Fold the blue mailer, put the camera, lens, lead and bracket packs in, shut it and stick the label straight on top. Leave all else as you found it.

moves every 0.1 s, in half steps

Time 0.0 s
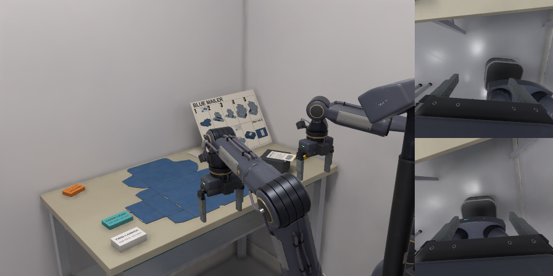C520 R589651562500600499587500549110e660605533 L511657511500600500587500550110e542606439

R502498498 L502498498
R502496498 L502496498
R502490498e500490500 L502490500e500490500
R500480498e500480500 L502480500e500480500
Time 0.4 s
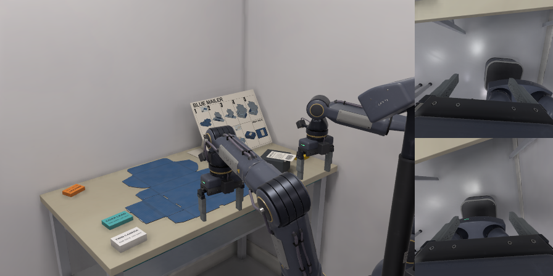C520 R589649562500600499587500549110e660604533 L511656511500600500587500550110e542606439

R500470498e500468500 L502470498e500468500
R502462500e500462500 L502462498e500462500
R502452500e500458500 L500452498e500458500
R502446498e498458500 L500446498e500458502
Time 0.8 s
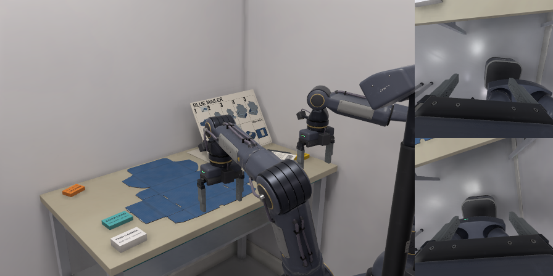C520 R589640562500600499587501549110e660597533 L511647511500600500587500550110e542598440

R502446498e498458500 L502446498e500458500
R502454498e500458500 L502454498e500458500
R502458498e500458500 L502456498e500458500
R502458498e502456500 L502458498e500456500
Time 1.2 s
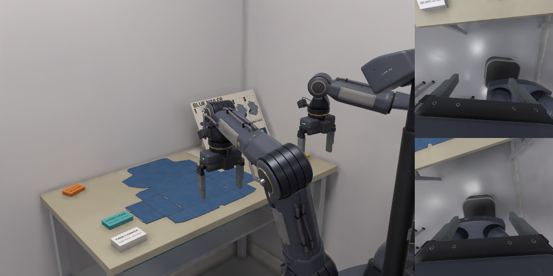C520 R589631562500600499587500549110e660588533 L511637511500600500587500550110e542589440

R502458498e502456500 L502458498e500456500
R502456498e500456500 L502456500e500456500
R502454498e500456500 L502452500e500456500
R502454498e500456500 L502454498e500456500
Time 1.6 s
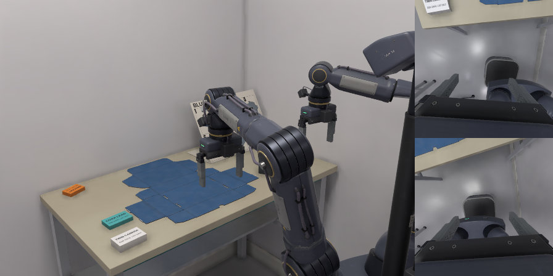C520 R589622562500600499587500549110e660579533 L511628511500600500587500550110e542580440

R502456500e500456500 L502456498e500456500
R500456498e500456500 L500458498e500456500
R500456498e500458500 L500456498e500458500
R502458498e500458500 L502456498e500458500
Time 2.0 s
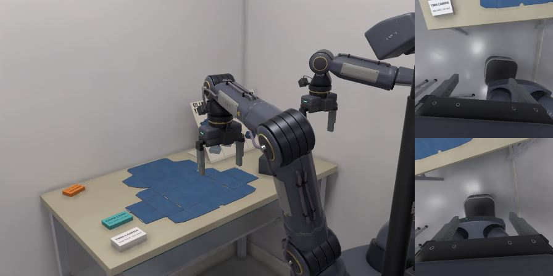C520 R589613562500600499587500549110e660570533 L511619511500600500587500550110e542571440

R502458498e500458500 L502456498e500458500
R502456498e500458500 L502456498e500458500
R502456498e500458500 L502456498e500458500
R502458498e500458500 L502458498e500458500
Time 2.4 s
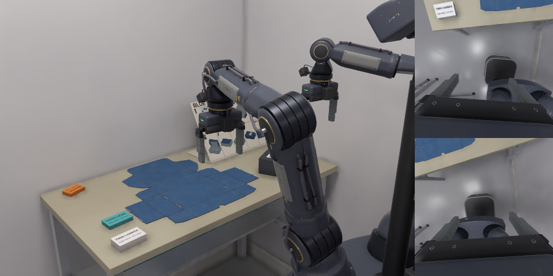C520 R589604562500600499587500549110e660561533 L511610511500600500587500550110e542562440

R502458498e500458500 L502458498e500458500
R502456498e500458500 L502456498e500458500
R502456498e500458500 L502456498e500458500
R502456498e500456500 L502456498e500456500
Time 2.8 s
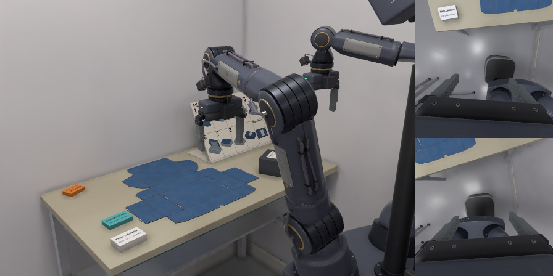C520 R589595562500600499587500549110e660552533 L511601511500600500587500550110e542554440

R502458498e500456500 L502458498e500456500
R502464498e502456500 L502464498e500456498
R502474498e502462500 L502472498e500462498
R502484498e502478500 L502484498e500478500
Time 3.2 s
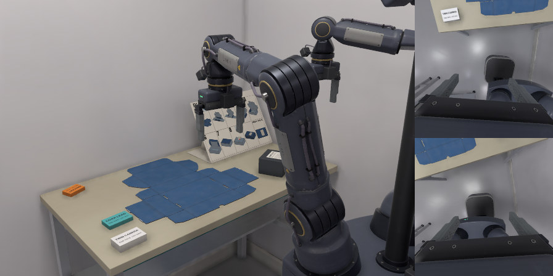C520 R589589562500600499587500549110e660543533 L511595511500600500587500550110e542545439

hold
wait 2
R502498498
hold
B502500501
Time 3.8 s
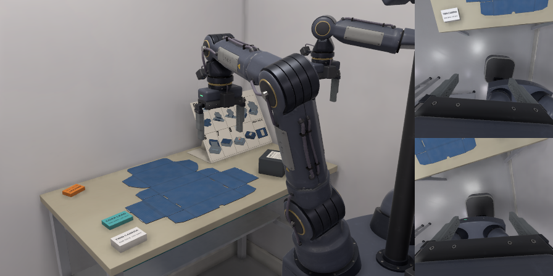C520 R589588562500600499587500549110e660542533 L511595511500600500587500550110e542544439

B509501504
B522502509
B535504515
B547505521
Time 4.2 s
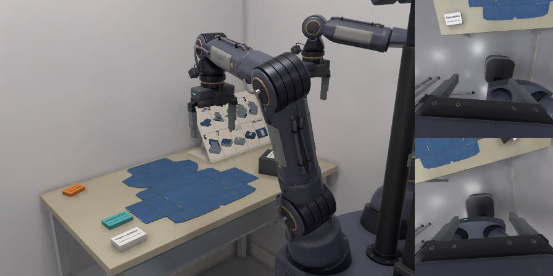C520 R581588569500600500585501552110e654542541 L504595516500600500585500552110e538544444

B557507525
B563507528
B564508528
B563508528
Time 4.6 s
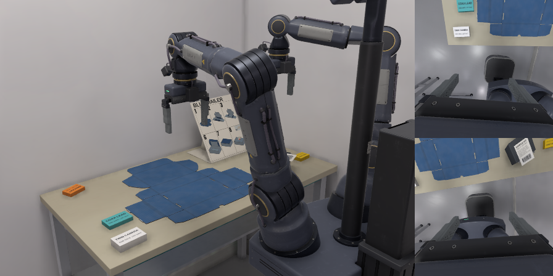C520 R557588587500600499581500559110e634542564 L485595528500600500581500559110e525544458

B559507526
B551506523
B540504517
B528503512
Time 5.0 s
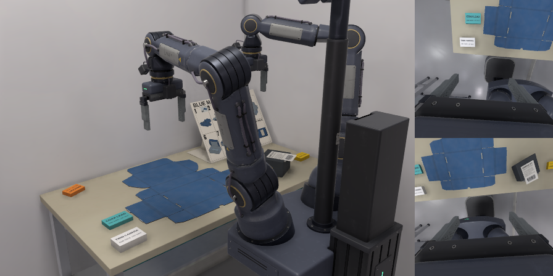C520 R538588599500600499577500563110e615542582 L469595536500600500577500564110e514544469

B513501506
hold
hold
hold
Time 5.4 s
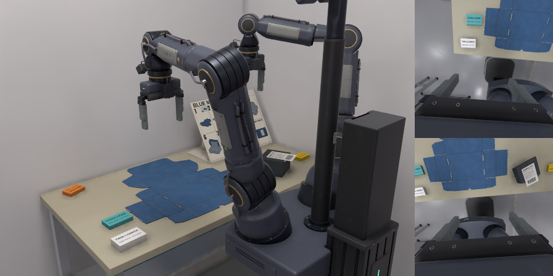C520 R537588600500600500577500564110e612542585 L469594536500600500577500564110e512544471

hold
hold
hold
hold
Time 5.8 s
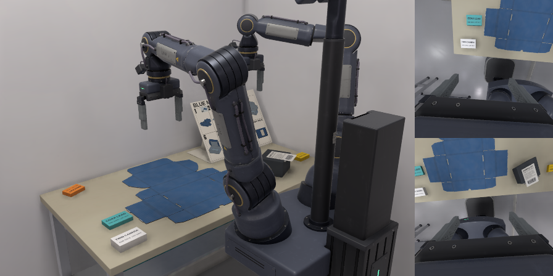C520 R536588600500600499577500564110e611542585 L468595536500600500577500564110e511544471

R497518512500500500460 L497516512500500500460
R490540527500500502460 L488536529500500500460
R482564547498500502460 L478560546500500498460
R479578557 L473572558502500498500
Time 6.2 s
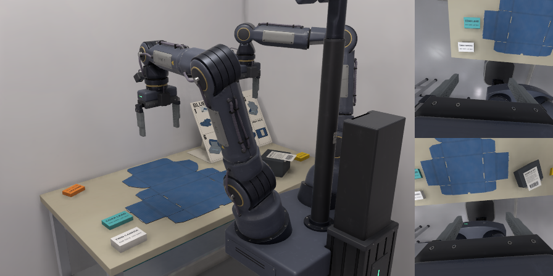C520 R533598607499600498577502564088e609543586 L465604543501600500577499564103e508544476

R477588562498500502460 L471582564504500498500
R477594566500500504460 L468588570504500498460
R479596569500500504463 L468588570504500498460
R478596571500502504500 L468588570502500498463
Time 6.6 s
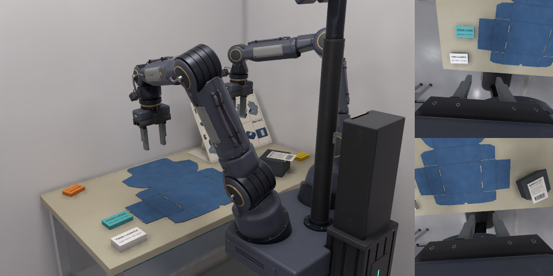C520 R528618621498600497577503564031e602545593 L458622558503600502577496564045e497545489

R477596568 L468588570502500498500
R475596568498500504500 L468590572
R475594566 L468588570504500500500
R476596570500500504500 L468590570504500498500
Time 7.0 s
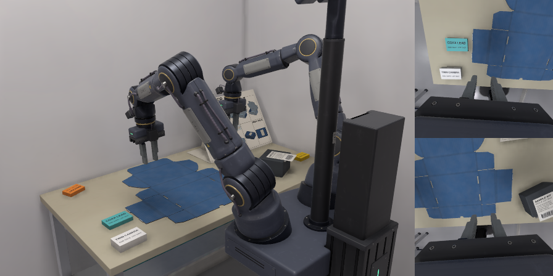C520 R522639636496600495577506564030e591552602 L451641572504600503577495564030e486551505

R477594568500500504500 L466590572504500498500
R477592566 L466588572
R477596568500500504500 L466592574504500500500
R477594568500500504500 L468588572504500498500
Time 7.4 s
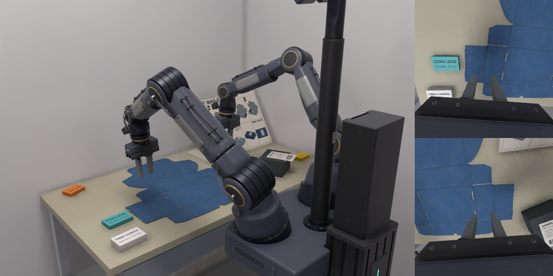C520 R517659650494600494577508564030e581563614 L443661587506600504577493564030e475564522

R475594568500502504500 L468588572504500498500
R473594566500502504500 L468586572
R475588560500500504500 L469580566504500500500
R480576553 L473570556
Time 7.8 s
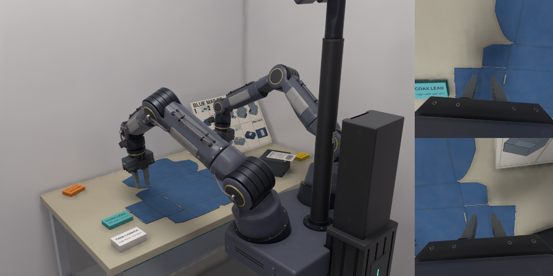C520 R512678664492599493577510563030e572580624 L437678602507600506576490564030e469581536

R485556541500500502500 L479554542502500498500
R490540527 L486536529
R495520514 L493516515
hold
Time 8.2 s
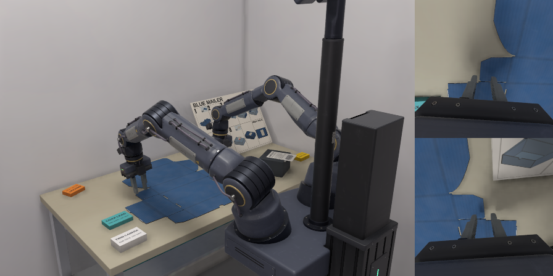C520 R510686669492599493577511563030e568591628 L434685607508599506576489564030e467593543

R500496500
L502498498
hold
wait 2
R502496496 L502496496
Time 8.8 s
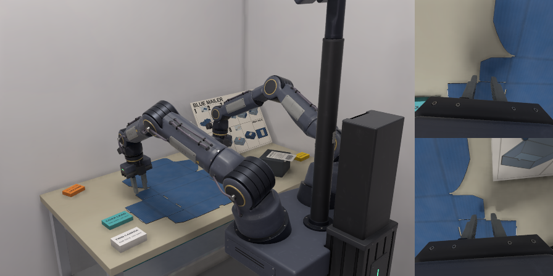C520 R510686669492599493577511563030e568591628 L434685607508599507576489564030e467593543

hold
hold
hold
R496518500 L498516498
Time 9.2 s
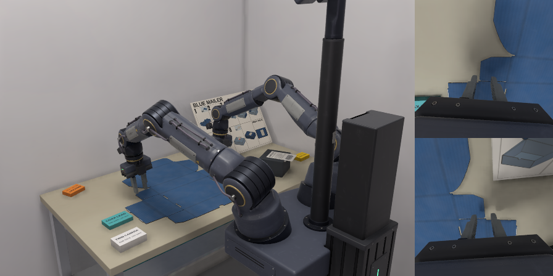C520 R510685669492599493577511563030e568590628 L434685607508599507576489564030e467592543

R492534501 L494532498
R492540501498498500500 L496536498
R494528500 L500526500502500502500
R496518496 L504516502
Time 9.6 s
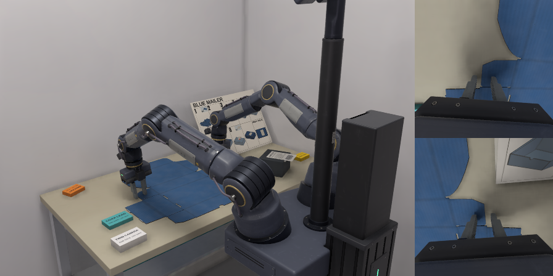C520 R508692669492599492576511564030e565596629 L433692607508599507576490564030e466596544

R494508494 L508510505
R493506491 L513504509
R489506489 L519504514
R485506485 L525504516
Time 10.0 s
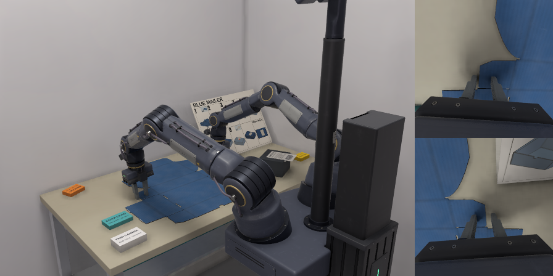C520 R507693669493599493577510563031e564597628 L435692608507600507576491564031e467597545

R485506485 L523504516
L519504512
L513502507
L511494507
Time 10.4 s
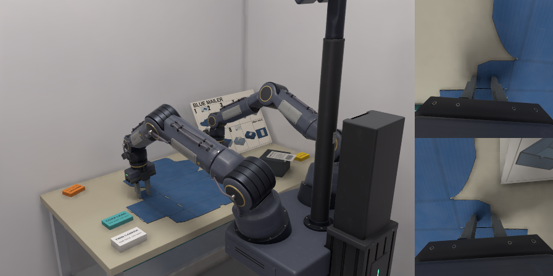C520 R506693668493600494577509563031e563597628 L436692610506600506577492564031e468596546

L511484507
L513470509
L517460511
L523452516
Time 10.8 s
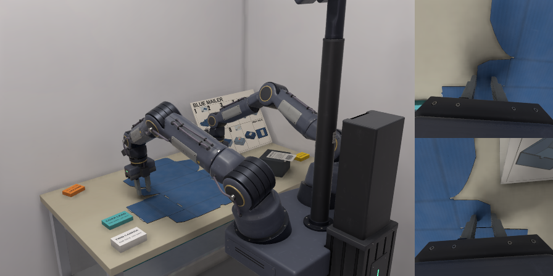C520 R506693668493600494577509563031e563597628 L437688610506600506576491564031e469594546

L530446522
L540448529
L545456534502502496500
L551468538507502491500
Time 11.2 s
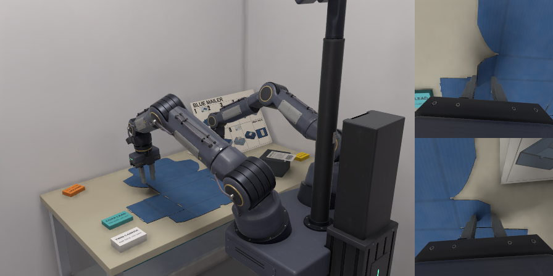C520 R506693668493600494577509563031e563597628 L442677615506600506577491564031e472588547

L555482540511500485500
L557494545516500479500
L559508545518500477500
L553528540520500476500
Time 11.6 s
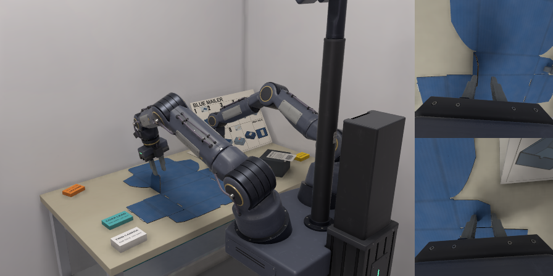C520 R506693668493600494577510563031e563597628 L453673624518597515575477562029e473588548

L543544534520500476500
L526556520520500478500
L521548516520500479500
L511540507515500483500
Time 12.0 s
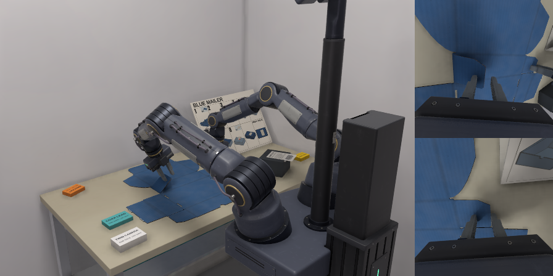C520 R506693668493600493577509563031e563597628 L460682629533590528570457558030e468597547

L508532503511500487500
L502522500509500491500
L502516498
L500512498502500496500
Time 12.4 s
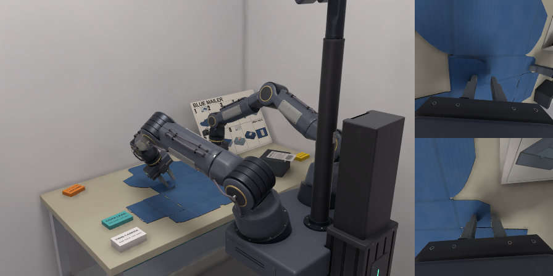C520 R506693668493600494577509563031e563597628 L460687630539586533566449555030e464602545

L502512498
L502512498
L502512498500500500500
hold
hold
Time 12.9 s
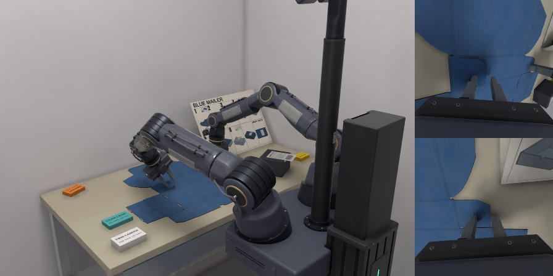C520 R506693668493600494577510563031e563597628 L460688630540585534566448554029e464603545

R487506485
R482506478
R480506478
hold
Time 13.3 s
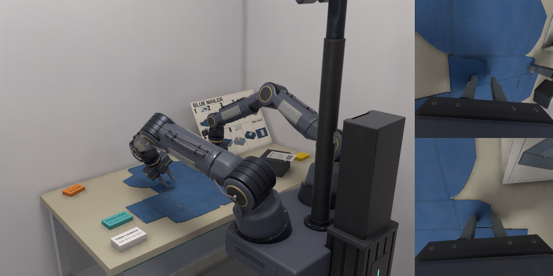C520 R506693668494600494577508563032e562597627 L460688630539586534566448555030e464603545

R483498481
R485486481
R483470483
R481454480
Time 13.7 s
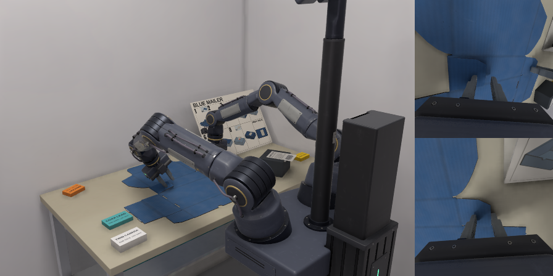C520 R504689667493600494577509563032e562595627 L459688630539586534566449555030e464603545

R474446476
R466444467
R455450460
R449460454496500506500
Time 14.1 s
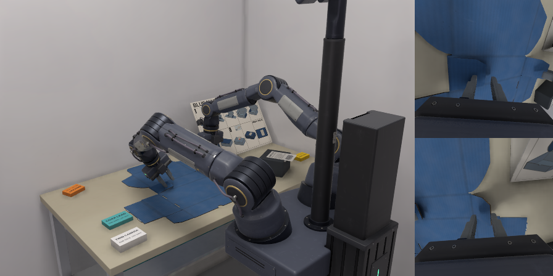C520 R499678662493600494577509563031e561590623 L459688630538586534566449555030e464603545

R442476447489500513500
R438490445482498521500
R438510445478498524500
R446530452478500526500
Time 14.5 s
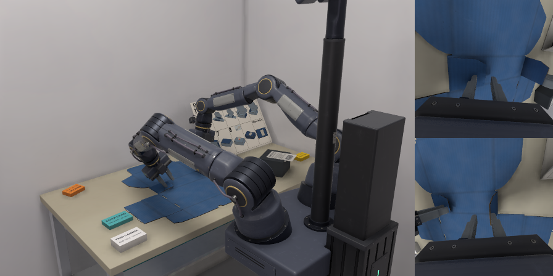C520 R486673652480597483574526562029e560589622 L459688630539586534566448555030e464603545

R459550461478500526500
R474564472478500524500
R479550480480500524500
R491540489484500521500
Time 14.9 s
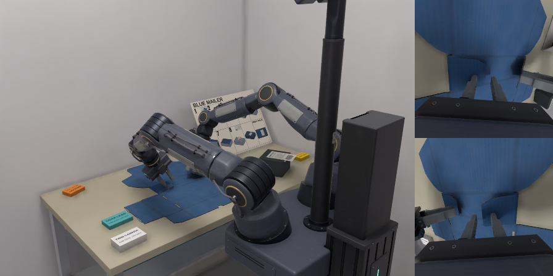C520 R481685647465588469568547556030e562598628 L459688630539586534566448555030e464603545

R498530494489500515500
R500518498493500509500
R500508498
hold
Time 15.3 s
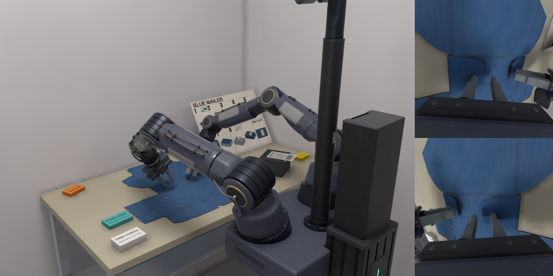C520 R480688646459585466565553554030e565603631 L459688630539586534566448555030e464603545

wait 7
R502500498500500498500 L510508499
R506486502507500493500 L506488496494502506500
R511470507513500485500 L499466490487500515500
R523452518520500478500 L483448481480500522500
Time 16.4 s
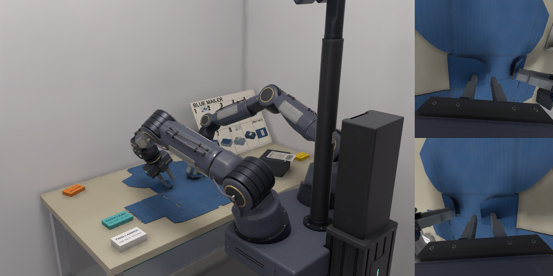C520 R481685647464588469568547556030e563599629 L459685629535589530569454557030e466599546

R538452523522500472500 L470448468478500526500
R553464516524500472500 L474462452478500528500e524448498
R568480501522500474500 L487478433480500526500
R582490476518500479500e526434480 L509492414482500521500
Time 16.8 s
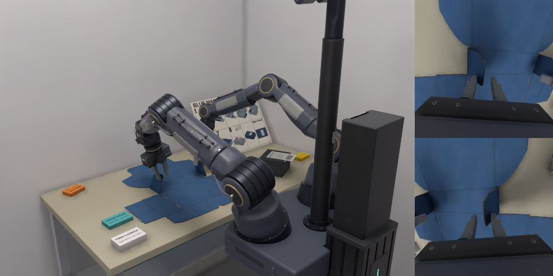C520 R491678651482597484575524562030e563587623 L455677620517597515575477562030e472586545

R594496455513500485500 L528500400487500515500
R606504448509500491500 L531504386491500509500
R620512453505500492500 L524508374496500506500
R630516458 L519514365496500504500
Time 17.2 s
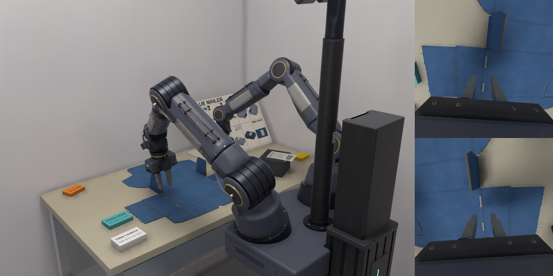C520 R513679642490599492576513563030e574572618 L459678597509599509576488563030e475571533

R624520458500500496500 L520520371
R612526455 L523526381
R592530453 L526532400498500500500
R567528461 L526530426
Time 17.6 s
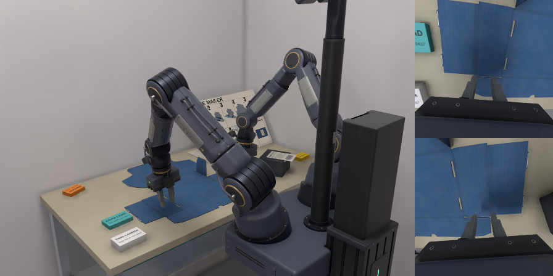C520 R536684633491599492577512563030e585564616 L464683573508599508576489563030e475564521

R549522470 L522524446
R524512482 L512512471
R509504493
hold
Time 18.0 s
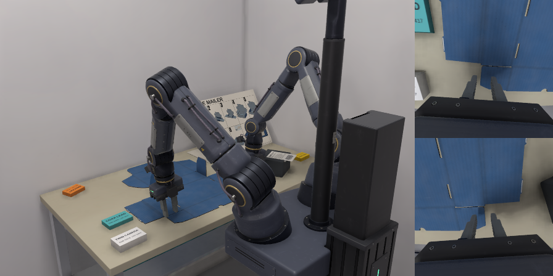C520 R542687629491599492577512563030e586563616 L467687566508599507576489564030e475563520

hold
hold
hold
R500516496502500500500 L498518500
R496532494 L496534502
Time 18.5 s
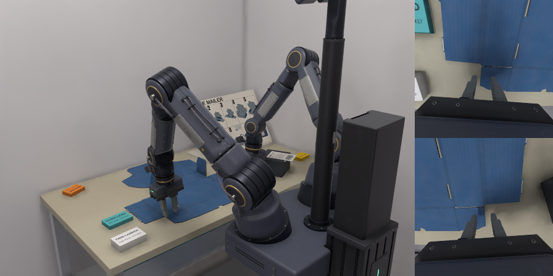C520 R542688629491599492577511563030e585564616 L467688566508599507576489564030e475564520

R495534492 L498532504500502500500
R494520494 L504518504
R495508492 L511508507
R491506489 L519504512
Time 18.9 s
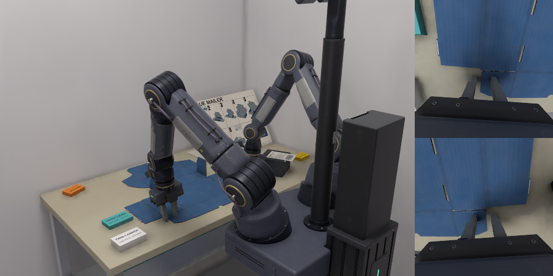C520 R541693628492599493577511563031e582566617 L467692567508599507577490563031e473567524

R487506487 L525504518
R485506485 L525504518
L519504514
L511504507502500498500
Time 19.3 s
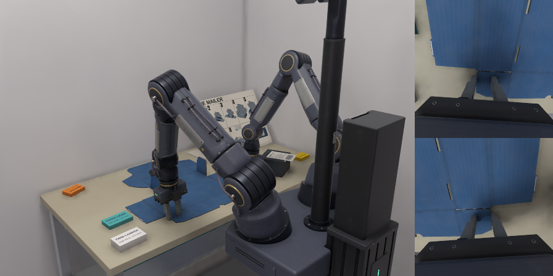C520 R540693627493600494577509563032e580566616 L469692569507600506577491563032e475567527

L511496507
L511486507
L513472507
L517460509
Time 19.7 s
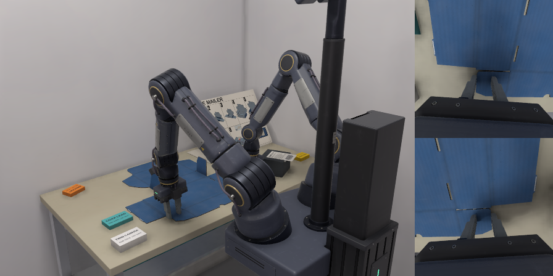C520 R540693627493600494577509563032e579566616 L469690569506600506577491564032e476565526

L523452516
L530448522
L538450529
L545458534
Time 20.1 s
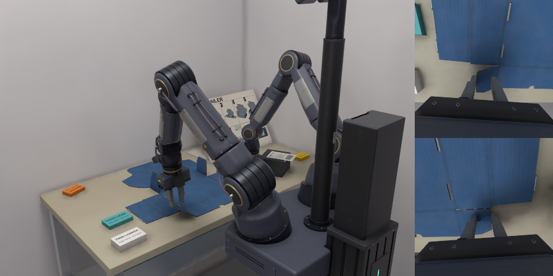C520 R540693627493600494577509563031e579566616 L473679572506600506577491564031e481559522

L551472538507502491500
L555482540513502485500
L559496545518500479500
L559512543520500476500
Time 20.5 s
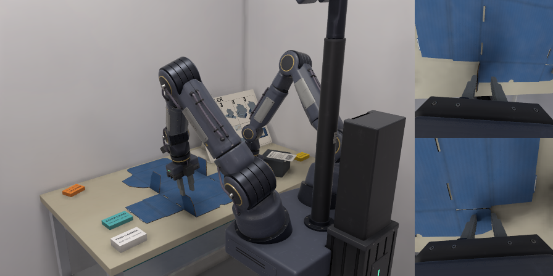C520 R540693627493600494577509563031e579566616 L483673581513598512576482563030e483557521

L551532538520500474500
L542548531520500474500
L527558518518500477500
R493506489 L523546516520502479500
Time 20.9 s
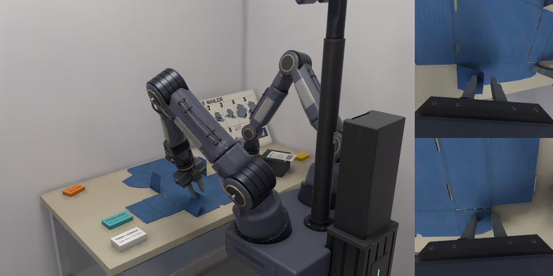C520 R540693627493600494577509563031e580566616 L492680588530592525571461559030e473567523

L514538505515500483500
L506530500511500487500
L502522500509500491500
L502514500
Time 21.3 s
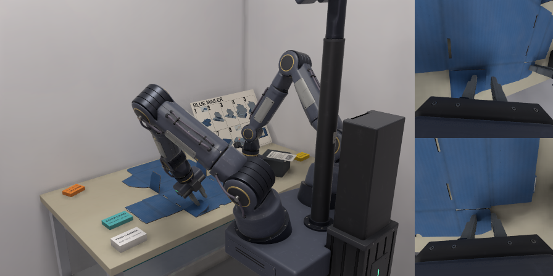C520 R540693627493600494577509563031e579566616 L494687589539586532567450555030e464576520

L502512500502500498500
L500514500502500498500
hold
hold
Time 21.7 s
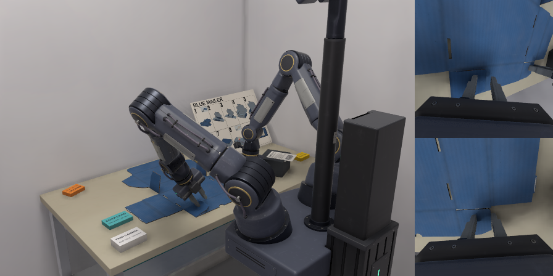C520 R540693627493600494577509563031e579566616 L494688589540585534566448554029e462578519

hold
R487506485
R479506480
R479506480 L502512500
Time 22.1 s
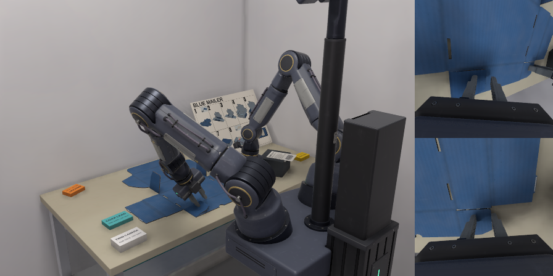C520 R539693627494600495577508563033e578566616 L494688589540586533566448554029e462578520

R481504480496500504496
R483496483496500506508
R483486483
R483470483496498506500
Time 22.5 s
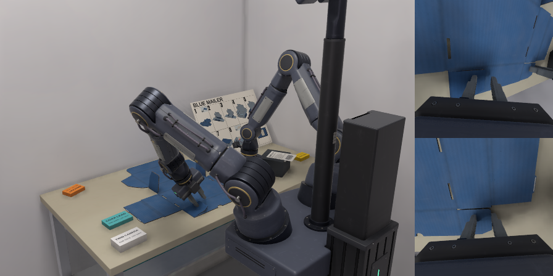C520 R538691626494600494577509563031e578565615 L493688589539586533567449554030e463577519

R481456480
R474446476
R466444469
R457452460
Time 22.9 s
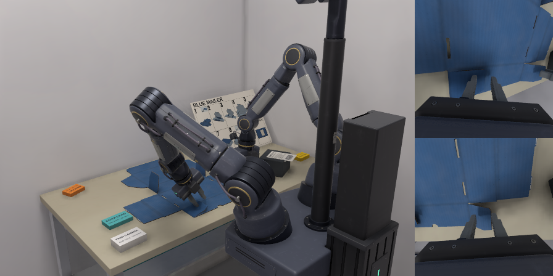C520 R535680623494600494577509563033e582560610 L493688589538586533567449554030e463577520

R449462456495498508500
R444476451489498515500
R440492447482498523500
R440512447478500526500
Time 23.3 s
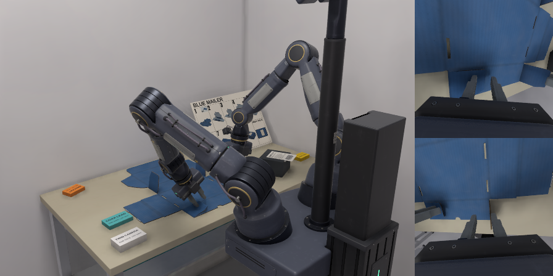C520 R524673614484598487576520562030e583557608 L493688589538586534567449554030e463577520

R444530449478500526500
R459552461478500526500
R474566474478498524500
R479552482480498524500
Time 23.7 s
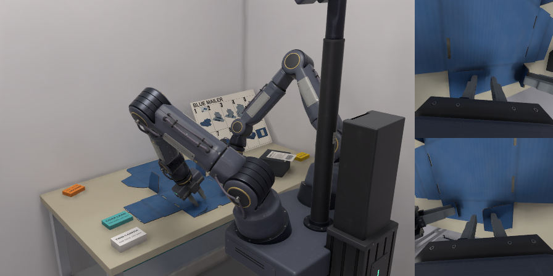C520 R515683606469591473570541558031e582567618 L493688589539586534566449554029e463577520

R489542489484500523500
R496530494489502517500
R500518498493500509500
R500508498
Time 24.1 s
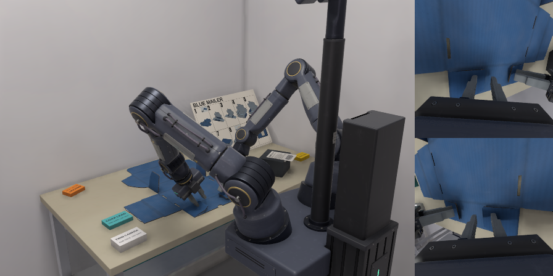C520 R514688605460585467566552554030e587577628 L493688589539586534567449554029e463577520

R500504498498500502500
hold
hold
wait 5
R502502498500500498500 L506508498498500498500
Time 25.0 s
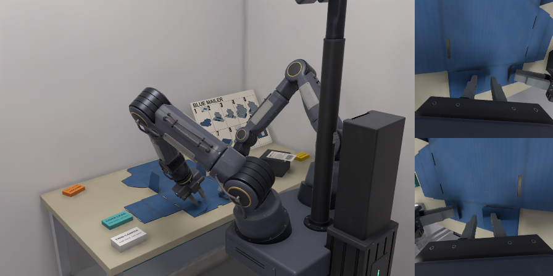C520 R514688605460585466566553554031e587577629 L493688589539586534567448554029e463577520

R506488500507500493500 L504488496494500506500
R511470507513500485500 L497466492487500513500
R523454516520500478500 L483450481482500523500e563430511
R534452527522500472500 L468450469478500528500e570428506
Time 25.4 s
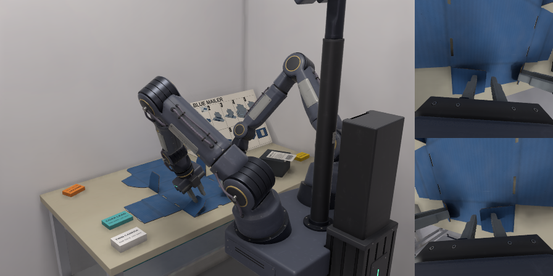C520 R516683607468591473570541558031e584568620 L491682588531591526571459558030e471568522

R529464540522500472500 L463472459483498539500
R518478554522500474500 L463492455488496547500
R502490550516498481500 L477510458498494546500
R489496541511498489500 L490516469505496541500
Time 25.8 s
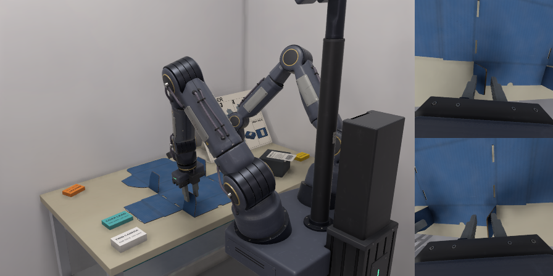C520 R520677617485598487575520563031e579561610 L485680579503598519577486562030e488556526

R481500535507496493500 L500520474509496537500
R474498528506488494500e477518510 L500514478509498533500
R467500517508466499500 L499506484506498521500
R459502507510444503500 L499500492503500510500
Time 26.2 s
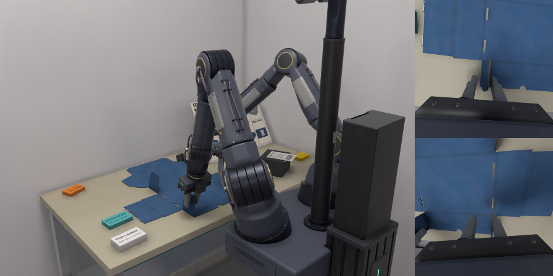C520 R515677623489599490568514572031e574564612 L484683575482595524577499563030e509553538

R456504501510432503500 L498500496500500504500
R456502499510432503500
R454502498508432505500
R452506494507430509500
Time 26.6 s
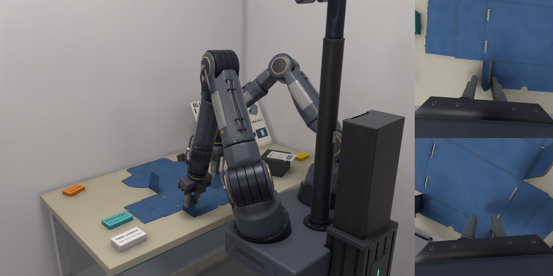C520 R505678623492599492526510596031e569570614 L484683575480595524577500563030e511553539

R451514488505430514500
R451518484505432518500
R451520480502432522500
R452520478500436522500
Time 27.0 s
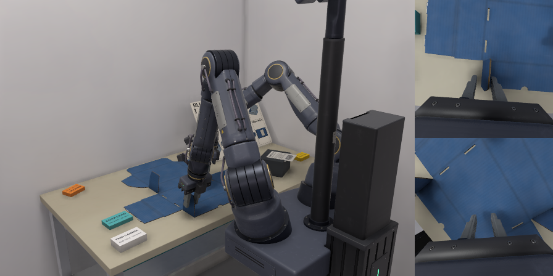C520 R495682621484598489476507597031e567578619 L484683575480595524577500563030e511553539

R458518479500440520500
R461516481501448518500
R471512486499460514500
R481508488499472510500
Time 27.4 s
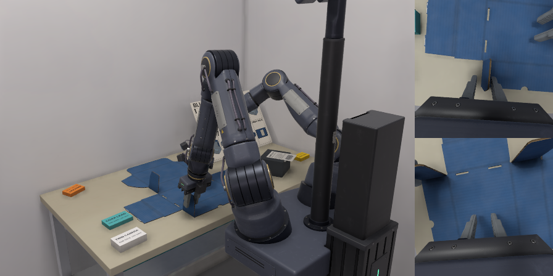C520 R486686617478596481441502581031e565587625 L484683575480595524577500563030e511553539

hold
hold
R500498498500500502500
R500500498
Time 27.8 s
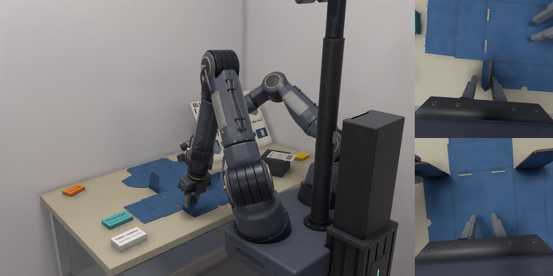C520 R485686617477595480436501577031e565588625 L484683575480595524577500563030e511553539

hold
R502500498500500500540 L500500498500500500484
R502498498500500500540
R502498500500500500540 L502500498
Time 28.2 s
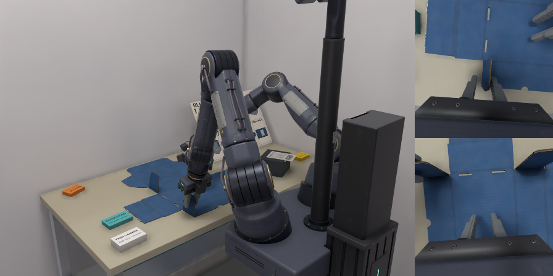C520 R485686616477595479436501577031e566588626 L484683575480595524577500563026e511553539

R502498500500500500540
R500498498500500500540
R500498498500500500540
R500498498502500500532
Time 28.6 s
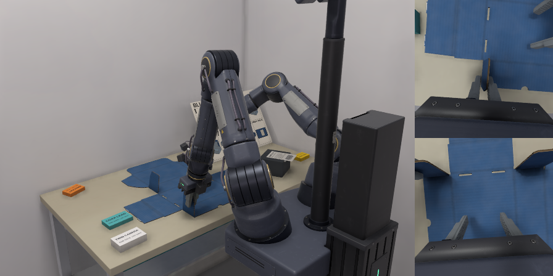C520 R485686617477595479436501577072e566588626 L484683575480595524577500563014e511553539

hold
hold
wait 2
R502500498
R502504498
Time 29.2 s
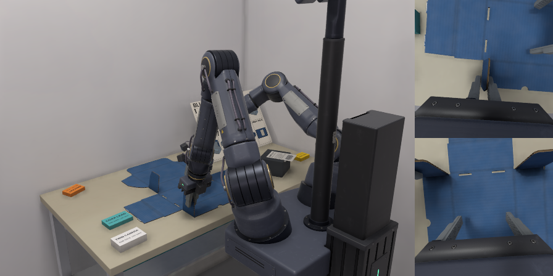C520 R485686617477595480436500577096e565588625 L484683575480595524577500563014e511553539

R500516500 L500500500
R500526500500502500500 L498500500
R500528500 L496500500
R500526500
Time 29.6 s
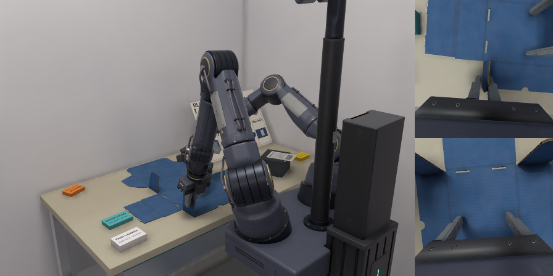C520 R485691617477595480437501577096e564591626 L483683575480595524577500563014e511553539

R500520500
R502514500
R502518500
R502522500
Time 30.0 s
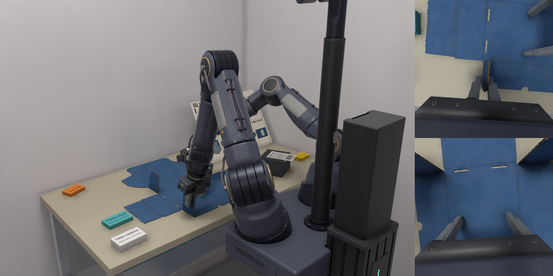C520 R485692617476595480437501577096e564592626 L484683575480595524577500563014e511553540

R502524500
hold
hold
L500498500
L500498500500500500497
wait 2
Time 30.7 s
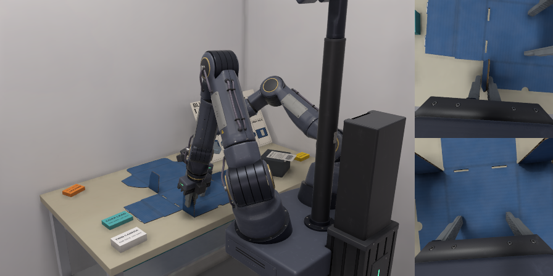C520 R485692617476595480437501577096e563592626 L484683575480595524577500563011e510554540

L500498500500500500497
hold
L500500498500500500497
L500500498
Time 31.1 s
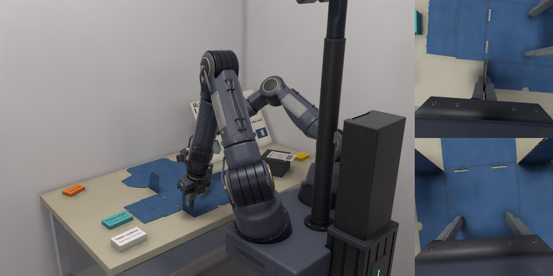C520 R485692617476595480437501577096e563592626 L483683574480595524577501563002e511553540

hold
hold
L497492508
L489484517502500498506
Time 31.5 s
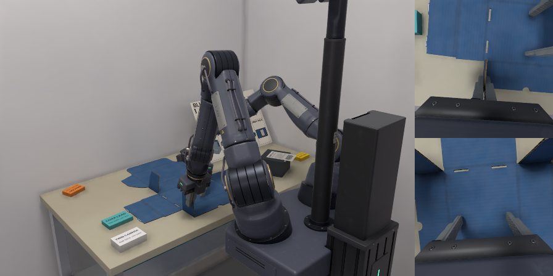C520 R485692617476595480437501577096e563592626 L483683575480595523577501563002e510553539

L482478527502500498500
L477474532502500498500e462496469
L477476536498500496506e446504468
L477480536491498489500e434514471
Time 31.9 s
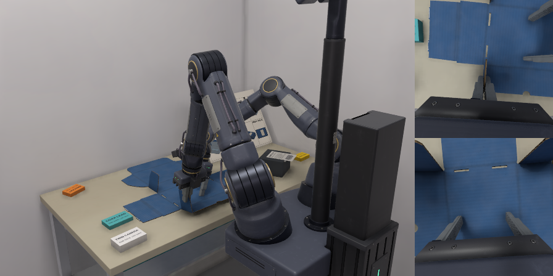C520 R484692617476595480437500578096e563592626 L479680578483597519578501563003e500554533

L477486534481498482500e429526484
L477492532480498478500
L479496532478498478500
L479502532476498478500
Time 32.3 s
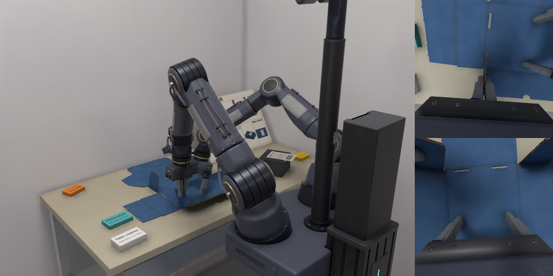C520 R484692617476595480437500578095e563593626 L476678583498600501578501563003e487560533

L479506532481498482500
L479512532489496487500
L479518532496496494500
L479522532
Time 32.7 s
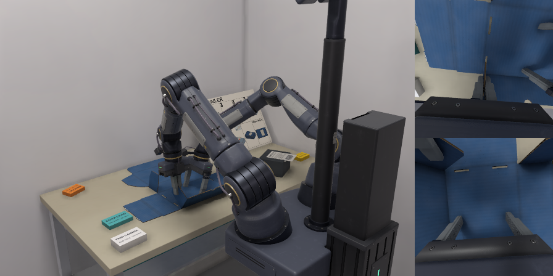C520 R484692617476595480437500578095e563593626 L471679589509599488578500563003e482569539

L484524527
L488526523504498502500
L491526517
L495526514
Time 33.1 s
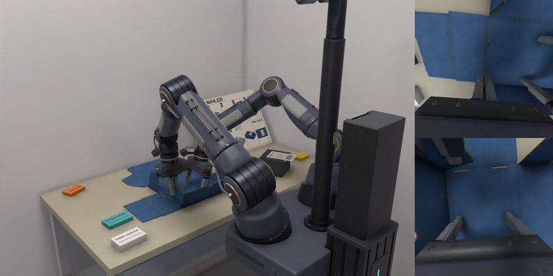C520 R484692617476595480437501578095e563593626 L468683593509599488578501563003e480574543

L499522508
hold
hold
L506510498502498500500
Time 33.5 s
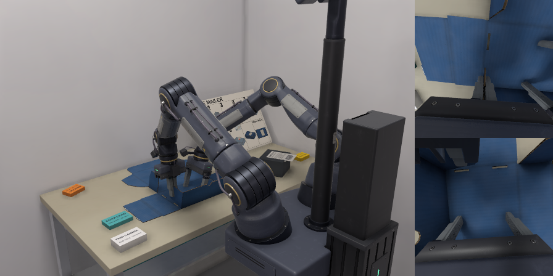C520 R484692617476595480437501578095e563593626 L467684594508599489578500563003e480575544

hold
hold
hold
hold
hold
hold
hold
L500500500500500500500
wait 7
L500500500500500500528
L502504498
L504508498500498500500
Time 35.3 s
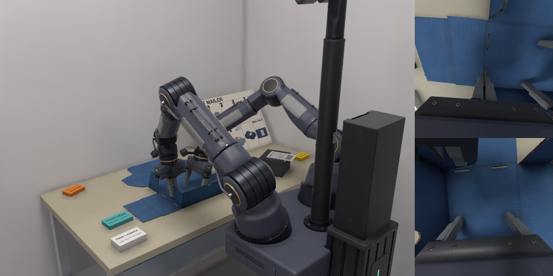C520 R484692617476595480437501578095e564592626 L467684594508599489578500562002e480575543

L506510498
L504510498500498500500
hold
hold
hold
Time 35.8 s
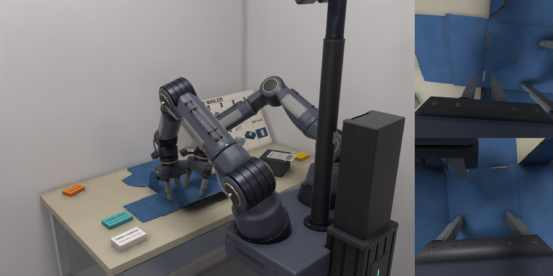C520 R484692617476595480437501578095e564592626 L468686594509599489577500563030e480575544

hold
L502498500
L500498500
L491494511502500500500
L478490526
L462488547504500502500
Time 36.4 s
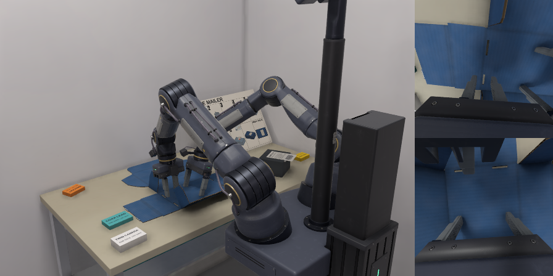C520 R484692617476595480437501578095e564592626 L464684598508599490577500563030e479576544

L451492564504500504500
L442494574504500504500
L438496579504500504500
L438498575504500502500
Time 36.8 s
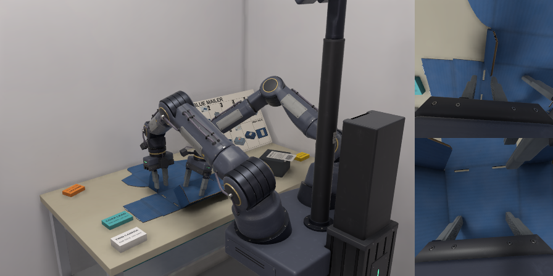C520 R484692617476595480437501578095e564592626 L452683613506600493577500563030e478587552

L442498570
L454498554
L464500543
L480500524
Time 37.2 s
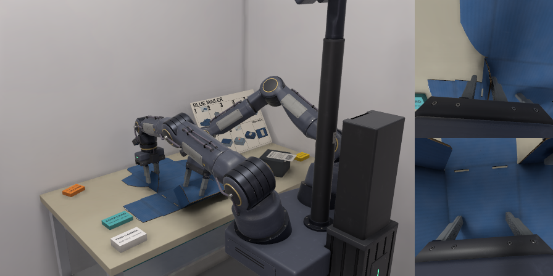C520 R484692617476595480437501578095e564592626 L443683624506600493578500563030e478607561

hold
hold
hold
L500500498502500502497
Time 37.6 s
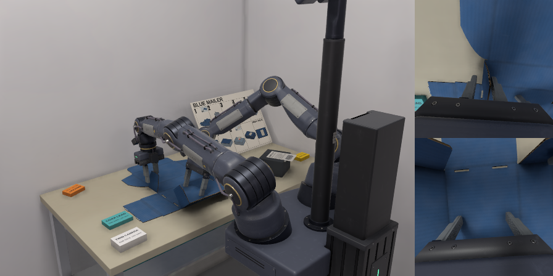C520 R484692617476595480437501578095e564592626 L443683624506600493577500563030e479611562

L500498498500500502497
L502498498500500500500
hold
L500498498500500500497
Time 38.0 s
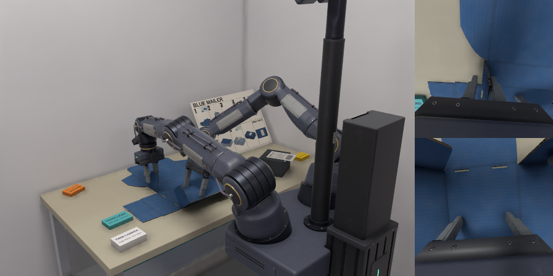C520 R484692617476595480437501578095e564592626 L443683625505600494578500563024e479610562

L500498498
L500500498500500500497
hold
L502500498500500500497
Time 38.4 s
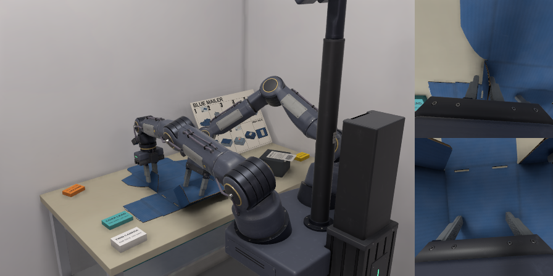C520 R484692617476595480437501578095e564592626 L443683624505600493578500563018e479611562

L502498498
L502498498500500500497
hold
L500500498502500500497
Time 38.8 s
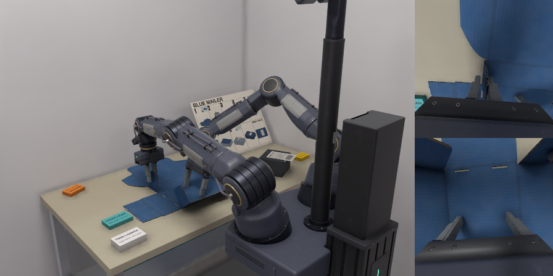C520 R484692617476595480437501578095e564592626 L443683625505600493578500563012e479611562

hold
L500498498500500500497
hold
L502500498500500500497
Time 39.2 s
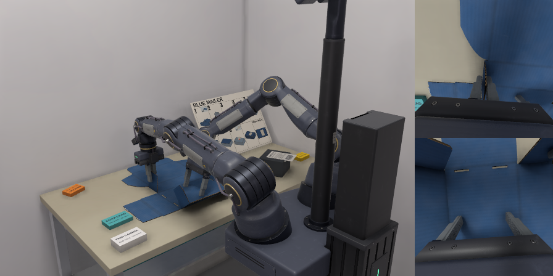C520 R484692617476595480437501578095e564592626 L443683625505600493578500563003e479611562

hold
L502498498500500500497
hold
hold
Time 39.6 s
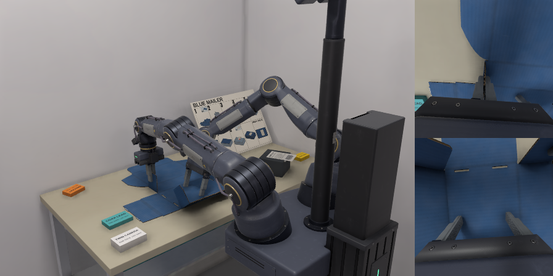C520 R484692617476595480437501578095e564592626 L442683624505600493578500563002e479610562

L508492497500500500506
L517484491
L523476484502500500500
L530472478502500498500
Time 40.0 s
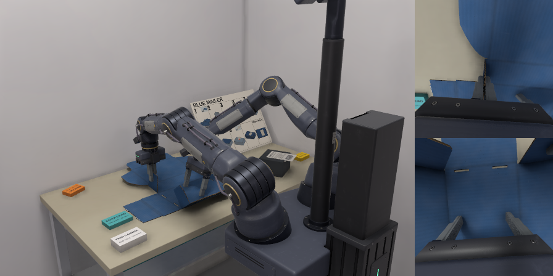C520 R484692617476595480437500578095e564592626 L444681622502600495578502563003e479602559

L530476478510500503500
L528480480517502509506
L530484480525502514500
L528486482527502516500
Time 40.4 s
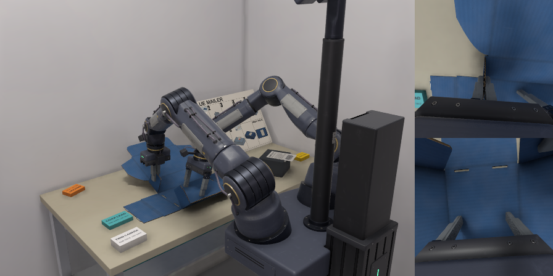C520 R485692617477595480436501577095e564592626 L447679618490599509577502563003e480584552

L528490482529502518500
L528494482529502518500
L529498482527504516500
L530500480521504514500
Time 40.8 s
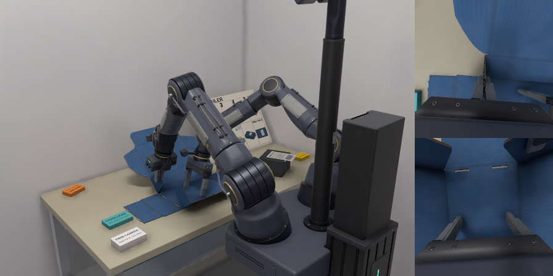C520 R485692617477595480436501577095e564592626 L450679615475593528577502563003e486571546

L534506479515504507500
L534510477508502503500
L534516477
L532520476
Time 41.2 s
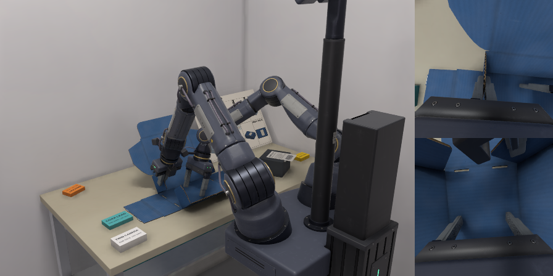C520 R485692617477595480436501577095e564592626 L454680611470589533576502564003e494567547

L530524480498506494500
L525524484
L523524488
L521526490
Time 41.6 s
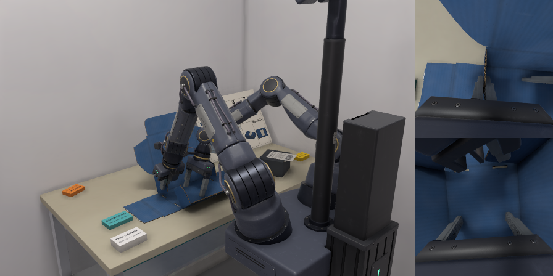C520 R485692617477595480436501577095e564592626 L456683607471590534577501564003e495567548

L519522493
hold
L510512501
L510512501
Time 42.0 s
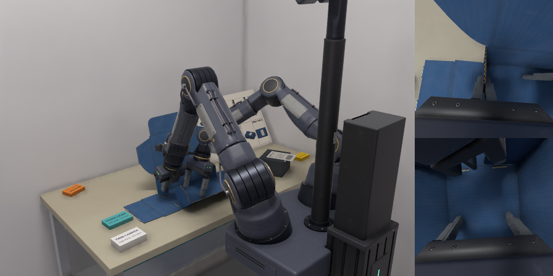C520 R485692617476595480436501577095e563593626 L457684607471590533577501564003e496567549

hold
R504524498500500500495 L510512501498504496505
L512518499
R504522498 L514522497
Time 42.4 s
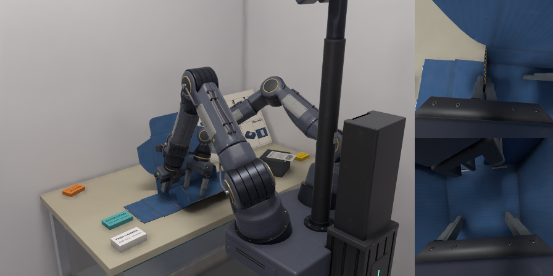C520 R485692617476595480436500577092e564593626 L457685606471590534577501564003e496567549

R502522498502500498495 L514524495
R504512500 L514522495
R510494505502500498495 L512518499
R517466513502502498500
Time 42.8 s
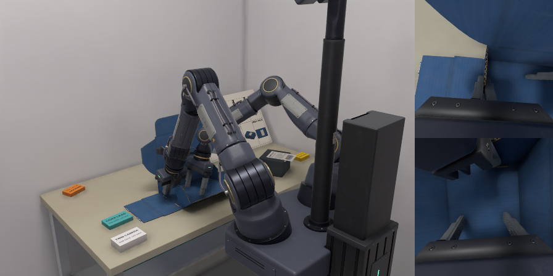C520 R486691618478596480436501577084e564592626 L458687606472590534578500563003e497568550

R522428520504502498495
R530404520508512495500
R543408513515532491495
R552422506521550488500
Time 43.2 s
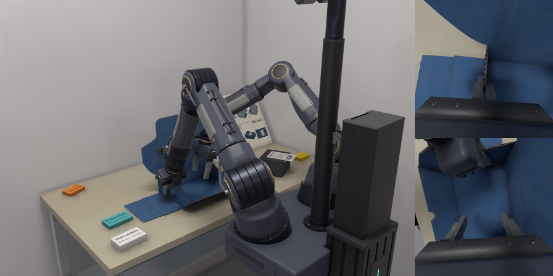C520 R493674622480598491449497586074e570578622 L459687606472590534578500563002e496568550

R556434500523560486495
R554448498521564490500
R552464498516568495495
R550482500508568505500
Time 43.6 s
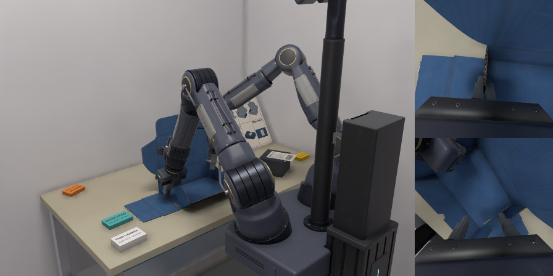C520 R504664621486598512493487599064e574560606 L459687606472590534578500563002e496568550

R546494502501568512495
R544500503499568518500
R544502503496568520495
R546502504496566520500
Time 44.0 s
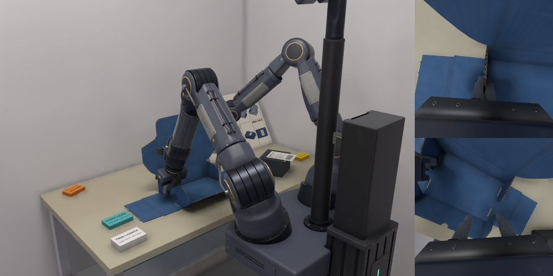C520 R513664622481596519541491591054e578553598 L459687606472590534578500563002e496568550

R546504504496566520495
R542514503496564520500
R529538508497550516495
R517562511499534510500
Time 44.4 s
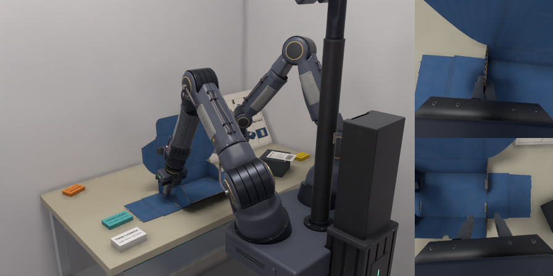C520 R520670624478594525575500567044e578550592 L459687606472590534578500563002e496568550

R503576514500516504496
R493578513
R489570513
R489558509
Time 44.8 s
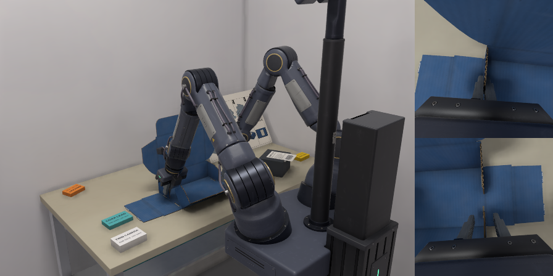C520 R519685627478594526577501564040e563558592 L459687606472590534578500563002e496568550

R491542509
R493528509
R491516511
R489512513502500500500
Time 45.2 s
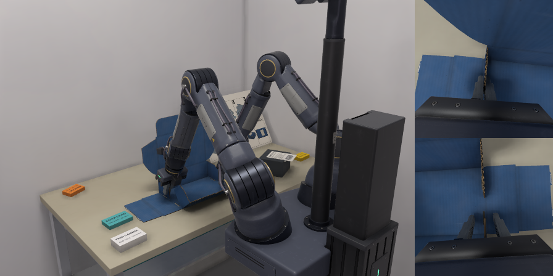C520 R516689629478594526577501564040e557563594 L459687606472590534578500563002e496568550

R484512519504500502500
R482510525506500504500
R480508526509500509500
R480506526513502511500
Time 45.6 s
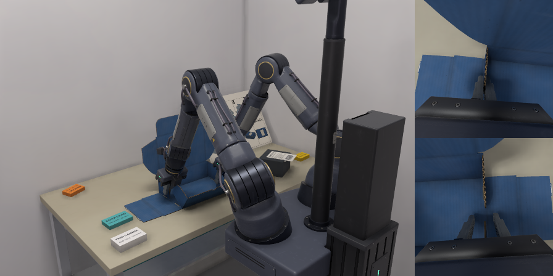C520 R512689634475592529577501564040e556565595 L459687606472590534578500563002e496568550

R480506526515502511500
R480508526515500511500
R480508526515500511500
R482510525513500511500
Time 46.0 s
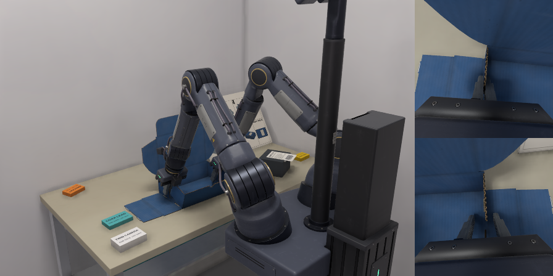C520 R508689639469588536577501564040e550568589 L459687606472590534578500563002e496568550

R484510523513500511500
R488508519511500509500
R493506509
hold
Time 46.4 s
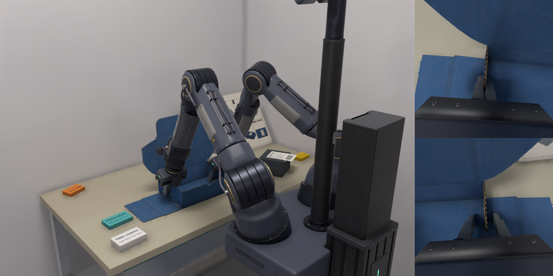C520 R505690643466585540577501564040e545571586 L459687606472590534578500563002e496568550

R502504498504500502500
hold
hold
R504506498502500502497
hold
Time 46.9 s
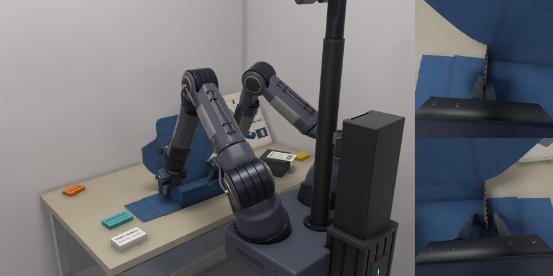C520 R505690643465584541577501564040e544572585 L459687606472590534578500563002e496568550

hold
hold
R502506498502500502497
hold
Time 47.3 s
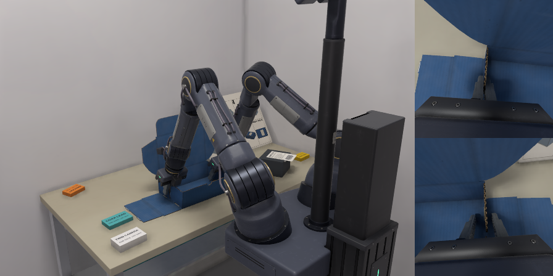C520 R505690643465584540577501564034e544571585 L459687606472590534578500563002e496568550

R504504498502500500497
R504504498
R504504498504502502497
hold
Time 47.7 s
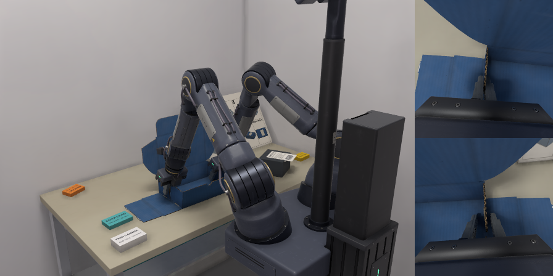C520 R505690643465584541577501564028e544572585 L459687606472590534578500563002e496568550

R502506498502500502497
hold
R502506498502500500497
hold
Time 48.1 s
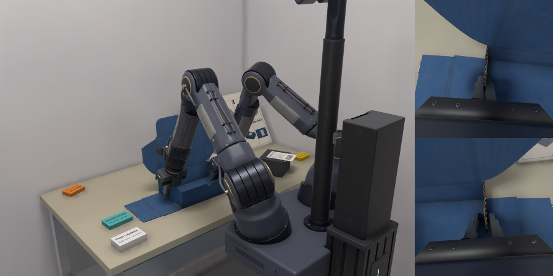C520 R505690643465584541577501564022e544572585 L459687606472590534578500563002e496568550

R502504496502500502497
hold
R504504498502500500497
R504506498
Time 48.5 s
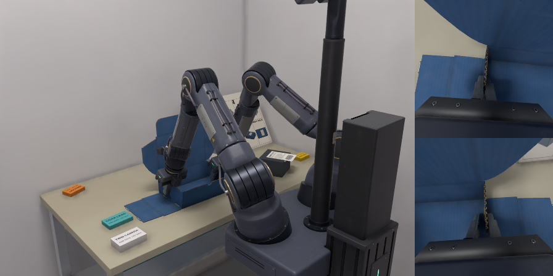C520 R505690643465585541577501564016e544572585 L459687606472590534578500563002e496568550

R504506498502500502497
hold
R504504498502500500497
hold
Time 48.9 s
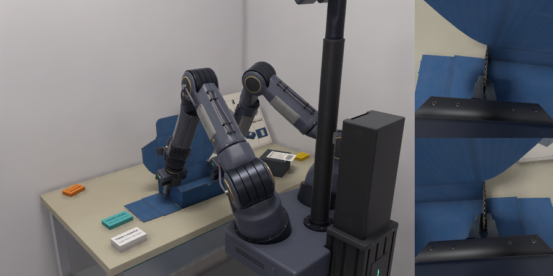C520 R505690643465585541577501564010e544571585 L459687606472590534578500563002e496568550

R504504498502500502497
hold
R502504496502500502497
hold
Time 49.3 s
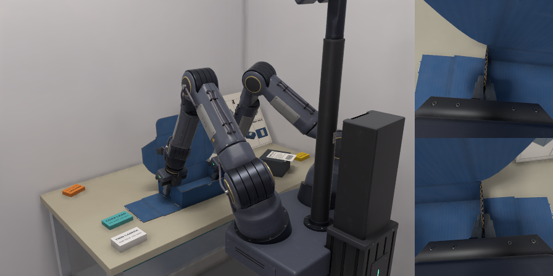C520 R506690643466585541578500563003e544571585 L459687606472590534578500563002e496568550

hold
hold
R508504479e481510466 L518508481498500498506
R519504463502494502506e476508450 L529508466
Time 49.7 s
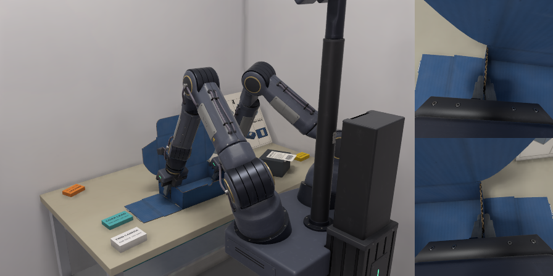C520 R507690641466585541578501563003e544571584 L460687604472590534577500564002e497567550

R528506452e473510438 L540508453498498498500
R530506452502494502500 L542508451
R527504458502494502500 L540508455498500498500
R521504466502494502500 L535508463498500498500
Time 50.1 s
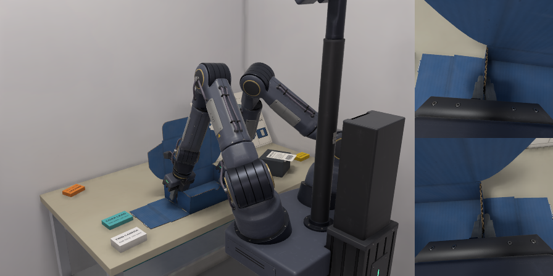C520 R513690633465585540576501565003e542571574 L467687595471590533576500565002e506564551

R510504481 L522508480
hold
hold
hold
L506508498498502498515
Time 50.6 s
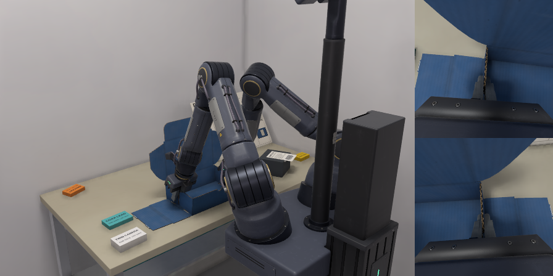C520 R514690632465585540576501565003e542570572 L468687593471590533575500566002e508563551

L508508499498502498513
hold
hold
hold
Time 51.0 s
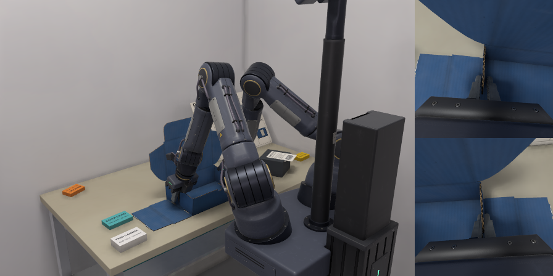C520 R514690632465585540575501566003e542570572 L469688593471590532576500565015e508564551

L500500498
hold
hold
hold
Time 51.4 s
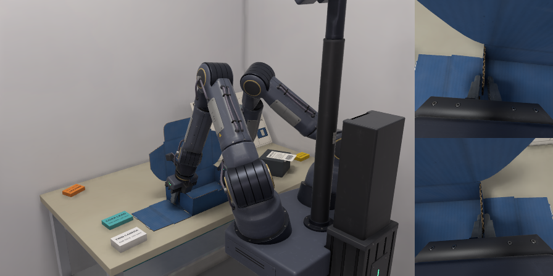C520 R514690632465585539575501566003e542570572 L469688593472590532576500565015e507564551

hold
L506488494
L513468489
L514446477498500498500
L507430464494500496500
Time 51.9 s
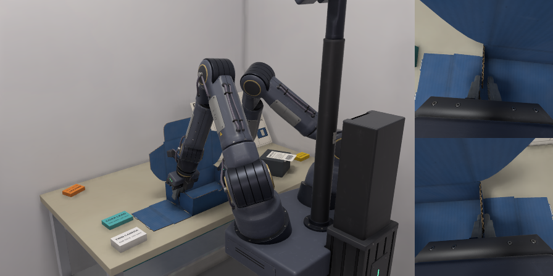C520 R514690632465585539575501566003e542570572 L471683591472591532576500565015e508559546

L486430447487502491500
L458448428477502482500
L432472420474502478500
L418492419474502478500
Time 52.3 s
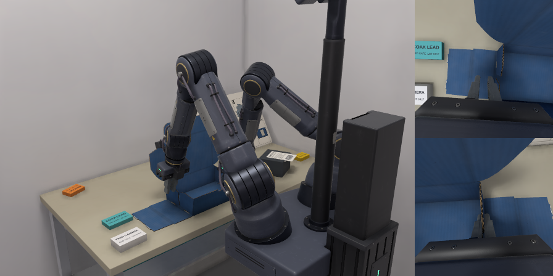C520 R514690632464585539575501566003e542570573 L463672578483596520577501564015e493552523

L418516427478502480500
L417540433481500482500
L424550444485500487500
L432548448487500491500
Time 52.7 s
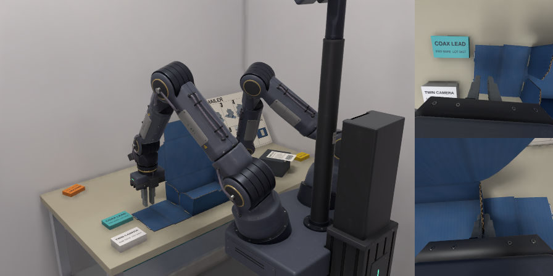C520 R514690631464585539575501566003e542570573 L446678564496600506577499563015e478560518

L445540460491500493500
L460528471492500495500
L476516480
L491506491
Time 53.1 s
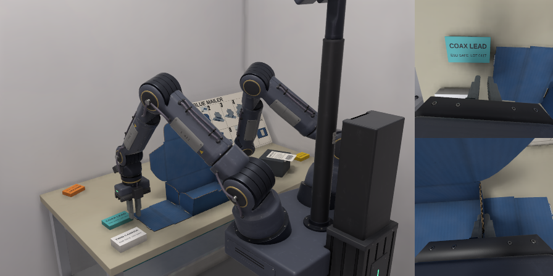C520 R514690631464585539575501566003e542570573 L437685557500600501577500563015e471567518

hold
hold
hold
hold
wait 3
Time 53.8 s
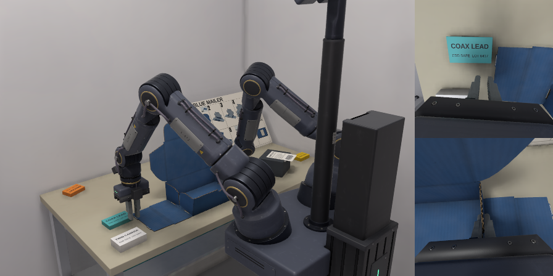C520 R514690631464585539575501566003e542570573 L436685557499600501577500563015e471567518

L506516496500498500500
L511532493
L511538493
L508530497500498500500
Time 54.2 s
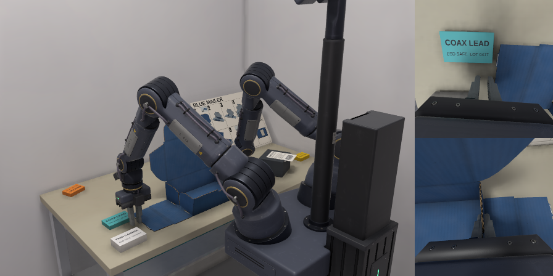C520 R514690631464585539575501566003e542570573 L438691556500600500577500564015e469569520

L506518500
L508510503
L511502507
L517502513
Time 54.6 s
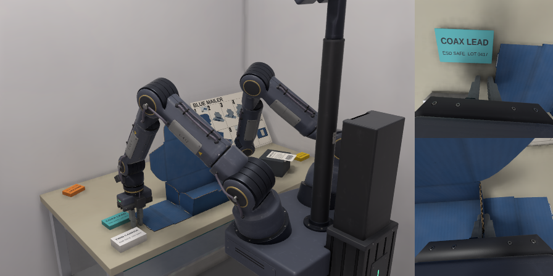C520 R514690631465585539575501566003e542570573 L439693556500600500576500565015e469571521

L523504516
L519502514
hold
L517502511
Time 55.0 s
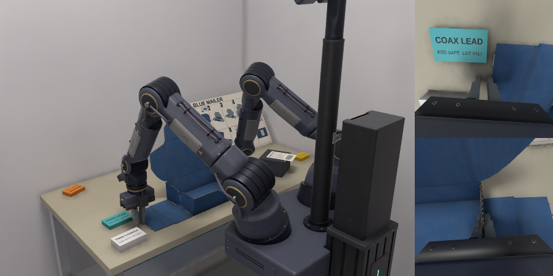C520 R514690632465585540576500566003e542570573 L440693558499600500576501565014e470570523

R498506496 L515494511
L515484513
L513470513
R494506494502496504506 L515460515
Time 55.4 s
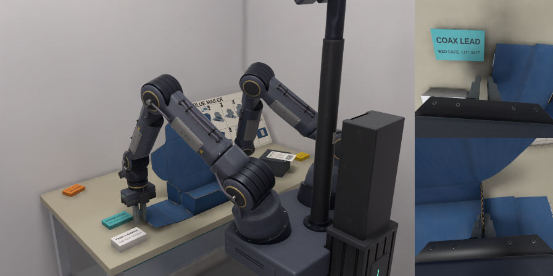C520 R515690632466585541576500565003e542570572 L441689558499600499576501565014e471568522

L523456518
L530454526
L543462538
L558472551
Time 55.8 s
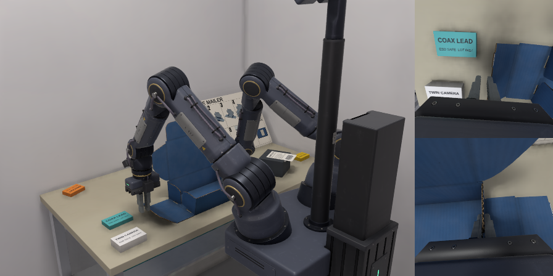C520 R515690632467585541577499564004e541570572 L446681562498600499576502565013e476563521

R491506493502494504506 L566480555
R489506491502492506506 L572482558
L558470547
L547450536
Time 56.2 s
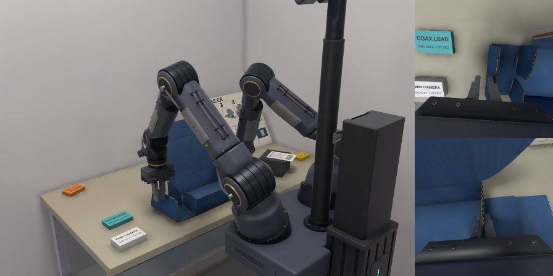C520 R515690632466585541576500564003e541570571 L458675573499600500576500565015e482560525

L540450531
L532460525
L519476516
hold
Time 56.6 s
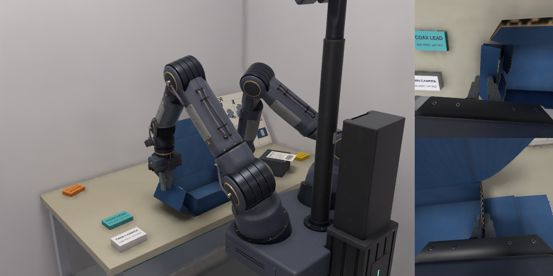C520 R515690632465585540576500565003e542570572 L463668577500600500576500565015e487556524

hold
L502498500
L502498500502500498540
L506500494509498489540
L513500491518496479540
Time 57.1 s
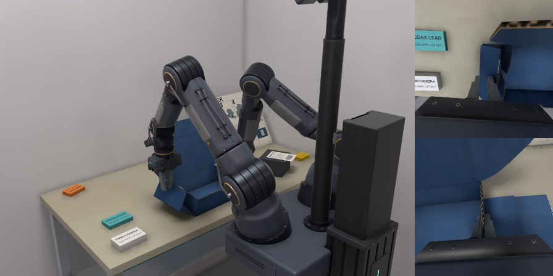C520 R514690632465585540576500565003e542570572 L464668577503600502576496565015e486556522

L519502493524494474540
L524504504524494472540
L533506517526496470540
R500506500502500502506 L542510531526500472531
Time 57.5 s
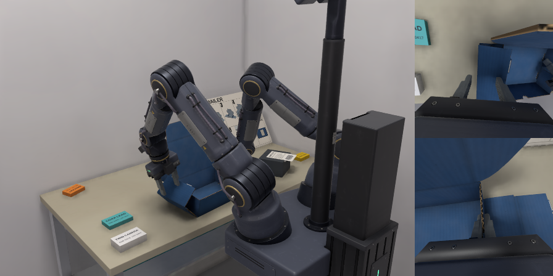C520 R514690631464585540575500566003e542570572 L468669577521596520570470565059e478559514

L547514540524500474500
L551518544520500479500
L549522542511500487500
L547524538
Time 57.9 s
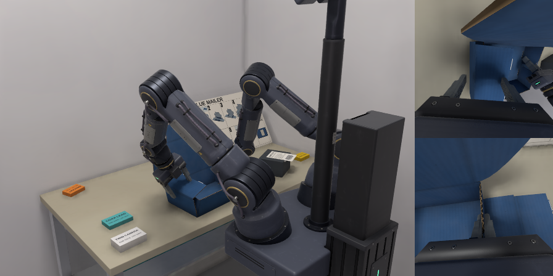C520 R514690631465585540575500566003e542570572 L477673586535588533564452560076e471565514

L534524527491502509500
L519522514480500521500
L509518507478500524500
L506514502480500522500
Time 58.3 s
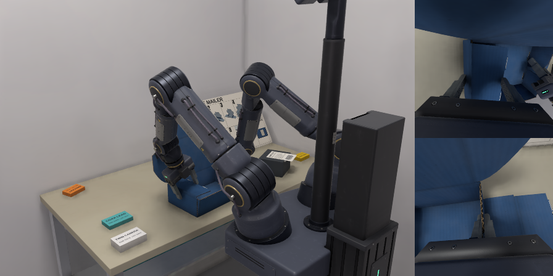C520 R514690631465585540575500566003e542570572 L482677590526594524568465564077e478563525

hold
L502502502496500506500
hold
hold
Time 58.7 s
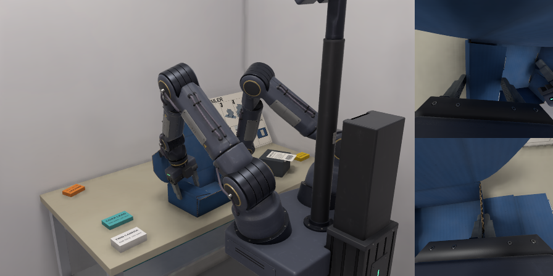C520 R514690631465585540575500566003e542570572 L482678590520596519571473565077e482562529

hold
Le504500504
Le513496511
L500502500500500502463e521494518
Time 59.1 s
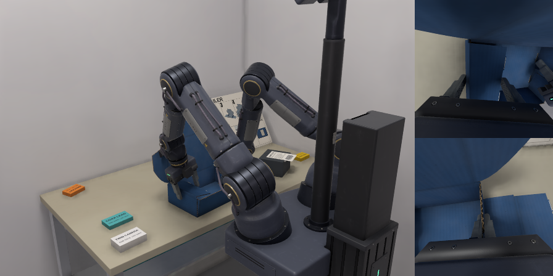C520 R514690631465585540575500566003e542570572 L482678590520596519570473565077e483562530

L496510500497500514500
L490520499494500528500
L486524501495498534500
L484522505499498536500
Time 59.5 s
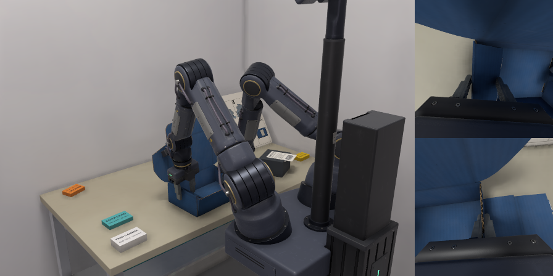C520 R514690632465585540576500565003e542570572 L479681589502599515573489567050e492560537

L485524509507498535500
L479526514513498535500
L471532514517496533500
R496506494 L465536515521496534500
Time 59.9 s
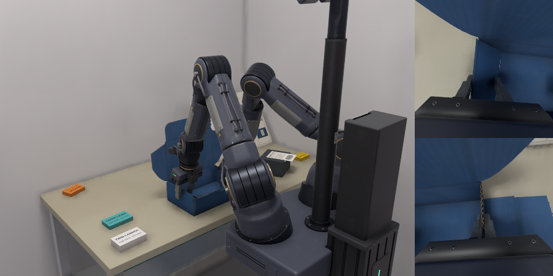C520 R515690632465585541576500565003e541571572 L476682591481595525574497567046e505558543

L463538517526496532500
L461542515524496528490
L467548509514494521500
L476550502505494514500
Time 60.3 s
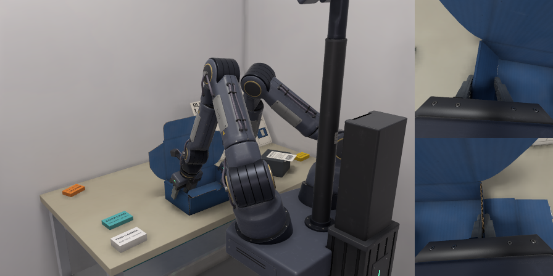C520 R515690632465584541576500565003e541571572 L472683594468586541575496566045e511561549

L482548497497494508505
R498502502500500500500 L496502502500500500504
L498500502
hold
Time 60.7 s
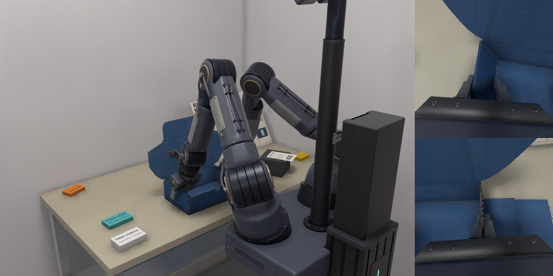C520 R514690633465585540576501565003e542570573 L472684595470585543576494565044e510561548

hold
hold
hold
hold
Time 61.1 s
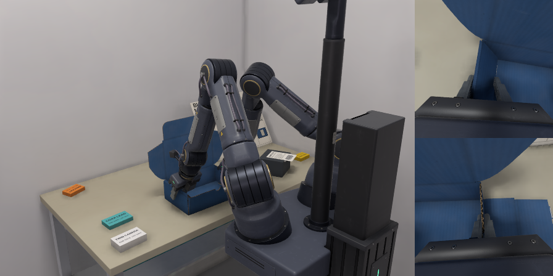C520 R514690633465585540576501565003e542570573 L471684594469585542576495565043e510561549

R500504496500500500490 L496502494496502504490
R500506496 L491502491494504506500
R500508496 L485502489491506507500
R500510498 L483502487491506507500
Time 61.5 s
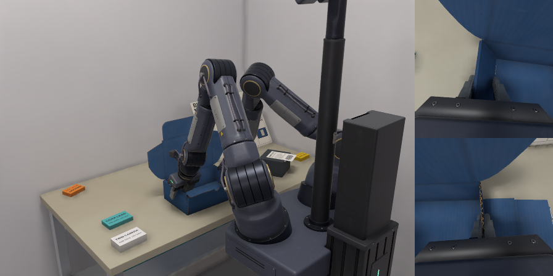C520 R514690632465584540576501565002e541570572 L470684594469585543579498562038e510561549

L485502487492504505490
L491502489494500504490
L493502491494498504490
L495504492494496504490
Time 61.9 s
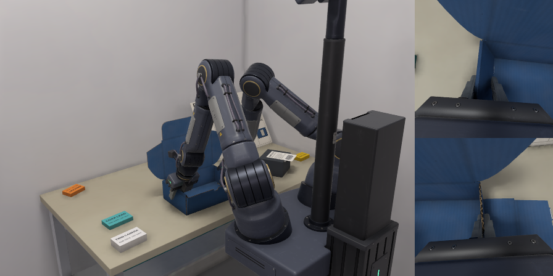C520 R514690632464584540576501565002e541571572 L469684593469585543580499560031e508561548

L495508492494496504490
R504508500500500498500 L495512492494496504490
L495518492494498504490
L496522494494498504490
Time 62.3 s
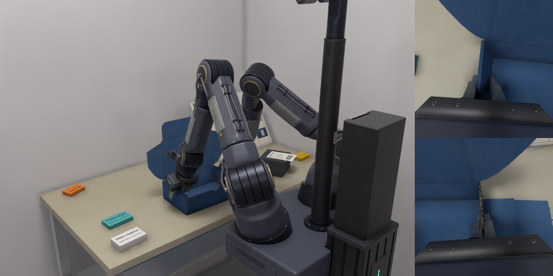C520 R514690632464584540576501565002e541571572 L469684593469585543580499560026e507561548

L496522494494496504490
hold
hold
hold
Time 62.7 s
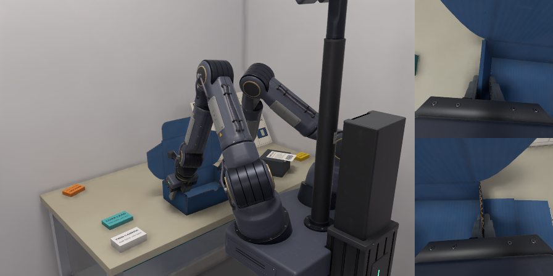C520 R514690632464584540576501565002e541571572 L468684593469585542580499560023e507562549

L500518496
L500518496496496504490
hold
R504508500 L502516498496496504495
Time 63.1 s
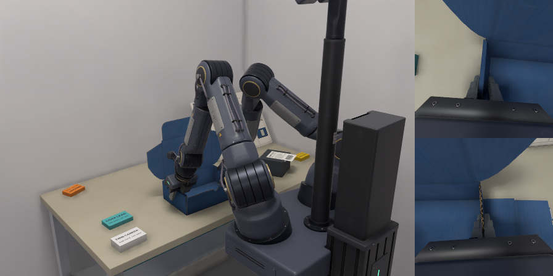C520 R514690632464584540576501565002e541571572 L468685592469585542580500560019e507562549

hold
hold
hold
hold
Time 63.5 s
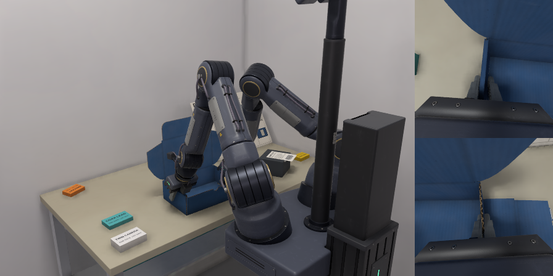C520 R514690632464584540576501565002e541571572 L468685592468586541579500561017e508562550

hold
hold
L506506500498498502496
L506504500500498502490
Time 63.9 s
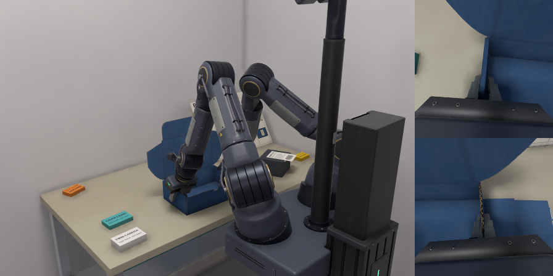C520 R514690632464584540576501565002e541571572 L468686592468586540579501561016e509563551

hold
L506504502500500500515
L502498500
L500498500500498502507
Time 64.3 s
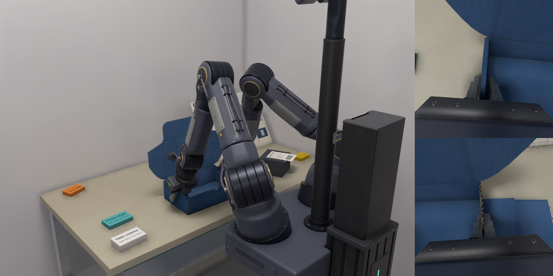C520 R514690633464584541576501565002e541571572 L468686592468586541579501561026e508563550

L498498498500498502500
hold
hold
L500500498500500500507
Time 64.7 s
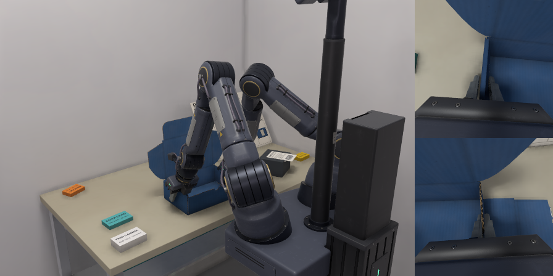C520 R514690633464584540576501565002e541571572 L468686592468586541579501561017e509563551

L500500500
L500502500498498502500
L502502500
hold
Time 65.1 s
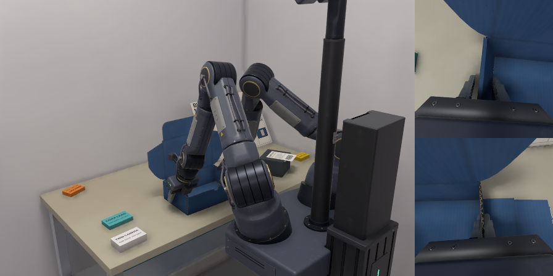C520 R514690633464584540576501565002e541571572 L468687593467586540579502562038e510563552

L500500498500500500500
hold
L502500500
L506502502
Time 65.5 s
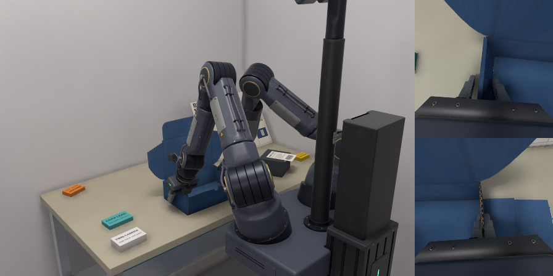C520 R514690633464584540576501565002e541571572 L468687593467586540579502561038e510563552

L506504502
L504506500
L502506500
L500506498
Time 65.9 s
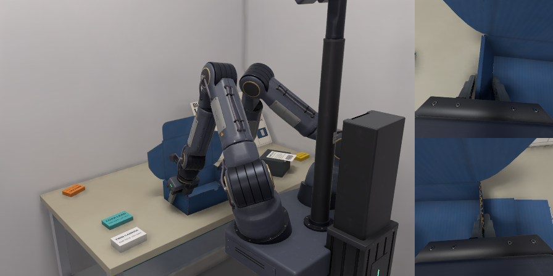C520 R514690633464584540576501565002e541571572 L469688593467586540579502561038e510564553

L500506498
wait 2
L498506498
L498508498
L496512498
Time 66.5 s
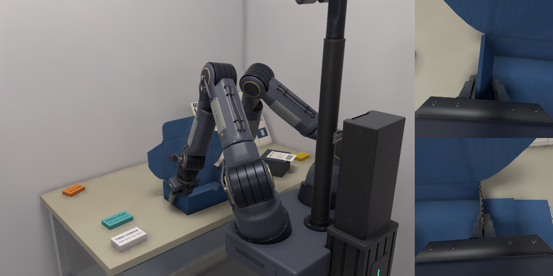C520 R514690633464584540576501565002e541571572 L469688593468586539579502562038e510564553

L496512496
L496512496
hold
hold
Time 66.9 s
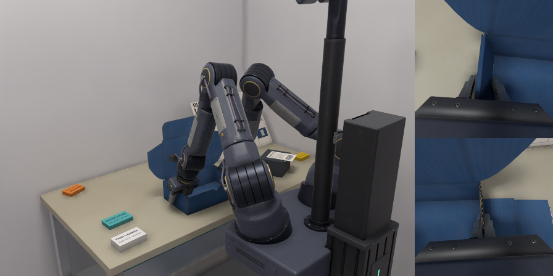C520 R514690633464584540576501565002e541571572 L469688593468586539579502562038e510565553

L496512498504500500471
hold
L496510498
hold
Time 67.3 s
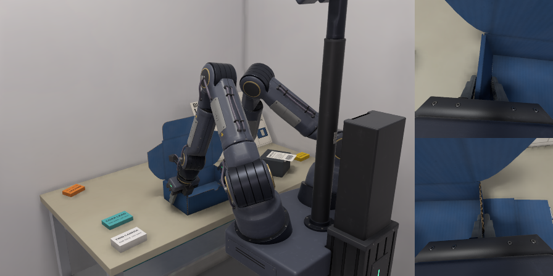C520 R514690633464584540576501565002e541571572 L469688593468587538578502562027e510565553

L496510498504502502500
hold
L506510504504502502497
hold
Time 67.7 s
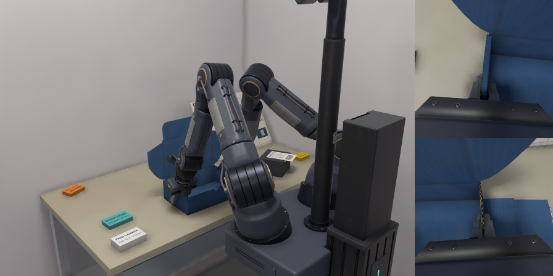C520 R514690632464584541576501565002e541571572 L468688592469587539579501561010e507564551

hold
L506510504502500504500
hold
hold
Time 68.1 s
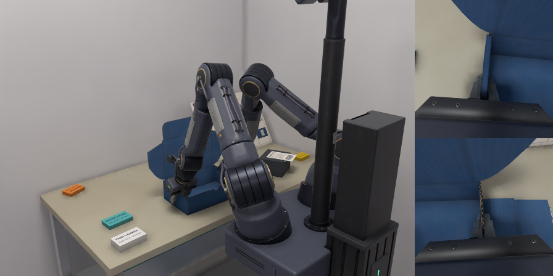C520 R514690632464584541576501565002e541571572 L468688592469587539579501561010e507564552

hold
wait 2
L503512508
L501516514
L497518518
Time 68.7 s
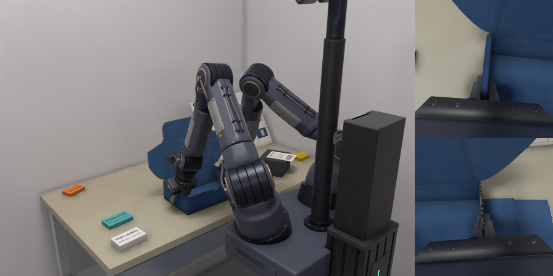C520 R514690633464584541576501565002e541571572 L468688592469586539579501561010e507565552

L492522519
L488524523
L488528523
L486530521
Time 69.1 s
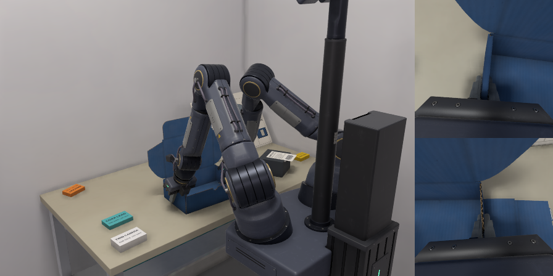C520 R515690633465584541577501563002e541571572 L467689594470587540580500560010e504565552

L484532521
L484532523
hold
hold
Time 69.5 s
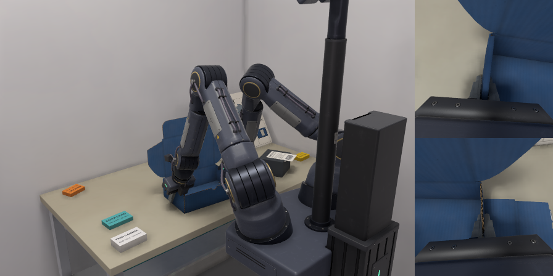C520 R515690633465584542578500563002e541572572 L466689596471587541581499559010e502566551

hold
L489536513502492506504
L489540513
hold
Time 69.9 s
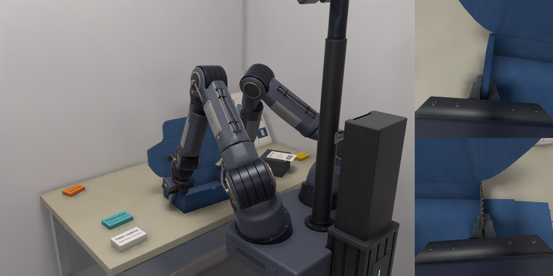C520 R515690633465584542577500563002e540572572 L466689596471587541581499559011e502566551

hold
hold
hold
L491536515506496506497
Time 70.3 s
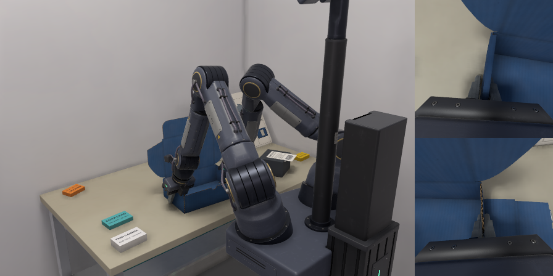C520 R515690633465584542577500563002e540572572 L466690595470587539580501560015e503567552

L491536515506496506507
hold
hold
L489536515505496508514
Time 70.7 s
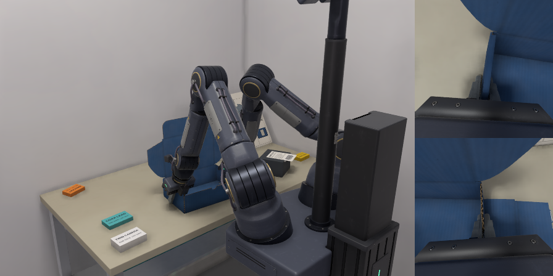C520 R515690633465584542577500563002e540572572 L466690596471588539580500560012e502566552

hold
L491534515506496506486
hold
L491534515
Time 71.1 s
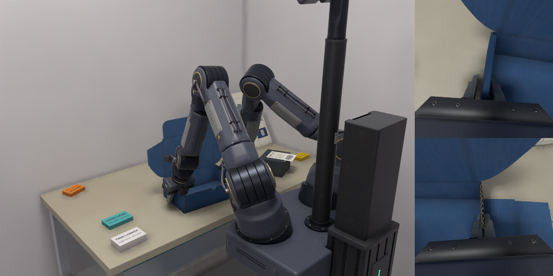C520 R515690633465584542577500563002e540572572 L466690595470588538580501560022e503567552

hold
R493508491498496498520 L491534515507496507495
L493528513505498508500
R493506489 L495518510505502508496
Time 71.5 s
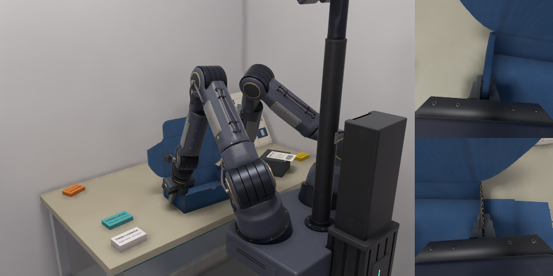C520 R515690633466584542578500563002e540572572 L466690596472588538581500559011e502566551

L499508508505506508500
R495504490 L502498504507508509496
L502494502507506509500
hold
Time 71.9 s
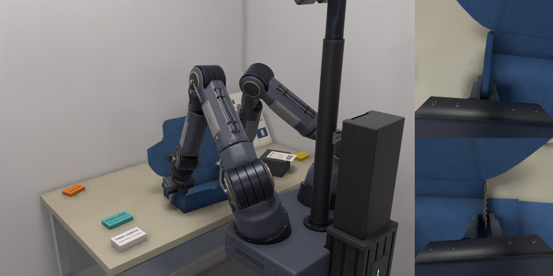C520 R514690632466585541577500564022e541571572 L466689596472587541583501556010e502565550

R502502500
L502500500502500504497
R502488498 L502500500502500504497
R502466494 L502500500504500504497
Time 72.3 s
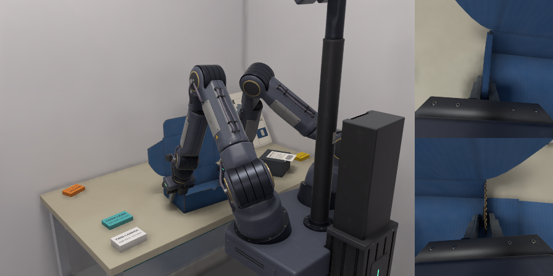C520 R514689632466585540576500565022e542570572 L466689596472587541584501555009e502565550

R505438492 L500500500502500504497
R507418491 L500502500502500504497
R525420486496500498500 L499502488502498502497
R552440476489504491500 L494502469502494502497
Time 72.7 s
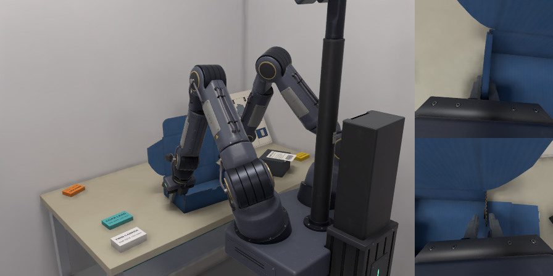C520 R517675630466585540576500565022e557556574 L466689595472586542583501555009e502565550

R574466472479508484500 L490502451502492504497
R586484473476508480500 L489502437502492504497
R589510493472504476500 L489502433500492502500
R583538517466500473500e567524612 L489502431500492502497
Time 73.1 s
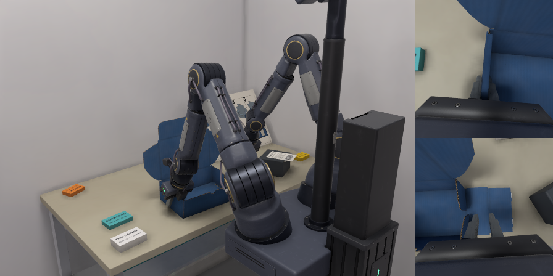C520 R533671626479594527579500561022e580548589 L464689584469586540580501560009e501563547

R569558536466496473500e537546613 L489502439502492502500
R555562540468494475500e514556601 L492502447502494502500
R543554540476496480500 L493502457500496502500
R532542533481498486500 L495502467500496504500
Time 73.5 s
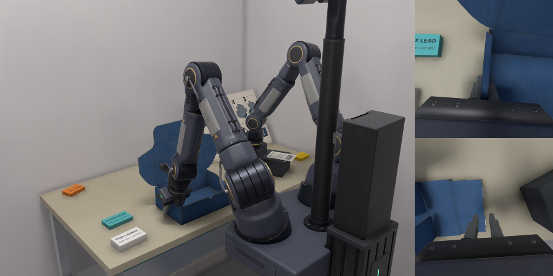C520 R545682634496600505577500563022e585558609 L463689574467586538577501564009e498562544

R521526520489498491500 L496502478
R509510507
R502502500
R500500498500500500500
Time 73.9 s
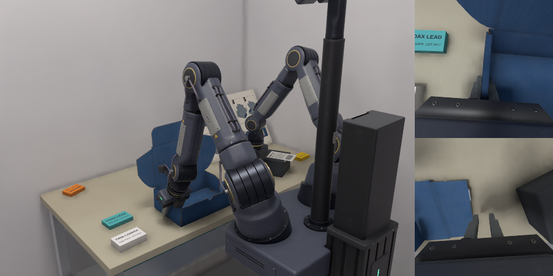C520 R548686637500600500577500564022e585562614 L462689571467586538576501565009e498562544

hold
hold
R498516500500500500497
R496534500500500500496
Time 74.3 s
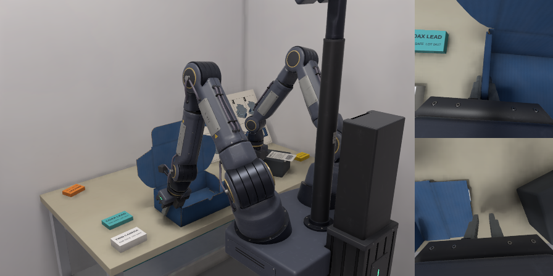C520 R547687637500600499577500564022e584563615 L462689571467586538576501565009e498562544

R498538500500500500508 L498502498502500502497
R498530498
R496520496
R493512493502500500497
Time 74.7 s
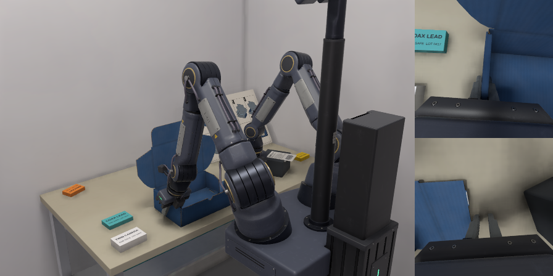C520 R547693637500600499577500564020e580567617 L462689571467586538576501565009e498562544

R489506489
R485506485
R479508480
R481506480
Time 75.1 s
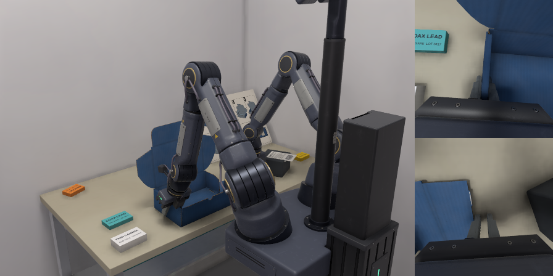C520 R545693636501600500577499564014e578566616 L462689571467586538576501565009e498562544

R483508483
R489506487 L500500500
R489498487
R487488487
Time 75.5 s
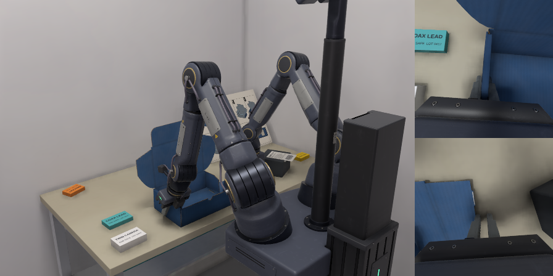C520 R544693635501600500577499564014e577566615 L462689570467587537576501565009e497562543

R487474487
R485462485
R479456480
R474454476
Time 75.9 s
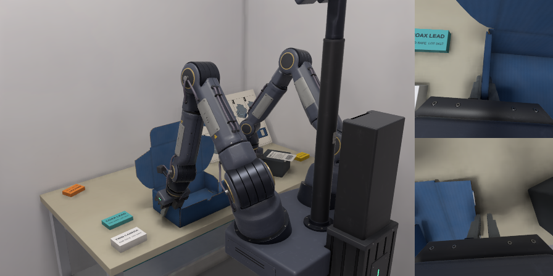C520 R542687633501600501577499564014e579562612 L461689570467587537576501565009e497562543

R461464465
R446472452498500504500
R434478443
R433482438
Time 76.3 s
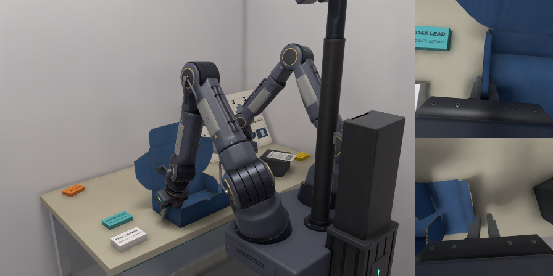C520 R534679626501600500576499564015e578559607 L462689570467587536576501565009e497562543

R444470451
R455450458 L504500502504502504500
R463448467
R470456474
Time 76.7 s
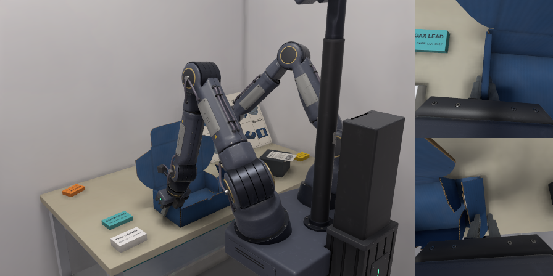C520 R524672618501600500577500564015e575556601 L462689570466586537576501565009e498562544

R481474484
L502500502
hold
hold
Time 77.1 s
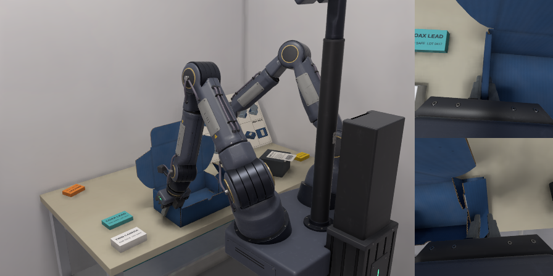C520 R522668616500600499577500564015e576555600 L462689570467587537576501565009e498562544

R504500500491500511540
R508502503482500523540
R504504502478500528540
R494506494476500530540
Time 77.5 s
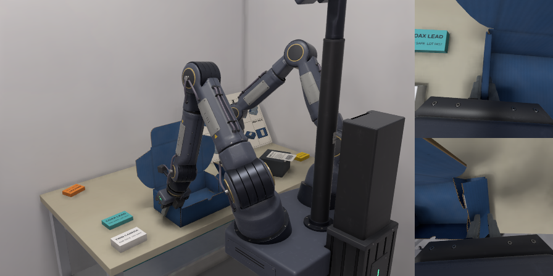C520 R523669616488599489576516563022e583556606 L462689570467586538576501565009e497562544

R478508480473500532540
R464510467474500530539
R455514460478500526500
R451518460482500521500
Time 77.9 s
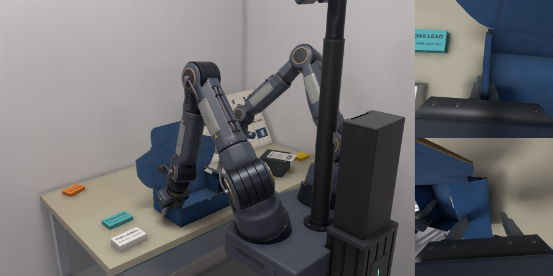C520 R516671611468591472569542558075e589562616 L462689570467586538576501565009e497562544

R451522458489500513500
R457526460
R470524470509500491500
R487522483518500479500
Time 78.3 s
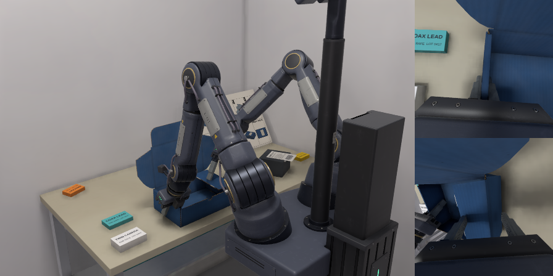C520 R507676603465589470568546557076e581566617 L462689571467587538576501565009e497562543

R495516492522500476500
R498514498520500478500
R500508500513500485500
hold
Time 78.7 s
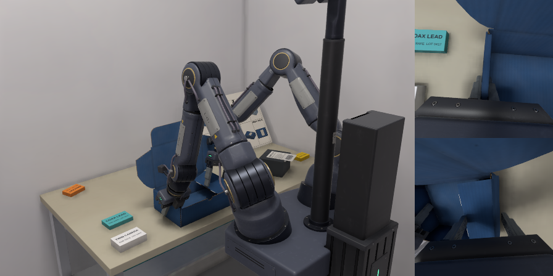C520 R506679603478596481573528562076e569563607 L462689571467587538576501565009e498562544

hold
hold
R504510504512500495468
R505520508527502490500
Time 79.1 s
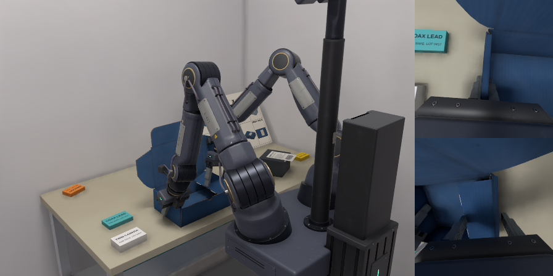C520 R506680603480597484574525562076e568563605 L462689571467587537576501565009e497562543

R503524512533502491500
R501522516535502495500
R498520520536504501500
R494518522536504505500
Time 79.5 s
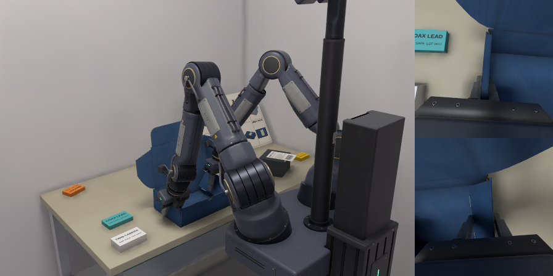C520 R506685606484598508576507565044e557561589 L462689570467587537576501565009e498562544

R496514524533502511500
R496512526529502514500
R496510526527502516500
R496510526525500518500
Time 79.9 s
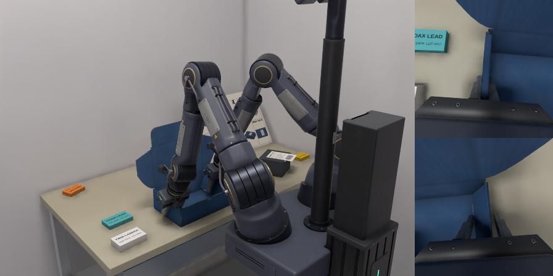C520 R505687611475592529576501565044e548563572 L462689571467587537576501565009e498562544

R498510522521500516500
R500510520515502513500
R503510514509502507500
R505516512
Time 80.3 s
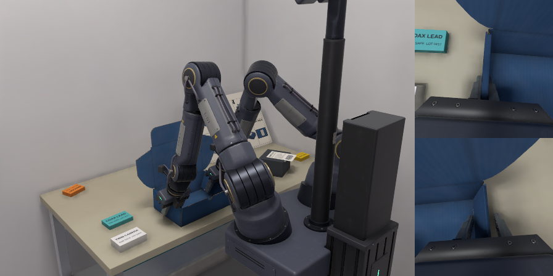C520 R503688613467587537576501565044e543567562 L462689571467587537576501565009e498562544

hold
R507516511
hold
hold
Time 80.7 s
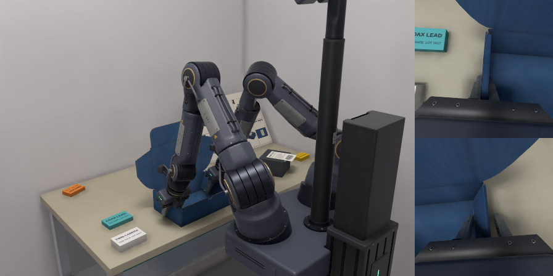C520 R503689614467587537576500565044e543568562 L462689571468587536575501566009e497562544

R507514509504502504465
hold
R507514509
hold
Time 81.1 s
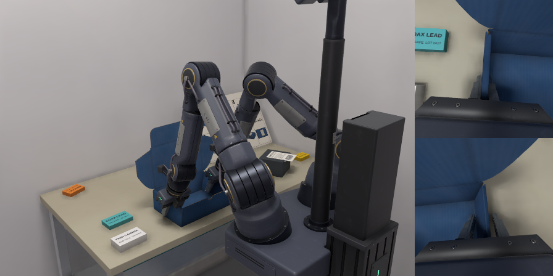C520 R503689614467587538576501565030e542568561 L462689571468587536576501566009e497562544

hold
hold
R502512504504500502496
hold
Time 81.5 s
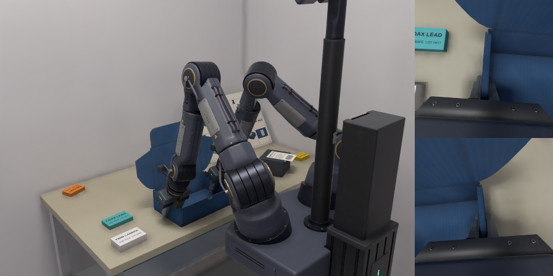C520 R504689615467587538576501565010e543568562 L462689571468587536575501566009e497562544

hold
hold
hold
R500512502502502502496
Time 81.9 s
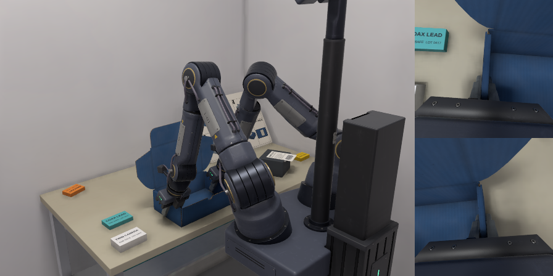C520 R504689615467586538576501565009e542568562 L462689571467587536575501566009e498562544

R500512502502502502508
R500516502
R500524502
R500532502
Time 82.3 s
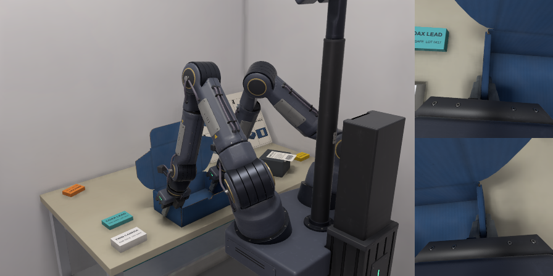C520 R504689615467587537575501566009e543568564 L462690570468588535575501566009e497562544

R502538502
R504536502
hold
hold
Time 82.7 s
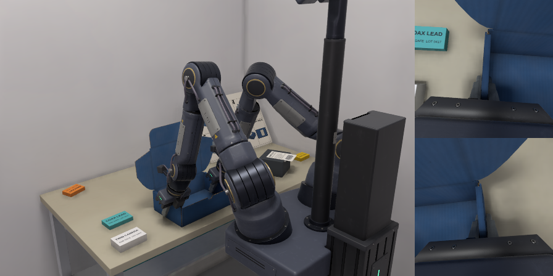C520 R504690615467587536576502565010e542569564 L462690570468588535575501566009e497562544

hold
R504536502506502502514
R504538502
hold
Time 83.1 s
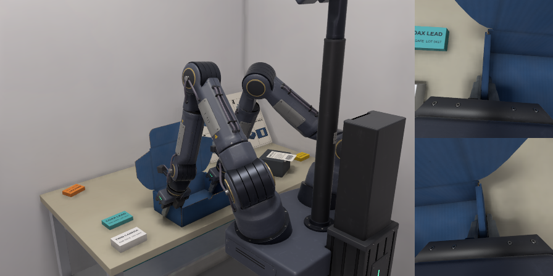C520 R504690615467587536576501565020e542569564 L462690570468588535575501566009e497562544

R502538502506502502492
R502538502
hold
hold
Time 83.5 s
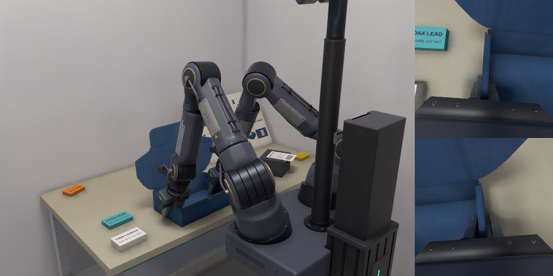C520 R504691615468588536576501565024e542569565 L462690570468588535575501566009e497562544

hold
hold
hold
R500524502508500505540 L500494504507502507540
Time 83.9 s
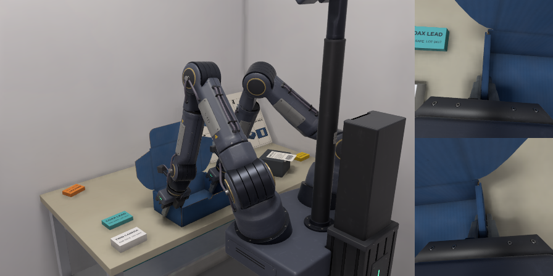C520 R504691615468588535576501565012e542569566 L462689570468588535575501566009e497562544

R500510502508498505540 L500492504507500507540
R498498500509496507540 L500490504507498507540
R498488500507496507540 L502490500506498506540
R498490500506498504540 L502494500504498504533
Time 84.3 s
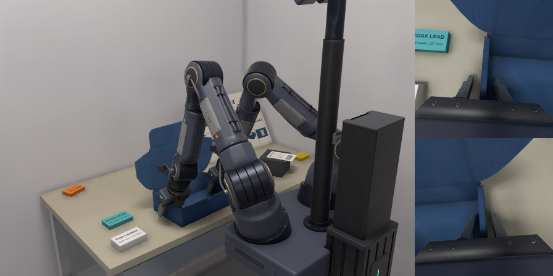C520 R504689615466587537574501567039e543568564 L462688571465586537574501567049e500561544

R500488500504500502532 L502492498
R502472498 L502472500
R502444498 L502444500
R506414500500498500500 L502414498498504500500
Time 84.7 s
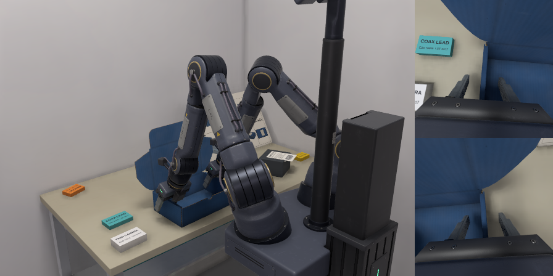C520 R504681615466586538574500567064e547563562 L462680571464586537574501567063e502556539

R514402503496496498500 L500400494496508500500
R533420517491490489500 L490420479490526499500
R551448534486482479500e608456625 L477452462482544501500
R557466541484480477500e600476626 L466474453476554502500e427500378
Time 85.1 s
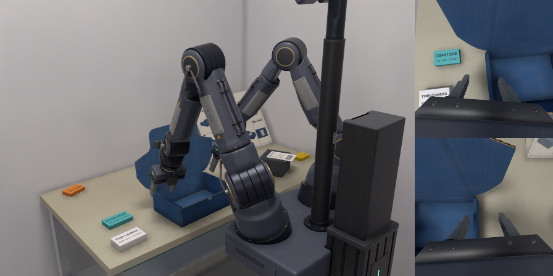C520 R511666619471592528568498573064e567550576 L459665566473589536587507549063e500546514

R557474537484482479500 L464484451476556502500e438510399
R554484524485482481500 L466492447478558500500e450516424
R553494518487484483500 L464502443476562500500
R551500516487486485500 L461510439474564500500
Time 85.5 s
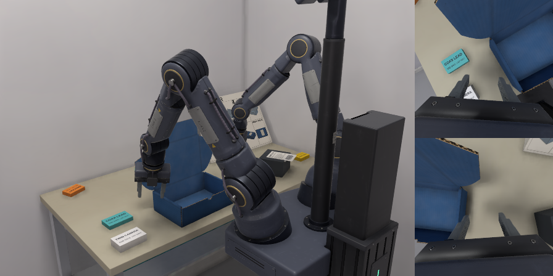C520 R522663624481597516558498581064e582549592 L451665554486595529599512506063e489549497

R553504514487486485500 L457516434472566500500
R553502512489486485500 L459516435474566500500
R554500508489486483500 L461520435474566500500
R554500506489488483500 L463522435474564502500
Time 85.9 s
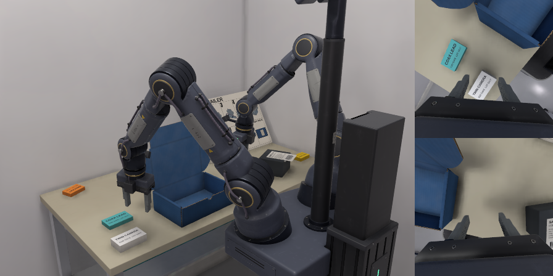C520 R533663627492599507549498587064e588550598 L443669540498599514590508458063e482553493

R550502504489488485500 L467524441476560502500
R544502503491490489500 L472522450478550500500
R534500501493492491500 L479516460484538501500
R524500500494494494500 L488510473490526501500
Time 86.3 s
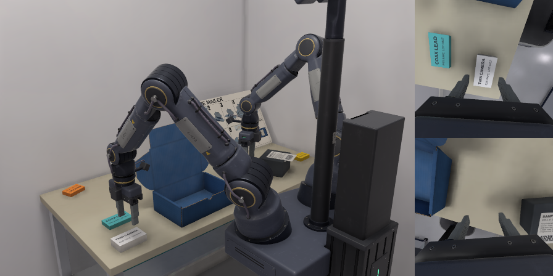C520 R541663628499600500543500590064e591550600 L437673531500600501571501430063e477557493

L495504486
R506500500
hold
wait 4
R504500500
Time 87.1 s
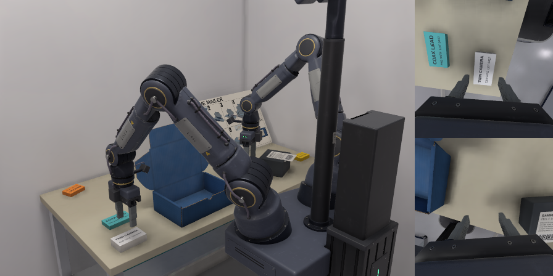C520 R542664628500600499542501591064e591551601 L436673530499600500569500428063e476557493

hold
hold
hold
L502498500498500500515
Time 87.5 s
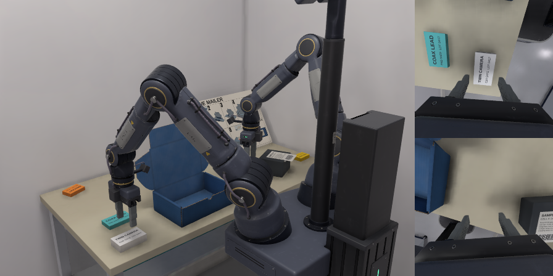C520 R542664628500600499542501591064e592551601 L436673530499600500570500428063e476557493

hold
hold
hold
hold
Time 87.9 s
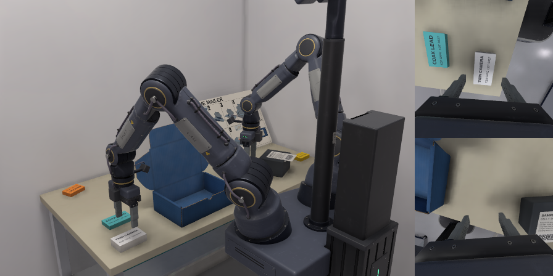C520 R542664628500600499542501591064e592551601 L436673530500600499569499428078e476558494

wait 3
L504508500
L506530500502502500500
L508550501
R500500498 L506562500500502500500
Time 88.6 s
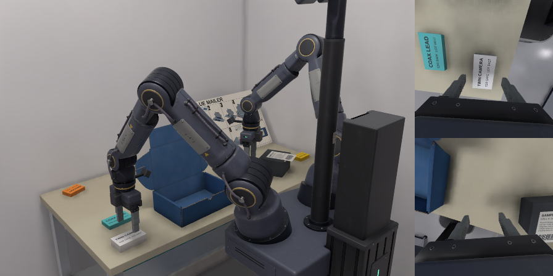C520 R542664628500600499542501591064e592551601 L437679530500600499569500428078e473560495

L504560500
L502552500
L502536498
L502520498
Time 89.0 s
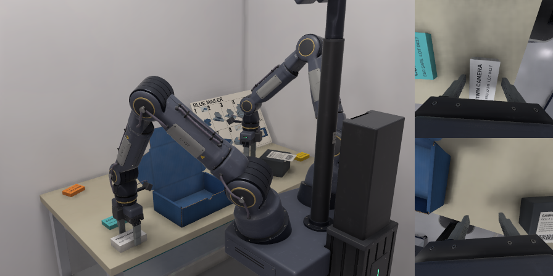C520 R542664628500600499542501591064e591551601 L437690530500600499568499427078e467566499

hold
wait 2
L502498500500500500460
L502498500500500500460
L502498500500500500460
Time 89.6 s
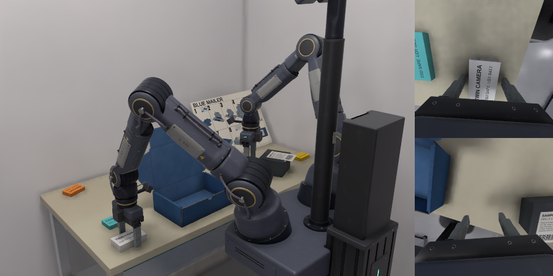C520 R542664628500600499542501591064e591551601 L438691530500600499569499427077e467566500

L502498500500500500460
L500498500500500500460
L502498500500500500490
L502490498500500500490
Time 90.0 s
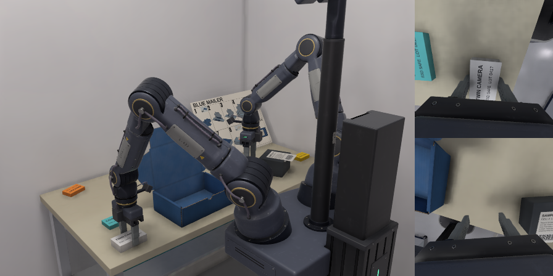C520 R542664628500600499542501591064e591551601 L437691530500600499569499427057e467566500

L502466498500500500490
L507442509500494500500
L526426530500478500500
L546424554500462502500
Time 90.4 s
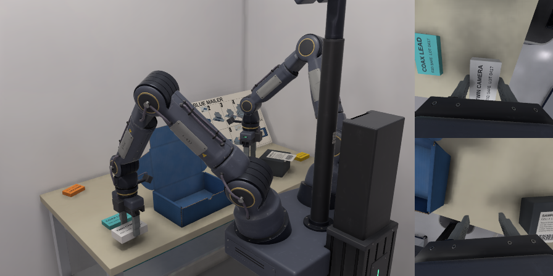C520 R542664628500600499542501591064e591551601 L439681533500600499573499432057e473561498

L561428571500450502500
L570436578500442500500
L576446582502438500500
L579460587502438500500
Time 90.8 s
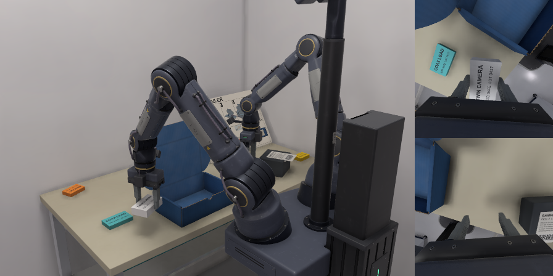C520 R542664628500600499542501591064e591551601 L453668549499600499594501466057e483553503

L581476589500438500500
L583490591500438498500
L585498593502440500500
L587504593502440500500
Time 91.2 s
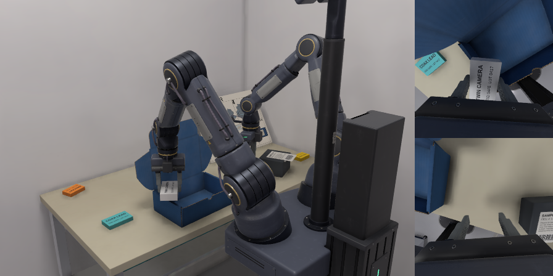C520 R542664628500600499542501591064e591551601 L469665568499600499600501509057e489552515

L589504593502438500500
L585506589500440500500
L587508591500438500500
L578520580502446500500
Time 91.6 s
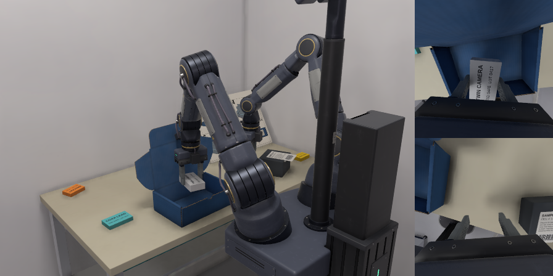C520 R542664628500600499542501591064e591551601 L487667588499600498586501551057e498554533

L558544559502460500500
L533568535502476500500
L513584515502488500500
L502580500
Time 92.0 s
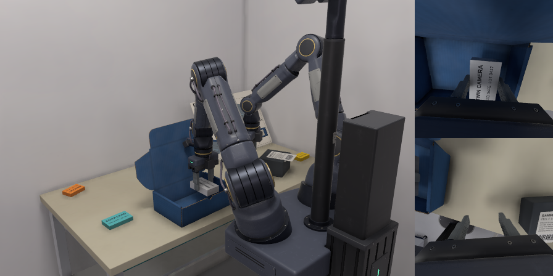C520 R542664628500600499542501591064e591551601 L496680597499600499574501567057e503561547

L498562496
L498544496
L498526498
L500516498
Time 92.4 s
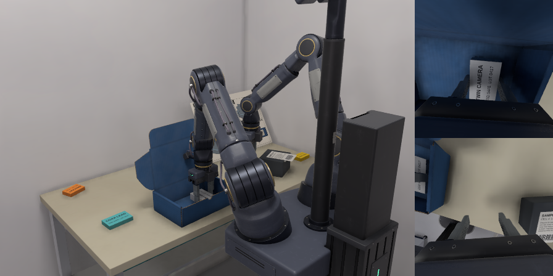C520 R542664628500600499542501591064e592551601 L495690597499600499574501567057e502567552

hold
L500506498
hold
hold
L500498498500500500500
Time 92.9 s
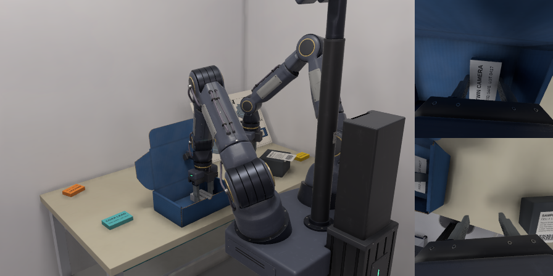C520 R542664628500600499542501591064e591551601 L495690597500600500574500567057e501567552

hold
hold
hold
R502498498 L502500498500500500516
L502502498500500502500
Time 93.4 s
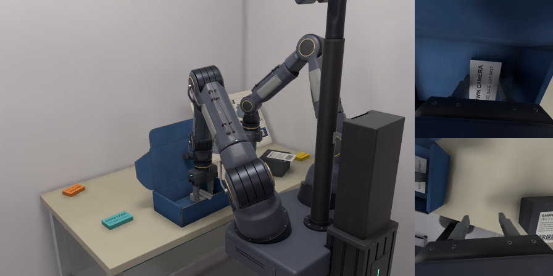C520 R542664628500600499542501591064e592551601 L495690597500600500574500567057e501567552

R502498500 L502504496
L502506496
hold
hold
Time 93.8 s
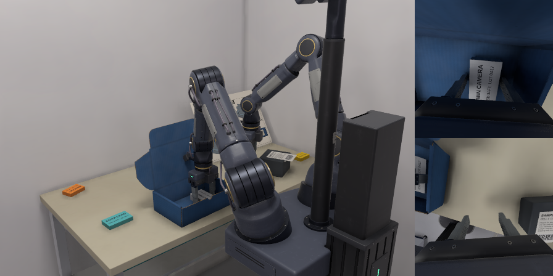C520 R542664628500600499542501591064e592551601 L496691597500600499574501567073e501568553

hold
hold
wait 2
L500492498
L500470498
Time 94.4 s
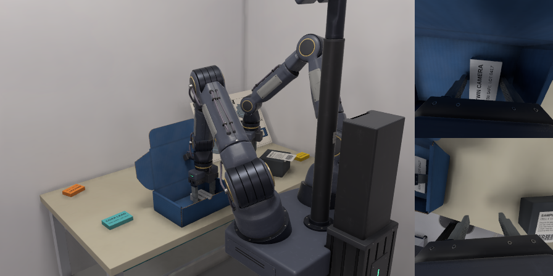C520 R542664628500600499542501591064e592551601 L496690597499600499574501567073e502567552

L500446500
L500422500
R506500502500504500500 L498412496
R528502524500522500500 L492420479500506500500
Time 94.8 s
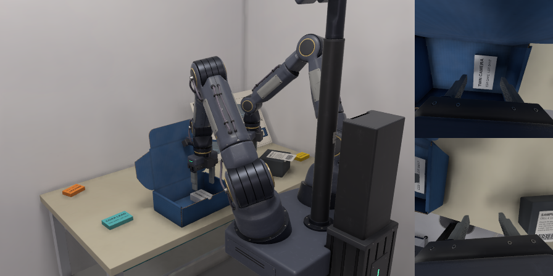C520 R543664629500600499545501589064e592551601 L495674597499600500574500567073e503559544

R552502550500542500500 L483444461498510500500
R571504572500556500500 L474468448498512500500
R582506583500564500500 L471484439500516500500
R589504589502568500500 L469492435500518500500
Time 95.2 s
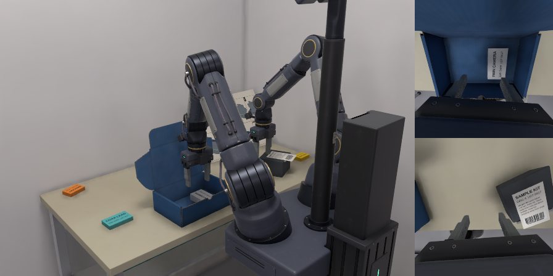C520 R558665644500600499577501564064e596551604 L490668586500600500581501559073e500553533

R588504585502568500500 L471492436500516500500
R588506585500568500500 L469492437500516500500
R588508585500568500500 L469490437500516500500
R587506587500570498500 L469490435498516500500
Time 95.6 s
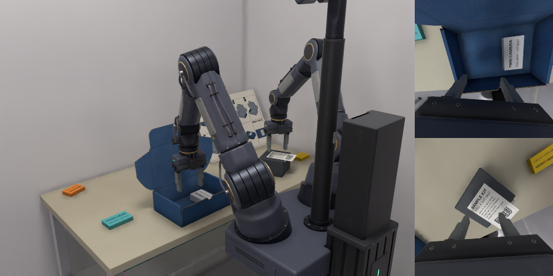C520 R576667663499600499598501519064e599555609 L483666573500600500587500549073e497550522

R584508585502568498500 L471490437498516500500
R584510585502566500500 L469492437500516500500
R585514589502568500500 L467492433500516500500
R581516589500568500500 L467492433500516500500
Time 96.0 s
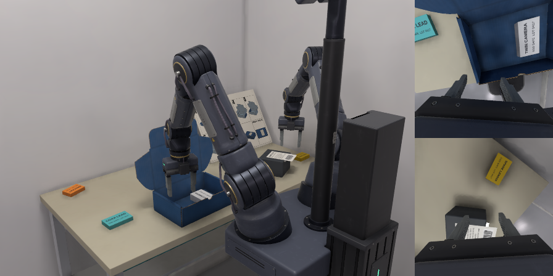C520 R593669682499600500595500470064e600562618 L477664560500600500592500539073e494548511

R577518588500566500500 L467492433500516502500
R572518582502562500500 L469492437498516502500
R563518571502554500500 L472492444498514500500
R546514554502540500500 L479494458500510500500
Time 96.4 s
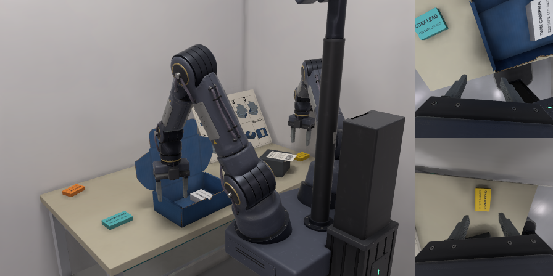C520 R606673698499600500575500433064e601575629 L471663548499600499596501528073e494546501

R533508537502528500500 L486498469500508500500
R519502520502516500500 L493498483
hold
hold
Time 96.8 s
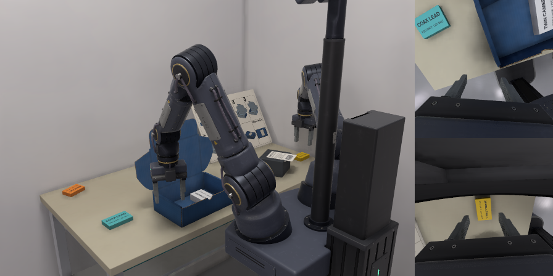C520 R610674702499600500568501426064e602580633 L470663545499600499597501526073e495546498

L500500498
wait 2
R498498498 L498500496
R498496496
R498496496 L498500496
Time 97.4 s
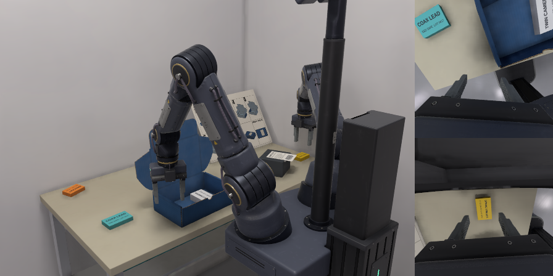C520 R609674702499600500568501426064e602580633 L469663545499600499597501526073e494546498

hold
hold
hold
R498522498500500500505
R496546498
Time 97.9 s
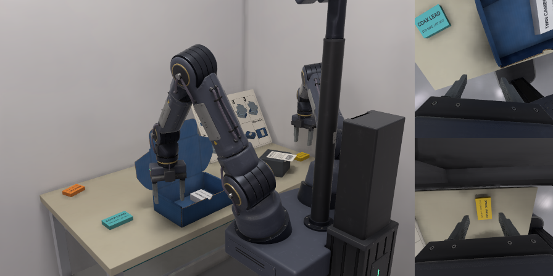C520 R609675702499600501568501426064e602580633 L469663544499600499597501526073e494546498

R496562496
R500562498
R500558496
R500546498
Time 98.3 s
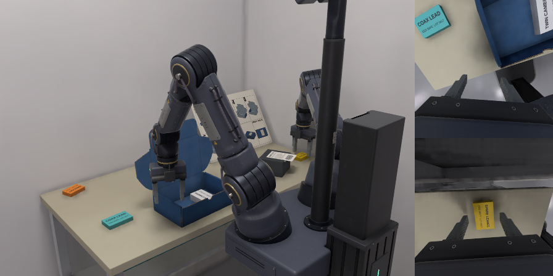C520 R609689702499600500568501426069e602587636 L469663545499600499597501526073e494546498

R500524498
hold
hold
R500496498500498500500
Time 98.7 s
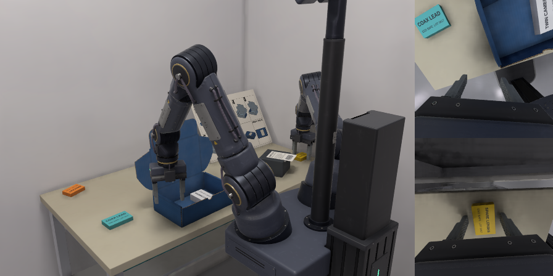C520 R609692702499600500568501426069e602589637 L469663545499600499597501526073e494546498

hold
R500498498
R500498498500500500460
R500498498500500500460
R500498498500500500460
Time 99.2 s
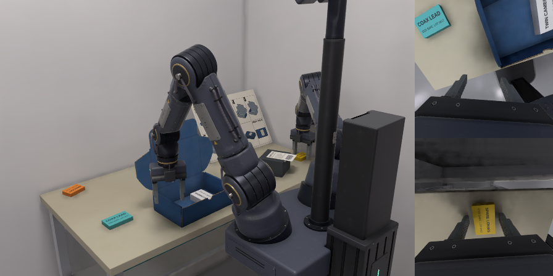C520 R609692702499600500568500427057e602589637 L469663545499600499597501526073e494546498

R500498498500500500460
R500498498500500500460
R500498498500500500490
R500494496500500500490
R500472498500500500490
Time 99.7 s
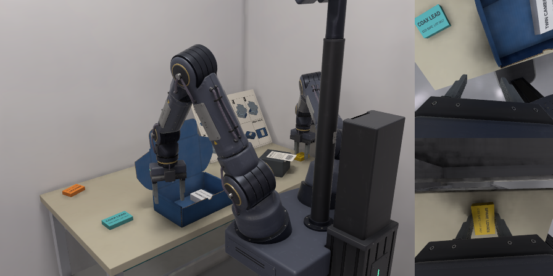C520 R609692702499600500568500427044e602589637 L469663545499600499597501526073e494546498

R496444494
R482422476502490500500
R463414455502480500500
R443416435500470498500
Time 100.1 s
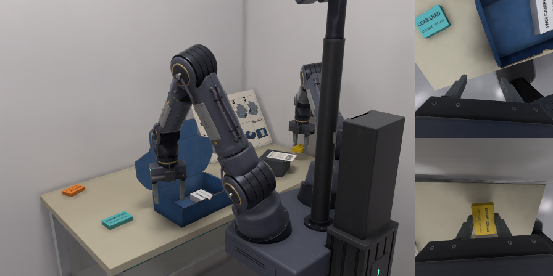C520 R605678697499600501573501432044e601577631 L469663545499600499597501526073e494546498

R430428422498466498500
R417450411498462500500
R411472409498462500500
R405486408498462500500
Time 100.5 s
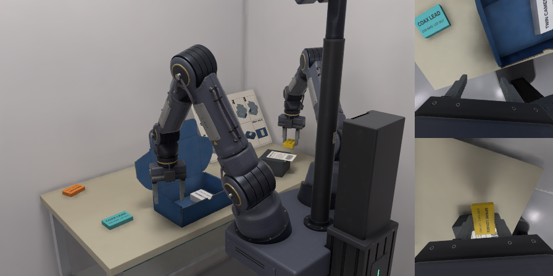C520 R589667680500600501588501453044e597562618 L469663544499600499597501526073e494546498

R401490408498464500500
R405494412500466500500
R403494410500464502500
R403494412500464500500
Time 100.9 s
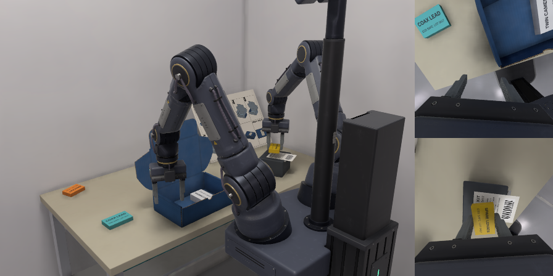C520 R569666662500600500597500477044e593555608 L469663544499600499597501526073e494546498

R403494412498464500500
R403494412498464500500
R403494410500462502500
R403496410500464500500
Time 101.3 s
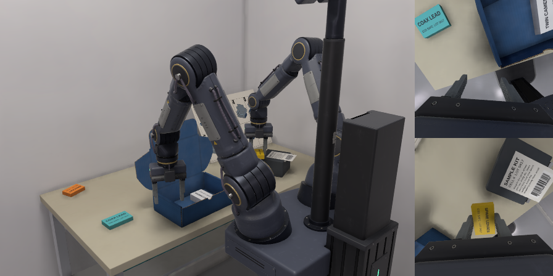C520 R549665644500600500600500504044e587552601 L469663544499600499597501526073e494546498

R405496410500464500500
R405496410500464500500
R405494410500464502500
R403494410498464502500
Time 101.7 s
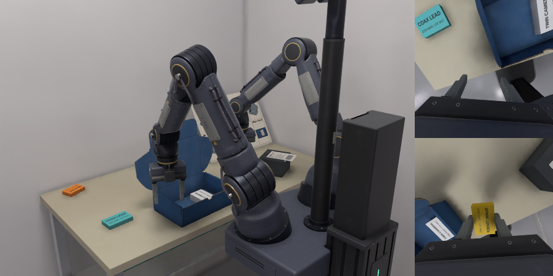C520 R529664625500600500596500529044e578552595 L469663544499600499597501526073e494546498

R405496412498464500500
R405502412500464500500
R403508414500464500500
R404518418500464502500
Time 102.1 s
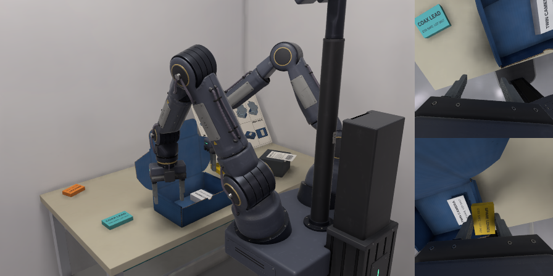C520 R509665607501600500585500553044e566555590 L469663544499600499597501526073e494546498

R410532425500466502500
R440554451500478502500
R474574478500490502500
R496570494
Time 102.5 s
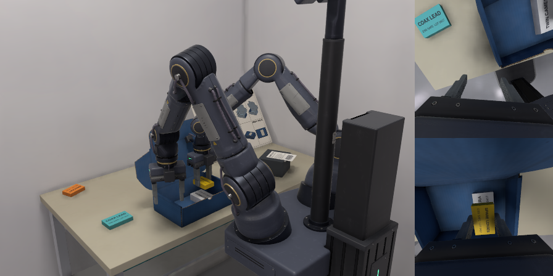C520 R495676596500600500574500567044e552564587 L469663544499600499597501526073e494546498

R502554498
R504532500500500500500
R504522500
hold
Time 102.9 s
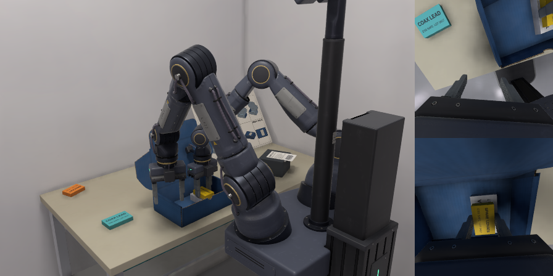C520 R495684596500600500574500567044e548568588 L469663544499600499597501526073e494546498

R502502500
hold
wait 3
R506500500
hold
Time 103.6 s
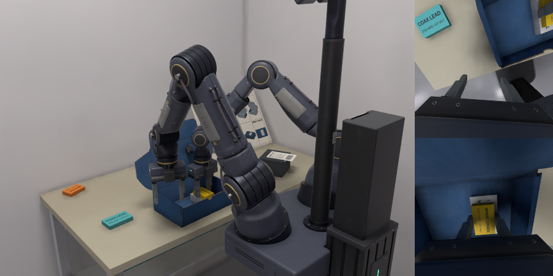C520 R495685596500600499574500567044e548569588 L469663544499600499597501526073e494546498

hold
hold
R504500500500500500519 L502498500500500500504
hold
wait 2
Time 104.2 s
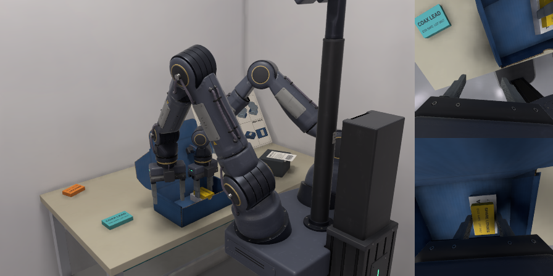C520 R496685596500600499574500567058e548568588 L469663544500600499597501526077e494546498

L502500498500500500497
hold
hold
L504498500500500500507
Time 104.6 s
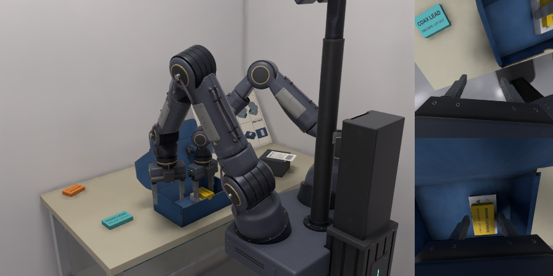C520 R496685596500600499574500567063e548569588 L469663544500600499597500526074e494546498

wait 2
R500496500
R502474500
R504448500 L500498500
R512424501500496502500 L492500503500506502500
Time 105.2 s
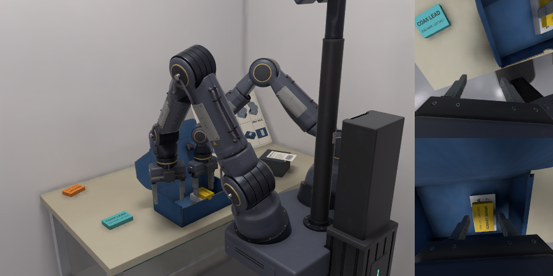C520 R496680596500600499574500567063e551566587 L469663544500600499597500526074e494546498

R526418504500492500500 L477504508500516500500
R557432513500486500500 L446510522500536500500
R587454521500478500500 L413516531500556500500
R604468524500474500500 L397522538500566500500
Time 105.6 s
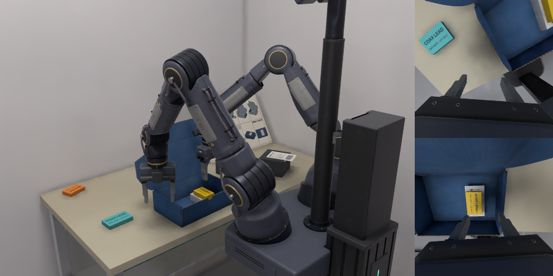C520 R506666598499600499567501574063e564556589 L458665548500600499600500502074e488550503

R607470523500472498500 L397522540500568500500
R605470522500472498500 L399522538500566500500
R603470522500474500500 L399520538500566500500
R597472522500476500500 L403520536502562502500
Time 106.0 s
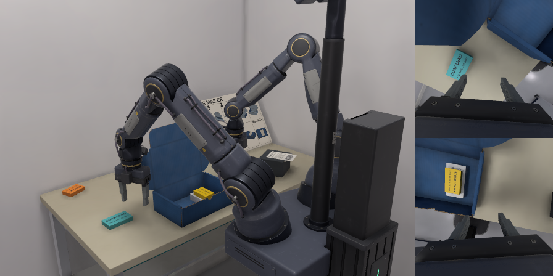C520 R528660603499600499552501586063e584548591 L436670556501600499590499456074e474561510

R585476519500478498500 L415518531502554502500
R567480513500482498500 L434514523500542502500
R550486508500486500500 L453510516500532500500
R526492504 L475504508
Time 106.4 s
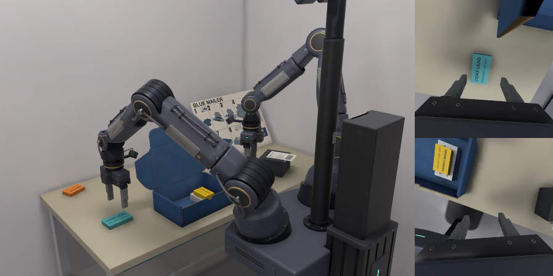C520 R542656607500600499540501592063e598545591 L422674561500600499571499430074e465571514

R510496501 L492500501502506502500
L502498500
hold
hold
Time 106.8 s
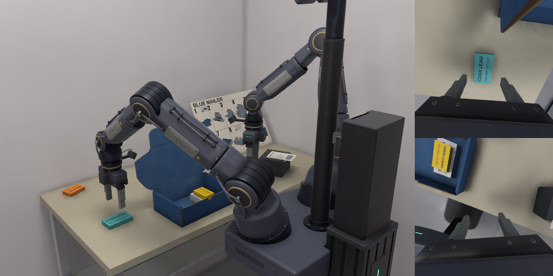C520 R543656607500600499539501592063e599545591 L420674561500600500569500428074e465572514

hold
L502496500
L504496500
hold
hold
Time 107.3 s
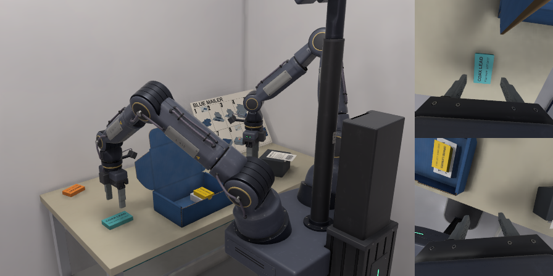C520 R543656607500600499539501592063e599545591 L421674562499600500569500428074e465572514

hold
L502522500
L502544500
L502560498
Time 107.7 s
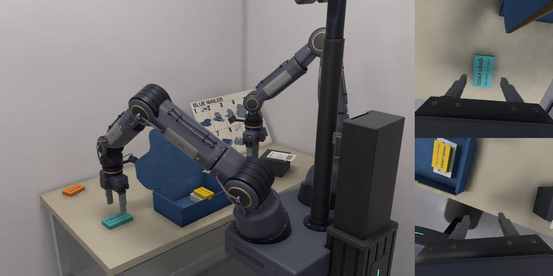C520 R543656607500600499539501592063e599545591 L421680562500600500569500428074e464574515

L502558498500500500500
L502556498
L502544498
L502524498
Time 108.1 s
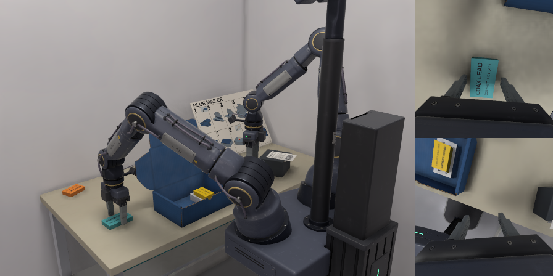C520 R543656607500600499539501592063e599545591 L421691561500600499569500428074e460580518

hold
hold
L502496500500500500460
L502498500500500500460
L502498500500500500460
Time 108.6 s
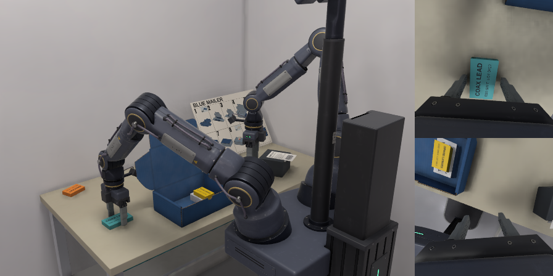C520 R543656607500600499539501592063e599545591 L421691562500600499569500428074e460581518

hold
L502498500500500500460
L502498500500500500460
L502494500500500500490
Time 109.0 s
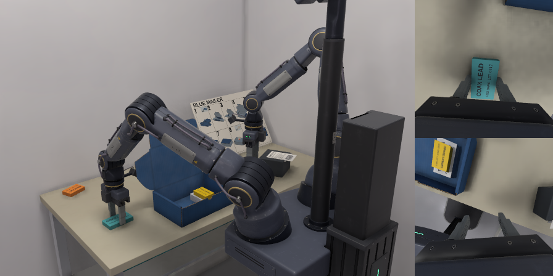C520 R543656607500600499539501592063e599545591 L421691562500600499569499428053e460581518

L502472498500500500490
L506448496500498500490
L529430488500480500500
L556428480500460500500
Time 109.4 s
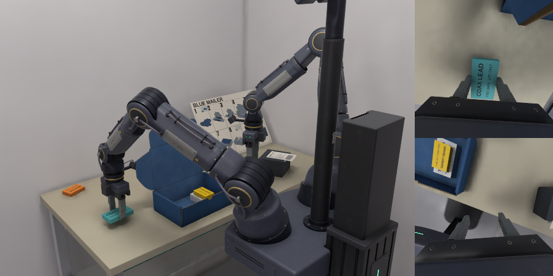C520 R542656607500600499539501592063e599545591 L423683561500600499573499431053e463575516

L580428472500442502500
L591436469500434500500
L596442478500432500500
L595448491500432500500
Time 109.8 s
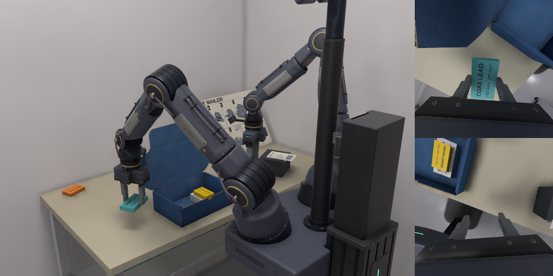C520 R543656607500600499539501592063e599545591 L440669556499600500595501470053e477558510

L597458518500432498500
L599468540500430498500
L592484555498432500500
L589498565500430500500
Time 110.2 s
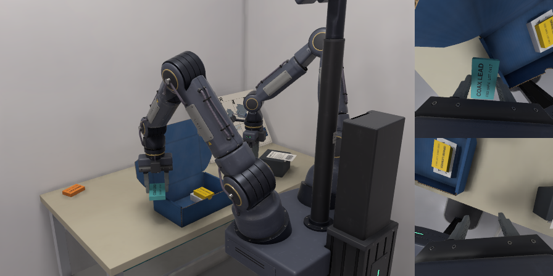C520 R543656607500600499539501592063e598545591 L459663563499600500598501518053e488551512

L586512575500428500500
L576524574500434500500
L561548563500446500500
L543568542502462500500
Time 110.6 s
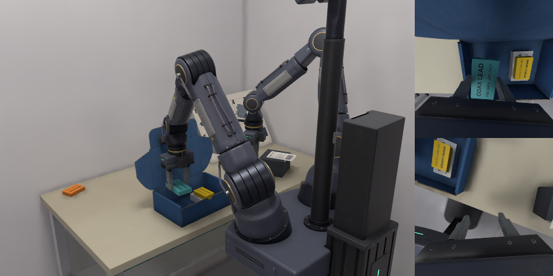C520 R543656607500600499539501592063e598545591 L475668578499600498580501560053e494553527

L522582520502480500500
L508582505
L500572498
L498550498502500500500
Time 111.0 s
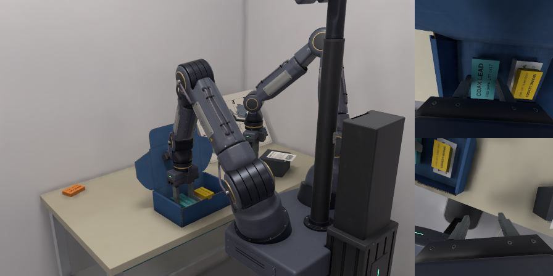C520 R543656607500600499539501592063e599545591 L478685581500600499574501567053e493561540

L500534498
L502522498
hold
L500502500
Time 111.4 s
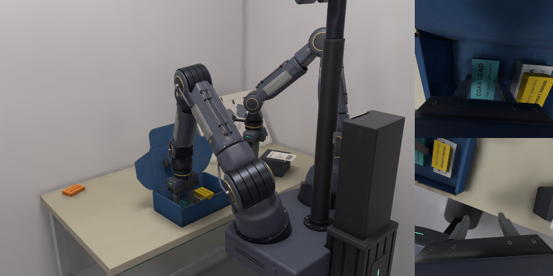C520 R543656607500600499539501592063e599545591 L478690581500600500574500567053e491564542

hold
hold
L500498498500500500500
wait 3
L502500500500500500517
L500500500
hold
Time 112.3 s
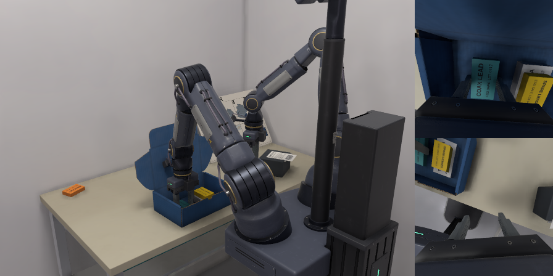C520 R543656607500600499539501592063e599545591 L478690581500600500574500567053e491564542

hold
hold
hold
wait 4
L500490498
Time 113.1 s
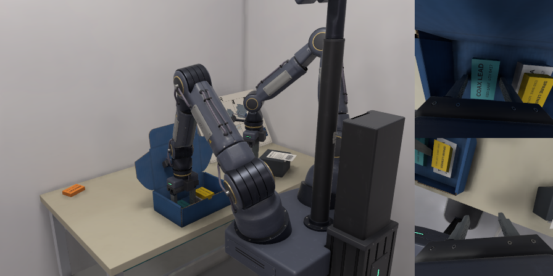C520 R543656607500600499539501592063e599545591 L478690581500600499574500567070e491565542

L500468498
L502442498
L502420498
L493412493500502500500
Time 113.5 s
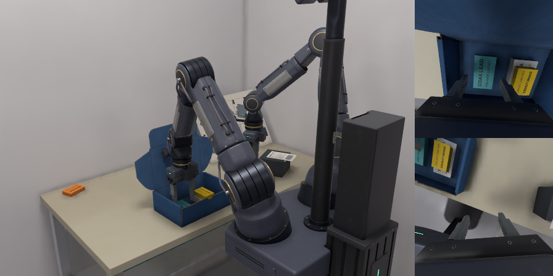C520 R543656607500600499539501592063e599545591 L477678581500600500574500567070e493559536

L472418480500508500500
L447432464500516500500
L422452448500524500500
L407470436498528500500
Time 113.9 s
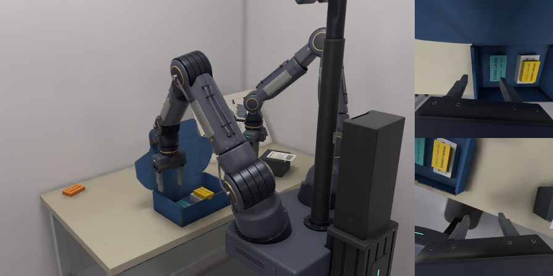C520 R543656607500600499539501592063e599545591 L465665573500600500582500557070e491553523

L403490432498530500500
L397500430500530500500
L395508429500530500500
L395512429500530502500
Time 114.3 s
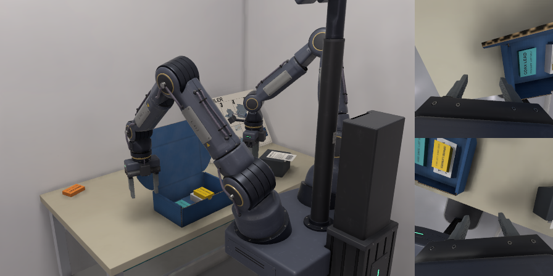C520 R543656607500600499539501592063e599545591 L444665558500600500592500538070e483555514

L397514432500532502500
L397514432500532502500
L399514434500530500500
L401516436500530500500
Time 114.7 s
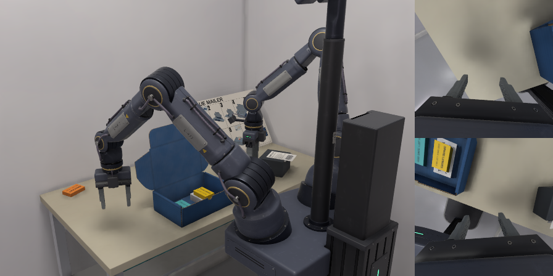C520 R543656607500600499539501592063e599545591 L422669544500600500599500517070e473561508

L399518434500530500500
L405518438500528502500
L412514445500526502500
L426512452500524502500
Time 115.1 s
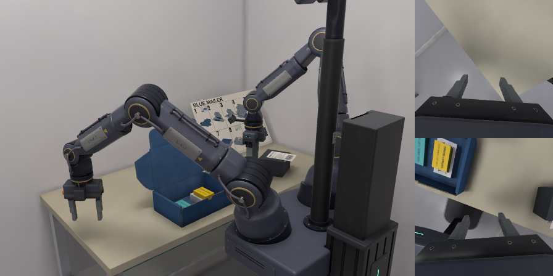C520 R542656607500600499539501592063e599545591 L403673532500600499600500497070e463571504

L445508464500518502500
L462504473500512502500
L485500489
hold
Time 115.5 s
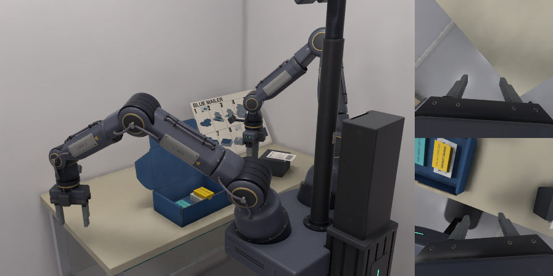C520 R542656607500600499539501592063e599545591 L396674527500600500599500489070e459577502

hold
hold
B502502497
B507511484
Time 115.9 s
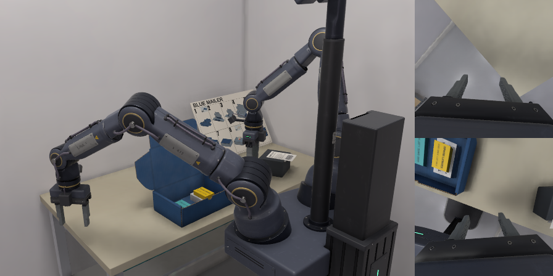C520 R543656607500600499540501592063e598545591 L396674528499600499599500489070e459576502

B516522466
B522530455
L496502500 B522530455
B516522467
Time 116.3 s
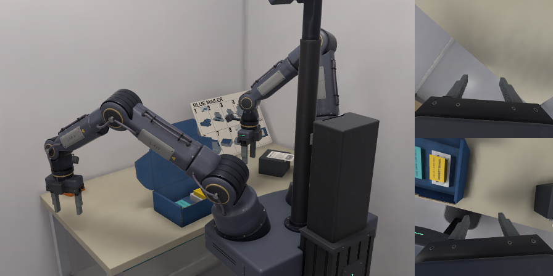C520 R539656610500600499550501586063e593545587 L383674550500600499597500477070e445577515

B507509485
B502502496
R508498499500500500500 B500500498
B501502497
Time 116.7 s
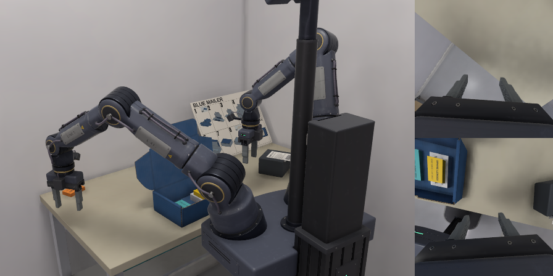C520 R540656610500600499552501586063e593545586 L383673553499600499597501475070e442576518

B502503496
B503505494
B504505493
B504506492
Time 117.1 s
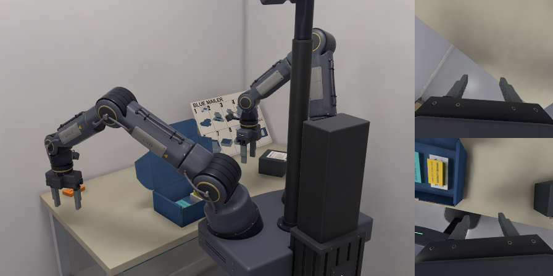C520 R539656611500600499553501585063e591545586 L381674556500600500596500474070e440577520

B504506491
B505507489
B505507489
B506508488
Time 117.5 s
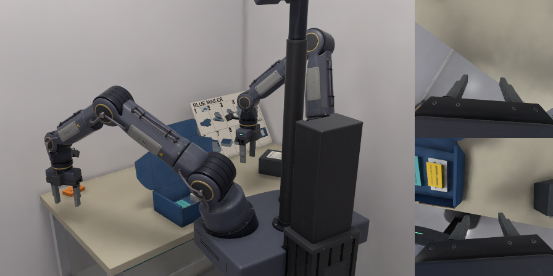C520 R538656612500600499556501583063e590545585 L379674562500600499596500471070e437576524

B506508487
B506509487
B506509487
B506509486
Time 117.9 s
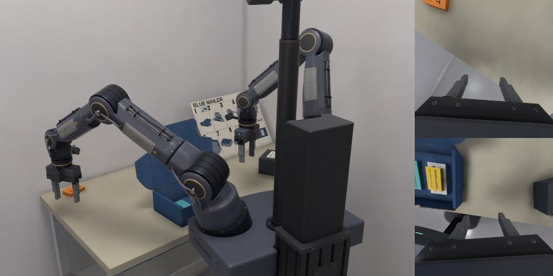C520 R537656613500600499559501581063e588545585 L376674569499600500594500467070e433576529

B506509486
B506509486
B507509486
B507509487
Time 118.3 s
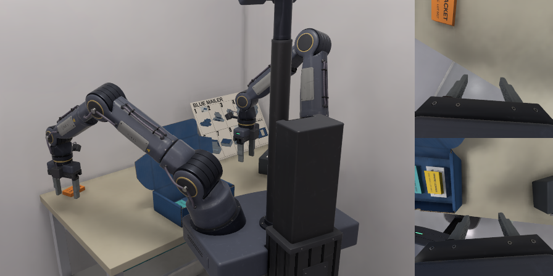C520 R537656614500600499562501578063e587545584 L374674577499600500593500463070e429576534

B506509488
B505508488
B505508488
B505507489
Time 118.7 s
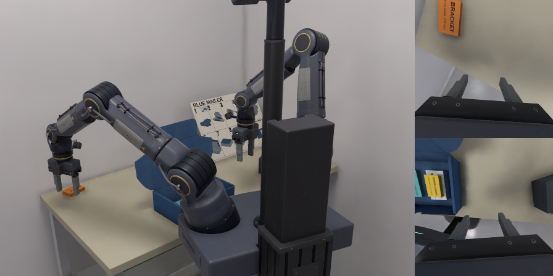C520 R536656615500600499565501576063e585545583 L372674583499600500592500460070e425576539

B505507489
B505506491
B504506492
B503505493
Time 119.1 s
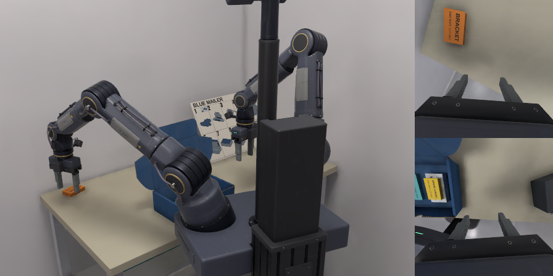C520 R536656616500600499567501574063e583545583 L371674588499600499591500458070e423576543

B502504494
B502503496
B502502497
hold
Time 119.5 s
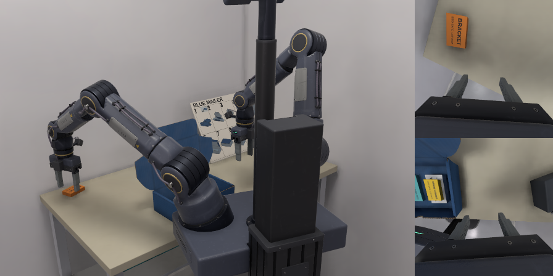C520 R535656616500600499568501574063e583545582 L370674591499600500590500457070e422576545

hold
B500500499
B500501498
B501502497
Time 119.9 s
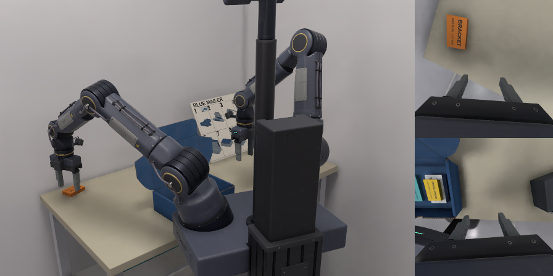C520 R536656616500600499568501573063e583545582 L370674591499600500590500456070e421576545

B502502497
B502503496
B502503496
B502503495
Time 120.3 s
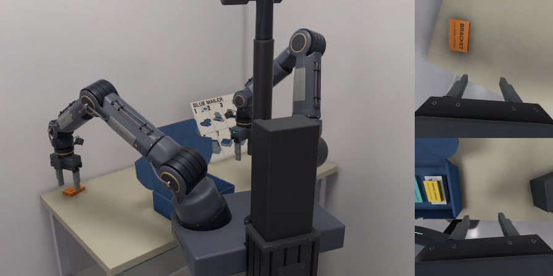C520 R535656617500600499569501573063e582545582 L370674593499600500589500455070e420577547

B503504494
B503504494
B503504494
B503504494
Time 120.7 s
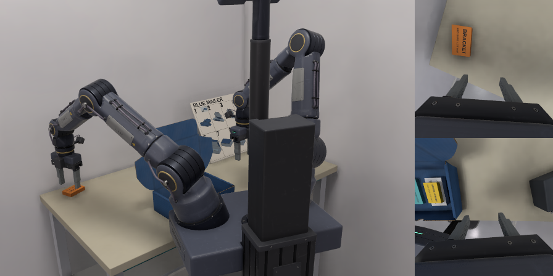C520 R535656617500600499570501571063e581545582 L369674597499600500589500454070e419576550

B503505493
B503505493
B503505493
B503504494
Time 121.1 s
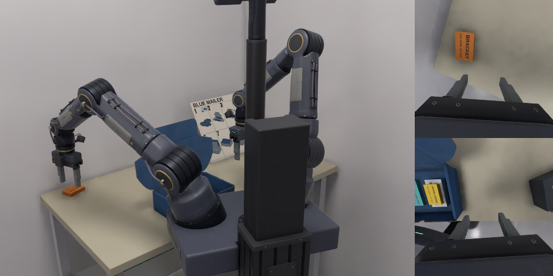C520 R535656618500600499571501570063e580545581 L368674601499600500588500452070e417576552

B503504494
B502504494
B502503495
B502503496
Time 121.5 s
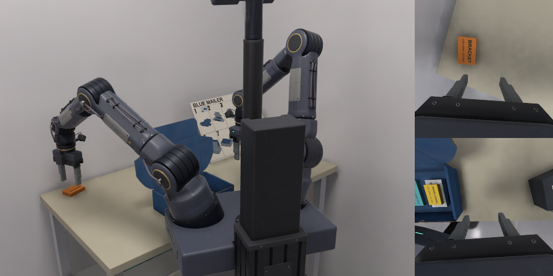C520 R534656618500600499572501569063e579545581 L368674604499600500587500451070e416576555

B502502496
B502502497
B501501498
hold
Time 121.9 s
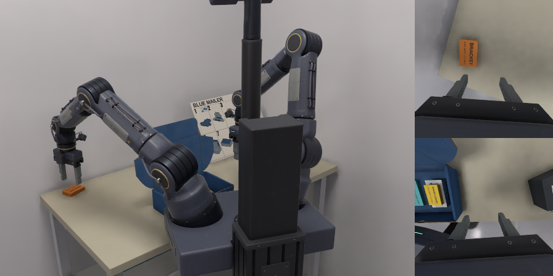C520 R534656619500600499573501568063e579545581 L368674606499600500587500450070e415576556

hold
hold
hold
L497498516
L491498535
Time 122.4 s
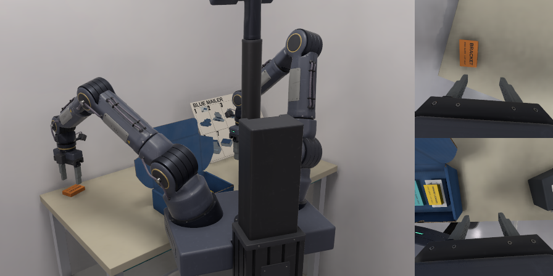C520 R534656618500600499573501568063e579545581 L367674606499600500587500450070e415577557

L488498553
L487498557
L488498549502500500500
L491496537
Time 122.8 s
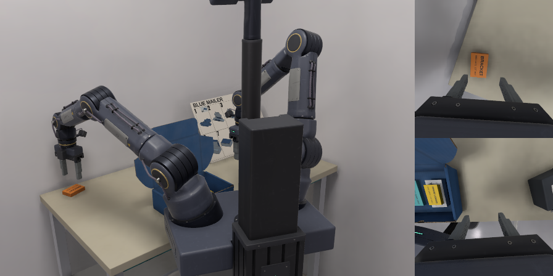C520 R534656619500600499573501568063e579545581 L365674618500600500587500450070e414586564

L495496518
L500498506500500500500
hold
hold
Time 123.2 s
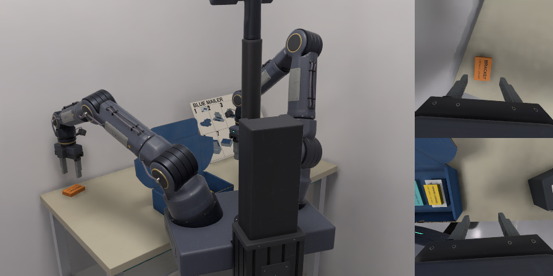C520 R534656618500600499573501568063e579545581 L364674620500600500587500450070e414589566

L502520498
L502544498
L502560498
L502560498
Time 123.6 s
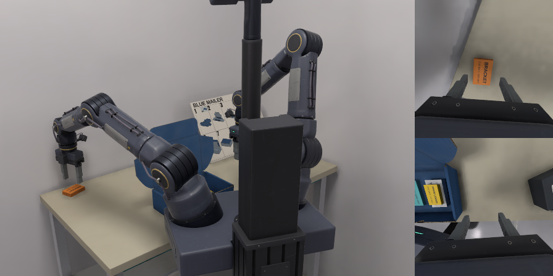C520 R534656618500600499573501568063e579545581 L364682620500600500587500450070e413592567

L502552498
L502540498
L502522498
hold
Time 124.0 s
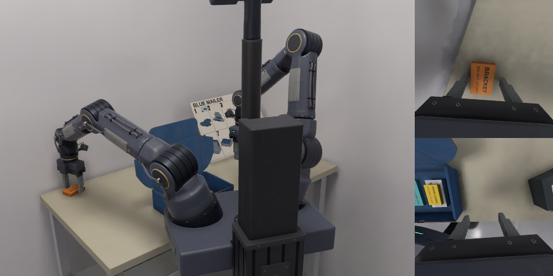C520 R534656618500600499573501568063e579545581 L364691620500600500587500450070e412597569

hold
hold
L502498500
L502498500500500500460
L502498498500500500460
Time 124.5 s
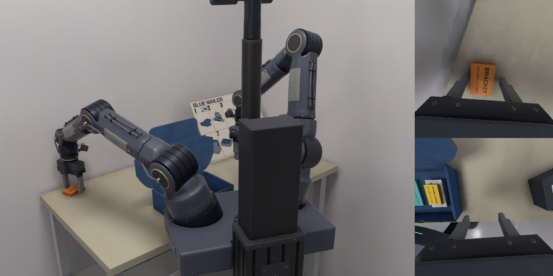C520 R534656618500600499573501568063e579545581 L364691620500600500587500450070e412597569

L502498498500500500460
hold
L502498498500500500460
L502496498502500500460
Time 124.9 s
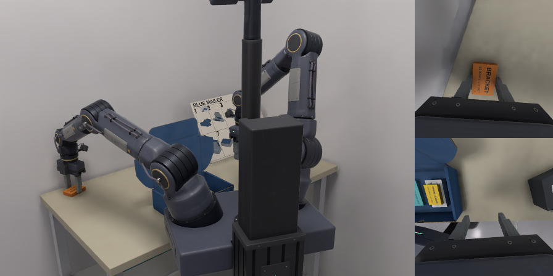C520 R534656618500600499573501568063e579545581 L364691620500600500587500450049e412597569

L502494498502500500490
L502476500500500500490
L508456501500502500490
L529450508
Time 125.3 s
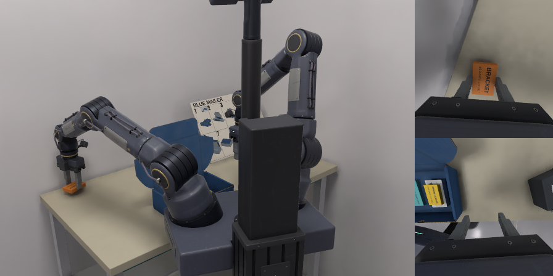C520 R534656618500600499573501568063e579545581 L364685620500600501586500449049e412595568

L553458512500500500500
L573474518
L577486520
L565496515
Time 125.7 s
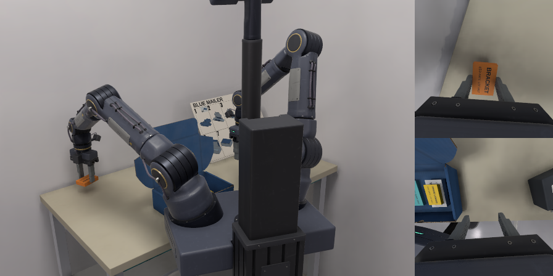C520 R535656618500600499573501568063e579545581 L379681625500600501586500450049e418585568

L549496512
L526496506
hold
hold
B499500501
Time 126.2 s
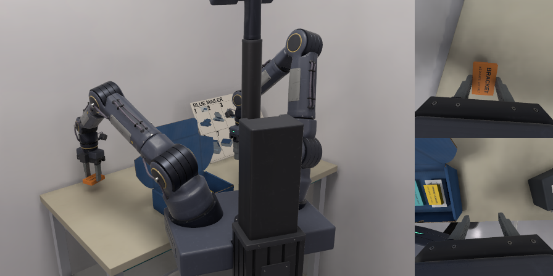C520 R534656618500600499573501568063e579545581 L383681626500600500586500450049e420582569

L502498498 B494496508
B485488523
B475478539
B466470553
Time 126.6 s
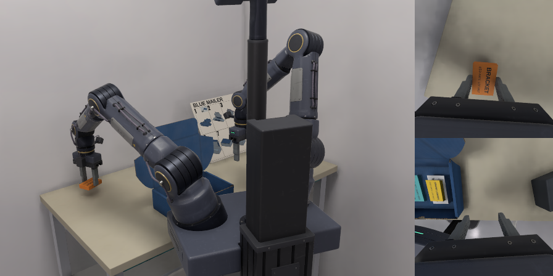C520 R534656615500600499569501573063e582545580 L382681613500600500589500455049e423582558

B460464563
B457461570
B456460571
B457461570
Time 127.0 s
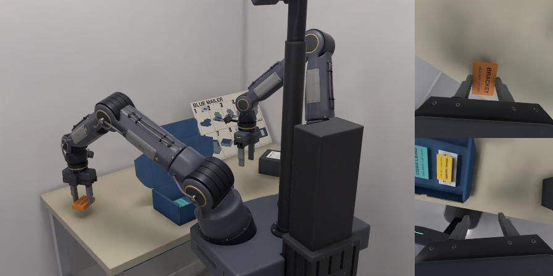C520 R537656602500600499553501585063e589545577 L388681570500600500596500473049e439582525

B462466561
B468472551
B477481536
B487489521
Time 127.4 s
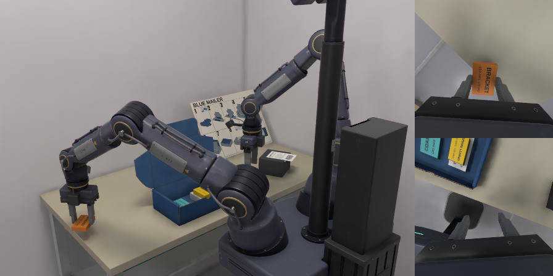C520 R540656593500600499540501592063e596545576 L398681539500600500599500488049e454583502

hold
hold
hold
hold
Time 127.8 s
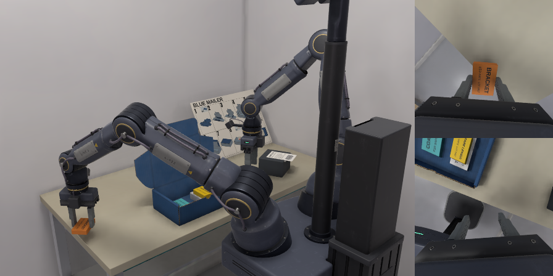C520 R540656593500600499539501592063e596545576 L399681538500600500599500489049e456583501

hold
hold
hold
L523492510500494500500
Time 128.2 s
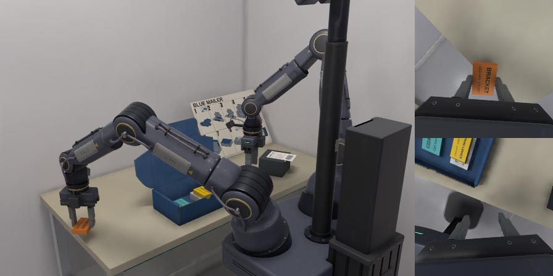C520 R540656592500600499539501592063e596545576 L399681537500600501599500489049e456582501

L546484524500486500500
L571476540500480500500
L587470547500476500500
L598466554500472500500
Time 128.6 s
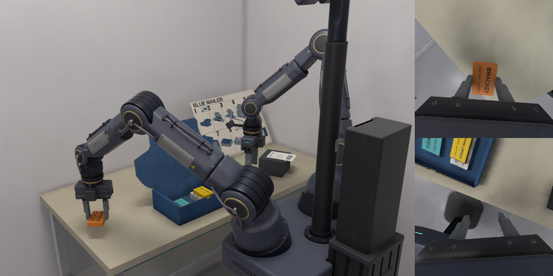C520 R540656592500600499539501592063e596545576 L412677545500600501600500502049e462574504

L604464558500470500500
L608462561500468500500
L608462561500470500500
L605462563500470498500
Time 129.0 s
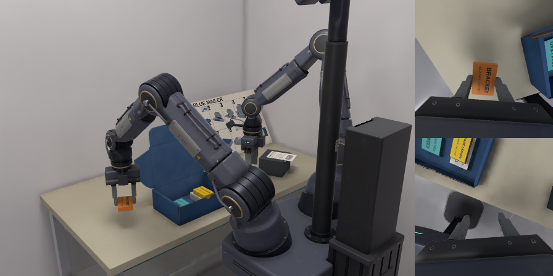C520 R540656592500600499539501592063e596545576 L433670557499600501597501524049e474564509

L605462565500468498500
L603470562498468498500
L607478565500468500500
L607496563500468500500
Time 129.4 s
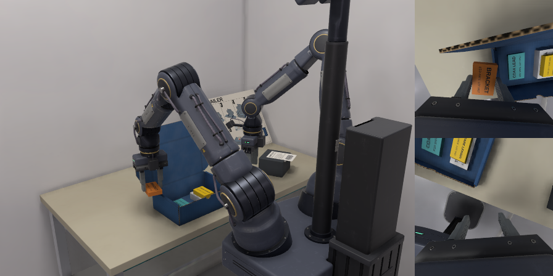C520 R540656592500600499539501592063e596545576 L454664571500600500589500545049e485559515

L609510563500468500500
L596530554500472500500
L583546543500476500500
L548564522
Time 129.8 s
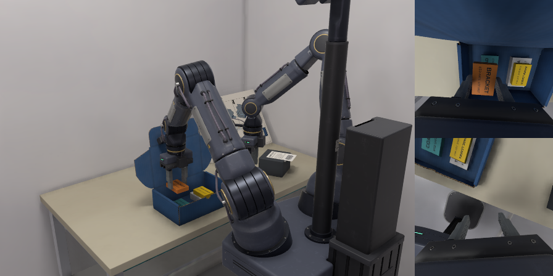C520 R541656592500600499539501592063e596545576 L474670583499600500578501563049e494560526

L518576505502496498500
L502568498
L500548498
L500530498
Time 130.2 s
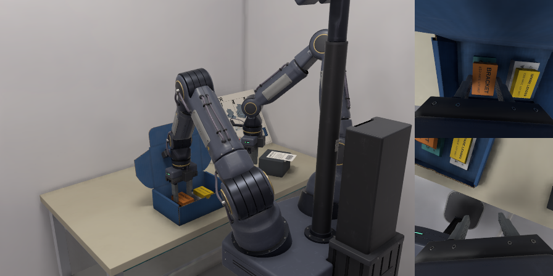C520 R540656592500600499539501592063e596545576 L477683584500600500577500564049e493566533

L500522498
L500510498
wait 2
R500498498500500500504 L500500498500500500515
hold
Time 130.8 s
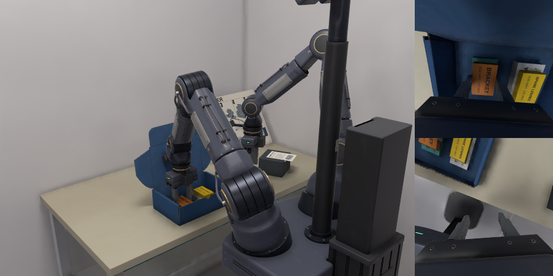C520 R541656592500600499539501592063e596545576 L476686584500600500577500564049e492568535

hold
hold
R502500498500500500497
hold
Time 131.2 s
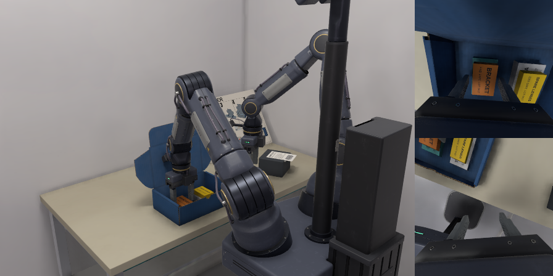C520 R540656592500600499539501592067e596545576 L476686584500600500577500564064e492568535

hold
R500498498500500500507
hold
hold
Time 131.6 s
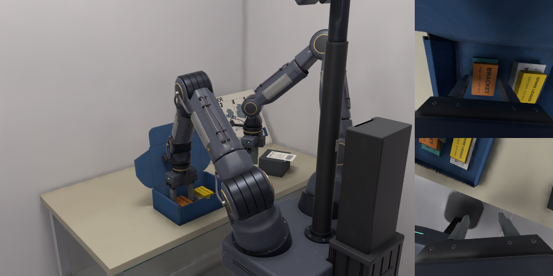C520 R541656592500600499539501592064e596545576 L476686584500600500577500564064e492568535

L502486498
L502460498
L502432498
R500496500 L500414500
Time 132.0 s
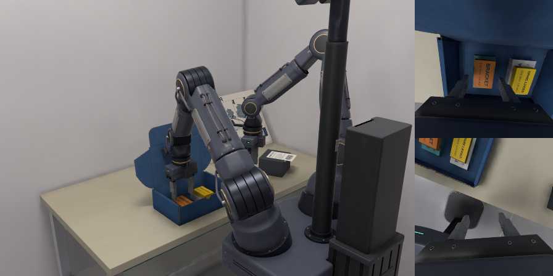C520 R540656592500600499539501592064e596545576 L477677584500600500577500564064e494564531

R493484511500492506500 L496398506
R482464529497482516500 L489386515
R475446542494474524500 L484380525
R470436550494468528500 L482374529
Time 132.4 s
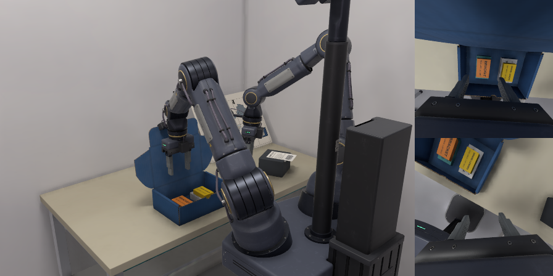C520 R536648599489599495525508596064e601545577 L474653588500600500577500564064e496557523

R464436551494466530500 L480378526
R451436558491462533500 L478378528
R435440565491458535500 L476388528
R420448570491454537500 L478406526
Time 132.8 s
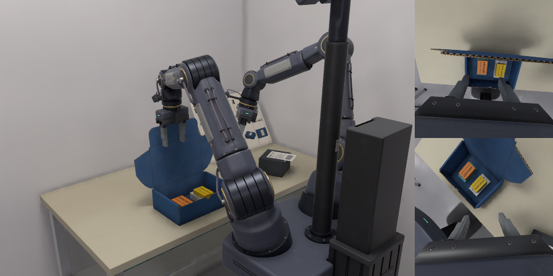C520 R525635612469593483495516599064e604547582 L469629594500600501577500564064e497555521

R408452575489450541500 L478420522
R406458577489450543500 L480430521
R406472567491452543500 L480434526
R404494551491452541500 L473434536
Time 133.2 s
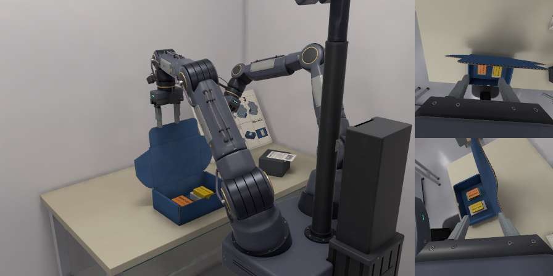C520 R505628627453579462456516588064e594559600 L465614599500600500577500564064e496558526

R411524529491458537500 L471446540
R425556506492466529500 L473464538
R445572486494480520500 L482486525
R462570471 L493506509
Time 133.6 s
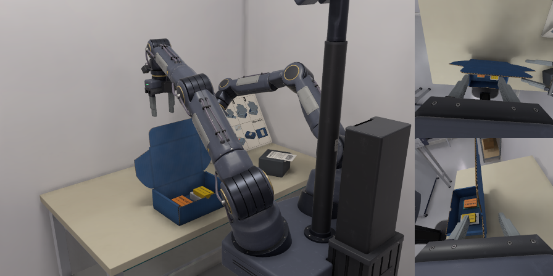C520 R491640629449568447436511576064e582577613 L460608606500600500577500564064e493571538

R472556468502498502500 L500516500
R476542472 L502516496
R482530478 L502514496
R491514489 L500506498
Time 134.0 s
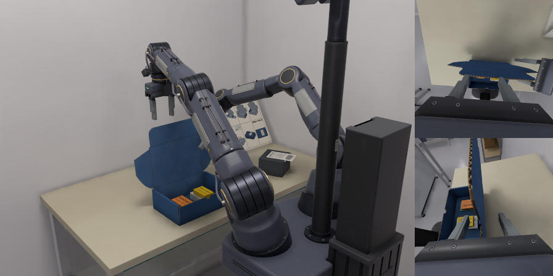C520 R486648624449568448436510576064e579581614 L460611606500600500577500564064e493570537

hold
hold
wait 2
R500498496
L500500494
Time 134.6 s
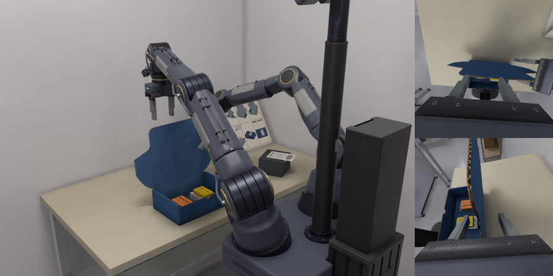C520 R486648624449568448436510576064e579581614 L460611607500600500577500564064e493570537

hold
R500498496 L500500494
hold
hold
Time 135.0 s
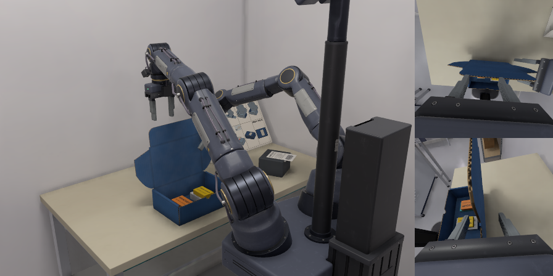C520 R486648623449568448436510576064e579581614 L460611606500600500577500564064e493570537

R502498494498500500460 L504516494
R505496492498502500460 L507534493
R505498492498502500460 L507534493
R502498494500500500460 L504524494
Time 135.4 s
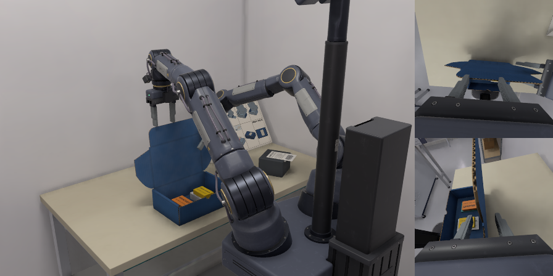C520 R487648622449568447436511576041e579580614 L461617605500600500577500564064e494567534

R502500498500500498460 L507512491
R500498498500500500466 L511506485
R500498498500500500500 L514508481
L516510479500500500500
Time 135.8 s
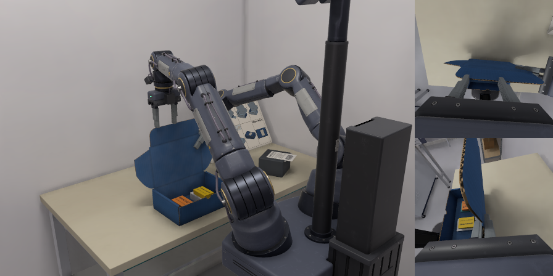C520 R487648622449568447436511576003e579580614 L463617603499600501577500564064e495564531

L520514476
L522518470
L525522468
L525528466
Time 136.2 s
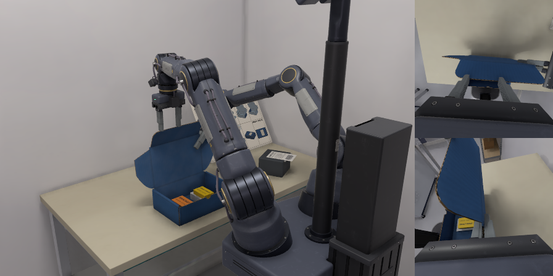C520 R487648622448568447436511576002e579580614 L467619598499600501577500564064e497558525

L525534468
L522540470
L520544476
L516546481
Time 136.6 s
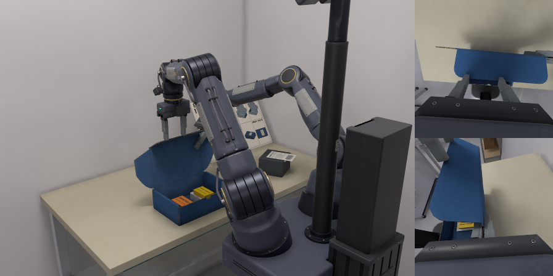C520 R487648623449568447437512576002e579580614 L472626592500600501577500564064e498554519

L511544487
L507542491
L504538494
L502534496
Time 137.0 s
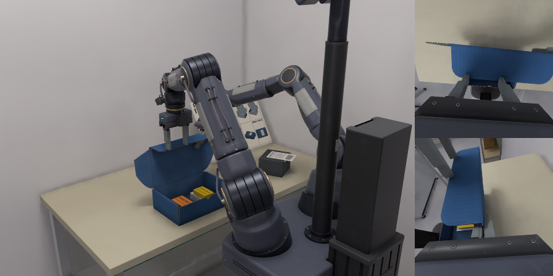C520 R487648623449568447437511576002e579580614 L473634591500600500577500564064e498554519

L502520498
L500504498
L500480500
L496456504
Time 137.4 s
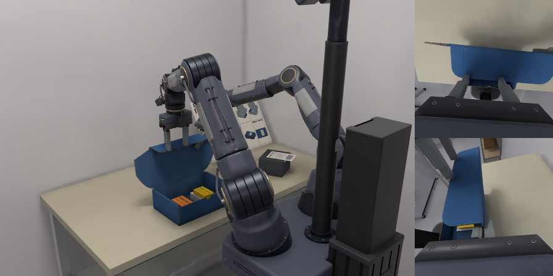C520 R487648623449568447437511576002e579580614 L473633591500600500577500564064e498554519

L493438507
L489430511
L479428508502508500500
L464432501504518498500
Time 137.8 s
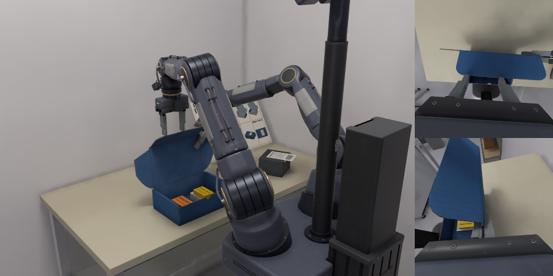C520 R487648622449568447436511576002e579580614 L469619593500600501579499561064e498554519

L439456479508538495500
L419482459513556493500
L408496449517566491500
L408500451517570491500
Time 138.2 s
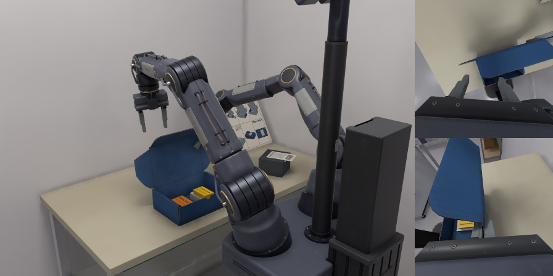C520 R487648622449568447436511576002e579580614 L452615585508599509596490525064e489555513

L413506459518568495500
L418516471518568499500
L425530488520570506500
L433546507523568512500
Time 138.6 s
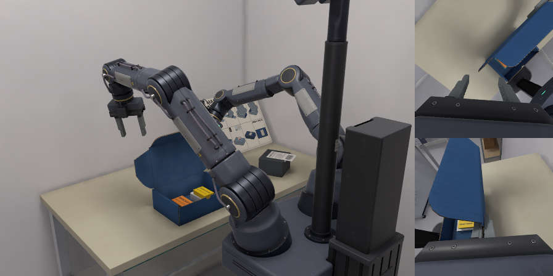C520 R486648622449568447436511576002e579580614 L436620581514598517596491475064e478561509

L442556519525566516500
L448558526525566518500
L449562530527566518500
L457564531527560516500
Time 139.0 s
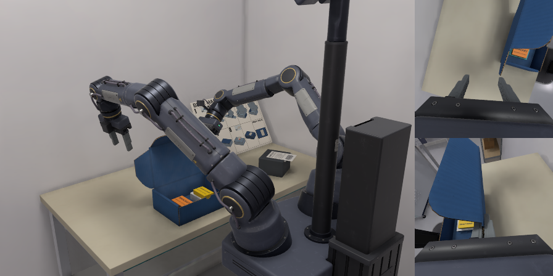C520 R486648622449568447436511576002e579580614 L424633586513595529574510434064e469569510

L488570527521542510500
L521572518514522503500
L542550497510510497500
L548520476509504493500e507474466
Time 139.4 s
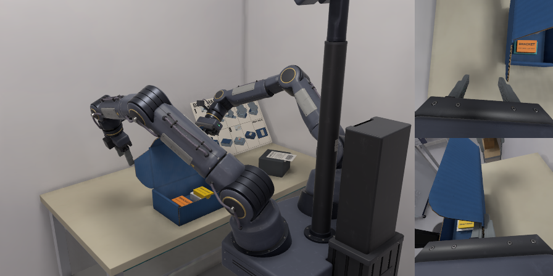C520 R486648622449568447436511576002e579580614 L428645589517592536563518424064e464573508

L551500466507502489500
L557500470503502484500
L562502483498502476500
L567506493492502469500
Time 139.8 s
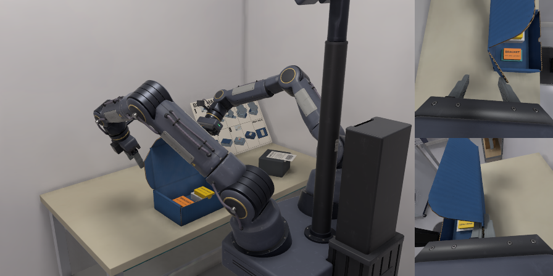C520 R487648622449568447436512576002e579580614 L439645583530588536564510424064e466569501

L565508509491500467500
L563510519491500467500
L554510530492500475500
L543512534493500481500
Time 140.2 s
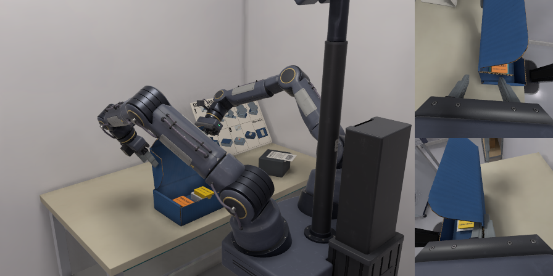C520 R487648622449568447436512576002e579580614 L450647588547583531564493423064e464573506

L535508537
L524506532
L514502521
L506500506500498500500
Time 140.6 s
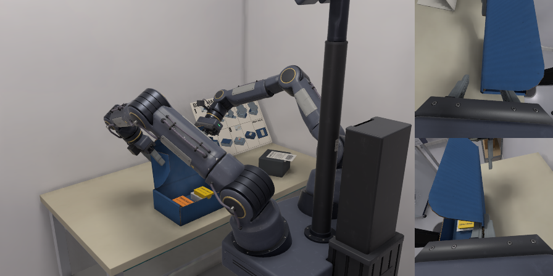C520 R487648623449568447436512576002e579580614 L454649593549582530563490423064e464576511

hold
hold
L500498502502498500460
L498498506502498500460
L498498504502498500460
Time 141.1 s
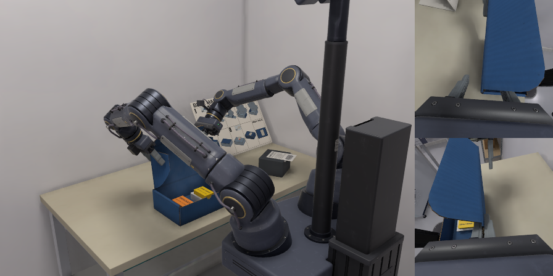C520 R487648622449568447436512576002e579580614 L454649594549581531564490424060e464576511

L500498502500498500460
L500500498500498500460
L500500498500500500469
hold
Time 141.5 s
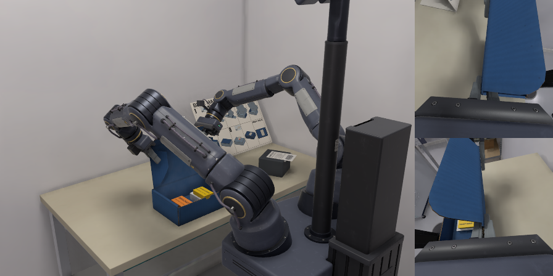C520 R486648622449568447436511576002e579580614 L454649594549581531564490424007e464577512

hold
hold
R504498498500500500524
L498498500502496502500
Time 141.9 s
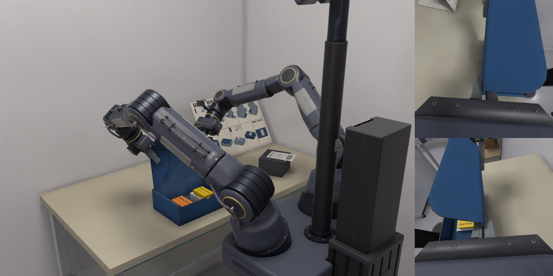C520 R486648622449568447436511576002e579580614 L454649594550581530563490423006e463577512

hold
hold
hold
hold
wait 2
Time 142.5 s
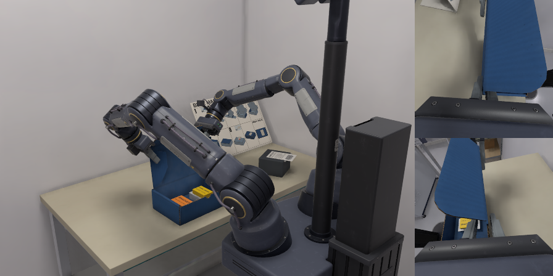C520 R487648622449568447436511576026e579580614 L454649594549581532564491424006e463577511

R513498507504500494500
R534498523513498485500
R555496540520496476500
R570496554526494470500
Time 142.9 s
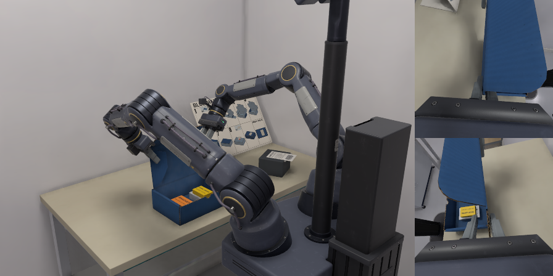C520 R494647628459578454436511576026e580577612 L454649594549581532564491424006e463577511

R572498550527494468500
R567496535526496472500
R556498508518496479500
R542496477
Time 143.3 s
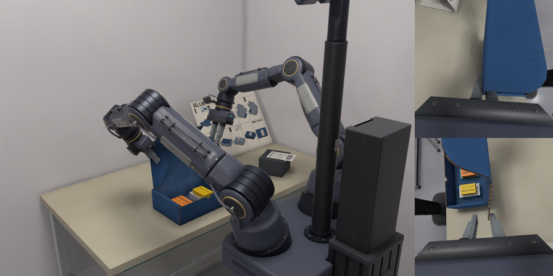C520 R507647634474590466436510576027e581571608 L454649594549581531564491424006e463577512

R526496456500500498500
R514494445496500504500
R503494440493500507500
R493494439491500509500
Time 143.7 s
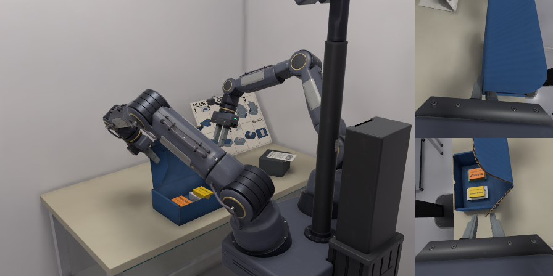C520 R509646623471589464436510576027e586565604 L454649594550581531563491423006e463577512

R482494446497500512500
R473492456507500515500
R481498458511500515500 L509500493507496507500
R501508458509500511500 L520500481521498520500
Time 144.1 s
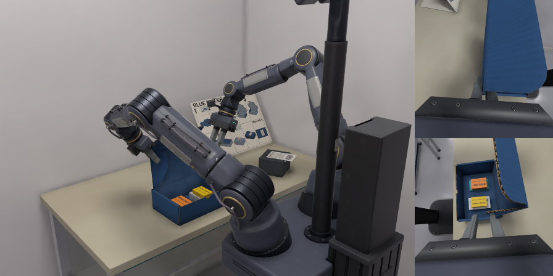C520 R505646614463587467435502576026e589561601 L454649593547582534564495424006e464576510

R519520459507500509500 L526502470532498529500
R527526464507500507500 L529504466534498531500
R527530466506500504500 L529506466534500529500
R527534468506500504500 L529510468536500529500
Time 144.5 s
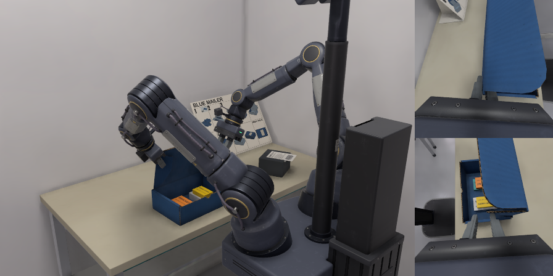C520 R510652607459587471436495576026e594558598 L460650586528579555562528427006e468564494

R524536472506500506500e508496497 L528514470536500529500
R522540474506500504500 L528518472538502529500
R524536482504498504500 L524518474532502527500
R525524494504500504500 L516514481525500518500
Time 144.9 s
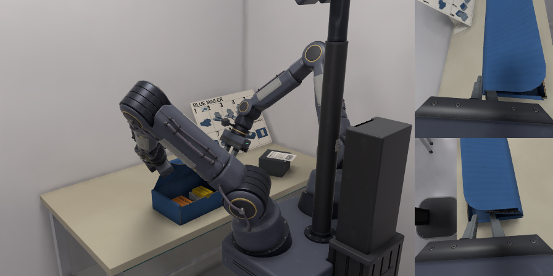C520 R515660603456586474436490576026e596557598 L465653581513568572553557437006e466564479

R529510508 L511508489515500511500
R529496516 L506504494508500505500
R523490514
R511492507
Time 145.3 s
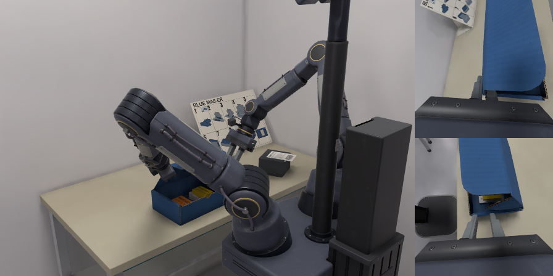C520 R520659606456586475436489576026e601557598 L465654580510565575551562440006e463567474

hold
hold
L502500500502500500500
hold
hold
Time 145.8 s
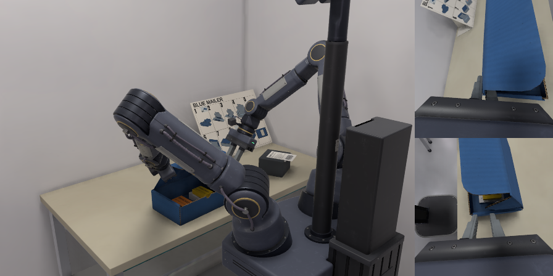C520 R520659606456586475436489576026e601557598 L466654580510565575551562440006e463568474

R510476503500500500540
R517448507500500498540
R519420512504498494540
R509408513507498487540
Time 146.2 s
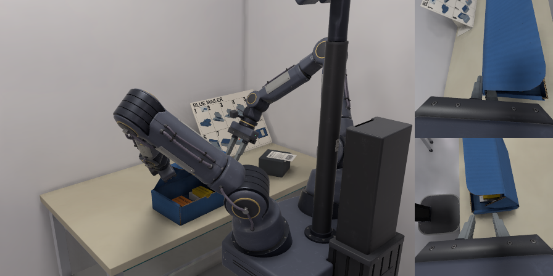C520 R522650607457587476435490576045e605553593 L466654580510565575551562440006e463568474

R478416504516498469540
R446432494526498452540
R423446484532498446500
R418456475530498450500
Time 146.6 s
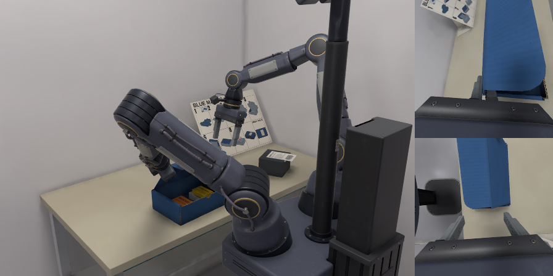C520 R513635607485598490432497573094e591550586 L466654580510565575551562440006e463568474

R423478460521498468500
R428502448509500483500
R434516441504500494500
R437520439
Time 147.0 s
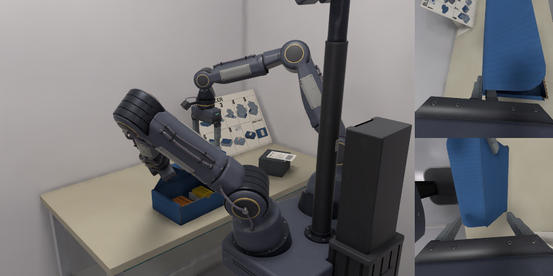C520 R498633597501600500432501573099e572554582 L466654580511565575551562440006e463568474

R444524445
R457530458
R476538474498500500500
R491540487
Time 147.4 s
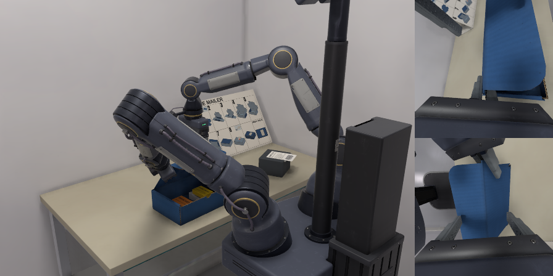C520 R488640588501600500432501573099e562558580 L466654580511565575551562440006e463568474

R500538500496500498500
R502536504494500496500
R500536506493500493500
R497534508491500493500
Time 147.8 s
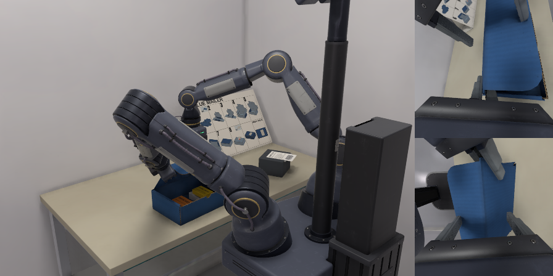C520 R488647588505600496432506573099e558562582 L466655580511565575551562440006e463568474

R495532510489500491500
R495530510489500489500
R495528510487500487500
R495526510485500487500
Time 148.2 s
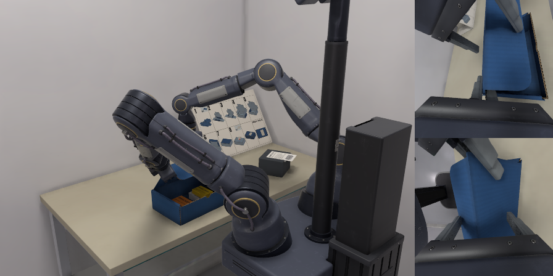C520 R486654590513598487433518572100e552570585 L466655580510565576551562440006e463568474

R495524508485500485500
R495520508485500487500
R498512504491500491500
R500506502
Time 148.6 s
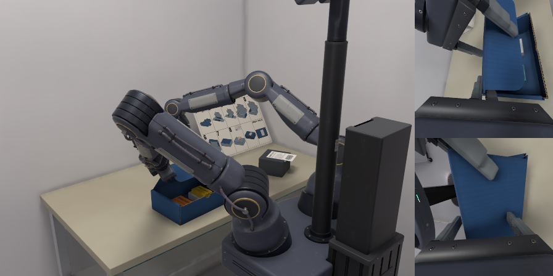C520 R485657591522595477436532569100e545579588 L465655580510565576551562440006e463568474

hold
hold
L504498498500500500540
L504498498500500498540
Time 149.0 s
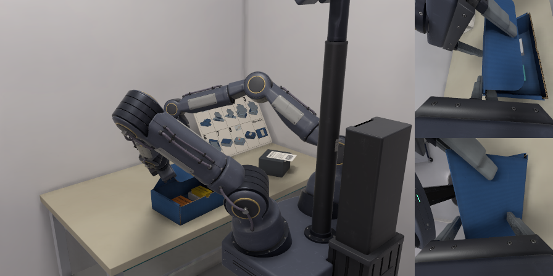C520 R485657591522595477436532569100e545580588 L465655580510564576551562440006e463568474

L502498500500500498540
L502498500500500500540
L502498500500500500540
hold
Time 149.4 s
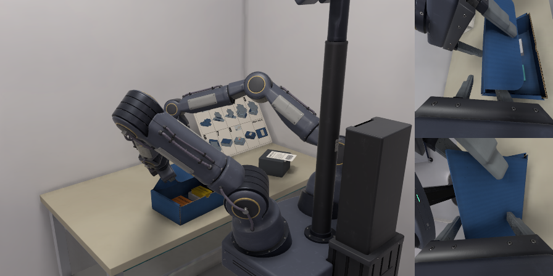C520 R485657591522595477436532569100e545580588 L465655580511564576551562440051e463568474

hold
hold
hold
hold
L495498492496500498500
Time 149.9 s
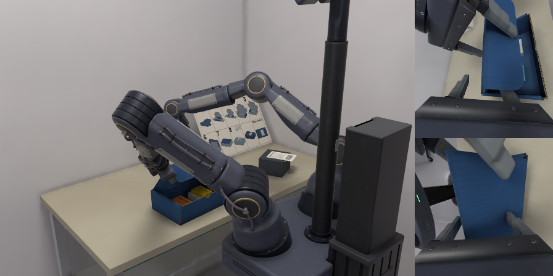C520 R485657591522595477436532569100e545580588 L465655580511565576551562440064e463568474

L480500476489500491500
L467498463483498485500
L459494455478498480500
L460474469470498474500
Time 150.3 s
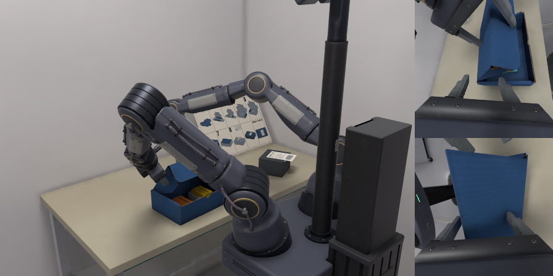C520 R485657591522595477436532569100e545580588 L458654572518572567558547434064e466564474

L462448495463498465500
L459450533459496465500
L452488572462496469500
L452522595470498476500
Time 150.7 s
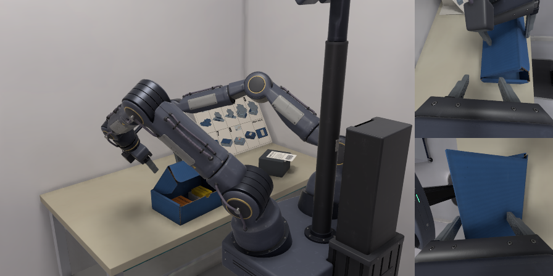C520 R485657591522595477436532569100e545580588 L448648581536581547567513427064e466566489

L456532597476498478500
L467532588479498482500
L483544587483498485500
L503558583487498489500
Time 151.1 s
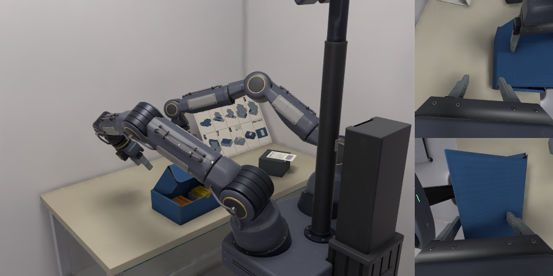C520 R485658591522595477436532569100e545580588 L442656600546581535568493427064e459586514

L529568568493498493500
L548574554
L557572543
L557568535
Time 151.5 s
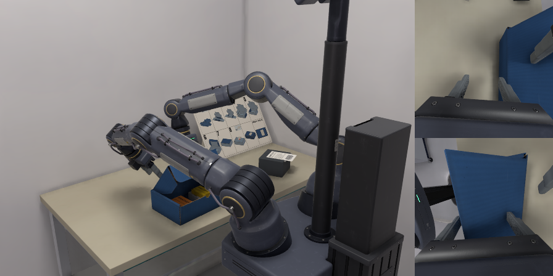C520 R485658591522595477436532569100e545580588 L451672611548581533568489428064e461598526

L548554522
L540536507
L524516500
hold
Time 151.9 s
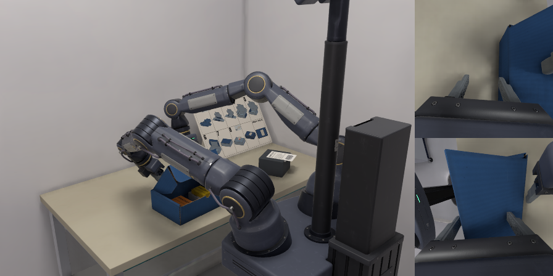C520 R485658591522595477436532569100e545580588 L458678613547581534569490428064e461599528

hold
L500498500
hold
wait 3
L504498500
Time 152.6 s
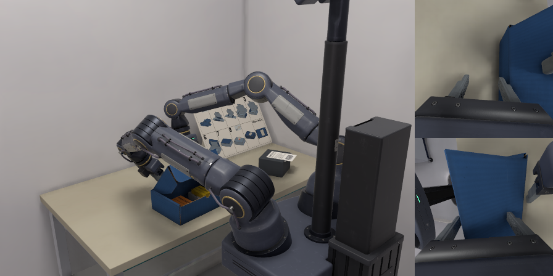C520 R485658591522595477436532569100e545580588 L457678613547581534569490428064e461599528

hold
hold
L502498500
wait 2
R502508500506498506500 L504498494
R502516500513498513500 L507498493
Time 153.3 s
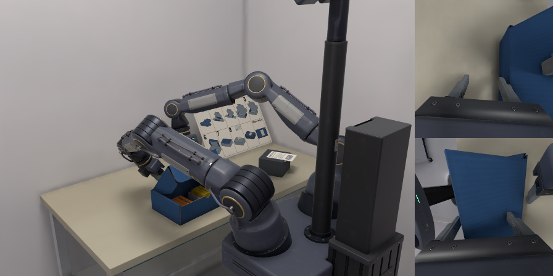C520 R485658591521595478435530570100e546579588 L458678613547581534569490428064e461599528

R506522498521498518500 L507498493
R510526495524500522500
R511528493524500524500
R509530493524500524500 L502498500
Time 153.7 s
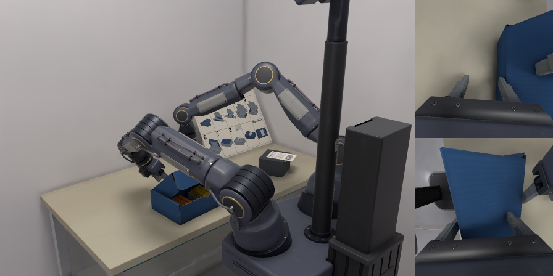C520 R486663590507600493432510572100e552570585 L458678612547581534569490428064e461598527

R508528495522500522500
R506526494519500518500
R509526493
R511526489496500496500
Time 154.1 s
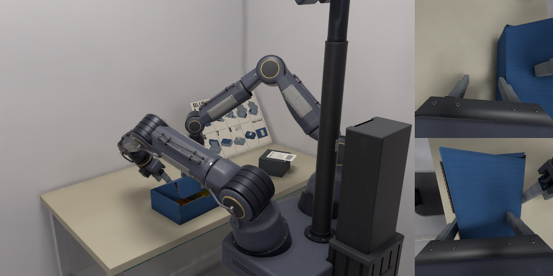C520 R487668589494600506432491573100e554564581 L458678612547581534569490428064e461598528

R513524489485500485500
R511520491478500478500
R509520493478498478500
R506518494481500482500
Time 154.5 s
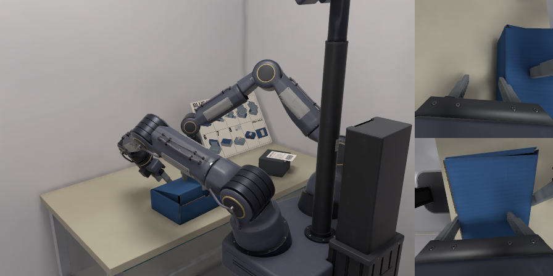C520 R488671588503600497431504573101e552569584 L458678612547581534569490428064e461599528

R506520494483500485500
R506522494483500485500
hold
hold
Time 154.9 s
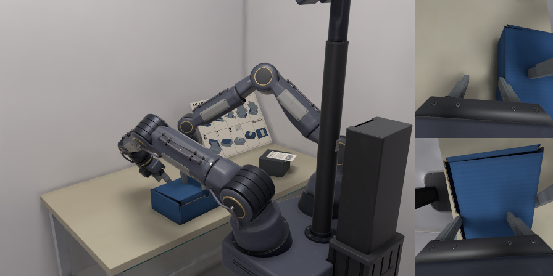C520 R488673588508599492432511572099e550573586 L458679612547581534569490428064e461599528

hold
hold
hold
R511484493498500498460 L491484509
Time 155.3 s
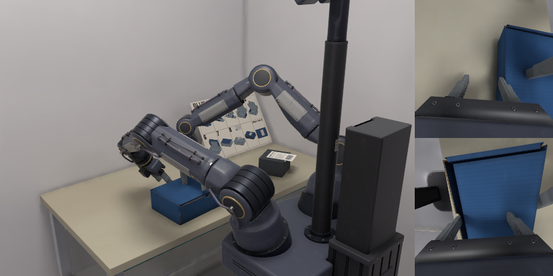C520 R488673588509599491432513572099e549573587 L458678612547581534569490428064e461598528

R515462493504500502460 L481468515
R523440510507500509460 L466446501
R538432529509502511500 L453432482
R554440548507510513500 L450428470
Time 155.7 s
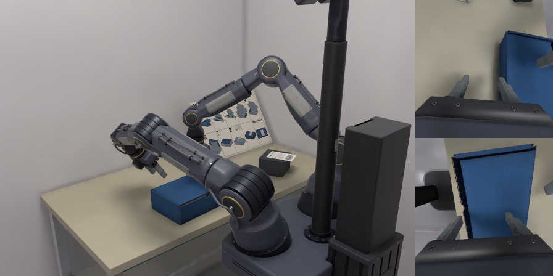C520 R492663591504600495432506573088e558565585 L451669612547581534569490428064e461598528

R570452556501522514460 L456436468
R580476555491540515460 L474458478
R585496547481554517470 L491484489
R583508543477560516500
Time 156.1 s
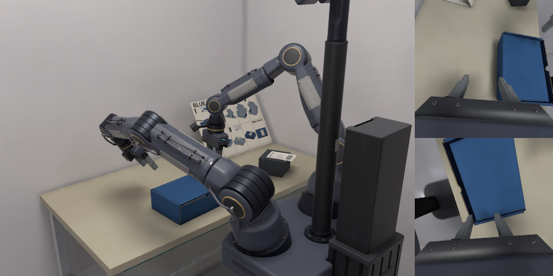C520 R507657601492599491452504588039e577556590 L445660608547581534569490428064e461595525

R583510545477562516500
R581508541477560516500
R583508543476560518500
R581506545476560518500
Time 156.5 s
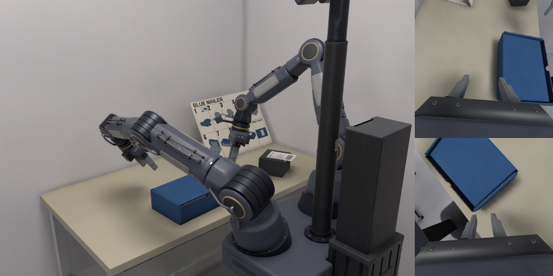C520 R524659610473595482493517598030e595554593 L445660608547581534569490428064e460595525

R583508547477562516500
R581506547479560516500
R582506549477560516500
R584508551476560518500
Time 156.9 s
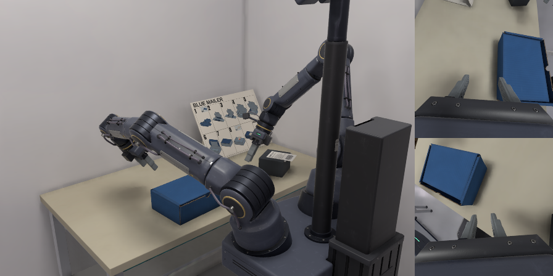C520 R541661620454587483532535588030e610554594 L445660608547581534569490428064e461595525

R582508549476560518500e548508498
R582508551479560516500e542508497
R582508551477560516500
R580506551477560516500
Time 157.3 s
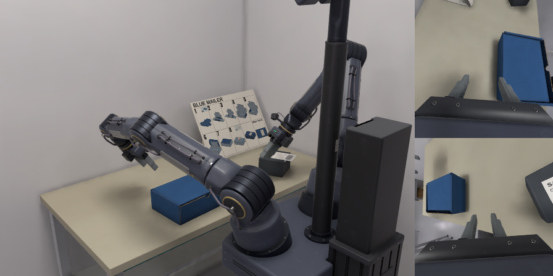C520 R558663631438578493560553560030e620555593 L445660608547581534569490428064e461596525

R582506551479560516500
R586506553478562518500
R586506553476562518500
R584508551477560516500
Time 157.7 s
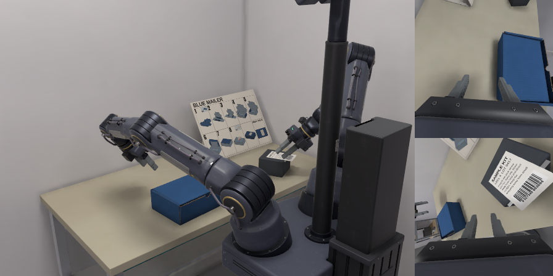C520 R575664643429570510570568520030e628558594 L445660608547581534569490428064e461596525

R584508549479558516500
R581508547481556517500
R571506540483548515500
R556506533485538511500
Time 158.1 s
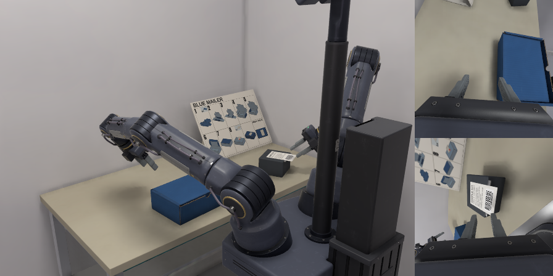C520 R591666653429565528562576482030e632561595 L445660608547581534569490428064e461596525

R540504521489528507500
R519500510
R508498503500506500500
hold
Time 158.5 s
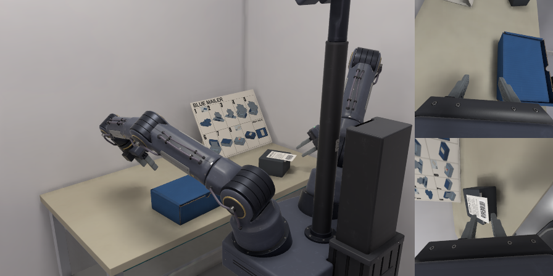C520 R596666656431564534557577471030e634562595 L445660608547581534569490428064e461596525

R500498498500500500500
hold
hold
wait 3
L498498496
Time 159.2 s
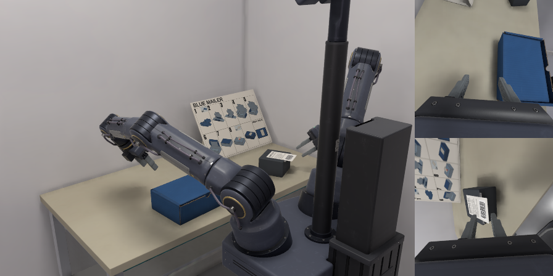C520 R596666656431564534557577471030e634562595 L445660608547581534569490428064e461596525

hold
hold
hold
R484510505500498500500
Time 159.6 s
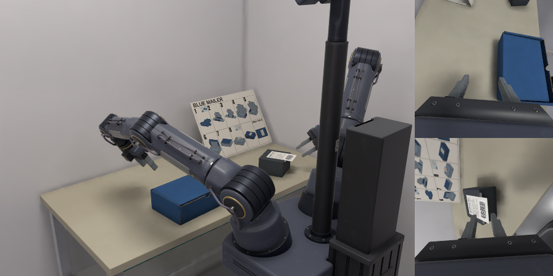C520 R596666656431564534557577471030e634562595 L445660608547581534569490428064e460596525

R469522514500496500500
R467526515
R473522512
R477518508
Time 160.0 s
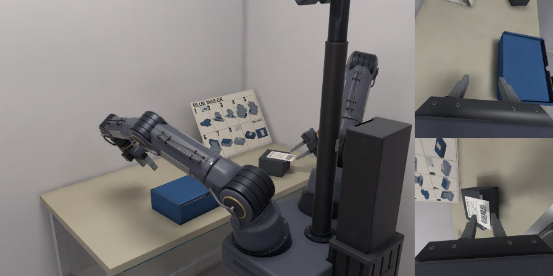C520 R590671659430564533557577472030e633566600 L445660608547581534569490428064e460596525

R479514506
R486502505
R492490501
R494482500
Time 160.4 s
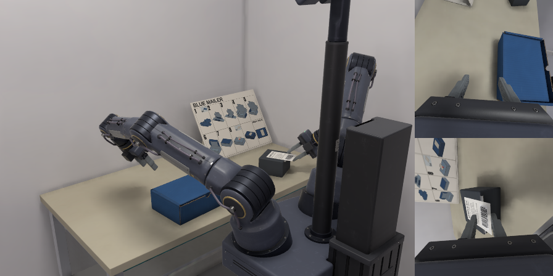C520 R588673660431564533557577471030e632567602 L445660608547581534569490428064e460596525

R492482499
R494486500
R494494500
hold
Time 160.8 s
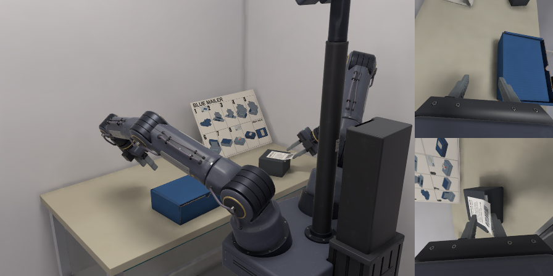C520 R587670661431564533558577471030e632565601 L445660608547581534569490428064e460596525

hold
R496498500502498502470
hold
R496498498500500500500
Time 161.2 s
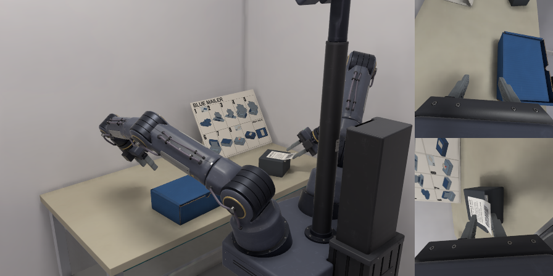C520 R587670661430564533558577472030e632566601 L445660608547581534569490428064e460596525

hold
hold
hold
hold
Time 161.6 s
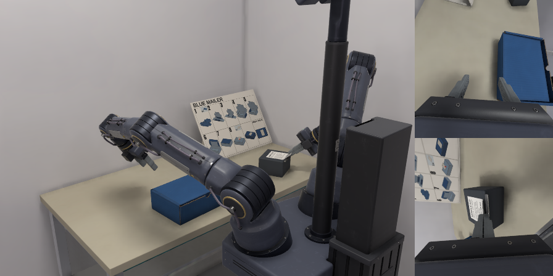C520 R586670661431564533558577472000e631565601 L445660608547581534569490428064e460596525

hold
hold
hold
hold
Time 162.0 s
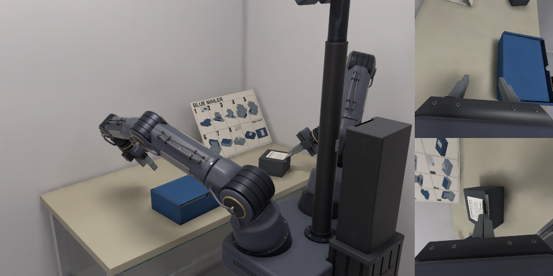C520 R586671661431564533558577472000e631566601 L445660608547581534569490428064e460596525

hold
R500496498
R500482500
R498466500
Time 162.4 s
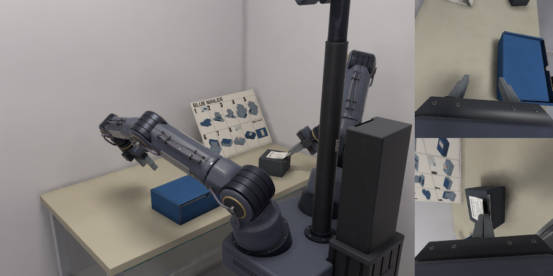C520 R586668661431564533558577472000e631565600 L445660608547581534569490428064e460596525

R498452498
R500444496
R504432496
R506424494
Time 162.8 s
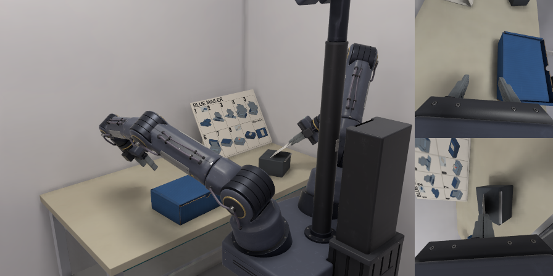C520 R587656661431564533558577472000e629558593 L445660608547581534569490428064e460596525

R506430494
R506444494
R504468496
hold
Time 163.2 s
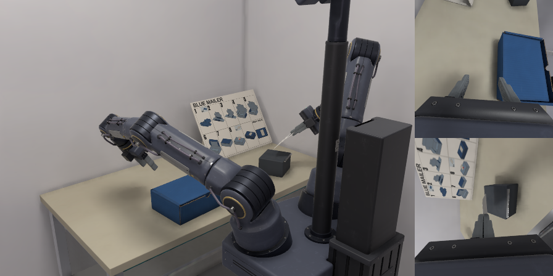C520 R588647660431564533558577472000e628553586 L445660608547581534569490428064e460596525

hold
hold
hold
hold
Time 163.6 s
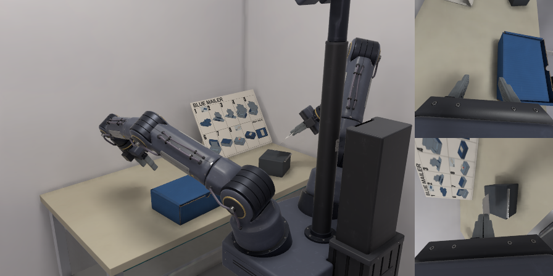C520 R588647660431564533558577472000e628553586 L445660608547581534569490428064e460596525

R496498498
R488500501
R476504504
R461506507500502500500
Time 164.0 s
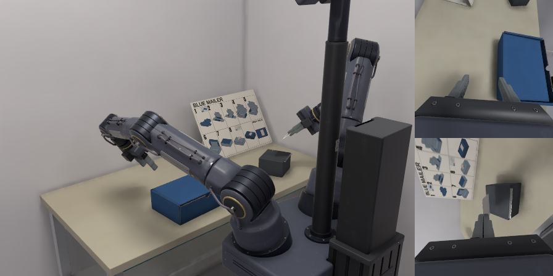C520 R584647661431564533558577472000e628553587 L445660608547581534569490428064e460596525

R447508508500504500500
R433510507500506500500
R423510506502506500500
R411510503502506500500
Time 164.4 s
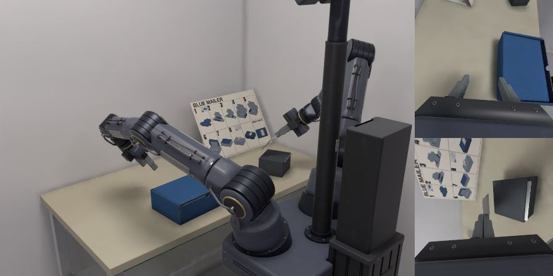C520 R570650663432564536556577470000e625554590 L445660608547581534569490428064e460596525

R402510496500506500500
R394510492500508500500e484514529
R399508486500508500500e492518529
R413504481500506500500e498522528
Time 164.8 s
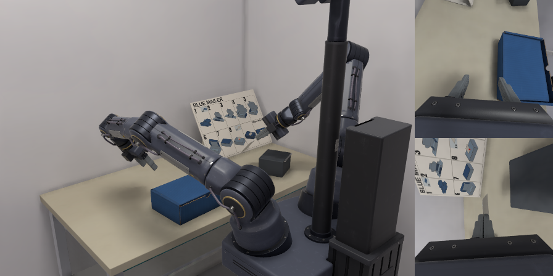C520 R548652661434564539555577467000e622557595 L445660608547581534569490428064e460596525

R429502480500504500500e506524527
R449502482502504500500e516528527
R463500485e524532528
R465502483500502500500e528538530
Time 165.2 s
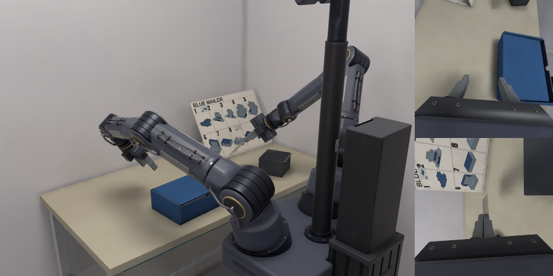C520 R538653658435564541554577466000e625562600 L445660608547581534569490428064e460596525

R457500483500504500500e521542536
R440500473500506502500e501540538
R419496459500506502500e469530538
R413498453500506500500e440508525
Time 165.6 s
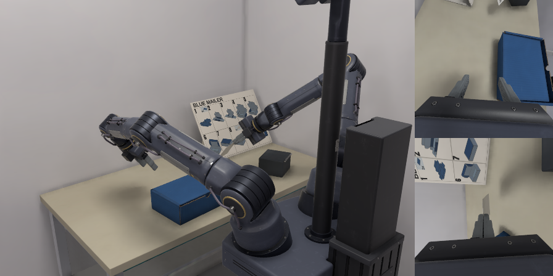C520 R524653652436564543553577463000e625570607 L445660608547581534569490428064e460596525

R427496454502506500500e425484508
R447496462502506500500e426472492
R455496462e427468482
R457498462500504500500e429472480
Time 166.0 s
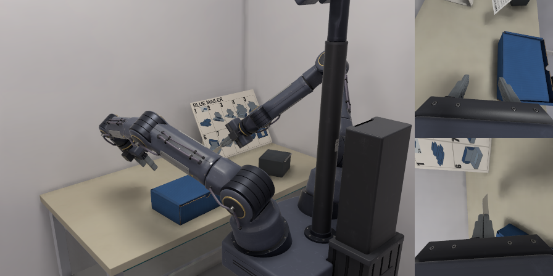C520 R512653644438564545551577462000e610565607 L445660608547581534569490428064e460596525

R455496456500506500500e433476479
R450494450500506500500e433482481
R445494439500506500500e431486479
R443492429500508500500e431490480
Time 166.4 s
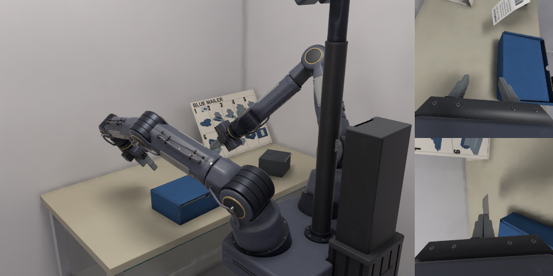C520 R501652633440564548549577460000e597561602 L445660608547581534569490428064e460596525

R442492417498508500500e431494479
R447490412500508500500e436496477
R453490410500508500500e438498477
R459488406500506500500
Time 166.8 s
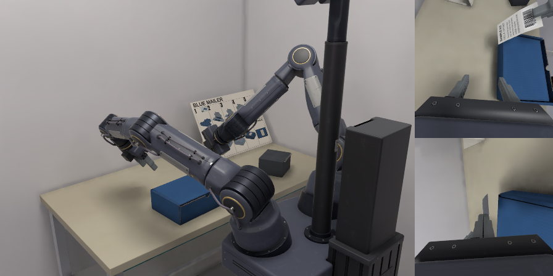C520 R490650615443564551547577457000e583560597 L444660608547581534569490428064e460596525

R469488411500506500500
R475488414500506500500
R482488424500506500500
R489488435500504500500e469504484
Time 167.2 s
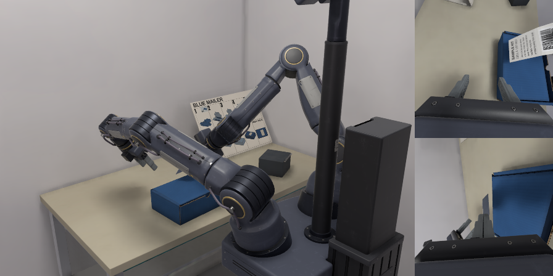C520 R485648598445564554545577455000e574559591 L444660608547581534569490428064e460596525

R494490445500502500500e477504490
R497492462500502500500e483504491
R498494476
hold
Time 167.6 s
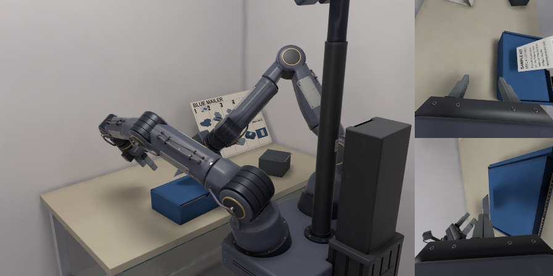C520 R484647591446564554545577454000e570559589 L444660608547581534569490428064e460596525

R502498496
hold
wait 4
R504500502
hold
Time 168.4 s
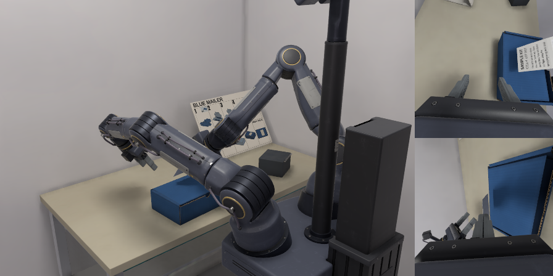C520 R485647591446564554545577454000e570559589 L444660608547581534569490428064e460596525

hold
R502498498
hold
R500502498
R498518496500502502500
R498532494
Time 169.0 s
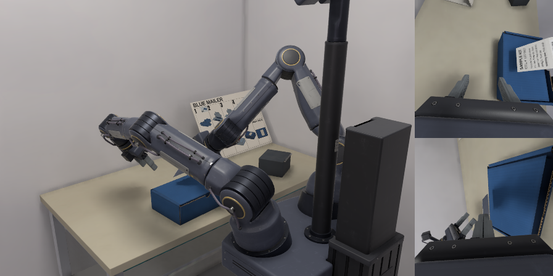C520 R484648591446564555544577454000e569560589 L444660608547581534569490428064e460596525

R503538492500502500500
R509538491
R513536487
R515534485
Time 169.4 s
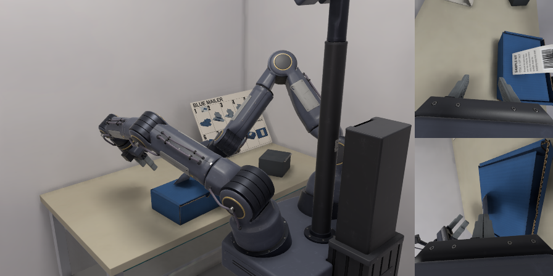C520 R485656589446564555544577453000e563564590 L444660608547581534569490428064e460596525

R517534485
R517534485
R515536487
R511534489
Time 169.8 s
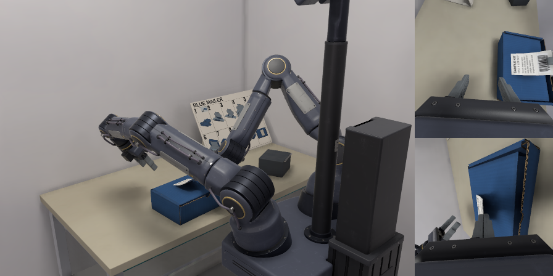C520 R488664586446564555544577454000e558568590 L444660608547581534569490428064e460596525

R507532493
R504524496
R502512500
hold
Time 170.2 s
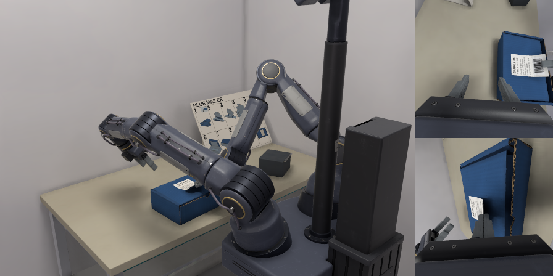C520 R489669585446564555544577454000e555571590 L444660608547581534569490428064e460596525

hold
hold
R493490511487500487540
R484484521474500474540e544480522
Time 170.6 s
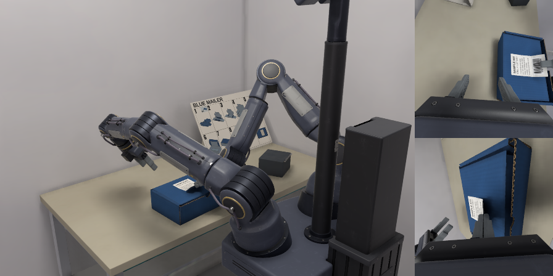C520 R488669586449568553547574451000e557570591 L444660608547581534569490428064e460596525

R482482523463500465540e544488530
R487492515457500460540e529510536
R489500507451500456537e510536545
R496512502450500452500e490564551
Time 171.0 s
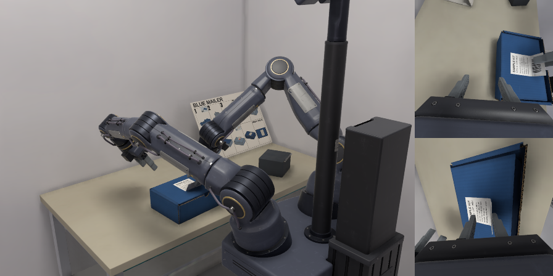C520 R485667590471591530562542434041e563571598 L444660608547581534569490428064e460596525

R500516498448498450500
R502522496448498452500
R504522494453498458500
R504516494463500465500
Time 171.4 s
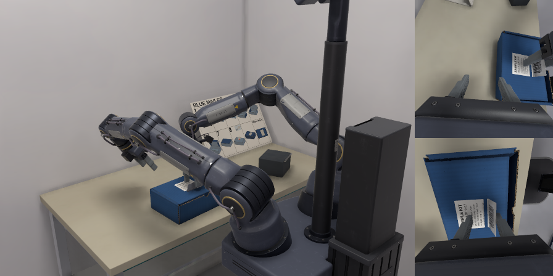C520 R485671589505600495569493428050e556588605 L444660608547581534569490428064e460595525

R504512498476500478500
R502510498487500487500
R504506500
R504506500498500498500
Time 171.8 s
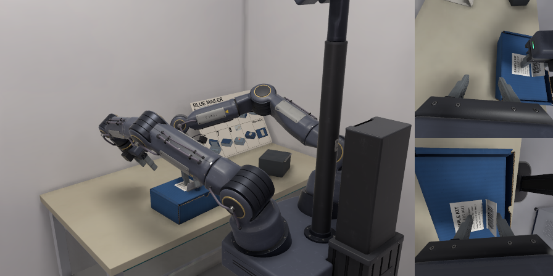C520 R485672589516597483567477430050e551595605 L444660608547581534569490428064e460595525

hold
hold
R508506495504500502540
R513506489506500504540
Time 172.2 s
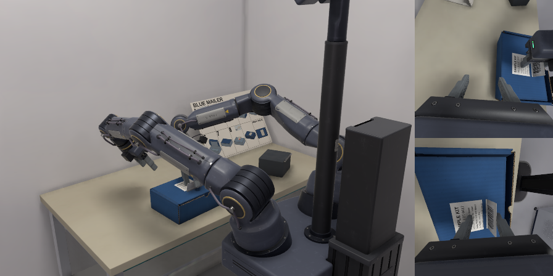C520 R485672589515597483567477430050e552594605 L444660608547581534569490428064e460596525

R517506485506500504540
R515506487506500504540
R513508491506500504531
R515510491506500504500
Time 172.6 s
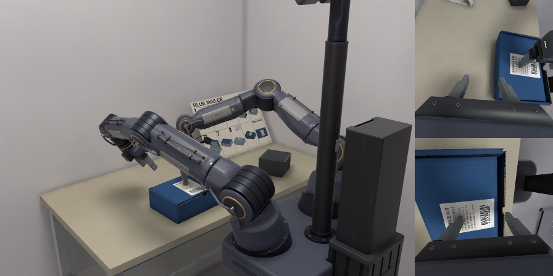C520 R487672586511599488568484429100e555590606 L445660607547581534569490428064e460596525

R515510489506500504500
R517508487504500502500
R515506489502500500500
R508500495
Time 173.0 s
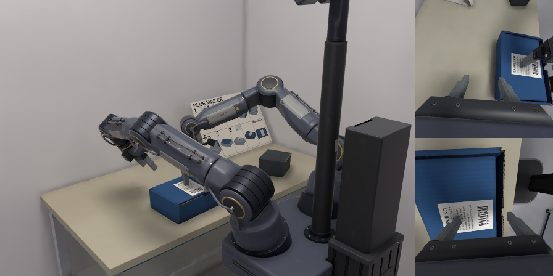C520 R489673585507599492569489428102e557587606 L444660608547581534569490428064e460596525

R504482498504500502500
R498462504509500507500
R485460517513500511500
R476474528511500511500
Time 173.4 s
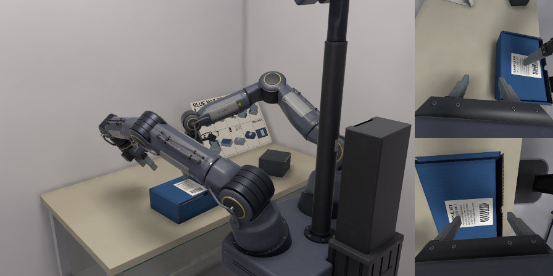C520 R488667586502600497569496428102e559583605 L445660608547581534569490428064e460595525

R482488523
R493494509
R502498500502500502500
hold
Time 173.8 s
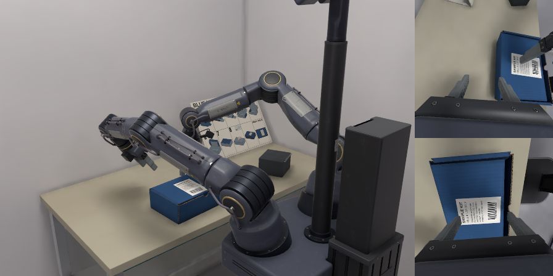C520 R485666589499600500569500428102e559583605 L444660608547581534569490428064e460595525

hold
R502500500500500500460
R502500498500500500460
R502500498500500500460
hold
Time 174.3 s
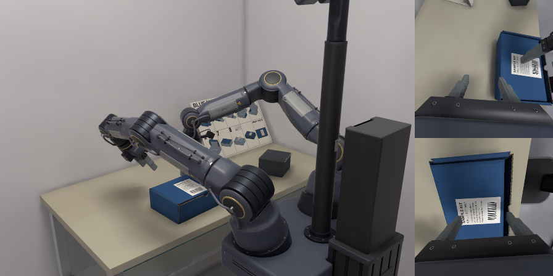C520 R485666589499600500569501428091e559583605 L444660608547581534569490428064e460595525

R502498500500500500460
R502498500500500500471
hold
hold
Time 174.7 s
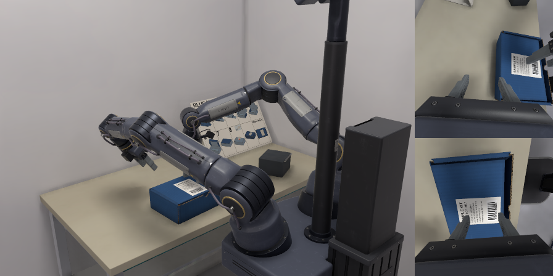C520 R485666589499600500569501428062e559583605 L444660608547581534569490428064e460595525

hold
hold
R502500498
R504506496
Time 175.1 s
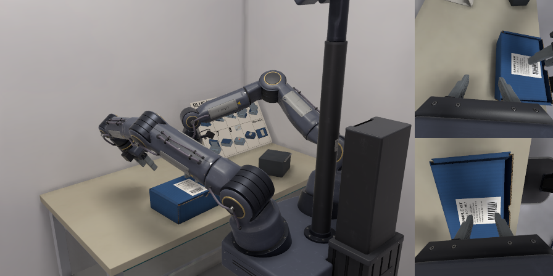C520 R485666589499600500569501428047e559583605 L444660608547581534569490428064e460595525

R508514495502500502500
R510520497504502502500
R508522497504502502500
R506528496502500502500
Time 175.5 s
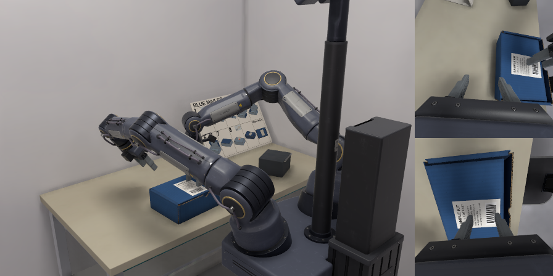C520 R486670589498600502569503427047e559583605 L444660608547581534569490428064e460595525

R504530498
R504524500
R502514500502500502500
R502508498
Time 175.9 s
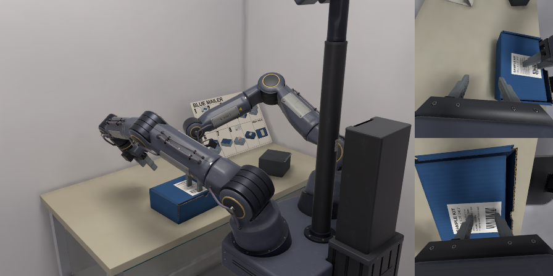C520 R487675589497600503569504427047e559585605 L444660608547581534569490428064e460595525

R502512498
R502512498498500498500
R502510498494500496500
R502502498498500498500
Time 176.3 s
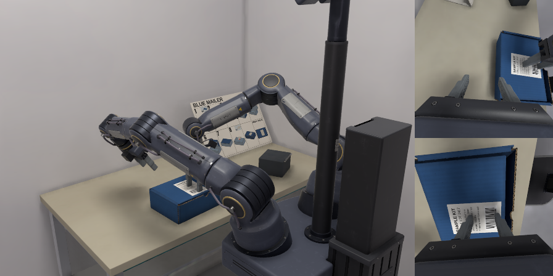C520 R487675588498600502569502427047e558585606 L445660608547581534569490428064e460596525

R500492502502500502500
R489492513
R480494522
R485504517
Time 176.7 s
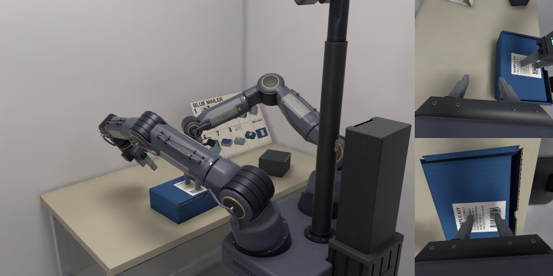C520 R484674591497600502569503427047e558586606 L444660608547581534569490428064e460596525

R496508506502500502500
R502510500
R502510498
R502512498498500498500
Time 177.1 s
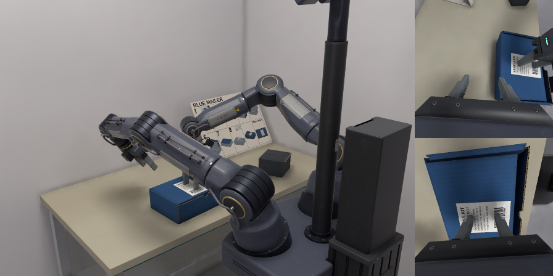C520 R483674592497600503569504427047e557587606 L445660608547581534569490428064e460595525

R502510498494500496500
R502500498498500498500
R502492500502500502500
R491492513
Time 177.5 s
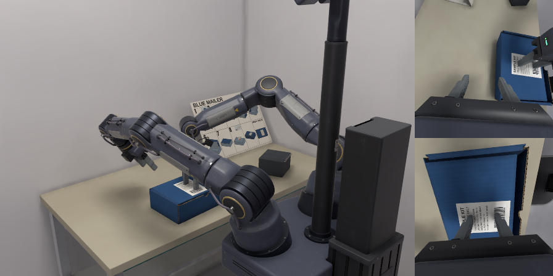C520 R483674592498600502569503427047e557587605 L444660608547581534569490428064e460596525

R480496522
R483504517
R494506506502500502500
R502508500
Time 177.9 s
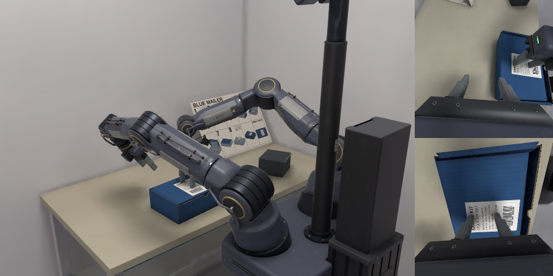C520 R480674595497600503569504427047e555589605 L444660608547581534569490428064e460595525

R504510498
R504512500498500498500
R504510500494500496500
R504500500498500498500
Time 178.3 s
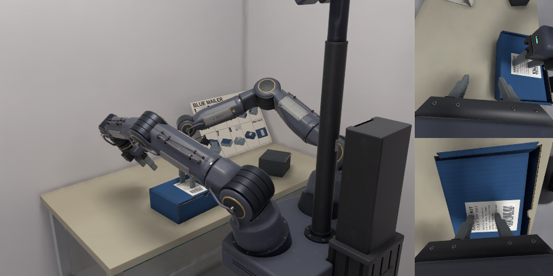C520 R480674595498600501569502427047e555590606 L444660607547581534569490428064e460596525

R504492500502500500500
R502490500
R502492498
R502498498500500502500
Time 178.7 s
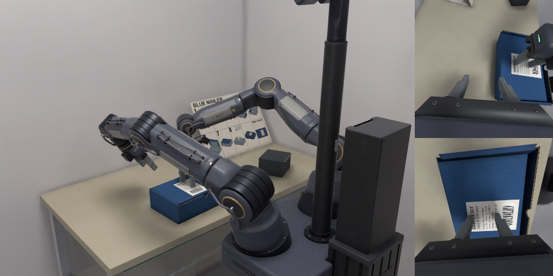C520 R480673595498600502569503428047e555589605 L444660608547581534569490428064e460595525

hold
hold
R504478498500500500540
R508456497502500502540
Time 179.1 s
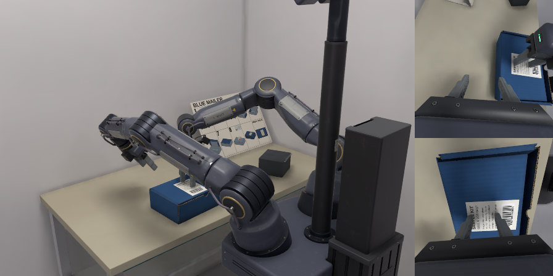C520 R480672595497600502569503427047e556588605 L444660608547581534569490428064e460595525

R523438492507500507540
R541434485513500511540
R556432478517500517540
R566432475521500520500
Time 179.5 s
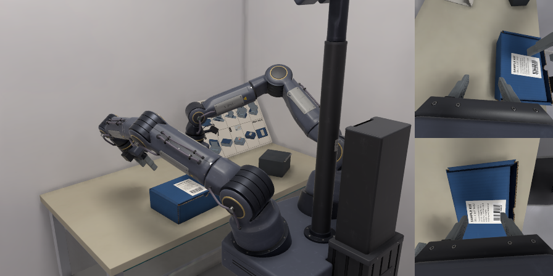C520 R487659593489599510568515428079e566575604 L444660608547581534569490428064e460595525

R566440477521500518500
R556448478517500515500
R543460483513500513500
R531470488509500509500
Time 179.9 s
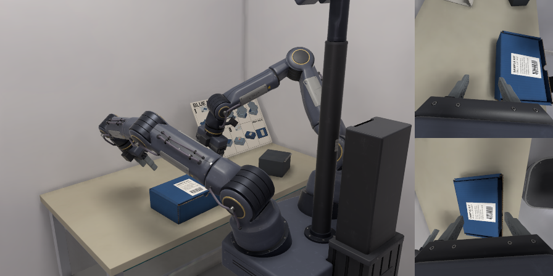C520 R499648589477595523565532431090e581561598 L445660608547581534569490428064e460596525

R518484495
hold
hold
hold
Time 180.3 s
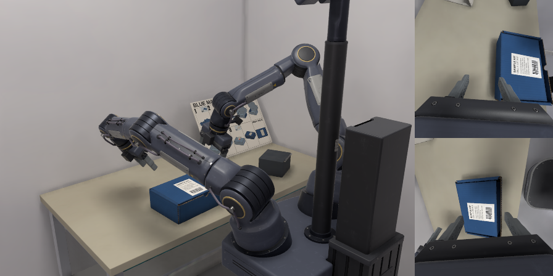C520 R501646588476594525565534432090e583559597 L444660608547581534569490428064e460596525

hold
hold
hold
hold
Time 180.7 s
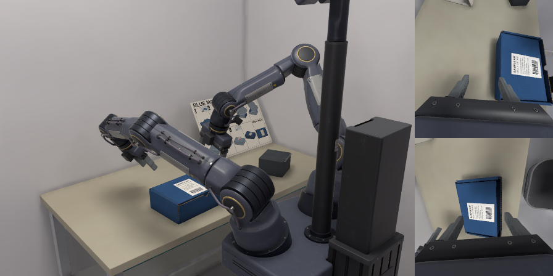C520 R501646588476594525565534432090e583560597 L444660608547581534569490428064e460596525

hold
hold
R502498498
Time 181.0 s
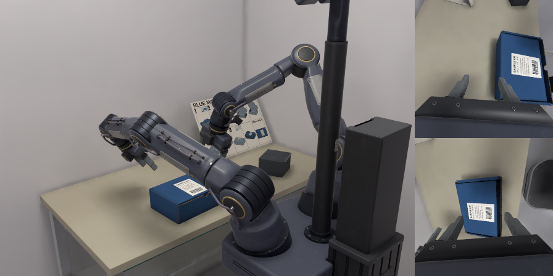C520 R501646588476594525565534432090e583560597 L444660608547581534569490428064e460596525

done
